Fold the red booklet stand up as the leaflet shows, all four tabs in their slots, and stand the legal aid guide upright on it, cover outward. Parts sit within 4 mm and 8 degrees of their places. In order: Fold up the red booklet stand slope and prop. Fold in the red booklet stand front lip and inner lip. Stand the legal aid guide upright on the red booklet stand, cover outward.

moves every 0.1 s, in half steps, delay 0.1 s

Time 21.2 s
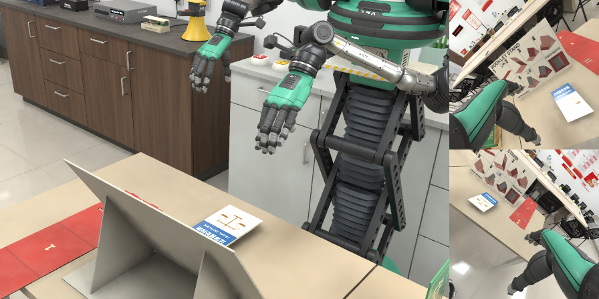C526 R497617595500600500438500421096t515488623i521606624m504606625r487607622l472604602e534577697 L530610491500600500562500579096t515512623i521394624m504394625r487393622l472396602e626590516

hold
R500504500e504510498 L500504500
R500512500e510534495 L500514500e495522508
R498526502e519568488 L500528500e493542511
R500540500e532608475 L500540500e491558511
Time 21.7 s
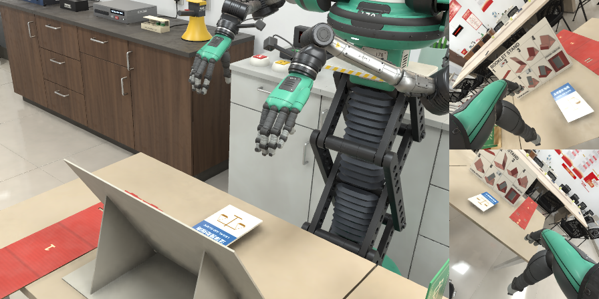C526 R497619596500600500438500421096t515488623i521606624m504606625r487607622l472604602e535579696 L530612491500600500562500579096t515512623i521394624m504394625r487393622l472396602e626592516

R500554498502500498500e526602474 L500548500e491564509
R500566496e511572485 L500558500e493566511
R498566498504500498500e500548494 L500556500500500500500e495562510
R500556500504500496500e496540496 L500544500e494554503
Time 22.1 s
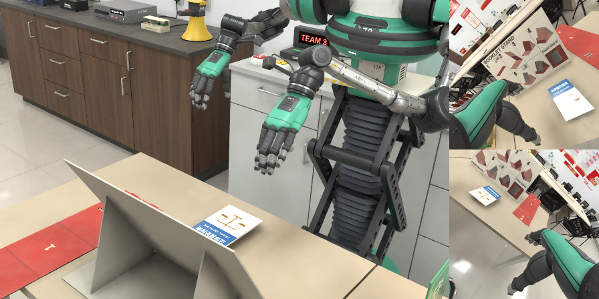C526 R497632595501600501438502421096t515488623i521606624m504606625r487607622l472604602e540597692 L530624491500600500562499579096t515512623i521394624m504394625r487393622l472396602e625605519

R500550500e496538498 L500538500e494550501
R500548500502500498500e496538498 L500538500e492552501
R500552500502500498500e496540496 L500542500e492554501
R500554500504500496500e496542496 L500542500e492554501
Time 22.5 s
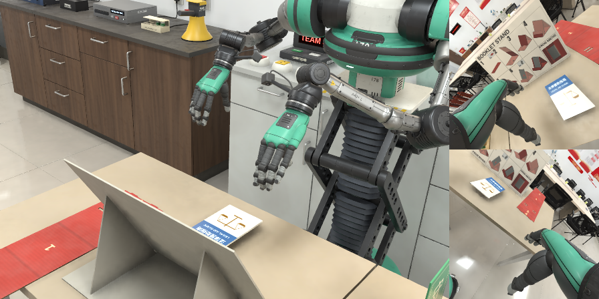C526 R497641595503600503438504422096t515488623i521606624m504606625r487607622l472604602e539606692 L530631491500600500562500579096t515512623i521394624m504394625r487393622l472396602e624616519

R500556500504500496500e496540496 L500544500e494554501
R500556500504500496500e496538496 L500542500e492554501
R500556500e496538496 L500540500e492554501
R500556500504500496500e496540496 L500540500e492554501
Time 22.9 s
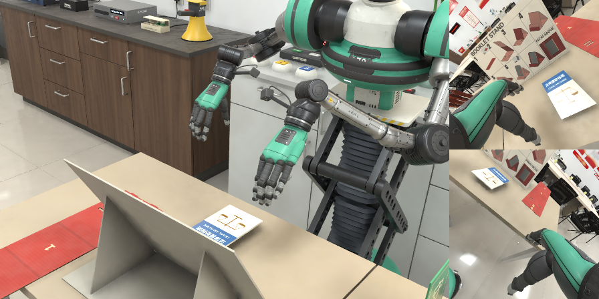C526 R497655596506600507438509422096t515488623i521606624m504606625r487607622l472604602e538614691 L530641491500600500562500579096t515512623i521394624m504394625r487393622l472396602e623627520

R500554500504500496500e494540496 L500538500e492554501
R500556500504500496500e494540496 L500538500e490556501
R502556500504500496500e496540496 L500538500e488558501
R502548500504500498500e496540496 L502528500e484556501
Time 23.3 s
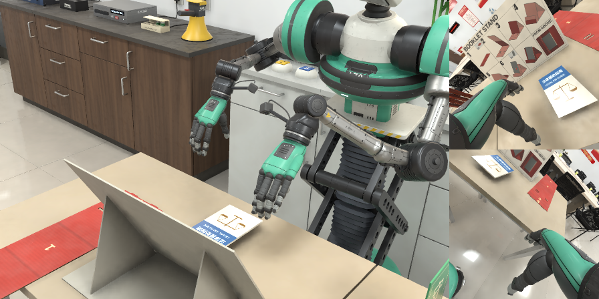C526 R497666596508599510439512422096t515488623i521606624m504606625r487607622l472604602e537622690 L530650491500600500562500579096t515512623i521394624m504394625r487393622l472396602e621639520

R500532500e498530496 L502516500e486542505
L500502502e489520507
R500500500500500500500
R502500502 L502500502
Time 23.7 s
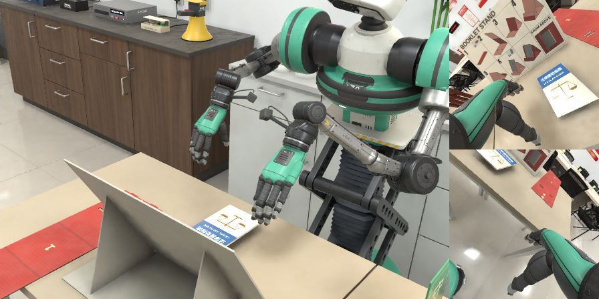C526 R497672595508599511439514422096t515488623i521606624m504606625r487607622l472604602e537629689 L530652491500600500562500579096t515512623i521394624m504394625r487393622l472396602e618648521

hold
hold
hold
hold
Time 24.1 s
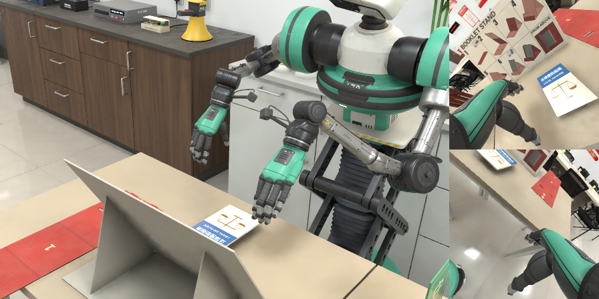C526 R497672596508599511439514422096t515488623i521606624m504606625r487607622l472604602e537628689 L530652491500600500562500579096t515512623i521394624m504394625r487393622l472396602e618647521

L502500504 B501501500
L501500506 B503502499
L501502508 B504503499
L501502508 B504503499
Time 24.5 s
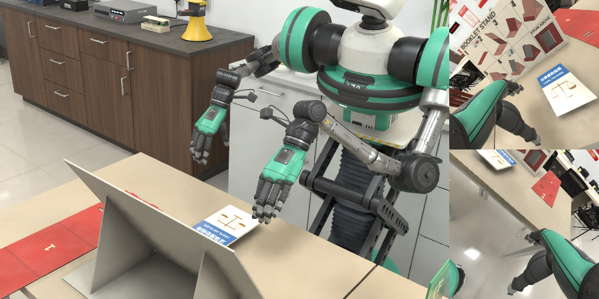C526 R497672595509599511439514422096t515488623i521606624m504606625r487607622l472604602e537628688 L530652492500600500562500579096t515512623i521394624m504394625r487393622l472396602e618647521

L503500512 B505504499
L503498516 B506504499
L503502516 B507505499
L503502516500498500500 B508506499
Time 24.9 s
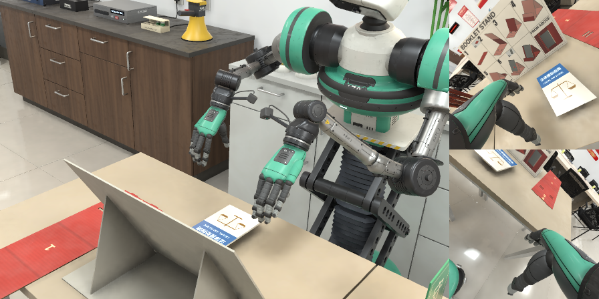C526 R497672593509599511438514423096t515488623i521606624m504606625r487607622l472604602e537628686 L530652492500600500562500578096t515512623i521394624m504394625r487393622l472396602e618648519

L504500518 B509507498
L504502520 B510507498
L504502524 B511507498
L504500526 B511508498
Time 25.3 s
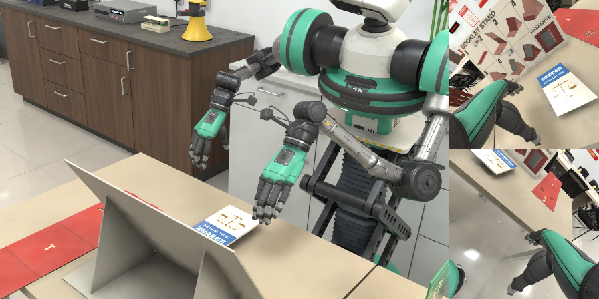C526 R497672588509599511438514423096t515488623i521606624m504606625r487607622l472604602e537628682 L531653492500600500562500579096t515512623i521394624m504394625r487393622l472396602e618649516

L504500526 B511508498
L506500527500498500500 B512509498
L506500529 B513509498
L504500528 B513510497
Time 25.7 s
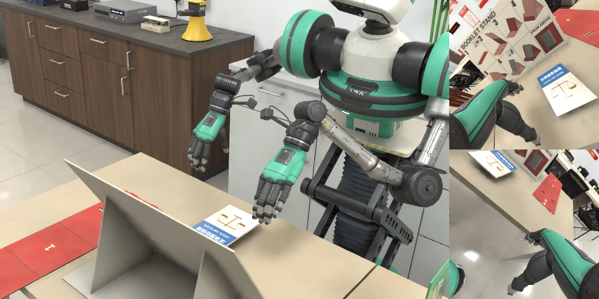C526 R496672583509599511438514423096t515488623i521606624m504606625r487607622l472604602e537628677 L531652492500600500562500579096t515512623i521394624m504394625r487393622l472396602e617651512

L506500531 B514510497
L505500533 B514510497
L507500533 B514510498
L505500533500498498500 B514510498
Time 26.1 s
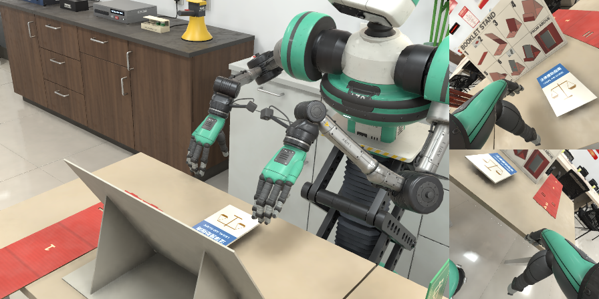C526 R496672577509599511437514424096t515488623i521606624m504606625r487607622l472604602e538628670 L530652492500600500562500578096t515512623i521394624m504394625r487393622l472396602e616652507

L505500533 B515511497
L505500533 B515511497
L507500533 B515511497
L507500533500498500500 B514510497
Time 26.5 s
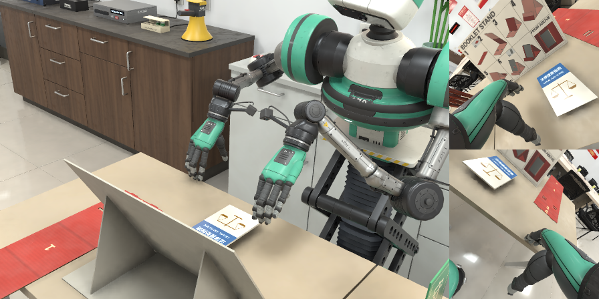C526 R495672570509599511436514424096t515488623i521606624m504606625r487607622l472604602e538628663 L531652492500600500562500578096t515512623i521394624m504394625r487393622l472396602e615653502

L505500533 B514510497
L505500533 B514510498
L505500533502500500500 B514510498
L506500529 B514510497
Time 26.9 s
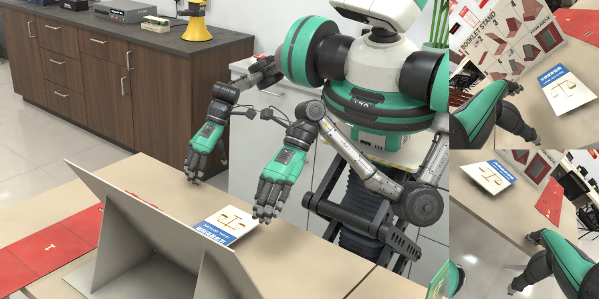C526 R494672564509599511436514425096t515488623i521606624m504606625r487607622l472604602e538628657 L531652492500600500562500578096t515512623i521394624m504394625r487393622l472396602e614654498

L506498529500498500500 B514510497
L506500529 B513509498
L506500529 B512509498
L504498526 B511508498
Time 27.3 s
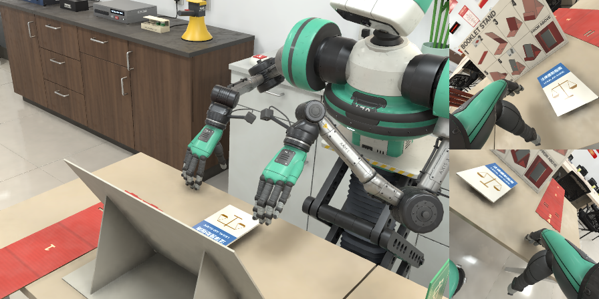C526 R494672559509599511435514425096t515488623i521606624m504606625r487607622l472604602e538628650 L531653491500600500562500579096t515512623i521394624m504394625r487393622l472396602e612655493

L504498526 B511508498
L504500522e496506520 B510507498
L504502522e497510534 B510507498
L504500520500498500500e499512538 B509506498
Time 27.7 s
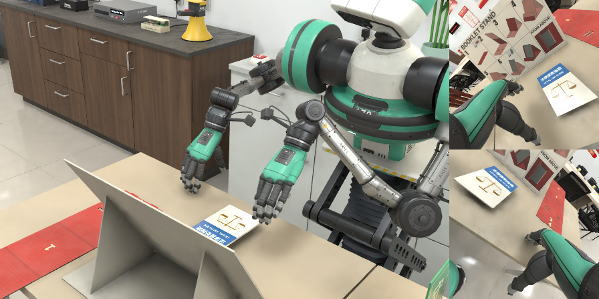C526 R493672554509599511435514426096t515488623i521606624m504606625r487607622l472604602e538628645 L531653492500600500562500578096t515512623i521394624m504394625r487393622l472396602e611656491

L503498518e499508534 B508506499
L503500514e500506528 B506505499
L503500514e500504524 B506505499
L503500512e501504518 B505504499
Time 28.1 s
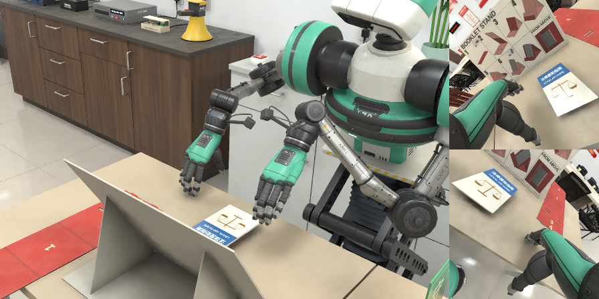C526 R493672550509599511435514426096t515488623i521606624m504606625r487607622l472604602e538628641 L531653491500600500562500579096t515512623i521394624m504394625r487393622l472396602e610658494

L501498510e499502514 B504503499
L501500506e499502510 B503502499
L501498506e499500508 B503502499
hold
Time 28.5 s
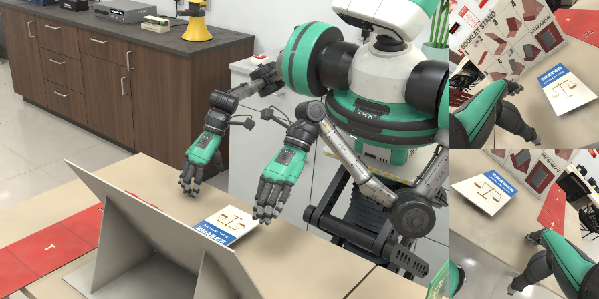C526 R493672548509599511434514426096t515488623i521606624m504606625r487607622l472604602e538628639 L531653492500600500562500578096t515512623i521394624m504394625r487393622l472396602e609658494

hold
hold
L500500502
hold
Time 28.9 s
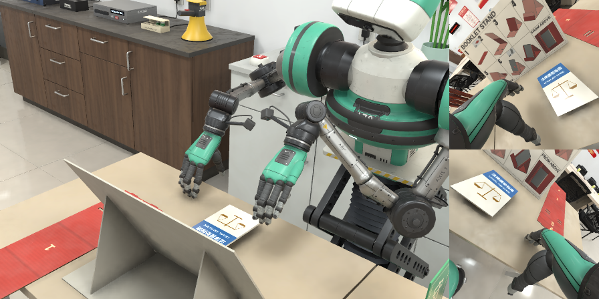C526 R493672548509599511434514426096t515488623i521606624m504606625r487607622l472604602e538628639 L531652491500600500562500578096t515512623i521394624m504394625r487393622l472396602e609658494

hold
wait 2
Ri498500500m500488501r500494501l500499500
Ri496500500m500457488r500467498l502482507
Ri495500500m502441464r502438474l505451500
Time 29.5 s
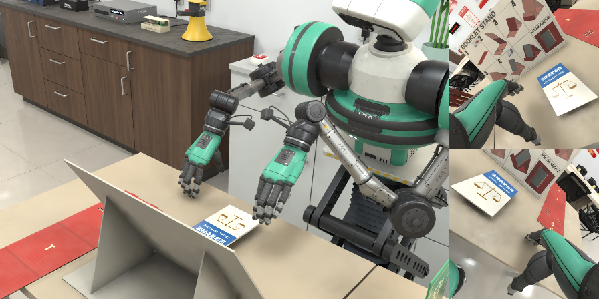C526 R493672548509599511434514426096t515488623i521606624m504604626r487606622l472604602e538628639 L531652492500600500562500578096t515512623i521394624m504394625r487393622l472396602e609658495

Rm502455454r502444453l507437475
Ri498500500m502479465r503468451l505455455
Rl503483458
Rm500498493r500499491l500499479
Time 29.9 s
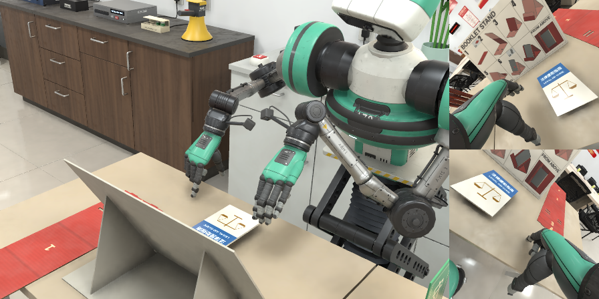C526 R493672548509599511434514426072t515488623i516604624m506545582r490541579l478539582e538628639 L531652492500600500562500578096t515512623i521394624m504394625r487393622l472396602e609658495

Rm500500495r501500498l501500496
Rr501500498l501500498 Lt504498501i500498499
Rr500500498 Lt531479502i501490496m500493499r500498499
Rr500500498l500501498 Lt555449491i503474485m500482496r499488496l498497498
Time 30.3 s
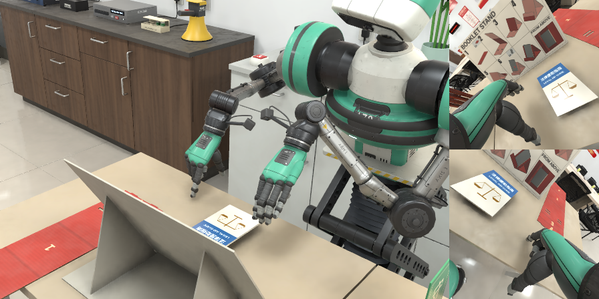C526 R493672548509599511434514426072t515488623i516605624m506543575r490539570l479538562e538628639 L531652492500600500562500578096t516512623i521394624m504394625r487393622l472396602e609658495

Rr500500498 Lt555422471i505467477m500468489r497480491l494491493
Lt521411454i505472477m500463480r496468480l490485487
Rr500501499 Lt490431460m501476485r496476482l490482483
Lm501489491l493488488
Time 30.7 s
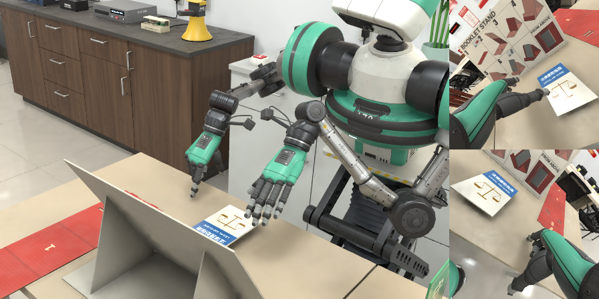C526 R493672548509599511434514426072t515488623i516605624m506544574r490539567l479539560e538628639 L531652492500600500562500578059t580437599i525365606m504362615r485372612l467389598e609658495

Lt484485492m500494494r499494493
Lt490494498l499498497
R490498497t500502501i500498501 L500500502500504500500
R471494490498500502500t500510503i500491503m500500499r500500498l500500498 L500500504500512502500e506498474
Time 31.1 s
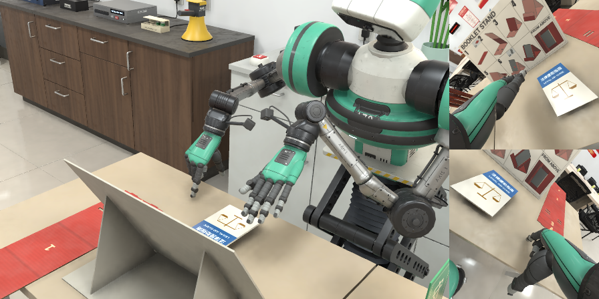C526 R493672548509599511434514426072t515488623i516605624m506544574r490540567l479539560e538628639 L531652492500600500562500578029t558398576i527360601m504348603r482356598l460378586e609658495

R443488481496500504500t500504501i500496501m501500500r500500499l500500499 L497502508500522502500t499499499r500499500e512496457
R420484473496500504500t500503501i500496501 L495504510500532504500t501500499e516496449
R404482470496500504500t500511502i500488502m500500499r500500499 L495504512500538504500e522498456
R400482468494500505500t499500500i499499500m499500500r500500501l500500501 L495504512500538504500e523500468
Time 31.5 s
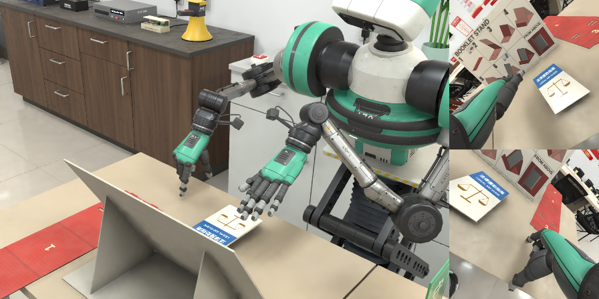C526 R482670545508599509434512426063t515493625i516599626m507543574r490540565l479539559e529628636 L530653493498600499573502569028t556396575i527360601m504347602r482355597l461379587e612658488

R400478468494500505500t500503499i500498499 L495502514500538504500t499500500e522502480
R404478468494500505500t500503498i500502498m500500501 L495502514502538504500e522500476
R404478468494500505500t500507498i500494498 L495504514502538504500e521494462
R404480466493500507500t500508494 L495502512500538506500e520488449
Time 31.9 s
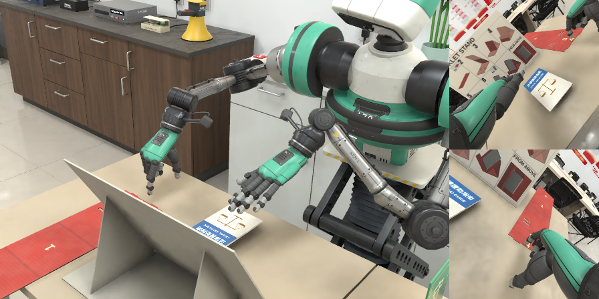C526 R462666538505600505434507425055t515499625i515595626m506543574r490540566l478539560e514622629 L529654496496600500589504546028t555396575i527360601m504347602r482355597l461379587e616658482

R406484466493500507500t500504496i500493494 L495504512500538506500i500497496e519484445
R414490471494500505500t500504493i500495492 L495504512502538504500e517480445
R428506476494500503500t500503493i500496492 L495504514502538504500e516480453
R453532480t500509497i500494500m500500499r500500499l501500499 L495504514502538504500
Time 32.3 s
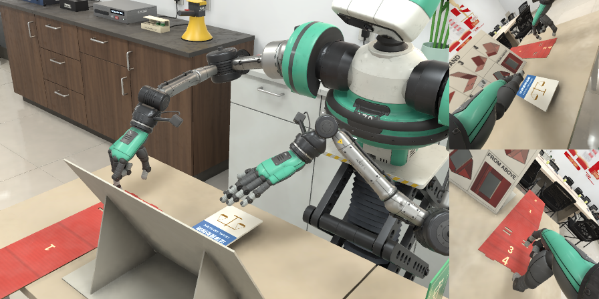C526 R442663532501600502434502425042t515507620i515585620m506544574r490540566l478539560e502611622 L528655498492600501598507520028t555396575i526360601m504347602r482355597l461379587e619654471

R477550482498500502500t501515496i501487499m500500497r500500497l501500497 L495504514502538504500
R491550485t498500499i500500498m500500501r499500500l501500500 L495502512500538504500
R495534490t500495498m500500501r500500501l500500501 L495502512500538506500
R499516494 L495504512500538506500
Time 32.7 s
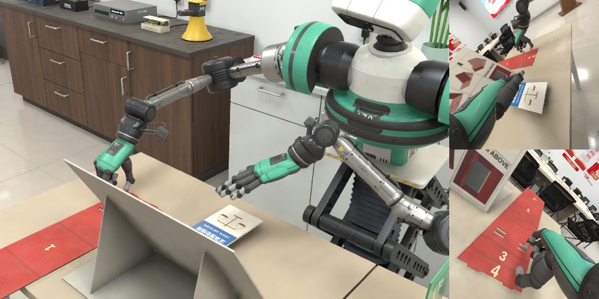C526 R435671528501600500434501425026t515519614i516576617m506544573r490540564l479539558e500618615 L526655501490599503599510492028t555396575i526360601m504347602r482355597l460378587e621652466

R500504498 L495504512502538504500
Rt500499500 L495502514502538504500
L495502512500538504500
L495504514500538504500
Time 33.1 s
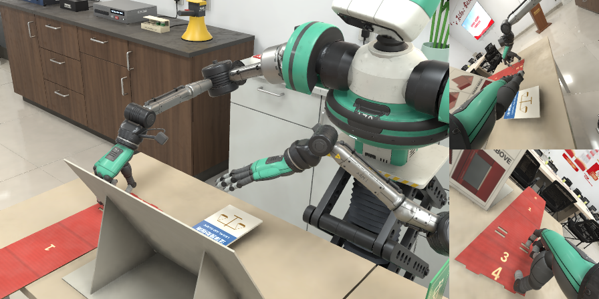C526 R435673528500600500434500425038t515510614i515583615m506544574r490540566l479539560e500620614 L525656504488599506593513466028t555396575i526360601m504347602r482355597l460378587e622650463

L495504512500536504500
L495502512502530504500
L497502508502520502500
hold
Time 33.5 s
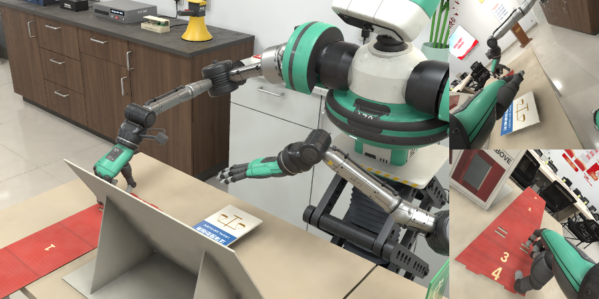C526 R435673527500600500434500425038t515510614i515583615m506544574r490540566l479539560e500620614 L524657507488599509581515443028t555396575i526360601m504347602r482355597l460378587e620648461

L500500500500502500500
hold
hold
R500504500
R498512502
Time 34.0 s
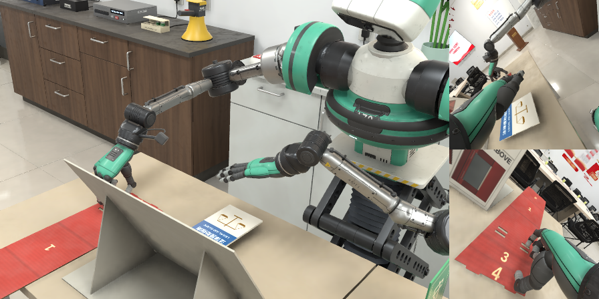C526 R435673527500600500434500425038t515510614i515583615m506544574r490540566l479539560e500620614 L524657507488599510578516440028t555396575i526360601m504347602r482355597l460378586e619648461

R496520502
R498522502
R502518504
R507514517
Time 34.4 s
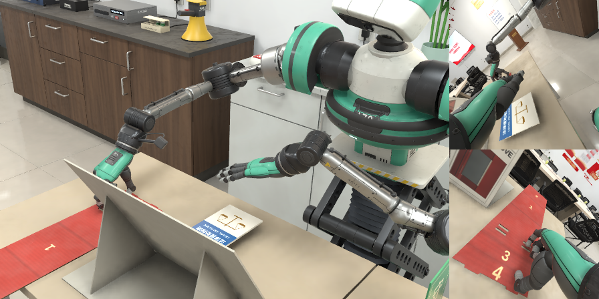C526 R435676528500600500434500425038t515510614i515583615m506544574r490540566l479539560e500621614 L524657507488599510578516440028t555396575i526360601m504347602r482355597l460378586e619648461

R515512533
R523510556
R534508569500496500500t499497501
R540508576t499496501i499498500 L500498502
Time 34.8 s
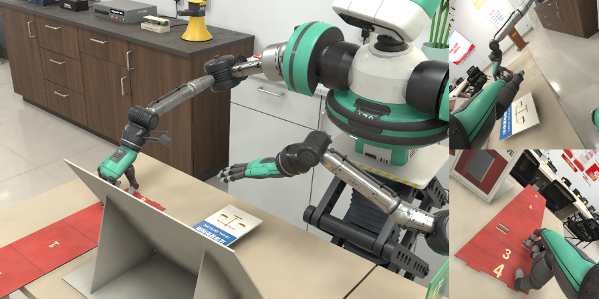C526 R437676533499600499434499425036t515513613i515585615m506544574r490540566l479539560e502615620 L524657507488599510578516440028t555396575i526360601m504347602r482355597l460378586e619648461

R546508580500494498500t499495502i499498501
R543508590502496498500t500494502
R539506589502496498500
R539508584502496498500t501494501i501500500
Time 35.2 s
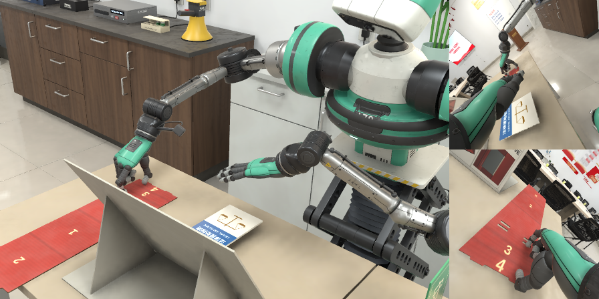C526 R444676546499600499436499423035t514513613i514583615m506544574r490540566l479539560e514616632 L524657507488599510578516440028t555396575i526360601m504347602r482355597l460377586e619648461

R539508582502496498500
R539508582502496498500i501501500
R538506577502496498500i500501500
R538504569504498494500
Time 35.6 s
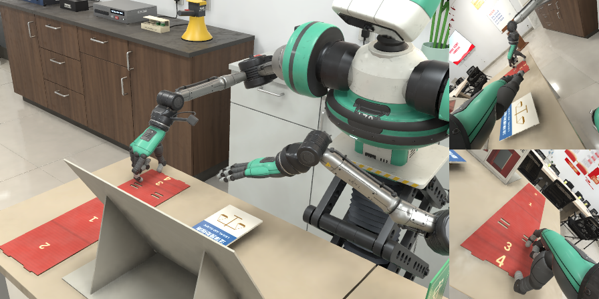C526 R452676565499600500438500422039t515510614i515583615m506544574r490540566l479539560e530622639 L524657507488599510578516440028t555396575i526359601m504347602r482355597l460377586e619648461

R537502561507498493500
R536502553509498493500
R531502541509500493500t500502500i500499500
R524502530506500495500t500503500
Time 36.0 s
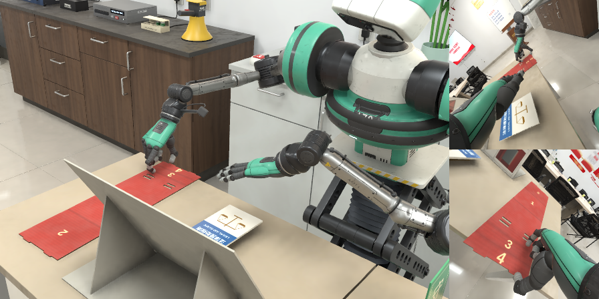C526 R460676577502600503439504421042t515507615i515585615m506544574r490540566l479539560e541623643 L524657507488599510578516440028t555396575i526359601m504347602r482355597l460377586e619648461

R514504519504500496500t500503499i500498500
R507504511504500496500
Ri500497500 Ll500499498
hold
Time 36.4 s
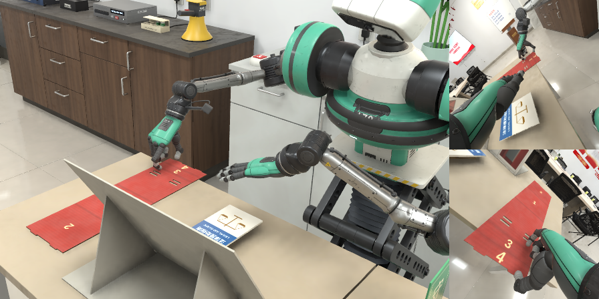C526 R463675581504600506439507421039t515510614i515585614m506544574r490540566l479539560e545622644 L524657507488599510578516440028t555396575i526359601m504347602r482355597l460377586e619648461

hold
hold
Ll499498498
R502506502
R504508504i501497501
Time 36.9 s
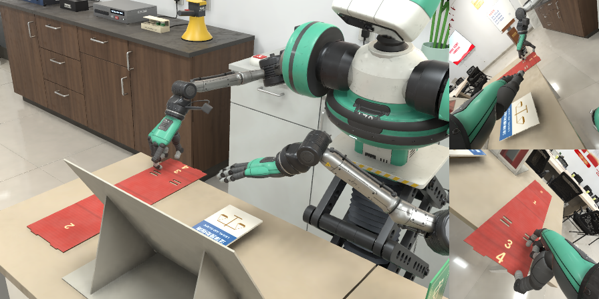C526 R463675582505600506439508421038t515510614i515584614m506544574r490540566l479539560e544622644 L524657507488599510578516440028t555396575i526359601m504347602r482355597l461378587e619648461

R509506511 Ll500499498
R515506517
R516506519 Ll500501500
R515506517i500498501
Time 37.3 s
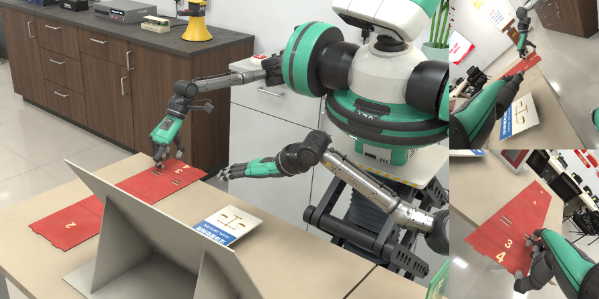C526 R464675583504600506439508421038t515510614i515583614m506544574r490540566l479539560e546622644 L524657507488599510578516440028t555396575i526359600m504347602r482355597l460377584e619648461

R513506515
R511506513
Ri500498501
hold
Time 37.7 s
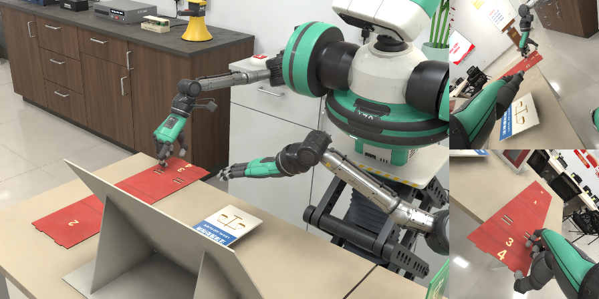C526 R466675586504600506439507421038t515510614i515583615m506544574r490540566l479539560e550623644 L524657507488599510578516440028t555396575i526359600m504347602r482355597l460378585e619648461

hold
R500496500
R496486496t500502498i501497498e492508495
R480480470t500504500i501497500r500500499
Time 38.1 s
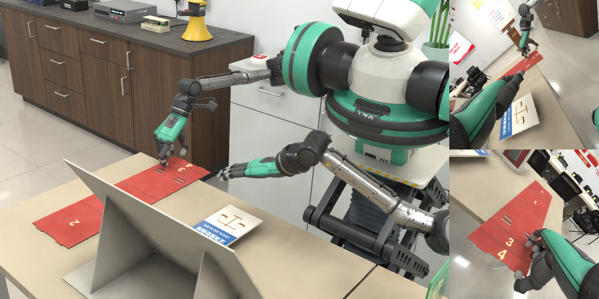C526 R467675586505600507439508421037t515510614i515582615m506544574r490540566l479539560e550622644 L524657507488599510578516440028t555396575i526359600m504347602r482355597l460378585e619648461

R463480443500502500500t500509499i501493498m500500497r500500497l500500498
R450484422500504500500t500501497i500500497m500500501r499500500l501500500
R449490417500506500500t500503499i500497499m500500499l500500499
R466494447t501510497i501490497m500500498r500501499l500501498e446506477
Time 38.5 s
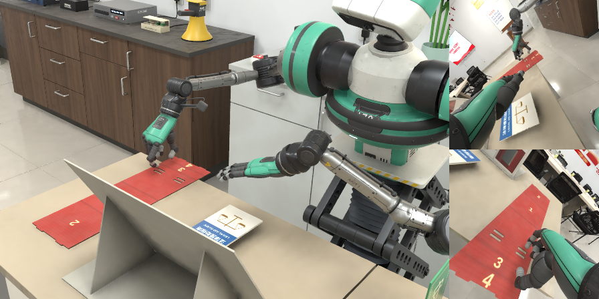C526 R459671574506600507438509422030t515516611i516577612m506543574r490540565l479539559e539623642 L524657507488599510578516440028t555396575i526359600m504347602r482355597l460378585e619648461

R488498481t500499500i500501499m500500501r500500501l500500501e486530479
Rt500505499i500496498m500500499r500500499l500500499e510546479
R502498500t501497496i500504496m500500502r500500502l500500502e512552473
R499498492500500500500t501497496i500504496r500500501l500500501e504546470
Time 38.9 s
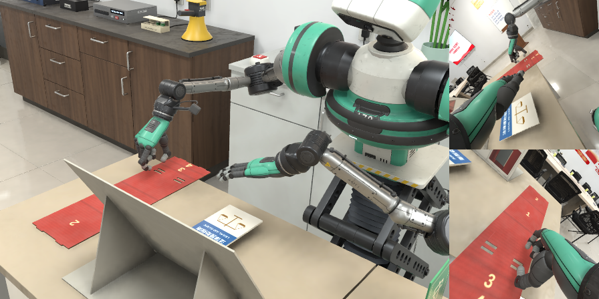C526 R456671569506600507437509423024t515520610i516574611m506544573r490540565l478539558e532628637 L524657507488599510578516440028t555396575i526359600m504347602r482355597l460378585e619648461

R479496462500502500500t500499497i500501497r500500501e468522469
R458494428500504500500t500498499i500502500e429494466 L498502502
R445496409500506500500 L483512511
R444500405500510500500 L466524519
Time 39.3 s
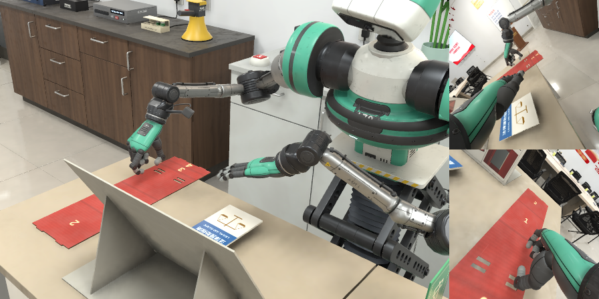C526 R450670559506600507435509424027t516518607i516576607m506544574r490540566l478539560e526633631 L524657508488599510579516440028t555396575i526359600m504347602r482355597l460378585e619648461

R446502405500512500500 L449540532
R445500407500512502500 L439550539
R443500411498512502500e436494426 L432554543500498502500
R441502413498512502500e453526408 L430554544
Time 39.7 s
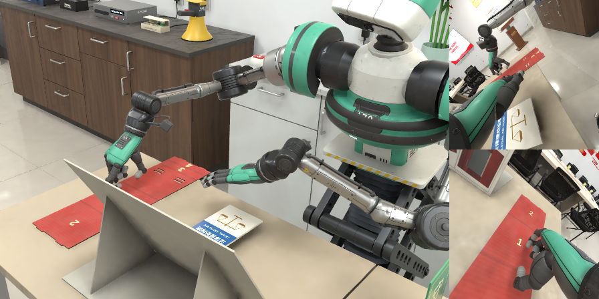C526 R439671540507599507430510429028t516517607i516577608m506544574r490540566l478539560e508625621 L513666514488599510579515440028t555396575i526359600m504347602r482355597l460378585e612649466

R443502409498512502500e463538393 L430554546
R444500405498512502500 L430552550e441478529
R444500405498512502500 L429550556e433458514
R443502407500512502500 L431546557500498502500e431448514
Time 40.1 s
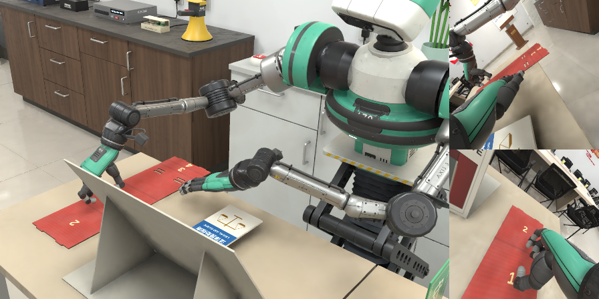C526 R427671522508599506424510436028t516517607i516577608m506544574r490540566l478539560e499631599 L498677525488599510579515440028t555396575i526359600m504347602r482355597l460378585e601647475

R446502405500512502500 L446536546i500498497e442456519
R447502407500512504500 L463528529e460468517
R454510420500510504500 L483522513e481484506
R463520437 L498520500e494494498
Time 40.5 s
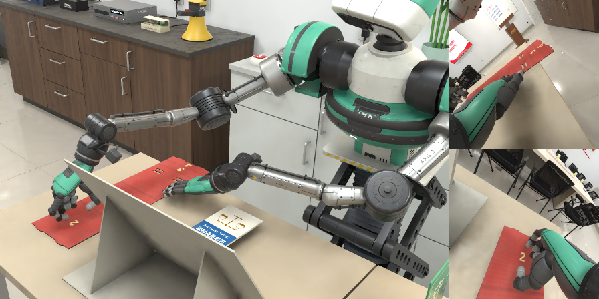C526 R416671506509599506420510442028t516517607i516577608m506544574r490540566l478539560e494628574 L488684532488599509579515441029t555396575i526359600m504346601r482355597l460378585e589638478

R474524456 L504520494i501498497e499496492
R480522472 L504520494m501502503e499494492
R489516487 L504516496i501500498
Li500503502
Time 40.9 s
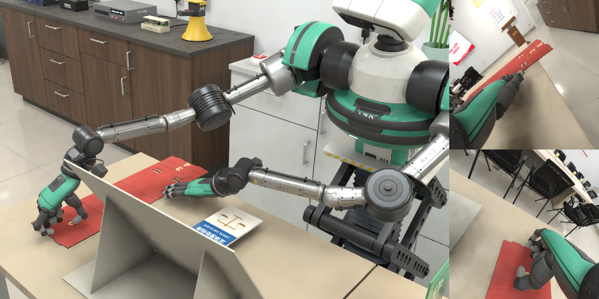C526 R410676495508600506418510443028t516517607i516577608m506544574r490540566l478539560e493621558 L488686533485598511579519441032t555396575i527356596m504343598r483354596l460378585e589636477

Li500503502m500505506r500502502
Li500501499m500506507
Li501501498
L502518496i501500498r499502502
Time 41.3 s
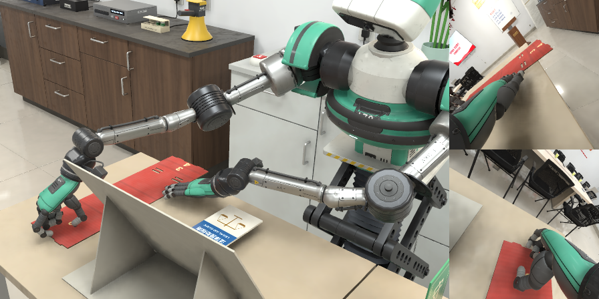C526 R410676495507600505418509443028t516517607i516577608m506544574r490540566l478539560e493621557 L488686533485598511579519441031t555396575i527356596m504344599r483354596l460378585e589636476

L502524498
L502526498i500503501m500507508r499503503
L502528498m500508509
Li500501501
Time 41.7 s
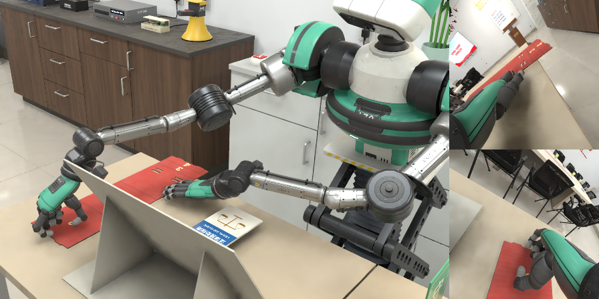C526 R410676495507600505418509443028t516517607i516577608m506544574r490540566l478539560e493621557 L488687533483598512578521441033t555396575i527355593m504343597r482353594l460378585e589637477

Li500501502m501509511
Li500502503m501511513
Li500502504m501512514r500506507
R496502500 Li500503505m501511513
R492510497 L502526498m501512514r500504506
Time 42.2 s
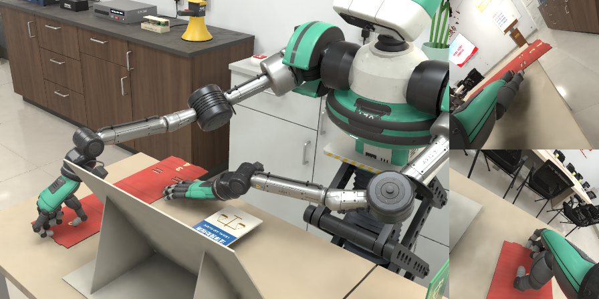C526 R410676495507600505418509443028t516517607i516577608m506544574r490540566l478539560e493621557 L487687533482597513578522442033t555396575i527355593m504342597r482353594l460378585e590638477

R490516495 L502530498i500503504m501513514r500505506
R494518500 L502532498i500503505r500506507
R498514502 L502534498i500504505r500507508
R501512508 L502536498i500503504m500515515r500507507
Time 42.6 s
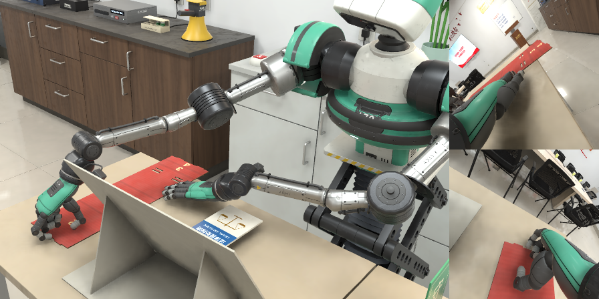C526 R409677494507600505418509443028t516517607i516577608m506544574r490540566l478539560e494619554 L487688533480597513578524442033t555396575i527355594m504343597r482353595l460378585e590638477

R503508508 L502536498i500505506m500516516r500507508
R503508510 L502536498m501517517
R503510512 L502538496i500506507r500508509
R501510510 L502540496i500506507
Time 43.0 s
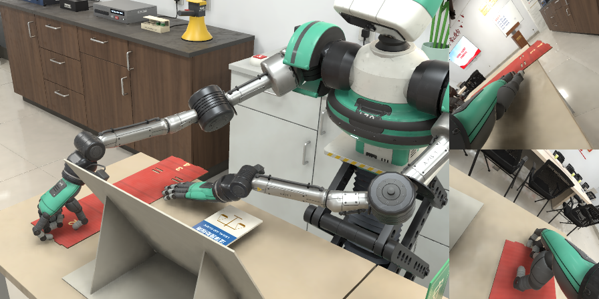C526 R410678495506600505418508443029t516517607i516580608m506544574r490540566l478539560e494622557 L487688533479597514577526442032t555396575i527354594m504344598r482353595l460378585e590639477

R499510508i500495499 Lm500518517
R497504508i500493499 Li499507508m500518518
R497498508i500492499 L504540498r499509509
R498490506i500491498 L504542496i499508508m500519518
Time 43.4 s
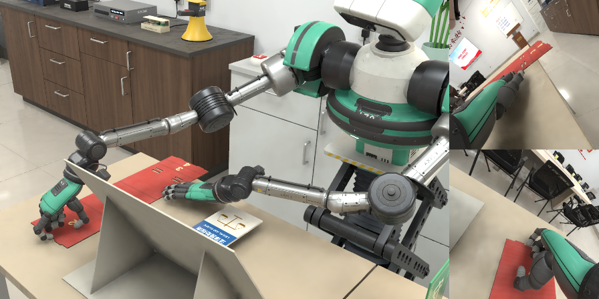C526 R411678496506600505418508443031t516517607i516582608m506544574r490540566l478539560e494623558 L487688533478596515577527442032t555396575i527355595m505344598r483354596l460378585e590639477

R500482506i500489498 Li499508509m500520519r499509509
R501476510498500500500 Lm500521519
R503472514498500502500i501488497 Lm500521519r500509509
R504466518498496502500i501487497 Li499508509m500521520
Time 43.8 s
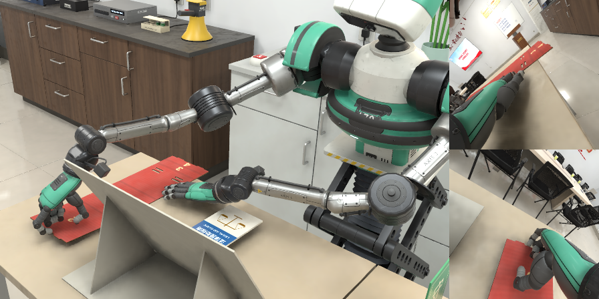C526 R411673496506600504418507443031t516517607i515582608m506544574r490540566l478539560e493623560 L486688534477596515577527442031t555396575i527355596m504345599r482355597l460378585e591639477

R508460523498490502500i502486497 Lm500522520
R513456531498486502500i502485496 Li499508508r499509509
R519454540498484502500t500502500i501491499 Li499508508
R524456548500482498500t500505499r500500499l501500499 Lm500523520
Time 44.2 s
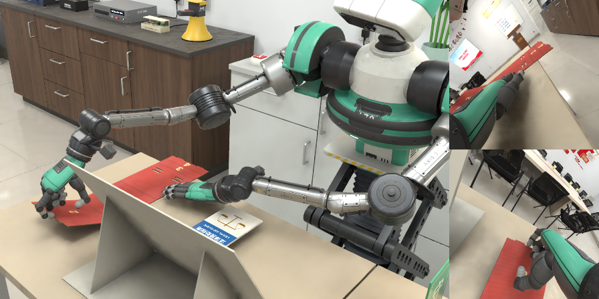C526 R412663499502600502422503438030t516517607i515582608m506544574r490540566l478539560e493625568 L486688534477596515577528442031t555396575i527356596m504345600r482355597l460378585e591639477

R530460555502480496500i501492499m500500498r500500498l501500498 Lr500509509
R535466559504480494500i501491499r500500497 Li499508508
R539474563507480493500t500501500m500500497 Lm500523520
R543488566507488491500i501492500l500500499
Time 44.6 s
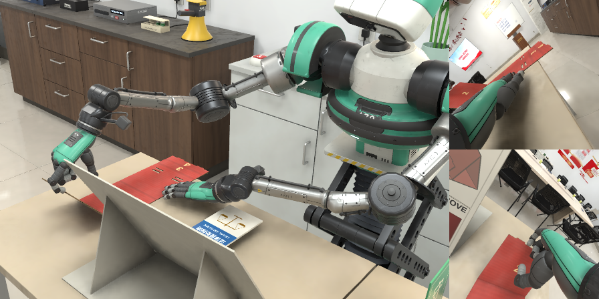C526 R418651507500600501431501428026t516522606i515582607m506544573r490540564l479539558e492625581 L486688534477596515577528442030t555396575i527357597m504346601r482356598l460378585e590639478

R545500566509494491500i501492500r500501499 Lm501524520
R547516566
R543510560502500496500t500501500i500497500e521494584 Lr501508509
R542518556498500498500t500503500i500497500r500500499l500501499 L506546495
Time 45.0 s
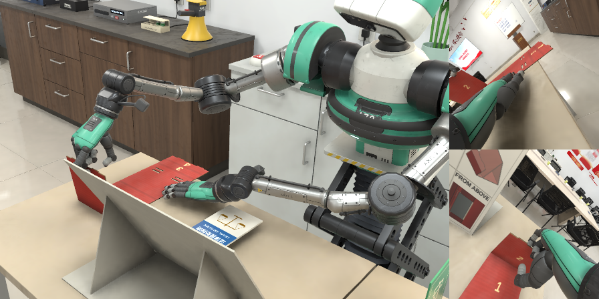C526 R428648520503600505435505424023t516522606i516575607m506543571r490541563l479539557e495626596 L486688534477596515577528442030t555396575i526357597m504346601r482356598l460378585e591639477

R536526545494500501500t500503499i500496499m500500499 Li500507507m501524520r501507508
R522526526489500507500t501504499i501495499r500500499 Lr501507507
R505520508483500513500t501505499i501495499r500500499l500500499
R488510495479500514500t501505499i501495499
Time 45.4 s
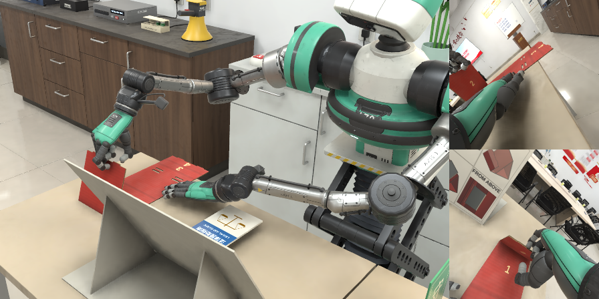C526 R436650529500600501435501424018t516525606i517572606m506543569r490541562l478540556e501626611 L486688534477596515577528442030t555396575i526357597m504346601r482356599l460378585e591639477

R481504486481500514500t501505499i501495499 Lm501524520
R483504489487500509500t501505499i501495499m500501500
Rt500505499i500495499l501500500 Li500506507r501506506
Rt500506499i500494499r500501499
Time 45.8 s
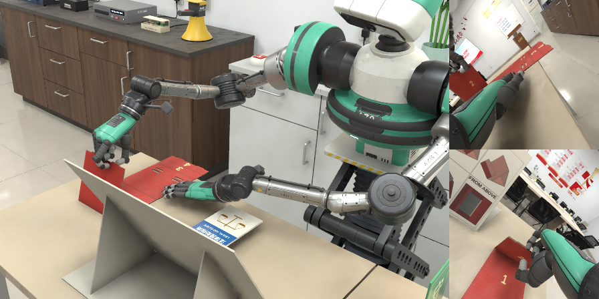C526 R434651526489599487436483425009t518531604i518566605m506543568r490541561l478540555e505630613 L486688534477596515577528442030t555396575i527357597m504346601r482356599l460378585e591639477

R496506502500500500500t501506499i501494499m500500499l501500499
Rt501506499i501493499r500501498 Lm501525520r501506506
Rt501506498i501493499 Li500505506
Rt501506498i501493499
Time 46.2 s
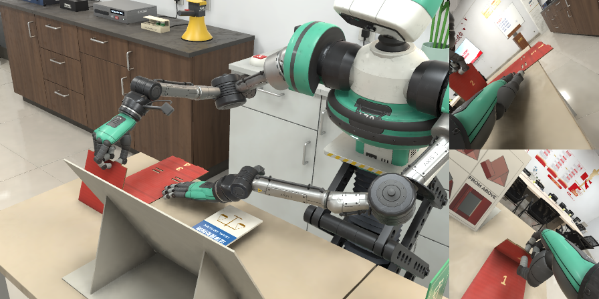C526 R434651526488598487436483425000t518538603i519560604m506544567r490542560l479540555e506630614 L486688534477596515577528442030t555396575i527357597m504346601r482356598l460378585e591639477

R494504500t500506497i501493498 Li499507507m501525521r501506506
Rt500508497i501492497 Li499510509
Rt501509496i502491496 Li499506506r501505505
Rt501510495i502489495l500501499 Li499505505
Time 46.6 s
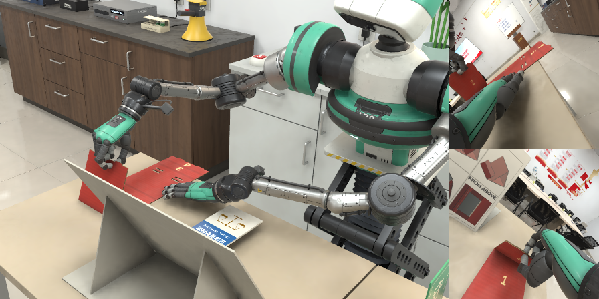C526 R434651526488598487436482425000t518541603i519557605m506544567r490542560l479540554e506630613 L486688534477596515577528442030t555396575i527357597m505346601r483356598l460378585e591639477

Rt501511494i502488494m500500499 Li499506505m501526521
Rt501512493i502487493 Li499506506r500505505
Rt501513493
R496500500t501513492i501486492r500500499 Li499507507
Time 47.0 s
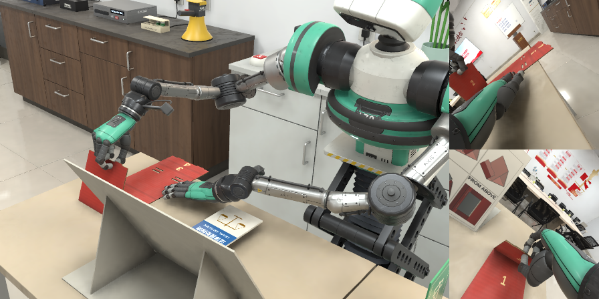C526 R434651526488598487436482425000t519542604i520557606m506544567r490542559l479541554e506630614 L486688534477596515577528442030t555396575i527357596m505346601r483356598l460378585e591639477

R494480501496500502500t502514491i503485491 Li499507507r500505506
R496456504492500505500 Lm501527522
R509438517489500509500t502515490i502484490m500501499l500500499 Li499507508
R519430532489500509500t503516490i503483489r499501499
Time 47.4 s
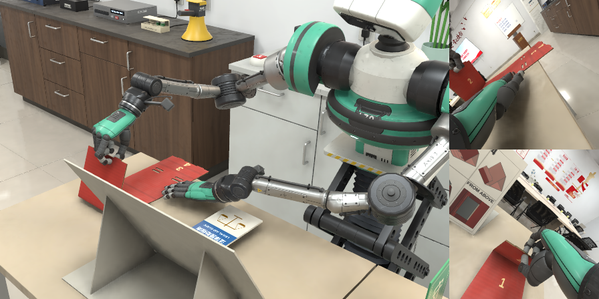C526 R434648526487598485436480426000t518542604i520557607m506544566r490542559l479541553e506630614 L486688534477596515577528442030t555396575i527357597m505346601r482355598l460378585e591639477

R532434547489500507500 Lr500505505
R542440556492500505500t503517488i503482487m500500499 Li499506507m500528522
R547452560494500503500
R549460562498500502500t503518487i504481487m500500499r500500499
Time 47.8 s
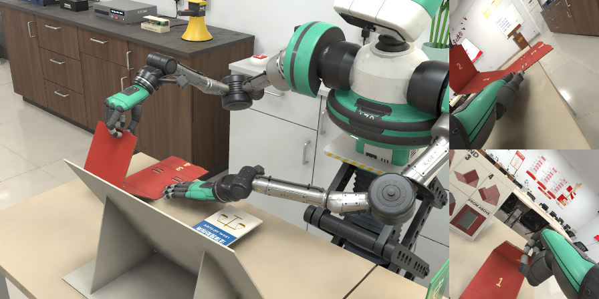C526 R441631534479595476439468428000t518542605i519556607m506545565r490543558l478541553e513634619 L486688534477596515577528442030t555396575i527356597m504346601r482355598l460378585e590639477

R551470566500500500500 Li499505505
R551478566500500498500t503520486i504480486m500500499l500501499 Lm501528522
R547490560
R536498549t502516489i503484489 Li500506506r501504504
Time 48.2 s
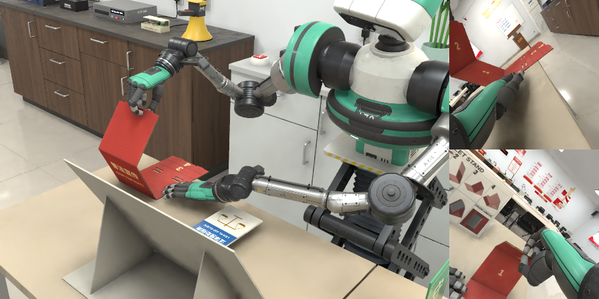C526 R452623548476593473439464429000t518541606i519557607m506545564r490542557l478541552e524640622 L486688534477596515577528442030t555396575i526356597m504346601r482356598l460378585e590639477

R516502525t501506496i501494497l500499500
R496502502t500500499i500501500m500500501l500499501
R476502478504500496500t500499499
R459504460504500496500t500500499
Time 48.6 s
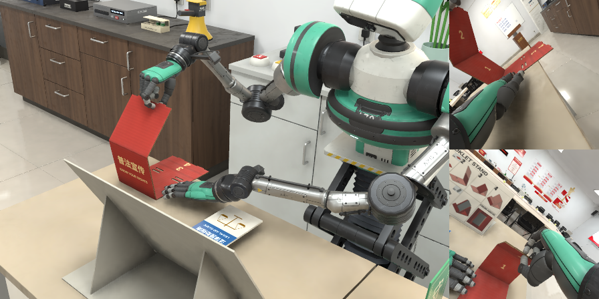C526 R457622554477594473439465429000t518540606i519557607m506545564r490542557l478541552e529643623 L486688534477596515577528442030t555396575i527357597m504346601r482356598l460378585e590639477

R446504447506500495500
R439502437507500493500t500498500i500502500
R432496428511500491500t500489500i499509500m500499503r500499502l501499502
R430490424513500489500t500494501i499504500m500499505r500499504l501498503
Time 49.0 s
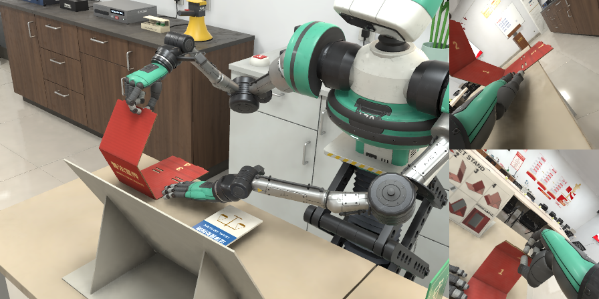C526 R449622544481596477438470427000t518539605i519558607m506545565r490542557l478541552e517634622 L486688534477596515577528442030t555396575i527357597m504346601r482356598l460378585e590639477

R435494432511500491500t500492501i499506500m500500506r500499504
R444502443506502495500t499491501i499508500m500500505r500500504l501499503
R452510448502500496500t499492501i499504500m500500504r500501503e462372499
R455510462502500498500t499493500i499505500m500500503r500500502e479324508
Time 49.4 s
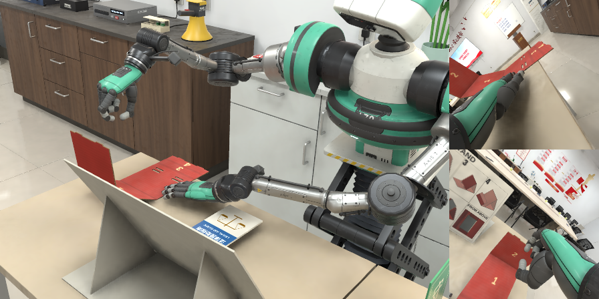C526 R438621532487598485437480425008t518531606i518565607m506544570r490541561l478539555e501612620 L486688534477596515577528442030t555396575i527357597m505346601r483356598l460378585e590639477

R460508473500502498500t499492500i499508500m500500502r500500502l500500502e493320493
R464506473t498488505i498514507e495360467
R467508467500500498500t498489505i498510506r500500502e490404451
R464508471t499493505r500499501l500500501
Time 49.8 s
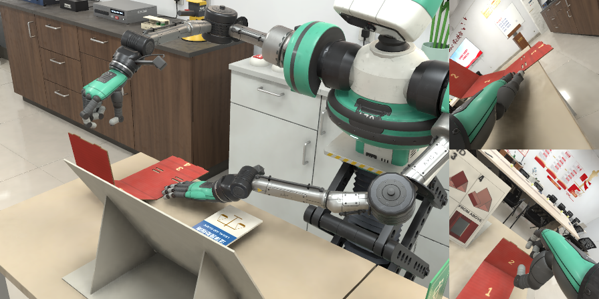C526 R430622524489599488436484425027t516518608i516577609m506544574r490541564l478539558e498578618 L486688534477596515577528442030t555396575i527357597m504346601r483356598l460378585e590639478

R461510465500500498500t499497502r500499501
R444514449502500496500r500499501
R429518432506500495500t500498503i500502503 Lr500503504
R422522419506500495500
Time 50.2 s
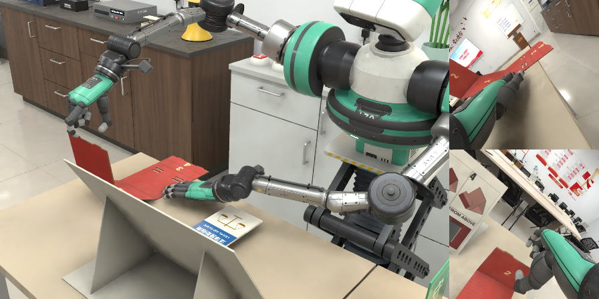C526 R423624516491599490436486425037t515511613i515582613m506544574r490540566l478539559e494568605 L486688534477596515577528442030t555396575i527357597m504346601r482356598l460378585e590639477

R424522421504502496500
R431520432504502496500
R446516447 Lr500503503
R468512471
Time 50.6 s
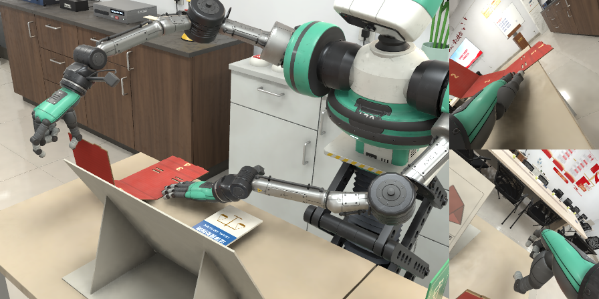C526 R411627503495600494435492424040t515509615i515584616m506544574r490540566l478539559e488571578 L486688534477596515577528442030t555396575i527357597m505346601r482355598l460378585e590639477

R485506491
Lr500503504
hold
hold
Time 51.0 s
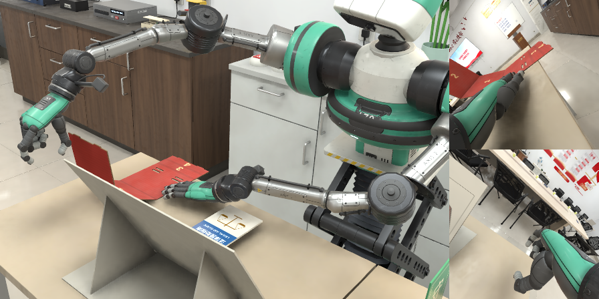C526 R406628497495600495435493424040t515509615i515584616m506544574r490540566l478539559e487574571 L486688534477596515577528442030t555396575i527357597m504346601r482355597l460378585e590639477

Lr501503503
R490508501 Lr500502503
R488510501 Lr500502502
R490510501
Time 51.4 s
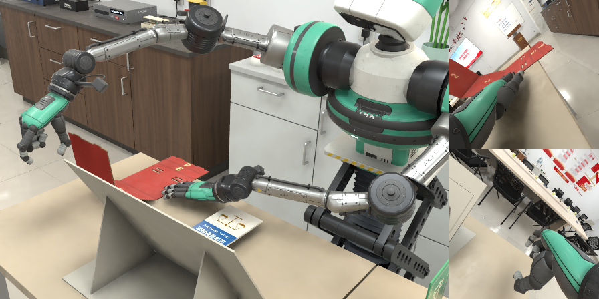C526 R405628497495600495435493424040t515509615i515584616m506544574r490540566l478539559e487574571 L486688534477596515577528442030t555396575i527357597m504346601r482355597l460378585e590639477

hold
R494506501 Li499506507
hold
Lm500528523
Rt500498501i500503501m500500502
Rt501488504i501515500m499503510r500501505l501500502 Li500505506
Rt501470502i503531497m498528535r498512532l501501518
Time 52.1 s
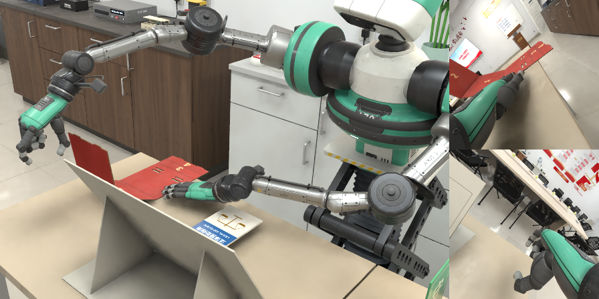C526 R405628497495600495435492424040t515509615i515584616m506544574r490540566l478539559e487575571 L486688534477596515577528442031t555396575i527356597m504346601r482355597l460378585e590639477

Rt500462494i505536492m498560538r496548548l496525543 Li500505505m500529523
Rt499467487i506530490m499574523r496582534l491565537 Li500507507
Rm500563500r498572511l490581508 Li500506507m500530524
Rr502546490l494562483 Li500507507r501503503
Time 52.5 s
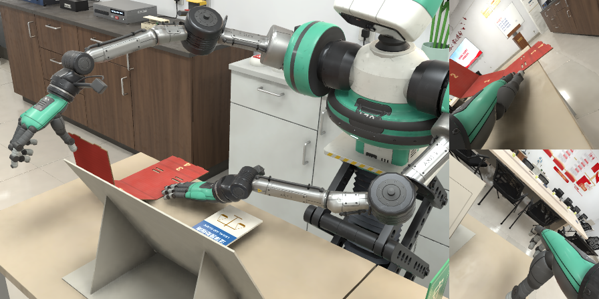C526 R405628497495600495435493424096t516471613i519623611m504597616r486583615l475561602e487575571 L486688534477596515577528442031t555396575i527356596m504345600r482354597l460378585e590639477

Ri500502499r502518491l499528480 Li500506507
Rr501509495l500509491 Li500508508r501504503
R496520504502500496500 Li500506506m501530523
R497546510509500491500 Li500505505
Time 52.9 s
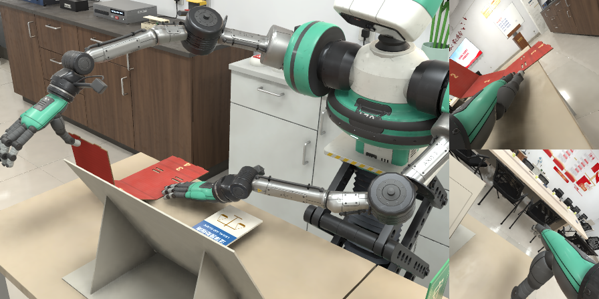C526 R405628497495600495435493424096t515464607i521630607m504630608r488630605l469624585e487575571 L486688534477596515577528442031t555396575i527356596m504345601r482355597l460378585e590639477

R506562523515500487500 Li500507506r500504504
R521564538517498483500l500500499 L507546493i500507507
R536554551519500484500 Lr500503504
R545548560520500482500t500501501m500499501r500499501l501499502 Li499507508
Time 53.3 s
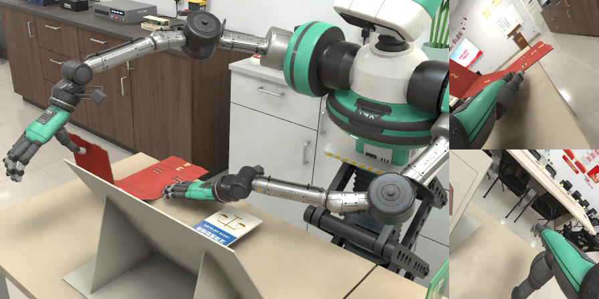C526 R408638502503600503435504424096t515464607i521630607m504630608r487631605l469625584e486577570 L486688534477596515577528442030t555396575i527357596m505346601r483356597l460378585e590639478

R551534564519500484500t500502502m500499500r500496503l501498502
R555524567517500483500t500507505i500496503m500497501r500494505l501497503 Lm500529523r500504505
R557512567517500483500t500515509i500491505m500495502 Li500507507
R557508567517500483500t501527514i500485508m500492504e512476553 Lr500503504
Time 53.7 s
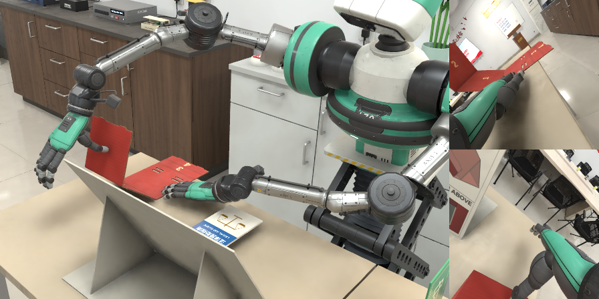C526 R419645515514598516436521426096t515466609i521629607m504629609r488627607l470621587e487573581 L486688534477596515577528442030t555396575i527356597m504346601r482355597l460378585e590639478

R557506565517500483500t501524511i500487506m500493503r500498501l500499501e514474547
R557506563519500484500t502527510i499487506m500492504r500498502l501499502e512484545
R557506563515500487500t501513504i500494503m500496502r500497502l501498502e513492555
R557510565509500491500t502518504i500492504m500495503r500497502l501498503 Lm500528523r500503503
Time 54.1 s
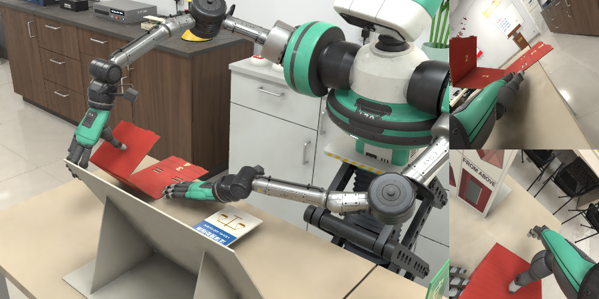C526 R433645529524593528439537430096t515494623i521613616m504620613r488624610l471620589e490569592 L486688534477596515577528442030t555396575i527357597m504346601r482355598l460378585e590639477

R547510560500500498500t502518501i500491503m500494503r500496503l501497503
R534510549492500505500t502519500i500490504m500492504r500495504l500496504e526552598
R523510542485500511500t502515498i500490503m500492504r500494505l500494505e529604607
R522512522485498513500t501511498i500490504m500491505r500494504l500494505e527660587 Lm500529523
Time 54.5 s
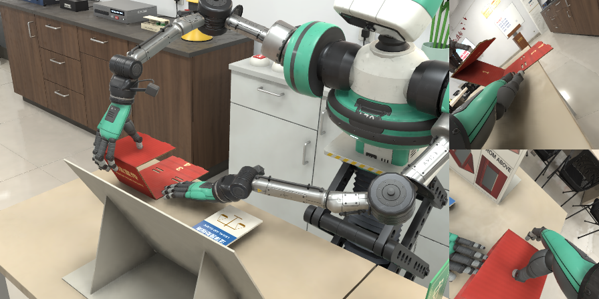C526 R444646541525593529439538430076t516517626i520602620m504613617r488619614l472616593e495573610 L486688534477596515577528442030t555396575i527356596m504345601r482355597l460378585e590639477

R516510505487496511500t498456492i501513499m500502504r500495503e527698542 Li499507508
R508510503489500509500t498446489i501517498e529678508
R503510510489502507500t499445484i501515497e532616503 Li500507508m501530523
R503508514491500507500t500469484i500504499e531566509 Lr501504504
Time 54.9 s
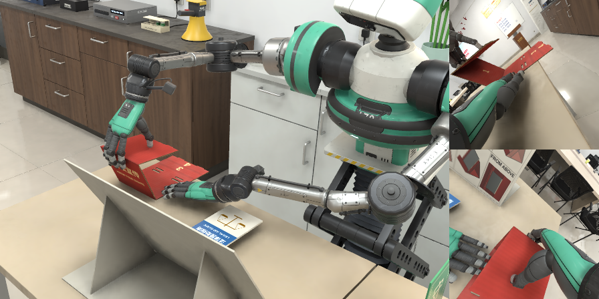C526 R448647543516597518437524426096t515490623i521609622m504611622r488613618l472610598e501609621 L486688534477596515577528442030t555396575i526356596m504346601r482355597l460378585e590639477

R503506516491500507500t502485490i500499500e531548513
R506508519485500513500t500493495e549564516 Li500506507
R512510523476500520500t499495497e573582520
R514512525472500524500t498497497 Li499508508r500504504
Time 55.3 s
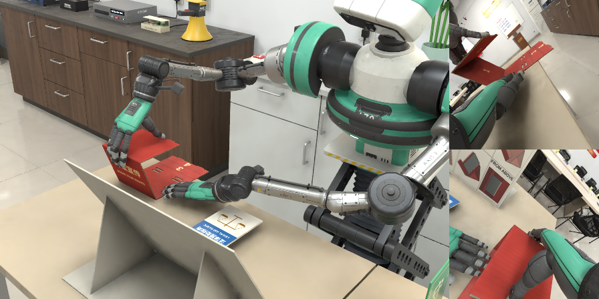C526 R449648546509599510436513424096t517468613i521612621m504612622r488613618l472610598e508623623 L486688534477596515577528442030t555396575i527356597m505346601r483355597l460378585e590639477

R512516525470500524500t498498498 Li499510510
R510516523470500524500t498500499 Li499510509r500504505
R508516521470500524500t498503501 Li500507507
R508518519470500524500t499504502e596546500 Li500506505
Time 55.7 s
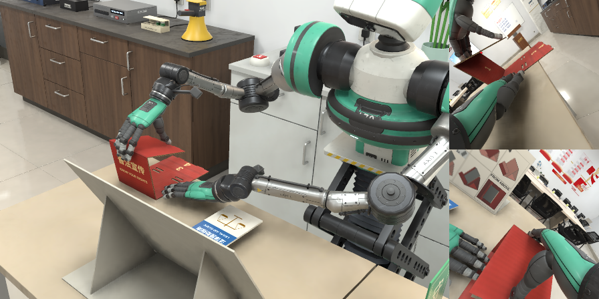C526 R452650550491599489436485425096t515465611i521612620m504612622r488613618l472610598e527639626 L486688534477596516577528442030t555396575i527357598m504346602r482356598l460378585e590639477

R509520517470500526500t500510507i500494502m500497501r500497502l500497502e596532504 Li500506506r501503504
R509520515470500526500t501521510i499485505m500492502r500494503l500494504 Lm500529522
R507522513470500524500t503536513i499477506m500487502r500495503 Lm500528522r500503503
R503522510470500524500t503535509i499479504m500489501
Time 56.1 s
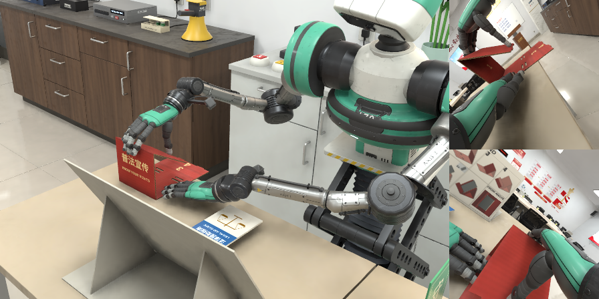C526 R454652553473591468441458431096t514475617i521608622m504609623r488610620l472608600e547647626 L486688534477596515577528442030t555396575i527357597m504346601r482355598l460378585e590639477

R501524512470500524500t502521505i500483503m500485501r500498501l500498501 Lr500503503
R501522510472500522500t500515501i500487501m500488501r500492500l500495503
R500520506476500518500t499502500i500495501m500492501r500487500l500491505e546516474
R496516502485502513500t499495499i500500499m500498500r500484500l501488506e525508486
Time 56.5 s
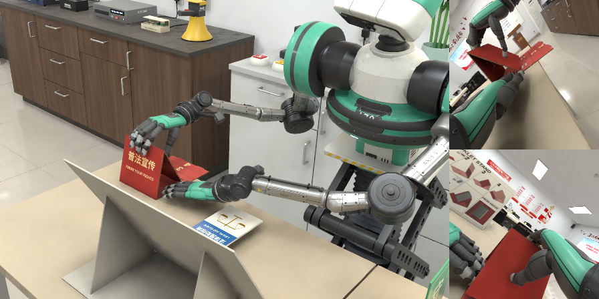C526 R456654554458577451450436442068t517506626i521587627m504592625r488605622l472603603e562652621 L486688534477596515577528442030t555396575i527357597m504346601r482355597l460378585e590639477

Rt499497501i500494499m500495500r500484500l501485505 Lr501504504
Rt499495500i500494499m500496500r500488500l501488503 L507548493
Rt499494500i500496500l500497501 Lm501528523
R494506500500500500500t499494499l500497501
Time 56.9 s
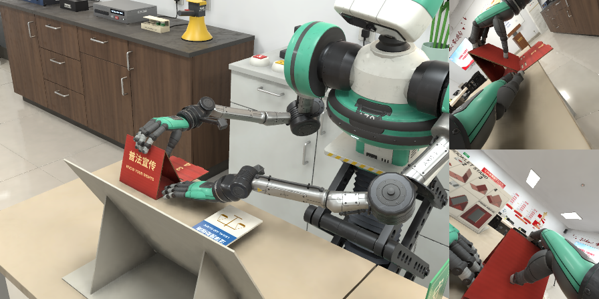C526 R456654554453571447454430446068t516503626i521587625m504586625r488585622l472590608e565653620 L486688534477596515577527442030t555396575i526356596m504346601r482355597l460378585e590639478

Rm500501500
Rl500497501 Li500507508m501528523
R494506500m499500500l500498501
R494504500500500500500 Lm500529523
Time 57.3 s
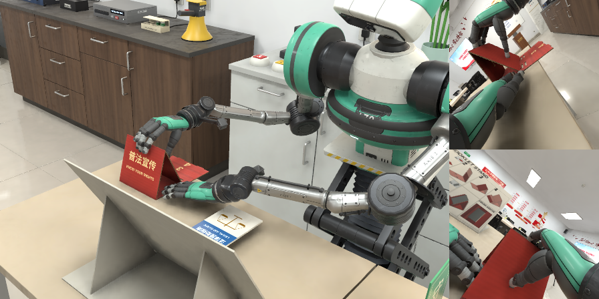C526 R456654554453571448454430446074t515497626i521586626m505586625r488583622l472590609e565652620 L486688534477596515577528442031t555396575i527356596m505345600r483355597l460378585e590639477

Rm500499500 Lr500504505
Ri500498500l500499500
Rl500501500
Rt500501500 Li500507507
Rt499500500i500501500m500502500r500502500l500502499
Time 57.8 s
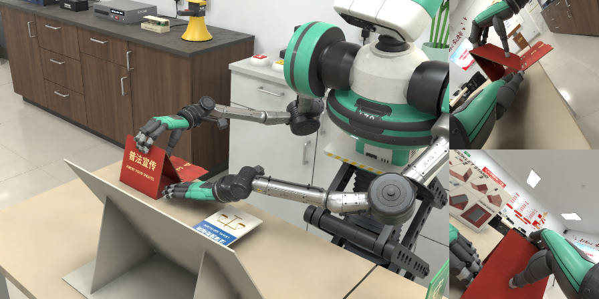C526 R456654555453571448454430445074t515497625i521585626m504585625r488583622l473590609e565652620 L486688534477596515577528442031t555396575i527356596m504346601r482355597l460378585e590639477

Rt500494498i500512499m500512500r500513500l499510496
Rt500486495i500523496m500523498r500524498l497519490 Li500508508m501529523r500504504
Rt500483493i500526494m500523497r500520498l497522487
Rt500486494m500518496r500519496l500514491
Rt500491495m500509497r500511496
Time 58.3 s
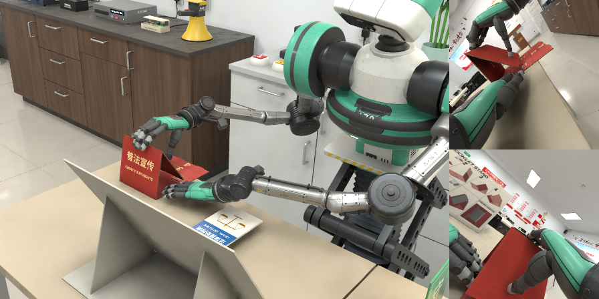C526 R456654555453571448454430445096t515485621i521606622m504606624r488603621l471605602e565652620 L486688534477596515577528442030t555396575i527356596m504346601r482355597l460378585e590639477

hold
Rt502497498 Lm500530523
R496508500498500498500t499500499r500501500
R494514500496498498500t499505502i500497501m500498500
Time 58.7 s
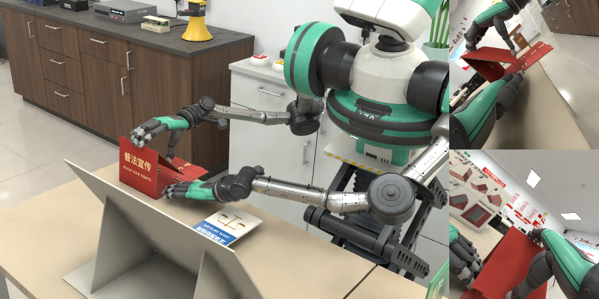C526 R456654555453571448454430446096t516476617i521614620m504614621r488614617l472611598e565652620 L486688534477596515577528442030t555396575i527356596m504346601r482355597l460378585e590639477

R494518500t499511505i500493503m500496501r500498502l500499501
R494514500498498500500t500517506i500489504m500494502r500493504l500495504
Lm501529523
R494508500t500508502i500492503l500495503
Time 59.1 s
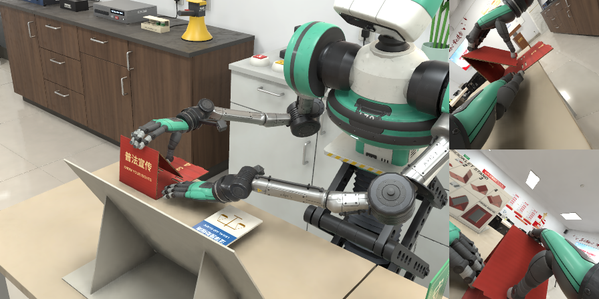C526 R456656554454570446455429447096t515485620i521612620m504611622r488612619l472610599e565653619 L486688534477596515577528442030t555396575i527357597m504346601r482355597l460378585e590639477

Rt501500500i500496502r500497501l500497502
Rt500496499i500497502
R500514506496500502500t500494498i500498501m500501500e513502493
R509524517485500511500t500493498i500498501m500502500e534510477
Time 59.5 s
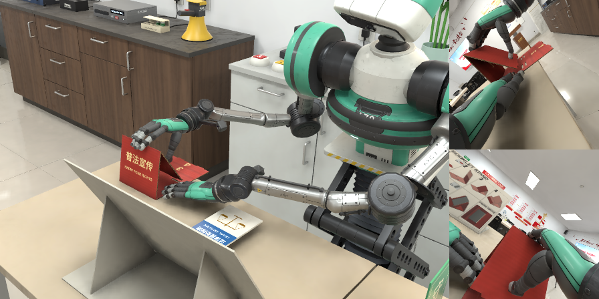C526 R456656554454570446455428447096t515491622i521610622m504608623r488607621l472605602e565653618 L486688534477596515577528442030t555396575i527357597m504346601r482355597l460378585e590639477

R510528521481500514500t500494498i500499500r500501500e541516463
R507524517485500513500t500495499e530518458
R499520508489500507500t500497499m500501500e517514465 Lr501504505
R498516504494502503500t500498499e510510477
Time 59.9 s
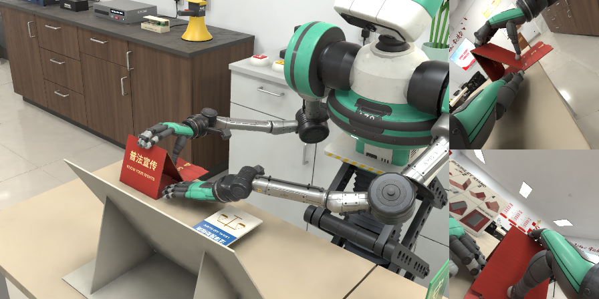C526 R459658557448559438462419455096t515483620i521611621m504610623r488608621l472604602e572656612 L486688534477596515577528443030t555396575i527357597m504346601r482355597l460378585e590639478

R496516504496502502500i500498501e505508484 Li500507508
R494516501496500502500t501498499 Lr500504504
R494516501496500502500 Lr500503503
hold
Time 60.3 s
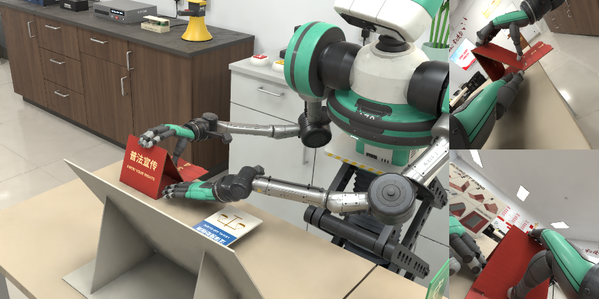C526 R459659557446556437464417458096t514482619i521614620m504610623r488611620l472604602e573657609 L486688534477596515577528443030t555396575i527356597m504346601r483355597l460378585e590639477

Lr500504504
hold
hold
R492512499496500504500
hold
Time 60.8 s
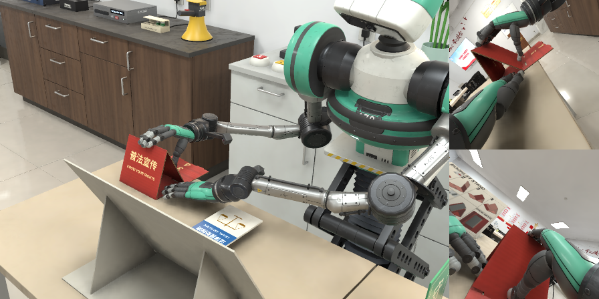C526 R459659557446555436464417458096t514481618i521614620m504610623r488612620l472604602e573658609 L486688534477596515577528442030t555396575i527356597m504346601r482355597l460378585e590639477

R490512497494500503500
R490510497494502503500 Lm501530523r501504505
R490510497 Li500508507
hold
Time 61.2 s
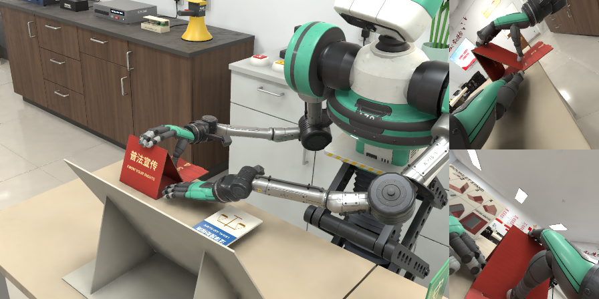C526 R459659557445553435466415460096t515479618i521613620m504610623r488611620l472604602e573659607 L486688534477596515577528442030t555396575i527356597m504346601r482355597l460378585e590639477

Li500507507
Li500507508
R492510497 Li500508508r500504504
R494506500t500500501i500499500m500502499r500500499l500503498 Li500507507
R498500506t499499500i500502499m500505497r500504497l500506496 Lm501529523
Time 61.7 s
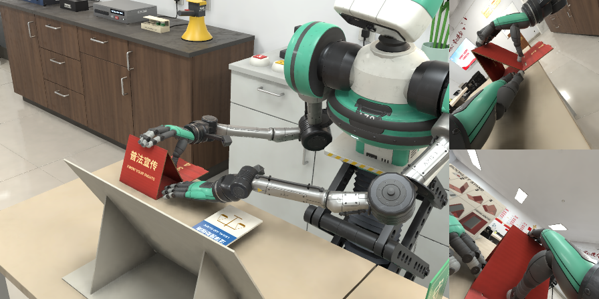C526 R459659557445553435466415460096t515479618i521613620m504610623r488610620l472604602e573659606 L486688534477596515577528443030t555396575i527357597m504346601r482355598l460378585e590639477

R507490515t500498499i500504497m500506496r500507495l500507495
R518480526m500505497r500507496
R535474539l500505496e539480517
R548476550500498500500t500502501i500497502m500497502r500497502l499496503e549464536 Li500507508
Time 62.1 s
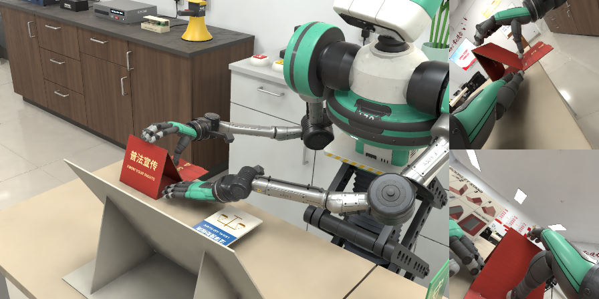C526 R461656560444552435466415461096t515477617i521616618m504616619r488616616l473610598e576658607 L486688534477596515577528442030t555396575i527357597m505346601r482355597l460378585e590639477

R544492548502494498500t500505503i500496503m500495503r500495503e539464539
R533508537506490495500t500507504i500493504m500493504r500492505l499493505
R524520530509486493500t500511505i500490505m500489504r500489504l500494504
R522524528509486493500t500510505i500488505m500488504r500488503l500493504 Li500507507
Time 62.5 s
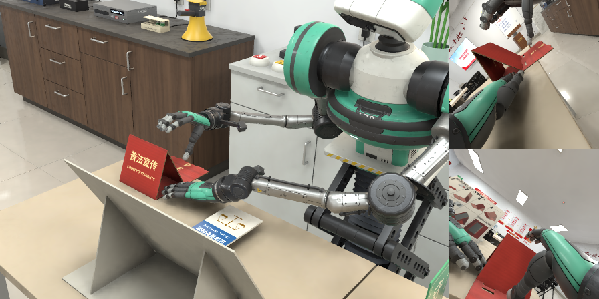C526 R471653569447554434467416458096t515481619i521612621m504612622r488612619l472606601e584651614 L486688534477596515577528442030t555396575i527356597m504346601r482355597l460378585e590639477

R520526530509486493500t500510503i500490503m500489502r500489501l501491504
R522526530509486493500t500508502i500492502m500491501r500489500l501491504
R525530532511484493500t501511501i500490500m500488500r500488500l500492503
R529534537513484493500t501511501i500488500m500488500r500487500l500498501
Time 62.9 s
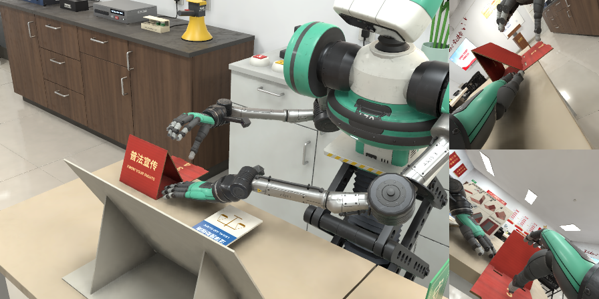C526 R477658575456560433468420449092t514492624i521599625m504599625r488598621l473596606e585648618 L486688534477596515577528442030t555396575i527356597m504346601r482355597l460378585e590639477

R531532537513482491500i500489500m500488500r500487500l500496502e502474530 Li500507508
R529534535513482491500t500506499i500489500m500488500r500488500l500491501e497472532
R514540519513488491500t500508499i500488500m500488500r500488500l500485501 Li500508508
R500546504513494493500t500509500i500489500m500488500r500488500l500488500
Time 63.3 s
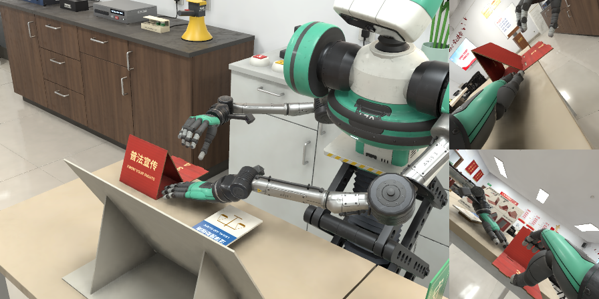C526 R484665582467568434471427439066t515504625i521585626m504584625r488582621l473589609e585643624 L486688534477596515577528442030t555396575i527356597m505346601r482355597l460378585e590639477

R491546493511498493500t500510500i500488500m500488500r500488500l500489500
R489540491508498495500t500511500i500488500m500489500r500495500l500489500
R493524493t500510500i500494500m500494500r500496500l500495500 Li500507507
R494510498t500511500i500495500m500497500l500495500 Lm500530523
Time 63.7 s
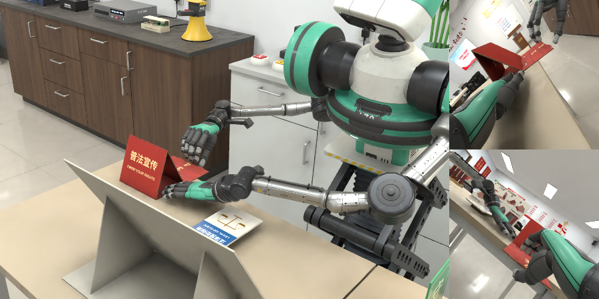C526 R485673582472574438470433433039t515516625i521570626m504569626r488568621l473573609e583643625 L486688534477596516577528442030t555396575i527357597m504346601r482355597l460378585e590639477

Rt500504499i500496499m500498499
Rt501517495i500489497m500494498
Rt500504500i500499500m500499500
Rt500509498i500497499m500499499
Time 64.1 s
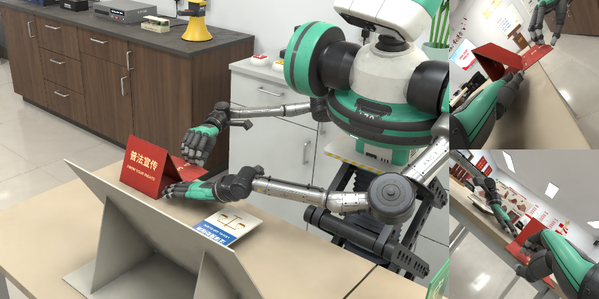C526 R484674582473574439470433432022t516527624i521563625m504564625r488566621l473568609e583643625 L486688534477596515577528442030t555396575i527357597m504346601r482355597l460378585e590639478

R496502500t499494502i500505501m500503501
R498500500t499497501 Li500507508
Ri500504501 Lm500529523
R496502500
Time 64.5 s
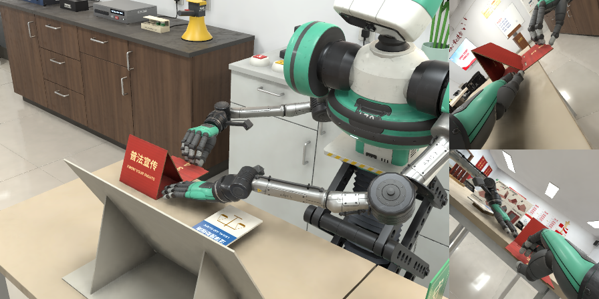C526 R485674582473574439470433432020t515529624i521564625m504565625r488566621l473568609e583643625 L486688534477596515577528442030t555396575i527356597m504346601r482355597l460378585e590639477

Li500507507
hold
R489510493502502498500
R479520482504502496500 Lm501529523
R474520476513500493500
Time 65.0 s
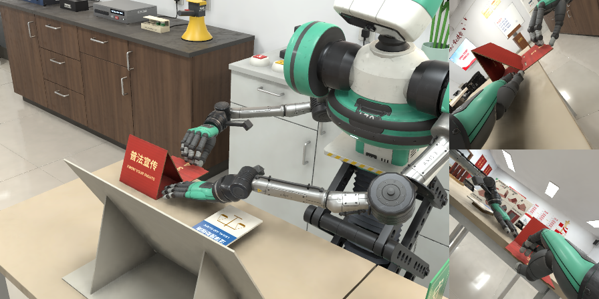C526 R484674582472575439469433432022t515528624i521565625m504565625r488566621l473568609e583643625 L486688534477596515577528442030t555396575i527356597m504346601r482355597l460378585e590639477

R474512476525500488500
R480502480531500487500e474464546
R489500489527500488500e478460544
R493502493523500490500 Li500508508r501503504
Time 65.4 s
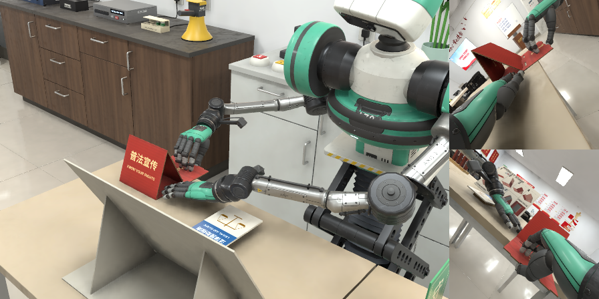C526 R481676578478584451465446423023t515527625i521565625m504565624r488566621l473568609e578640630 L486688534477596515577528442030t555396575i527356597m504346601r482355597l460378585e590639478

R492504495521500490500
R493502493525500488500t500504499m499502502
R493502491531500485500t500505499e466472527 Lr501502503
R493502491536500483500t500505499r500496500l500497500e460486517
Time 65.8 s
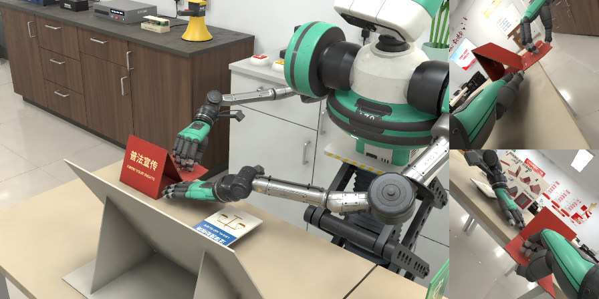C526 R480675577485593468462464415025t515524625i521565625m504564624r488566621l473568609e574633637 L486688534477596515577528443030t555396575i527357597m504346601r482355597l460378585e590639478

R491502491536500483500t501515497i500495499m500500501r500495500l500495500e455496510 Lr501503503
R491502491536500483500t502527492i500489497m500497499e445490513
R491504493536500481500t504536487i500485495m500495498e434478519
R489504493538502481500t503531488
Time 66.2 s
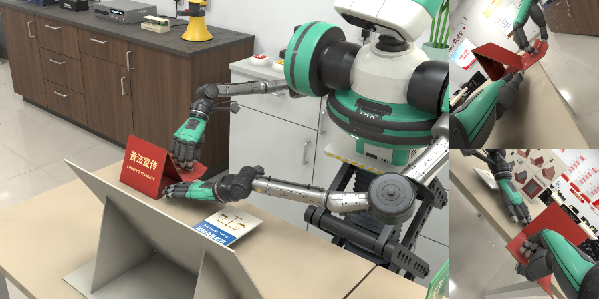C526 R480674576496599491459490409016t515532623i521563624m504562624r488562621l473563609e565630640 L486688534477596515577528443030t555396575i527356597m504346601r482355597l460378585e590639478

R489502491538504483500t502519492i500491497r500498500l500499500 Lr501504504
R487500489538504483500t501512495i500495499m500500501l500498500e417480503
R487500489538506483500t501507497i500498500m500502501e416492491
R485502489538506481500t500503499i500501501m500503502e411490487
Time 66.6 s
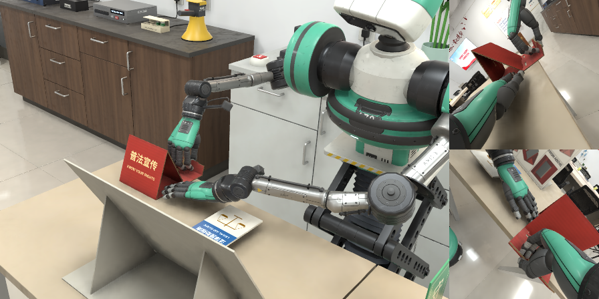C526 R480674576507599513457515411003t516540622i521557623m504559623r488560621l473562609e550625643 L486688534477596515577528443030t555396575i527357597m504346601r483355597l460378585e590639477

R485502489538508481500t500501500i500503502m500504502
R483502489534506483500t499500500i500506502
R481504486527506484500t500499500m500505502 Lr500504504
R479502484515506491500t499499500
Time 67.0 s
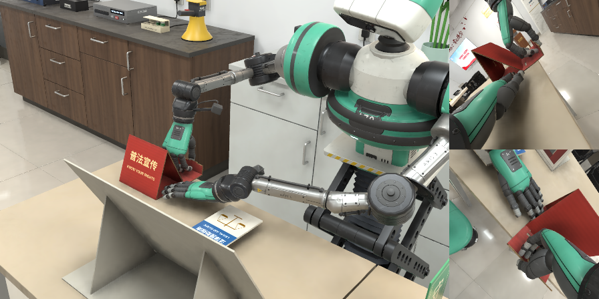C526 R478673575521590538457544421008t516535623i521556623m504558623r488560621l473561609e532621641 L486688534477596515577528443030t555396575i527357597m504346601r483355597l460378585e590639477

R477500484500506500500t499500500
R479500484487504507500t499501500i500506502
R479500484481502510500m500504502 Lr501504505
R479502484475500514500t498505499m500502501
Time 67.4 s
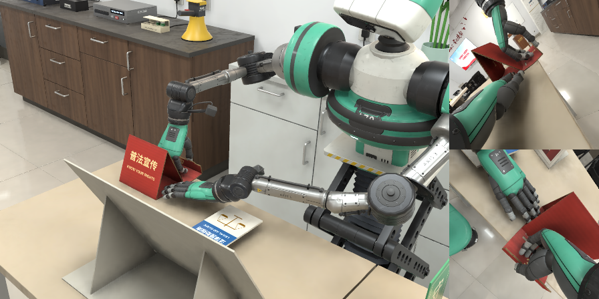C526 R476672572522591536454542422021t517525625i521560624m504563625r488560621l473561609e526619639 L486688534477596515577528443030t555396575i527357597m504346601r482355597l460378585e590639477

R481504486468498517500
R485506489466496519500i500501500 Li501508508m502530523r501504504
R487508491466494519500
R487508493468496517500
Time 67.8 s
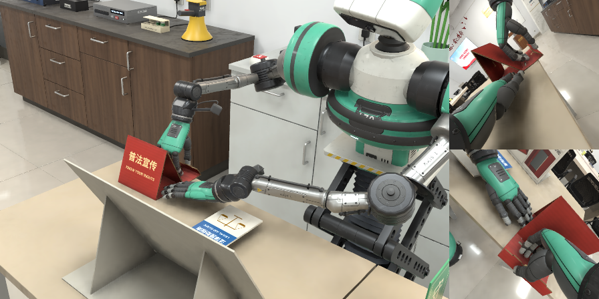C526 R474673569509598517451520415027t516520626i521563625m504561625r488560621l473561609e536626640 L486688534477596515577528443030t555396575i526357597m503346601r482355597l460378585e590639477

R488508495473498514500 Lm503529523
R496498504477496510500i500501500m500503500l499501500e548514500 Li502508508
R507484515481494508500t499510498i500502500m500503500r499503500l499504500
R516480525479492508500t499504498i500506500m500505500r499509500l500509500 Lr501504505
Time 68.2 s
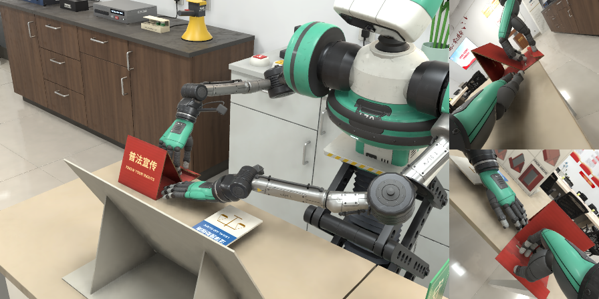C526 R473672569501600501453501412028t516521626i521563625m504564625r488560621l473561609e548631640 L486688534477596515577528443030t555396575i526357597m504346601r482355597l460378585e590639477

R523490534475490510500t500497499i500508500m500507500r500511500l500510500
R523504536469492513500t500497500i500505501m500505501l500508500
R517516532467496515500t500495500i500505500m500505500r500507500l500507500
R508520519473498512500i500503500r500504500 Lr501504504
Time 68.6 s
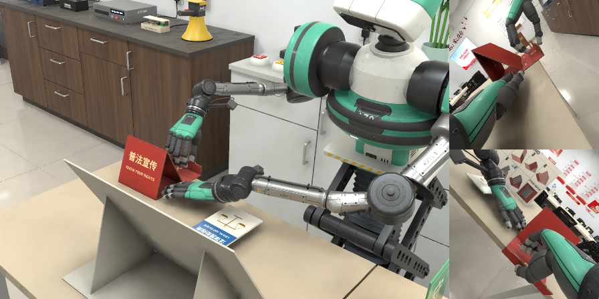C526 R478670574491598481459479411033t515523624i521571625m504571625r488571621l472572609e563634638 L486688534477596515577528443030t555396575i527357597m504346601r483355598l460378585e590639477

R499514508486500505500
hold
Lr500504504
Li500507508
R494510500492500503500
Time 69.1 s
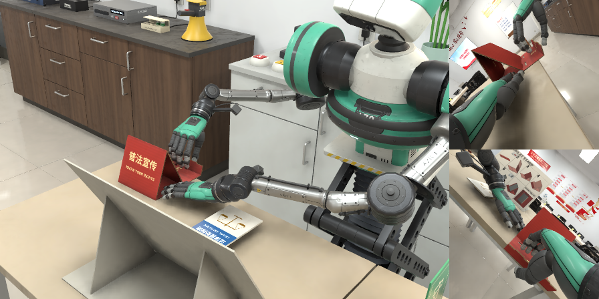C526 R479671576487595472460469414038t515520624i521573625m504573625r488574621l473575609e571638634 L486688534477596515577528443030t555396575i527357597m505346601r483355597l460378585e590639477

R490522501479500508500 Li500508509
R482528499471504514500e517534465 Li500507508r500504505
R475526490469508515500e512528471 Li500508508
R473510490471514516500e516524471 Li500509509
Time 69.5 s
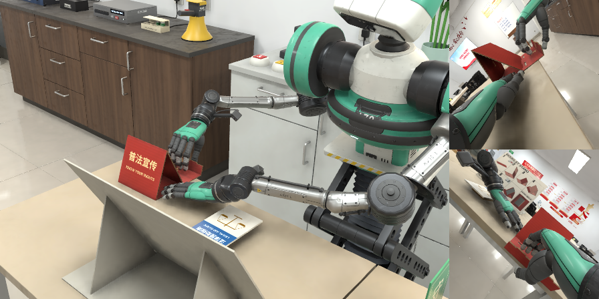C526 R477674575482590460462456419038t515520624i521573625m504573625r488574621l473575609e573642630 L486688534477596515577528443030t555396575i527356597m504346601r482355597l460378585e590639477

R476488494471520514500e527526462 Li500510510m502530523
R480472496475526514500e536526455 Li500508508
R483468493479528514500e540522453 Li500507507
R481470486485524511500t499504500 Lr501504504
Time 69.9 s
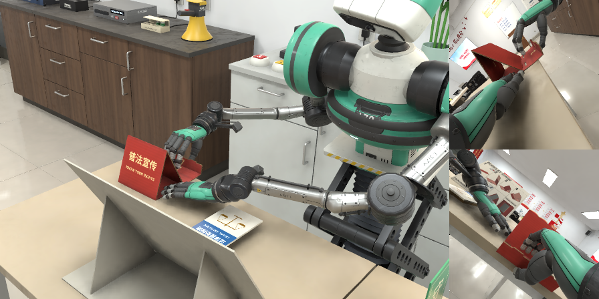C526 R473672573466578447458437435042t516516625i521573625m504573625r488574621l473575609e579647623 L486688534477596515577528443030t555396575i527356597m504346601r482355598l460378585e590639477

R478476480492514505500t498509499e505504492 Li501507508
R476482476498506502500t498512499e487494517 Lm503529523
R476486476t498514499e480490524
R480492476t499515499e480490522 Li501510509
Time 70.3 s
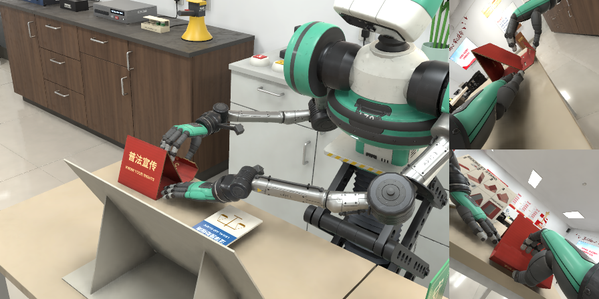C526 R469667571456572447454431445047t515512625i521573625m504573625r488574621l473575609e581648620 L486688534477596515577528443030t555396575i527356597m504346601r482355597l460378585e590639477

R483498483t500516499e482490519 Li501510510
R494502496t500515498e497486518 Li501509509
R511502517t501515498e515484511 Li501508507
R525502532t501512498e534484503
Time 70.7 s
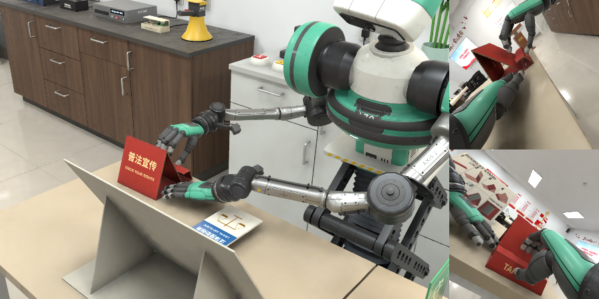C526 R467665568456572447454431445039t514520625i521573625m504573625r488574621l473576609e579645624 L486688534477596515577528443030t555396575i527356597m504346601r483355597l460378585e590639478

R535498543t501507499
R529496537t501498500i500496500m500495500r500495500l500495500 Li500509508
R518500524t500493501 Li500509509
R505504510t500492501i500491500m500491500r500491500l500491500
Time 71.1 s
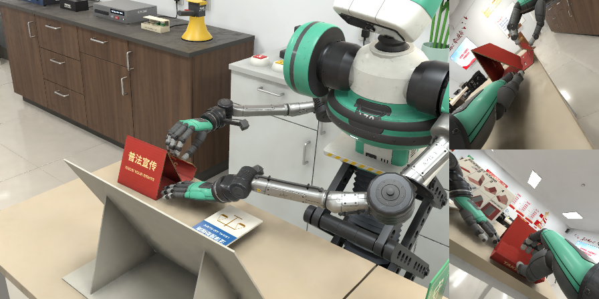C526 R474664576455572447454430445028t515530623i521573625m504572625r488573621l473575609e586642624 L486688534477596515577528443030t555396575i527357596m504346601r483355597l460378585e590639478

R498510504t500501500i500499500m499500500r500496500l500496500 Lr500504505
R496510502500500498500t502518496i500494498m500498499r500497500
Rt500503500i500497500m500496500r500497500l500497500
R496504502t500501501m500496500r500496500l500496500 Lr500504504
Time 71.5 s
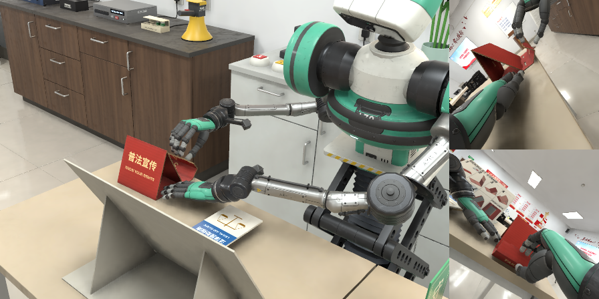C526 R475665577456572447454431445024t515528623i521567625m504568625r488566621l473568609e587642623 L486688534477596515578528443030t555396575i527357596m504346601r483355597l460378585e590639478

Rt499497502m500496500 Lm503530523
Ri500497500m500497500r500498500 Li500509510
Rt500503500i500497500
Rt501515496i500492498m500496499
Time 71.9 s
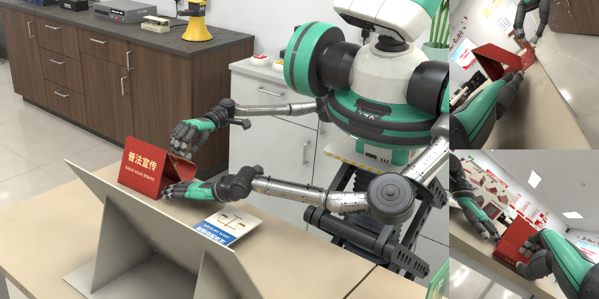C526 R475665577456572447454431445017t515531624i521563625m504562625r488562621l473564609e587642623 L486688534477596515578528443030t555396575i527357596m504346601r482355597l460378585e590639478

Rt502521492i499489496m500495498 Li499508509
R494500501500498500500t501513496i499495498m500498499r500501500l500501500
R494496503500496500500t499489503i500506502m500502501r500499500l500499500 Li500508508
R494498503t500491504i500504502m500502502r500499500 Li500507508
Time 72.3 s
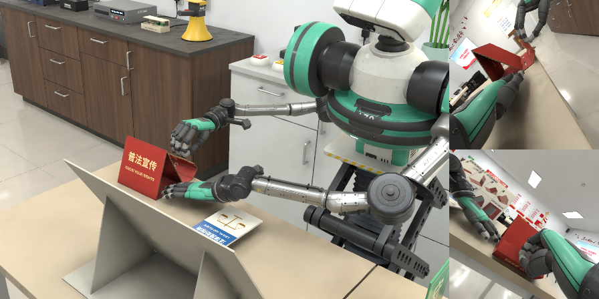C526 R475665577456572446454431444000t516545620i520556623m504557624r488562622l473564609e587642623 L486688534477596515577528443030t555396575i527356597m504346601r482355597l460378585e590639477

Rt499489504i501504502m500503502l500499500 Lm503529523
Li500507507
Rm500501500r500501500 Li500508508r500504505
Rt500499500 Li500509509
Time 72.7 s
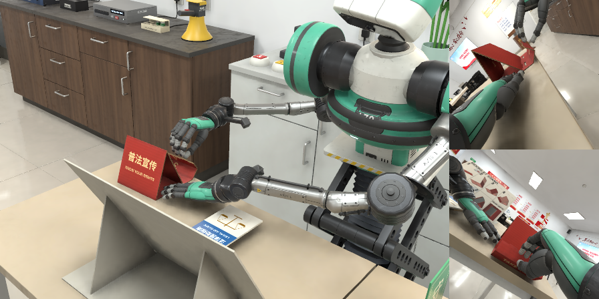C526 R475665578456572446455431444011t515534624i521560625m504560626r488561621l473563609e586642624 L486688534477596515577528443030t555396575i527356597m504346601r482355597l460378585e590639477

R496502502 Li500508508
R496504502 Li500507507r500503503
R494514498 Li500507506r500504504
R489524493500500498500 Li500507506
R478518480502500496500 Li500507506r500504503
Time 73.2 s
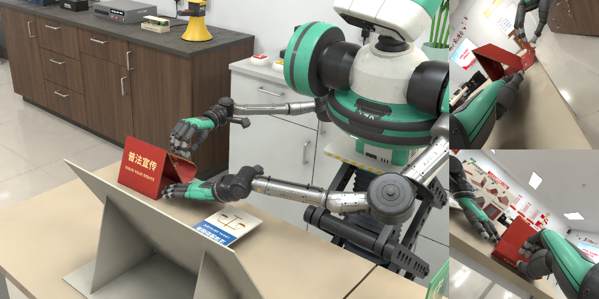C526 R475665578456572446455431444013t515533624i521561626m504561625r488562622l473563609e586643624 L486688534477596516577528443030t555396575i527357598m504346601r482355598l460378585e590639477

R469506467507500493500 Li500506505
R469502465517500485500 Li500505504m504528522r501503503
R474506474526500478500e439438579 Li501504503r501505505
R482508480530500476500e431420583 Li501503502
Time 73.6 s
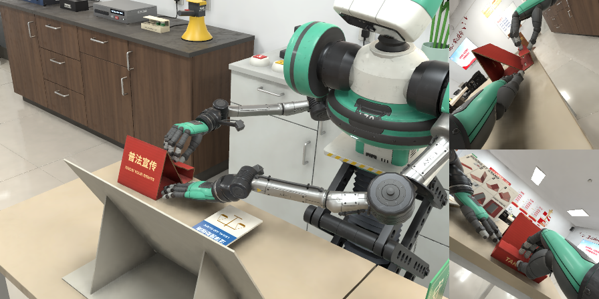C526 R470667573461577450452436440013t515533624i521561626m504560625r488562622l473563609e580641628 L486688534477596516577528443030t555396575i526357598m504346601r482356597l460378585e590639478

R487510485530500476500e433430563 Li501502501r501504505
R489508487528500478500e441454537 Li501501500r501505505
R489510491526500478500e450482518 Li501500499r501504505
R491510493524500480500e455498504 Li501500498r500504504
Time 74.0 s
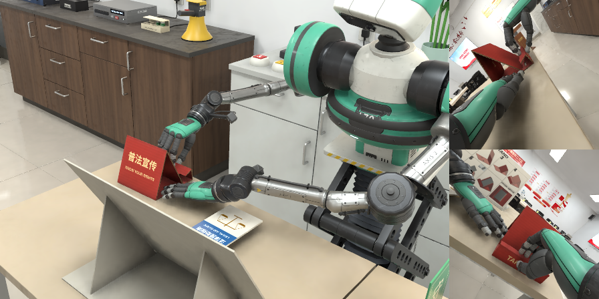C526 R469669570474591468443459429014t515532624i521561626m504562625r488562622l473563609e566628642 L486688534477596516577528443030t555396575i527356597m504346601r482355597l460378585e590639478

R490512495519500484500e464512495 Li501500498r500504505
R490514495513500489500t501501500e479520490 Li501500497r500504505
R490518495i499500500m500499500e493524487 Li501498496
R492518497 Li501498496
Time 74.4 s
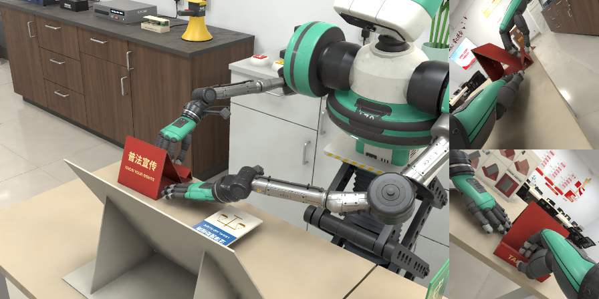C526 R468670569485597481440475424014t515532624i521561626m504562625r488562622l473563609e559629642 L486688534477596515577527443032t555396575i527354595m504345600r482354596l460378585e590639478

R494518498 Li501498495m504531525
R494518498t501502500m501498500 Li499502502
R494518498i500498499 Li499502504
Li499503506
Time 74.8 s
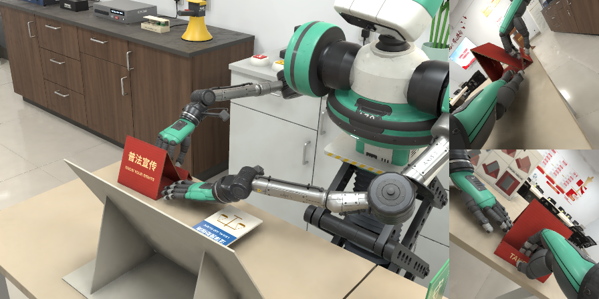C526 R468671569485597481440476424015t515532624i520562626m504562626r488562622l473563609e558631640 L486688534477596515578527443033t555396575i528353590m504344599r482353596l460378585e590639478

Rt501502500m500497499r500499500 Li500499500r500506507
Ri500497499m500497498 Li500502503
Rm500496498 Li499503504
R496516500i501496499 Li499504505
R496518502
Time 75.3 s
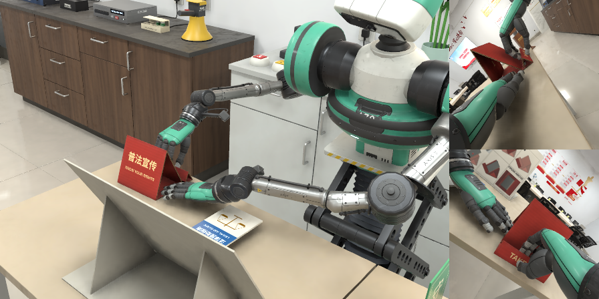C526 R467672569485597482440476424015t515532624i521562625m504562626r488562622l473563609e558631640 L486688534477596515578527443032t555396575i527354594m504344599r482354596l460378585e590639478

R496520502t501503500m499496498 Li499504505
R498522502i500496499r500499500 Lr500506507
R498522502m500495498 Li499505505
R498522504i499495499 Li499505506r500506506
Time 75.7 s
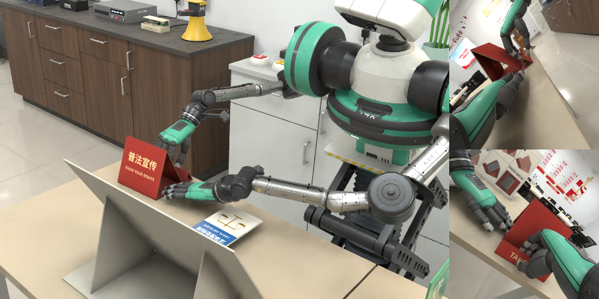C526 R468672569485597482440476424013t515534624i522562625m503562625r487562622l473563609e559631640 L486688534477596515578527443032t555396575i527355595m504344599r482354596l460378585e590639478

hold
R498522504t501500500r500498499 Li500506506r501506506
Rt501500501 Li500505506r501509508
R498524504t501499501m500494499 Li500506506
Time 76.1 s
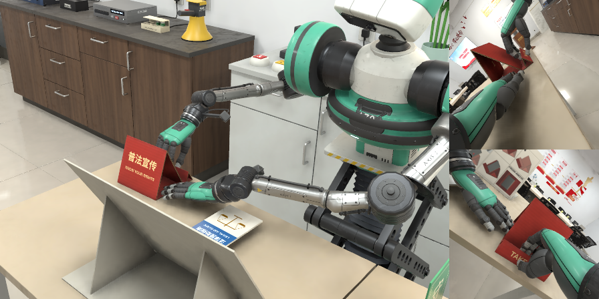C526 R468672569485597481440476424013t515535624i521562626m504562625r487562622l473563609e559631640 L486688534477596515578527443032t555396575i527355595m504344599r482354596l460378585e590639478

R500524506i499494499 Li499506507
Li499507507r501507507
Rt501499501m500493498r500497499 Li499507507
Rt501499500i500493498 Lr500506507
Rt501499500m501493497 Li499507508
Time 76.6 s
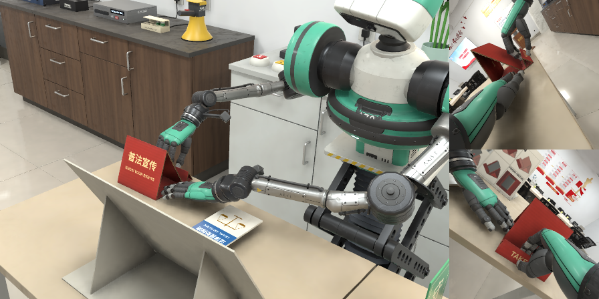C526 R468672569484597481440475424014t515533625i520562626m503562626r487562622l473563609e560631640 L486688534477596515577527443031t555396575i527356595m504345600r482355596l460378585e590639478

R498522504t501499500m501493497r501497499 L508542495
R494516501 L506516495r501508508e474468496
R490510497i500493498r501497500 L506488497r501509509e465446481
R490508497 L506476495r501508508e468442477
L511476491i500504504m504526519r501505505e482458478
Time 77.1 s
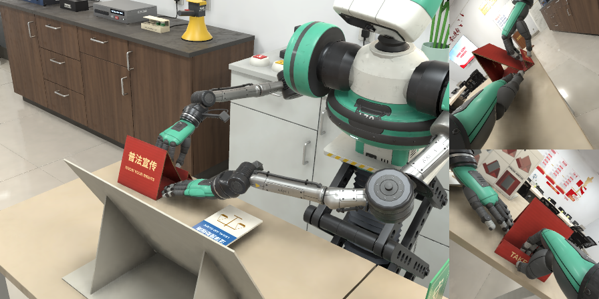C526 R467672569485597481440476424014t516531625i521560625m504560625r488561621l473563609e559631640 L486685534480597513578524442026t555396575i526360601m504350605r482360602l460378585e588635475

Ri500496498 L528486476i501496496m503524515r500495495
R498508502t500501500i500499499m500499499r500502500l500503500 L545494462i501494494m501518510r500493493
R500502502498500502500t500498499i500504498m500503499r500505499l500506500 L560490449t501500500m500506503r499493493
R500492502496500504500t500497499i500505499m500505499r500506499 L569484443m499502501r499496496
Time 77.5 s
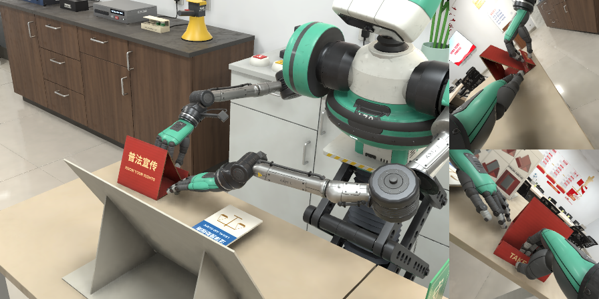C526 R467672569486597481440477424015t516529625i521559625m504559625r488560622l473563609e558631640 L490681531485598511579519441018t555396575i526361602m508367619r483361603l460378585e589630467

R500484502i500505499m500505499r499506500 L562478451i500499499m499498499
R500476500i500504501m500504501 L553476462m497488492r500499499
R500468500500502498500 L556472458498502498500i500500499m497483488
R496458500504500496500i500502502m500502502 L566468449496502500500m497485489e561480445
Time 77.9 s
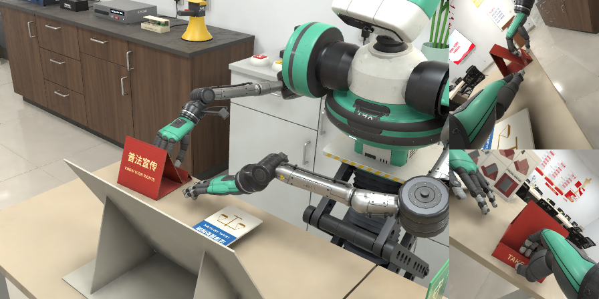C526 R467669569484597480440474424023t515527624i521565624m504565624r487567621l473569609e559631640 L504676520486599510579517441020t556396575i527356597m507367619r482356598l460378585e600630456

R488448497513500489500m500501501 L575474442493504507500m499490491e577480442
R478444494521500484500 L581488442489508513500m500492492
R471444490528500478500 L583498443485510517500
R469442487530500476500 L583502443482510519500
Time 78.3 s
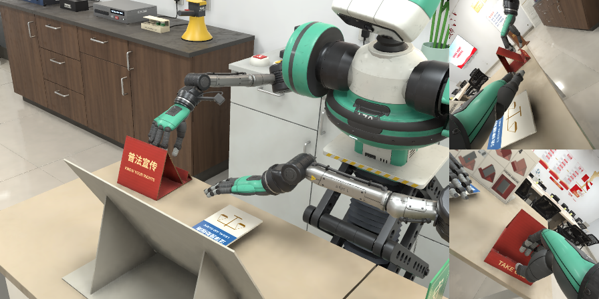C526 R465659569491599488438485423025t515527624i521567626m504567625r487567621l473569609e550626643 L518671509481598505576518438028t556396575i527357596m504350606r482355598l460378585e615627444

R474436478530500476500 L573508448485510517500
R481432468530500476500 L562514455489508511500
R485432461530500476500 L549520462
R490434457530500478500 L541524467
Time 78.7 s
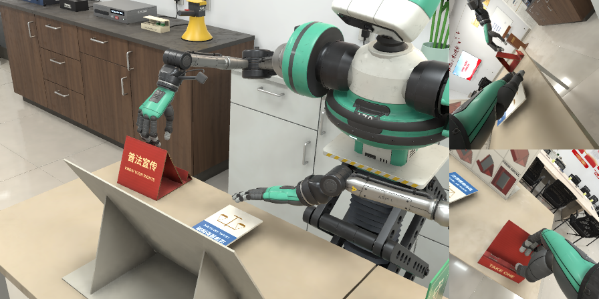C526 R460646565508599509438512422025t515527624i521567626m504567625r487568621l473569609e526615640 L532672498469595497570520431030t556396575i527357596m505347602r482355598l460378585e635625438

R502446446528500478500 L528524476
R518460433526498480500 L521518484
R535478421526498480500 L513510491
R549488412524500482500 L504504496
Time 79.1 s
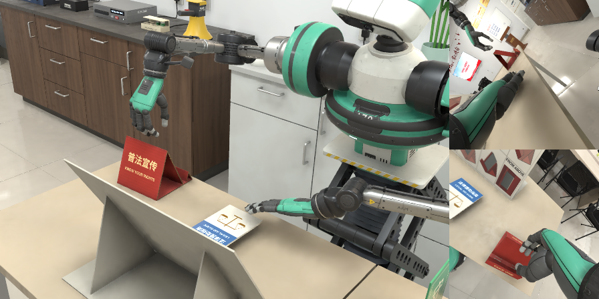C526 R461635555523593528442537427025t515527624i521567626m504567625r487568621l473569609e506600629 L539676492469595496569520431030t556396575i527357596m505347602r482355598l460378585e643623438

R556496406521500484500
R554498406517500485500t500499501i500502500m500502500r500501500l500502500
R552504406511502489500
R550510406506504495500t500497500i500503500m500503500r500503500l500503500
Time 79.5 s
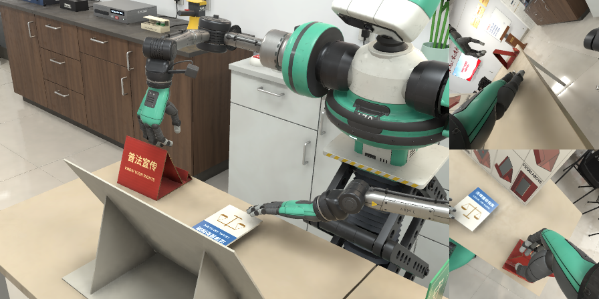C526 R472633537534584543448554434026t515526624i521567626m504567625r487568621l473569609e494585613 L539677492469595496570520431030t556396575i527357596m505347602r482355598l460378585e643623438

R548514406
R544516405498504500500t500499500
R542516405498504500500t500497500i500503500m500503500r500503500l499503500
R542516403498504500500t500498500i500502500m500502500
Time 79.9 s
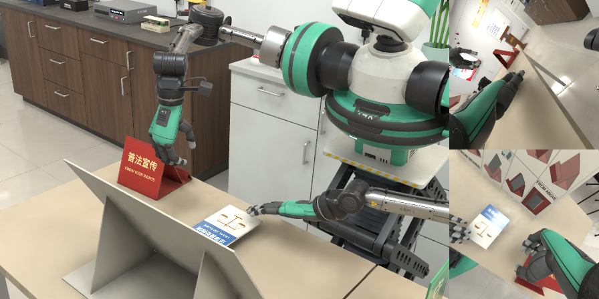C526 R482635517537581545448558437031t515524624i521570626m504570626r487570621l473572609e488576595 L539677492469595496570520431030t556396575i527357596m505347602r482355598l460378585e643623438

R544516399498504500500t500495500i500505500m500505500r500505500l500505500
R542516401l500504500
R535512421498504502500
R525508446
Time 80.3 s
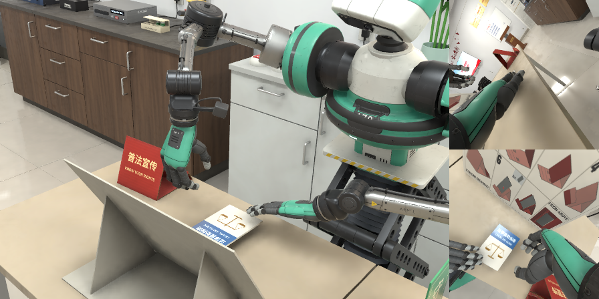C526 R489638499538581544447558439038t515521624i521573626m504574626r487574621l473576609e488571575 L539677492469595496570520431030t556396575i527357596m505347602r482355598l460378585e643623438

R510504473
R503500492498500500500
hold
hold
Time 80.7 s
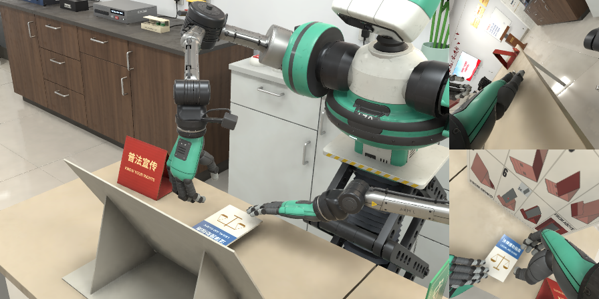C526 R494640489539582543446558439042t515519625i521575626m504575626r487576621l473578609e489570568 L539677492469595496569520431030t556396575i527357596m505347602r482355598l460378585e643623438

hold
hold
R502498500
R504496500
hold
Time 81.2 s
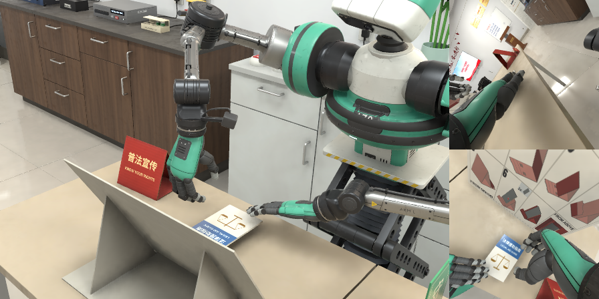C526 R494640489539582543446558439042t515519625i521575626m504575626r487576621l473578609e489570568 L539677492469595496570520431030t556396575i527357596m505347602r482355598l460378585e643623438

hold
hold
R500520498 L500512498
R500542496 L498522498500498502500
R499554494 L498522498498498504500
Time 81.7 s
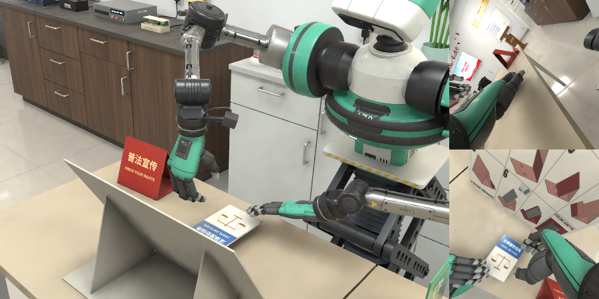C526 R494640489539582543446557439042t515519625i521575626m504575626r487576621l473578609e489570568 L539678492469595496569520431030t556396575i527357596m505347602r482355598l460378585e643623438

R497550494 L498516500494500505500
R498530496 L500514502491500507500
R500510500 L502516504489500509500
L502516502487500509500m500501501
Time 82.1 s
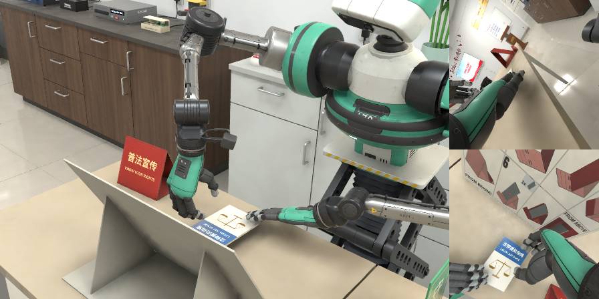C526 R494650488539582543446558439042t515519625i521575626m504575626r487576621l473578609e488573565 L539682491465594493569520431030t556396575i527357596m504346601r482355598l460378585e644626439

L502514500489500507500
R500500500 L502510500494500505500
L500506500496500502500m501502502
L500502500
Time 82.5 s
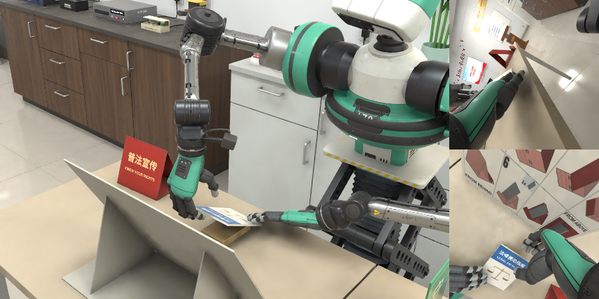C526 R494650488539582543446557439042t515519625i521575626m504575626r487576621l473578609e488573565 L539684492460591487568520429030t556396575i527357596m504345600r482354596l460378585e646629441

Lm501503503r500501502
Lr500502502
Lr500502503
Lm501502503r500502502
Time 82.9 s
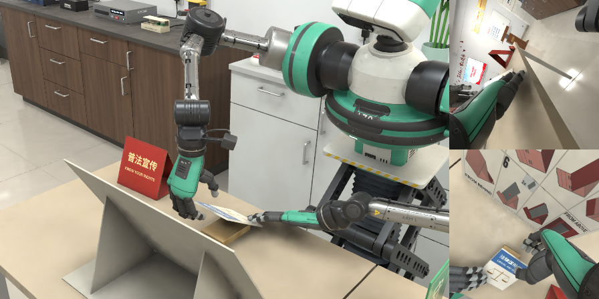C526 R494650488539582543446557439042t515519625i521575626m504575626r487576621l473578609e488573565 L539684492459590487568520429030t556396575i527357596m504347601r482354596l460378585e647629441

R502504502 Lm501502503r500502503
R507524515 Lr500501501
R514546525500502502500t500503500i500497500m500497500r500497500l500498500 Lr500502502
R516550527t500506499i500496499m500498499l500497500 Lm500502502r500503503
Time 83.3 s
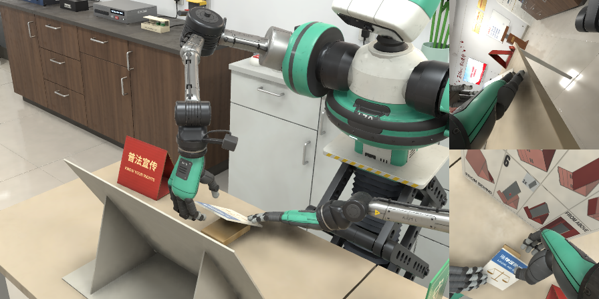C526 R494652489538582543446557439042t515519625i521575626m504575626r487576621l473578609e488574566 L539684492459590487568520429030t556396575i527357596m505347602r483354597l460378585e647629441

R514538521t500503500i500497500m500498500r500498500l500498500 Lr500502502
R511520513t500505500i500494500m500495500r500495500l500495500 L500502498r500502502
R509506507i500496500 Lr500502502
Rt500504500i500494500m500495500r500495500l500495500
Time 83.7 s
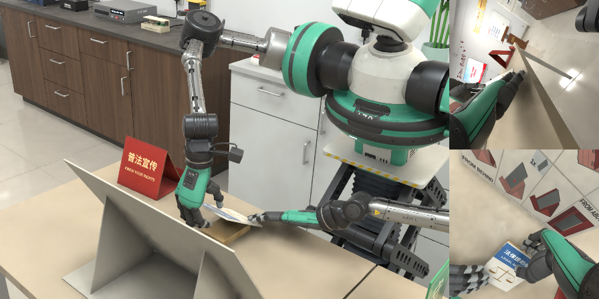C526 R497660494538582542445557439034t515523624i521571626m504572625r487573621l473575609e487576568 L539684492459590487568520429030t556396575i527357596m505347602r483355597l460378585e647629441

Rt500504500i500496500m500495500r500495500l500495500 Lr499503503
Rt500502500i500498500m500499500
R500498500t500508498i500496499m500498499r500493500l500493500
Rt500503500i500495500m500495500r500497500l500496500 Lm500501501r500503504
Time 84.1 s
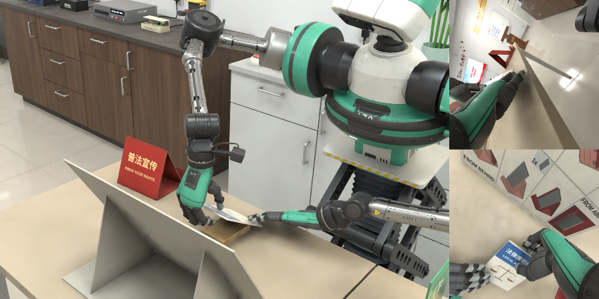C526 R498660494538582542445557439024t515527624i521565626m504566625r487567621l473569609e487576569 L539684492459590487568520429030t556396575i527357596m505347602r482355597l460378585e647629441

R500498500t500503500m500495500r500495500l500495500
R500498500t500501501i500496500m500496500r500495500l500495500
Rt500503500i500495500m500495500l500495500
Rt500504500m500495500
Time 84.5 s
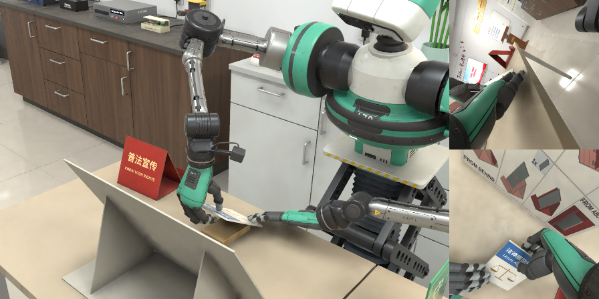C526 R498660494538582542445557439014t515532624i521560625m504562625r487560622l473562609e487576569 L539684492459590487567520429030t556396575i527357596m505347602r482355597l460378585e647629441

Rt500504500
Rt500501500m500500499r500497500l500498500
Rt500507497i499496498m500499499r500495500l500499500
Rt501514495i499493497m500498499l500498499
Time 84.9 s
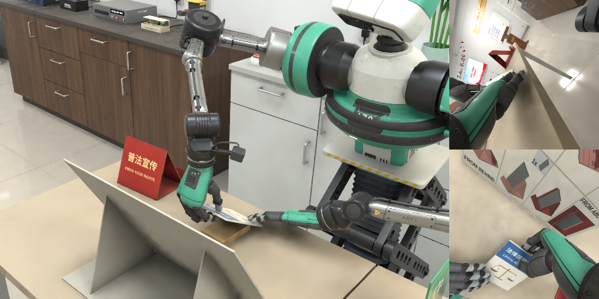C526 R498660494538582542445557439008t515534625i521556625m504557625r487557621l472560610e487575569 L539684492459590487567520429030t556396575i527357596m505347602r482355597l460378585e647629441

Rt502517494i499492497m500497499
Rr501496499
Ri500492497m500498499 Lm499502502
Rt501515495m500497499r501496498
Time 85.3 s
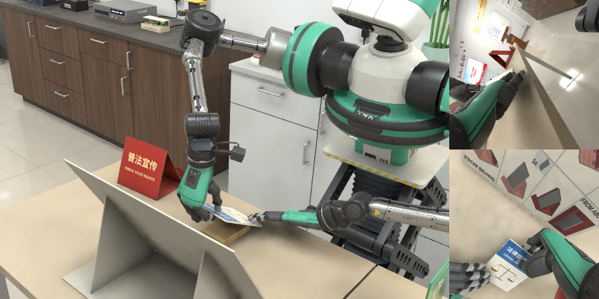C526 R498660494538582542445557439002t516537623i520554624m504555624r487554622l472559609e487576569 L539684492459590487567520429030t556396575i527357596m505346602r482355597l460378585e647629441

hold
hold
Ri499492497
R500498500 L502498496m500502503
R504494502 L506488495e501486492
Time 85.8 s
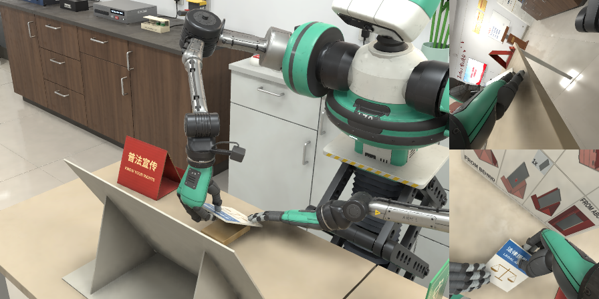C526 R498660494538582542445557439002t516537624i521554624m504554624r487554622l472559609e487576569 L539684492459590487567520429030t556396575i527357596m504347602r482355597l460378585e647629441

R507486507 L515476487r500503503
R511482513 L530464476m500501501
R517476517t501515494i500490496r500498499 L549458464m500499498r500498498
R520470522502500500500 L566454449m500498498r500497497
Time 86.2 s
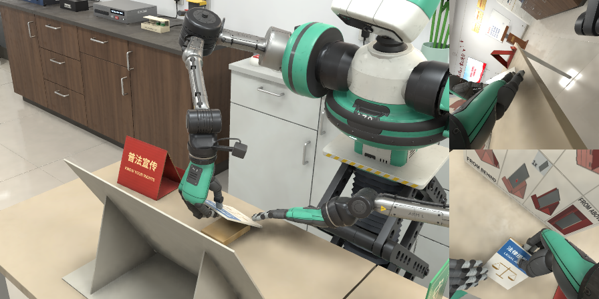C526 R499657495538582542445557439001t516538623i521554625m504554624r487553621l472558609e487575571 L542680489460591486568519429029t556396575i527357596m504349604r482358601l460378585e650625439

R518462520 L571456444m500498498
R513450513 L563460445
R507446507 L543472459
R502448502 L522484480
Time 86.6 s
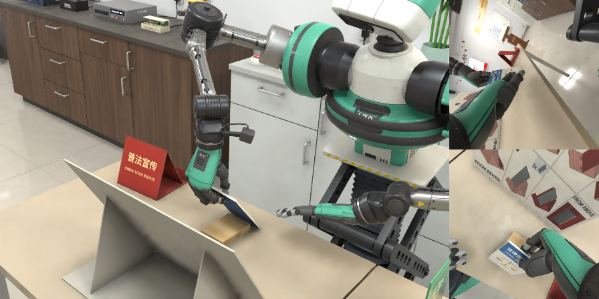C526 R503650499538582543445557440000t516539623i522554625m504554624r487553621l472558609e488571575 L555671478460590486568519429030t556396575i527357596m504346602r482355598l460378585e666611438

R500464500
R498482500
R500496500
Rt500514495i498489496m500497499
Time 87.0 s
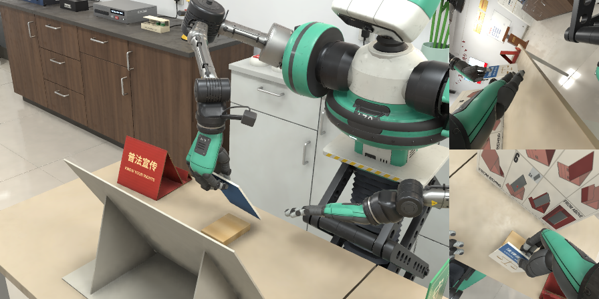C526 R503642499538582543445557440000t516539623i522554625m504554624r487553621l472558609e488569577 L558669476460591486568519429030t556396575i527357596m504346602r482355598l460378585e670608439

hold
R498494506500498500500e497506510
R495488516498492502500
R489478531498486502500
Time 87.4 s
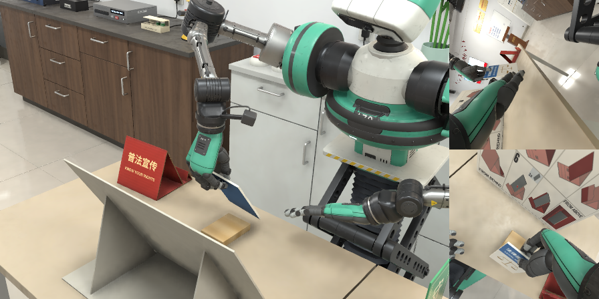C526 R503642499538582543445557439000t515539623i520554625m504554624r487553621l472558609e488569577 L558669476460591486568519429030t556396575i527357596m504346602r482355598l460378585e670608439

R482470549498480504500
R473468564496478506500
R464472575493484507500
R455478581491490507500
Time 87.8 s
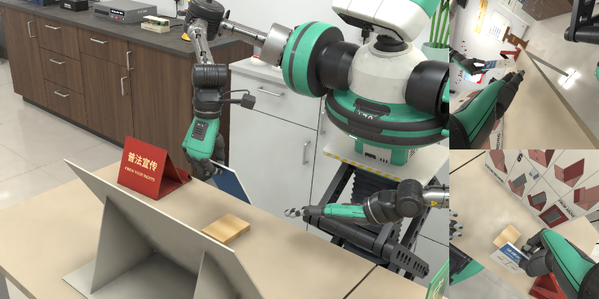C526 R499637509530584545451554431000t515539623i520554625m504554624r487553621l472558609e489570588 L558669476460591486568519429030t556396575i527357596m504346602r482355598l460378585e670608439

R449486584489496507500
R447490586489500507500 L500500500
R445490588491500509500
R443490586491500509500
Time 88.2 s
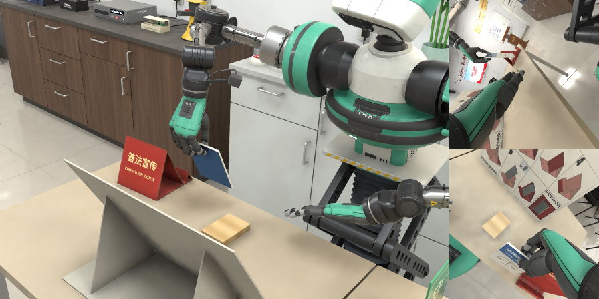C526 R489634526524589539451546426000t515539623i520554625m504554624r487553621l472558609e493581610 L558669476460591486568519429030t556396575i527357596m504346602r482355598l460378585e670608439

R439492583491500509500
R437494579489500509500
R436496573489500509500e544566546
R436498569489500509500t501514495i500488495r501500500e541552536
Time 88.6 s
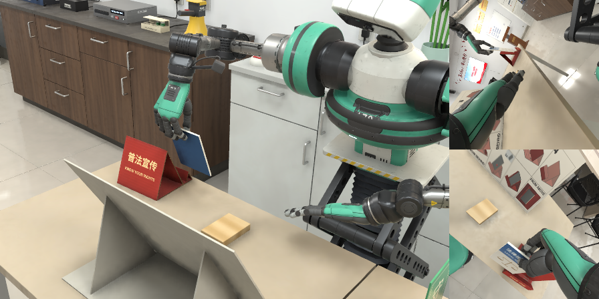C526 R476632543518593532449536422000t515539623i520554625m504554624r487553621l472558609e502598625 L558669476460591486568519429030t556396575i527357596m504346602r482355598l460378585e670608439

R438500567489500509500e542546532
R445502562489500511500e540548525
R455504555487500511500e538542521
R468506544489500509500
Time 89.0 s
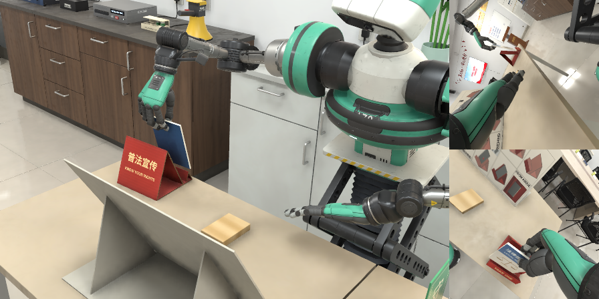C526 R464632556511597523446526420000t515539623i521554625m504554624r488554621l472558609e511609632 L558669476460591486568519429030t556396575i527357596m504346602r482355598l460378585e670608439

R477504530491500507500
R487500517496500506500
hold
hold
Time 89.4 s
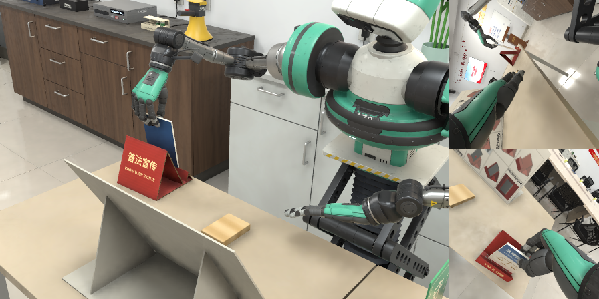C526 R458633562506598517445518418000t515539623i521554625m504554624r488554621l472558609e516614634 L558669476460591486568519429030t556396575i527357596m504346602r482355598l460378585e670608439

hold
hold
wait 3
R504514500496504502500
R504528500492506501500
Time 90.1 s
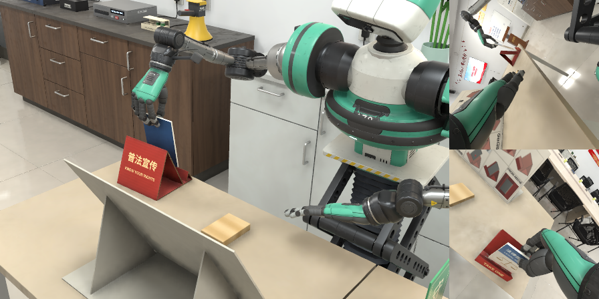C526 R458634563506598517445517418000t515539623i521554625m504554624r488554621l472558609e516615634 L558669476460591486568519429030t556396575i527357596m504346602r482355598l460378585e670608439

R502534500
R498530498498502500500
R498526496
R499520494
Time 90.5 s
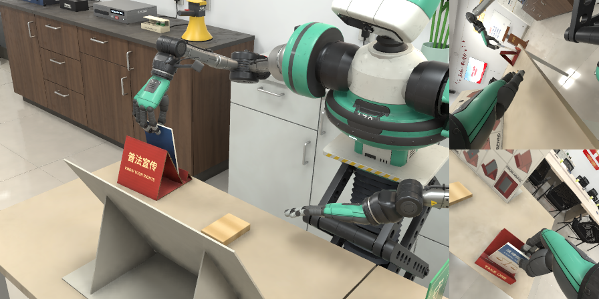C526 R458640563506599513443514419000t515539623i521554625m504554624r488554621l472558609e520618635 L558669476460591486568519429030t556396575i527357596m504346602r482355598l460378585e670608439

R499514494
R498510496
Rt502514495i499488495r499500500
hold
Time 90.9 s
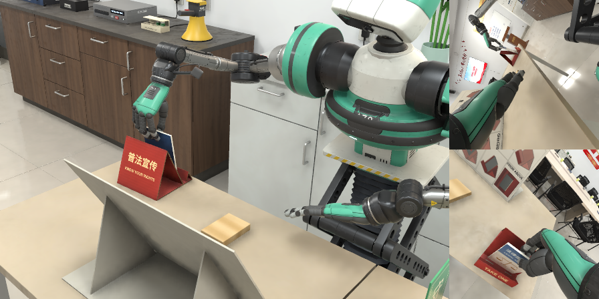C526 R458643562506599513443514419000t515539623i521554625m504554624r488554621l472558609e520618635 L558669476460591486568519429030t556396575i527357596m504346602r482355598l460378585e670608439

hold
Rt501507498i499494498m500498500
Rt499500500i499500500m500499500r501500500
R500500500502500498500t500499500i500501500m500501500r501501500l500501500
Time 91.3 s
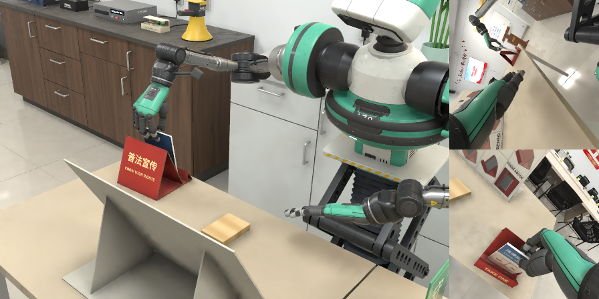C526 R458644561506599513443514419001t515538624i521553625m504554624r487554622l472558609e520618635 L558669476460591486568519429030t556396575i527357596m504346602r482355598l460378585e670608439

Rt500499500i500502500m500502500r501502500l500502500
R500500500500500500500t500498500i500502500m500503500r500503500l500503500
Rt500498500i500503500m500503500r500503500l500504500
hold
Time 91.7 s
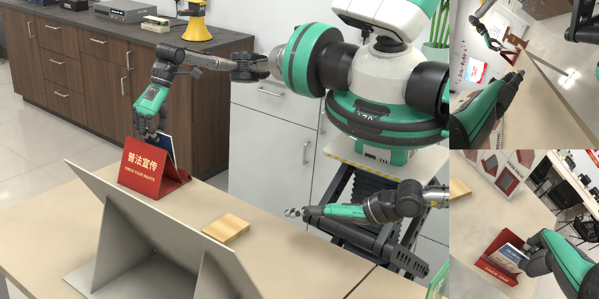C526 R458644561506599514443515419005t515536624i521556625m504556625r488556622l472559609e519618635 L558669476460591486568519429030t556396575i527357596m504346602r482355598l460378585e670608439

Ri500504500m500502500r500504500
Rt500499500m500502500
Rt500499500
R500494498l500501500
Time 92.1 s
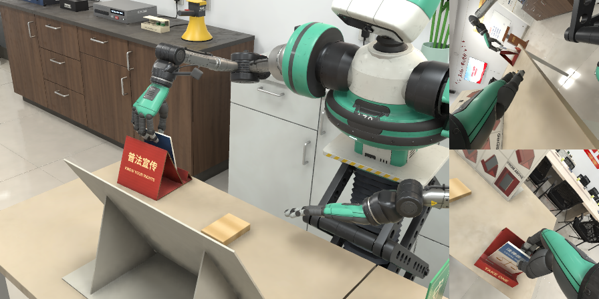C526 R458644561506599514443515419010t515535624i521560625m504559625r488560622l473562609e520618635 L558669476460591486568519429030t556396575i527357596m504346602r482355598l460378585e670608439

R500486498m500501500
R495484492t500499500
R486492481
R480496474m500500501
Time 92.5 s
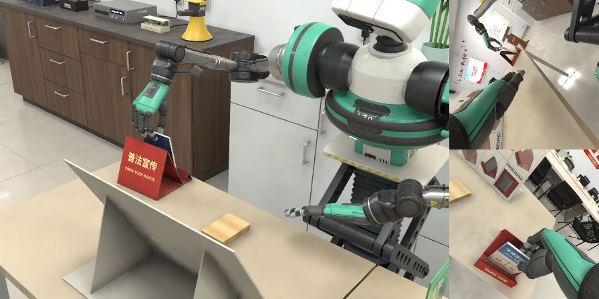C526 R458642561506599514443515419012t515534624i521561625m504560625r488561622l473563609e518617635 L558669476460591486568519429030t556396575i527357596m504346602r482355598l460378585e670608439

R480498474
R484496477
R488496481
R491488487
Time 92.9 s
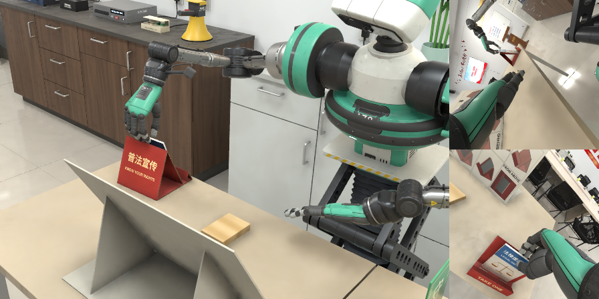C526 R454641556506599514443515419013t515533624i521561625m504560625r488561622l473563609e513613632 L558669476460591486568519429030t556396575i527357596m504346602r482355598l460378585e670608439

R495476492
R492454501t500495501i500505500m500506500r500506500l500505501e488482495
R487436513e487480493
R484426523t500495500i500505500l500505500e487480493
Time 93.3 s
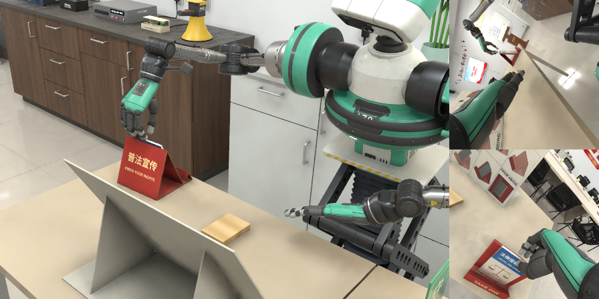C526 R452636554506599514443515419014t515532624i521561625m504561625r488562622l473564609e510610631 L558669476460591486568519429030t556396575i527357596m504346602r482355598l460378585e670608439

R484428529t500491500i500508500m500508500r500508500l500508500
R486446523
R493472511
Rt500498500
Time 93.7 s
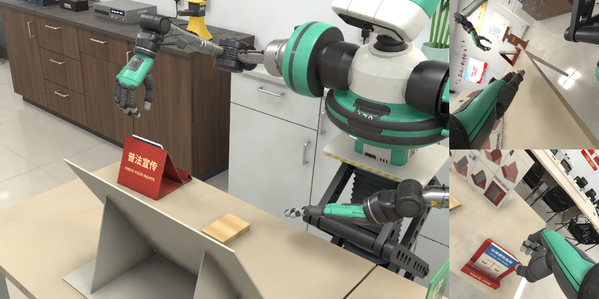C526 R449622559506599514443514419032t515523625i521570625m504571625r488571622l473574609e508606630 L558669476460591486568519429030t556396575i527357596m504346602r482355598l460378585e670608439

hold
hold
hold
hold
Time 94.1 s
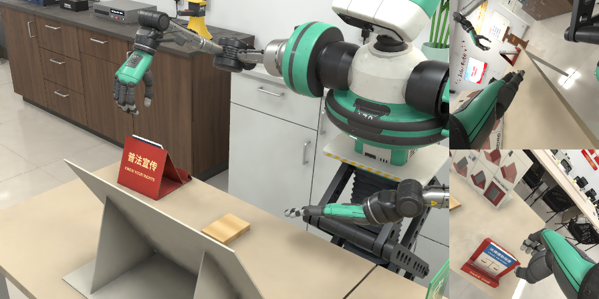C526 R448621559506599514443515419036t515521625i521572625m504572625r488573622l473575609e507606630 L558669476460591486568519429030t556396575i527357596m504346602r482355598l460378585e670608439

hold
hold
hold
hold
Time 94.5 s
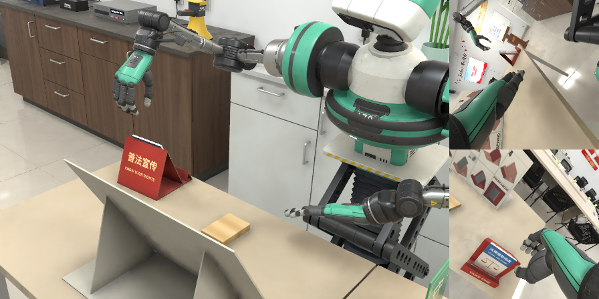C526 R448622559506599514443515419036t515521625i521572625m504572625r488573622l473575609e507606630 L558669476460591486568519429030t556396575i527357596m504346602r482355598l460378585e670608439

done
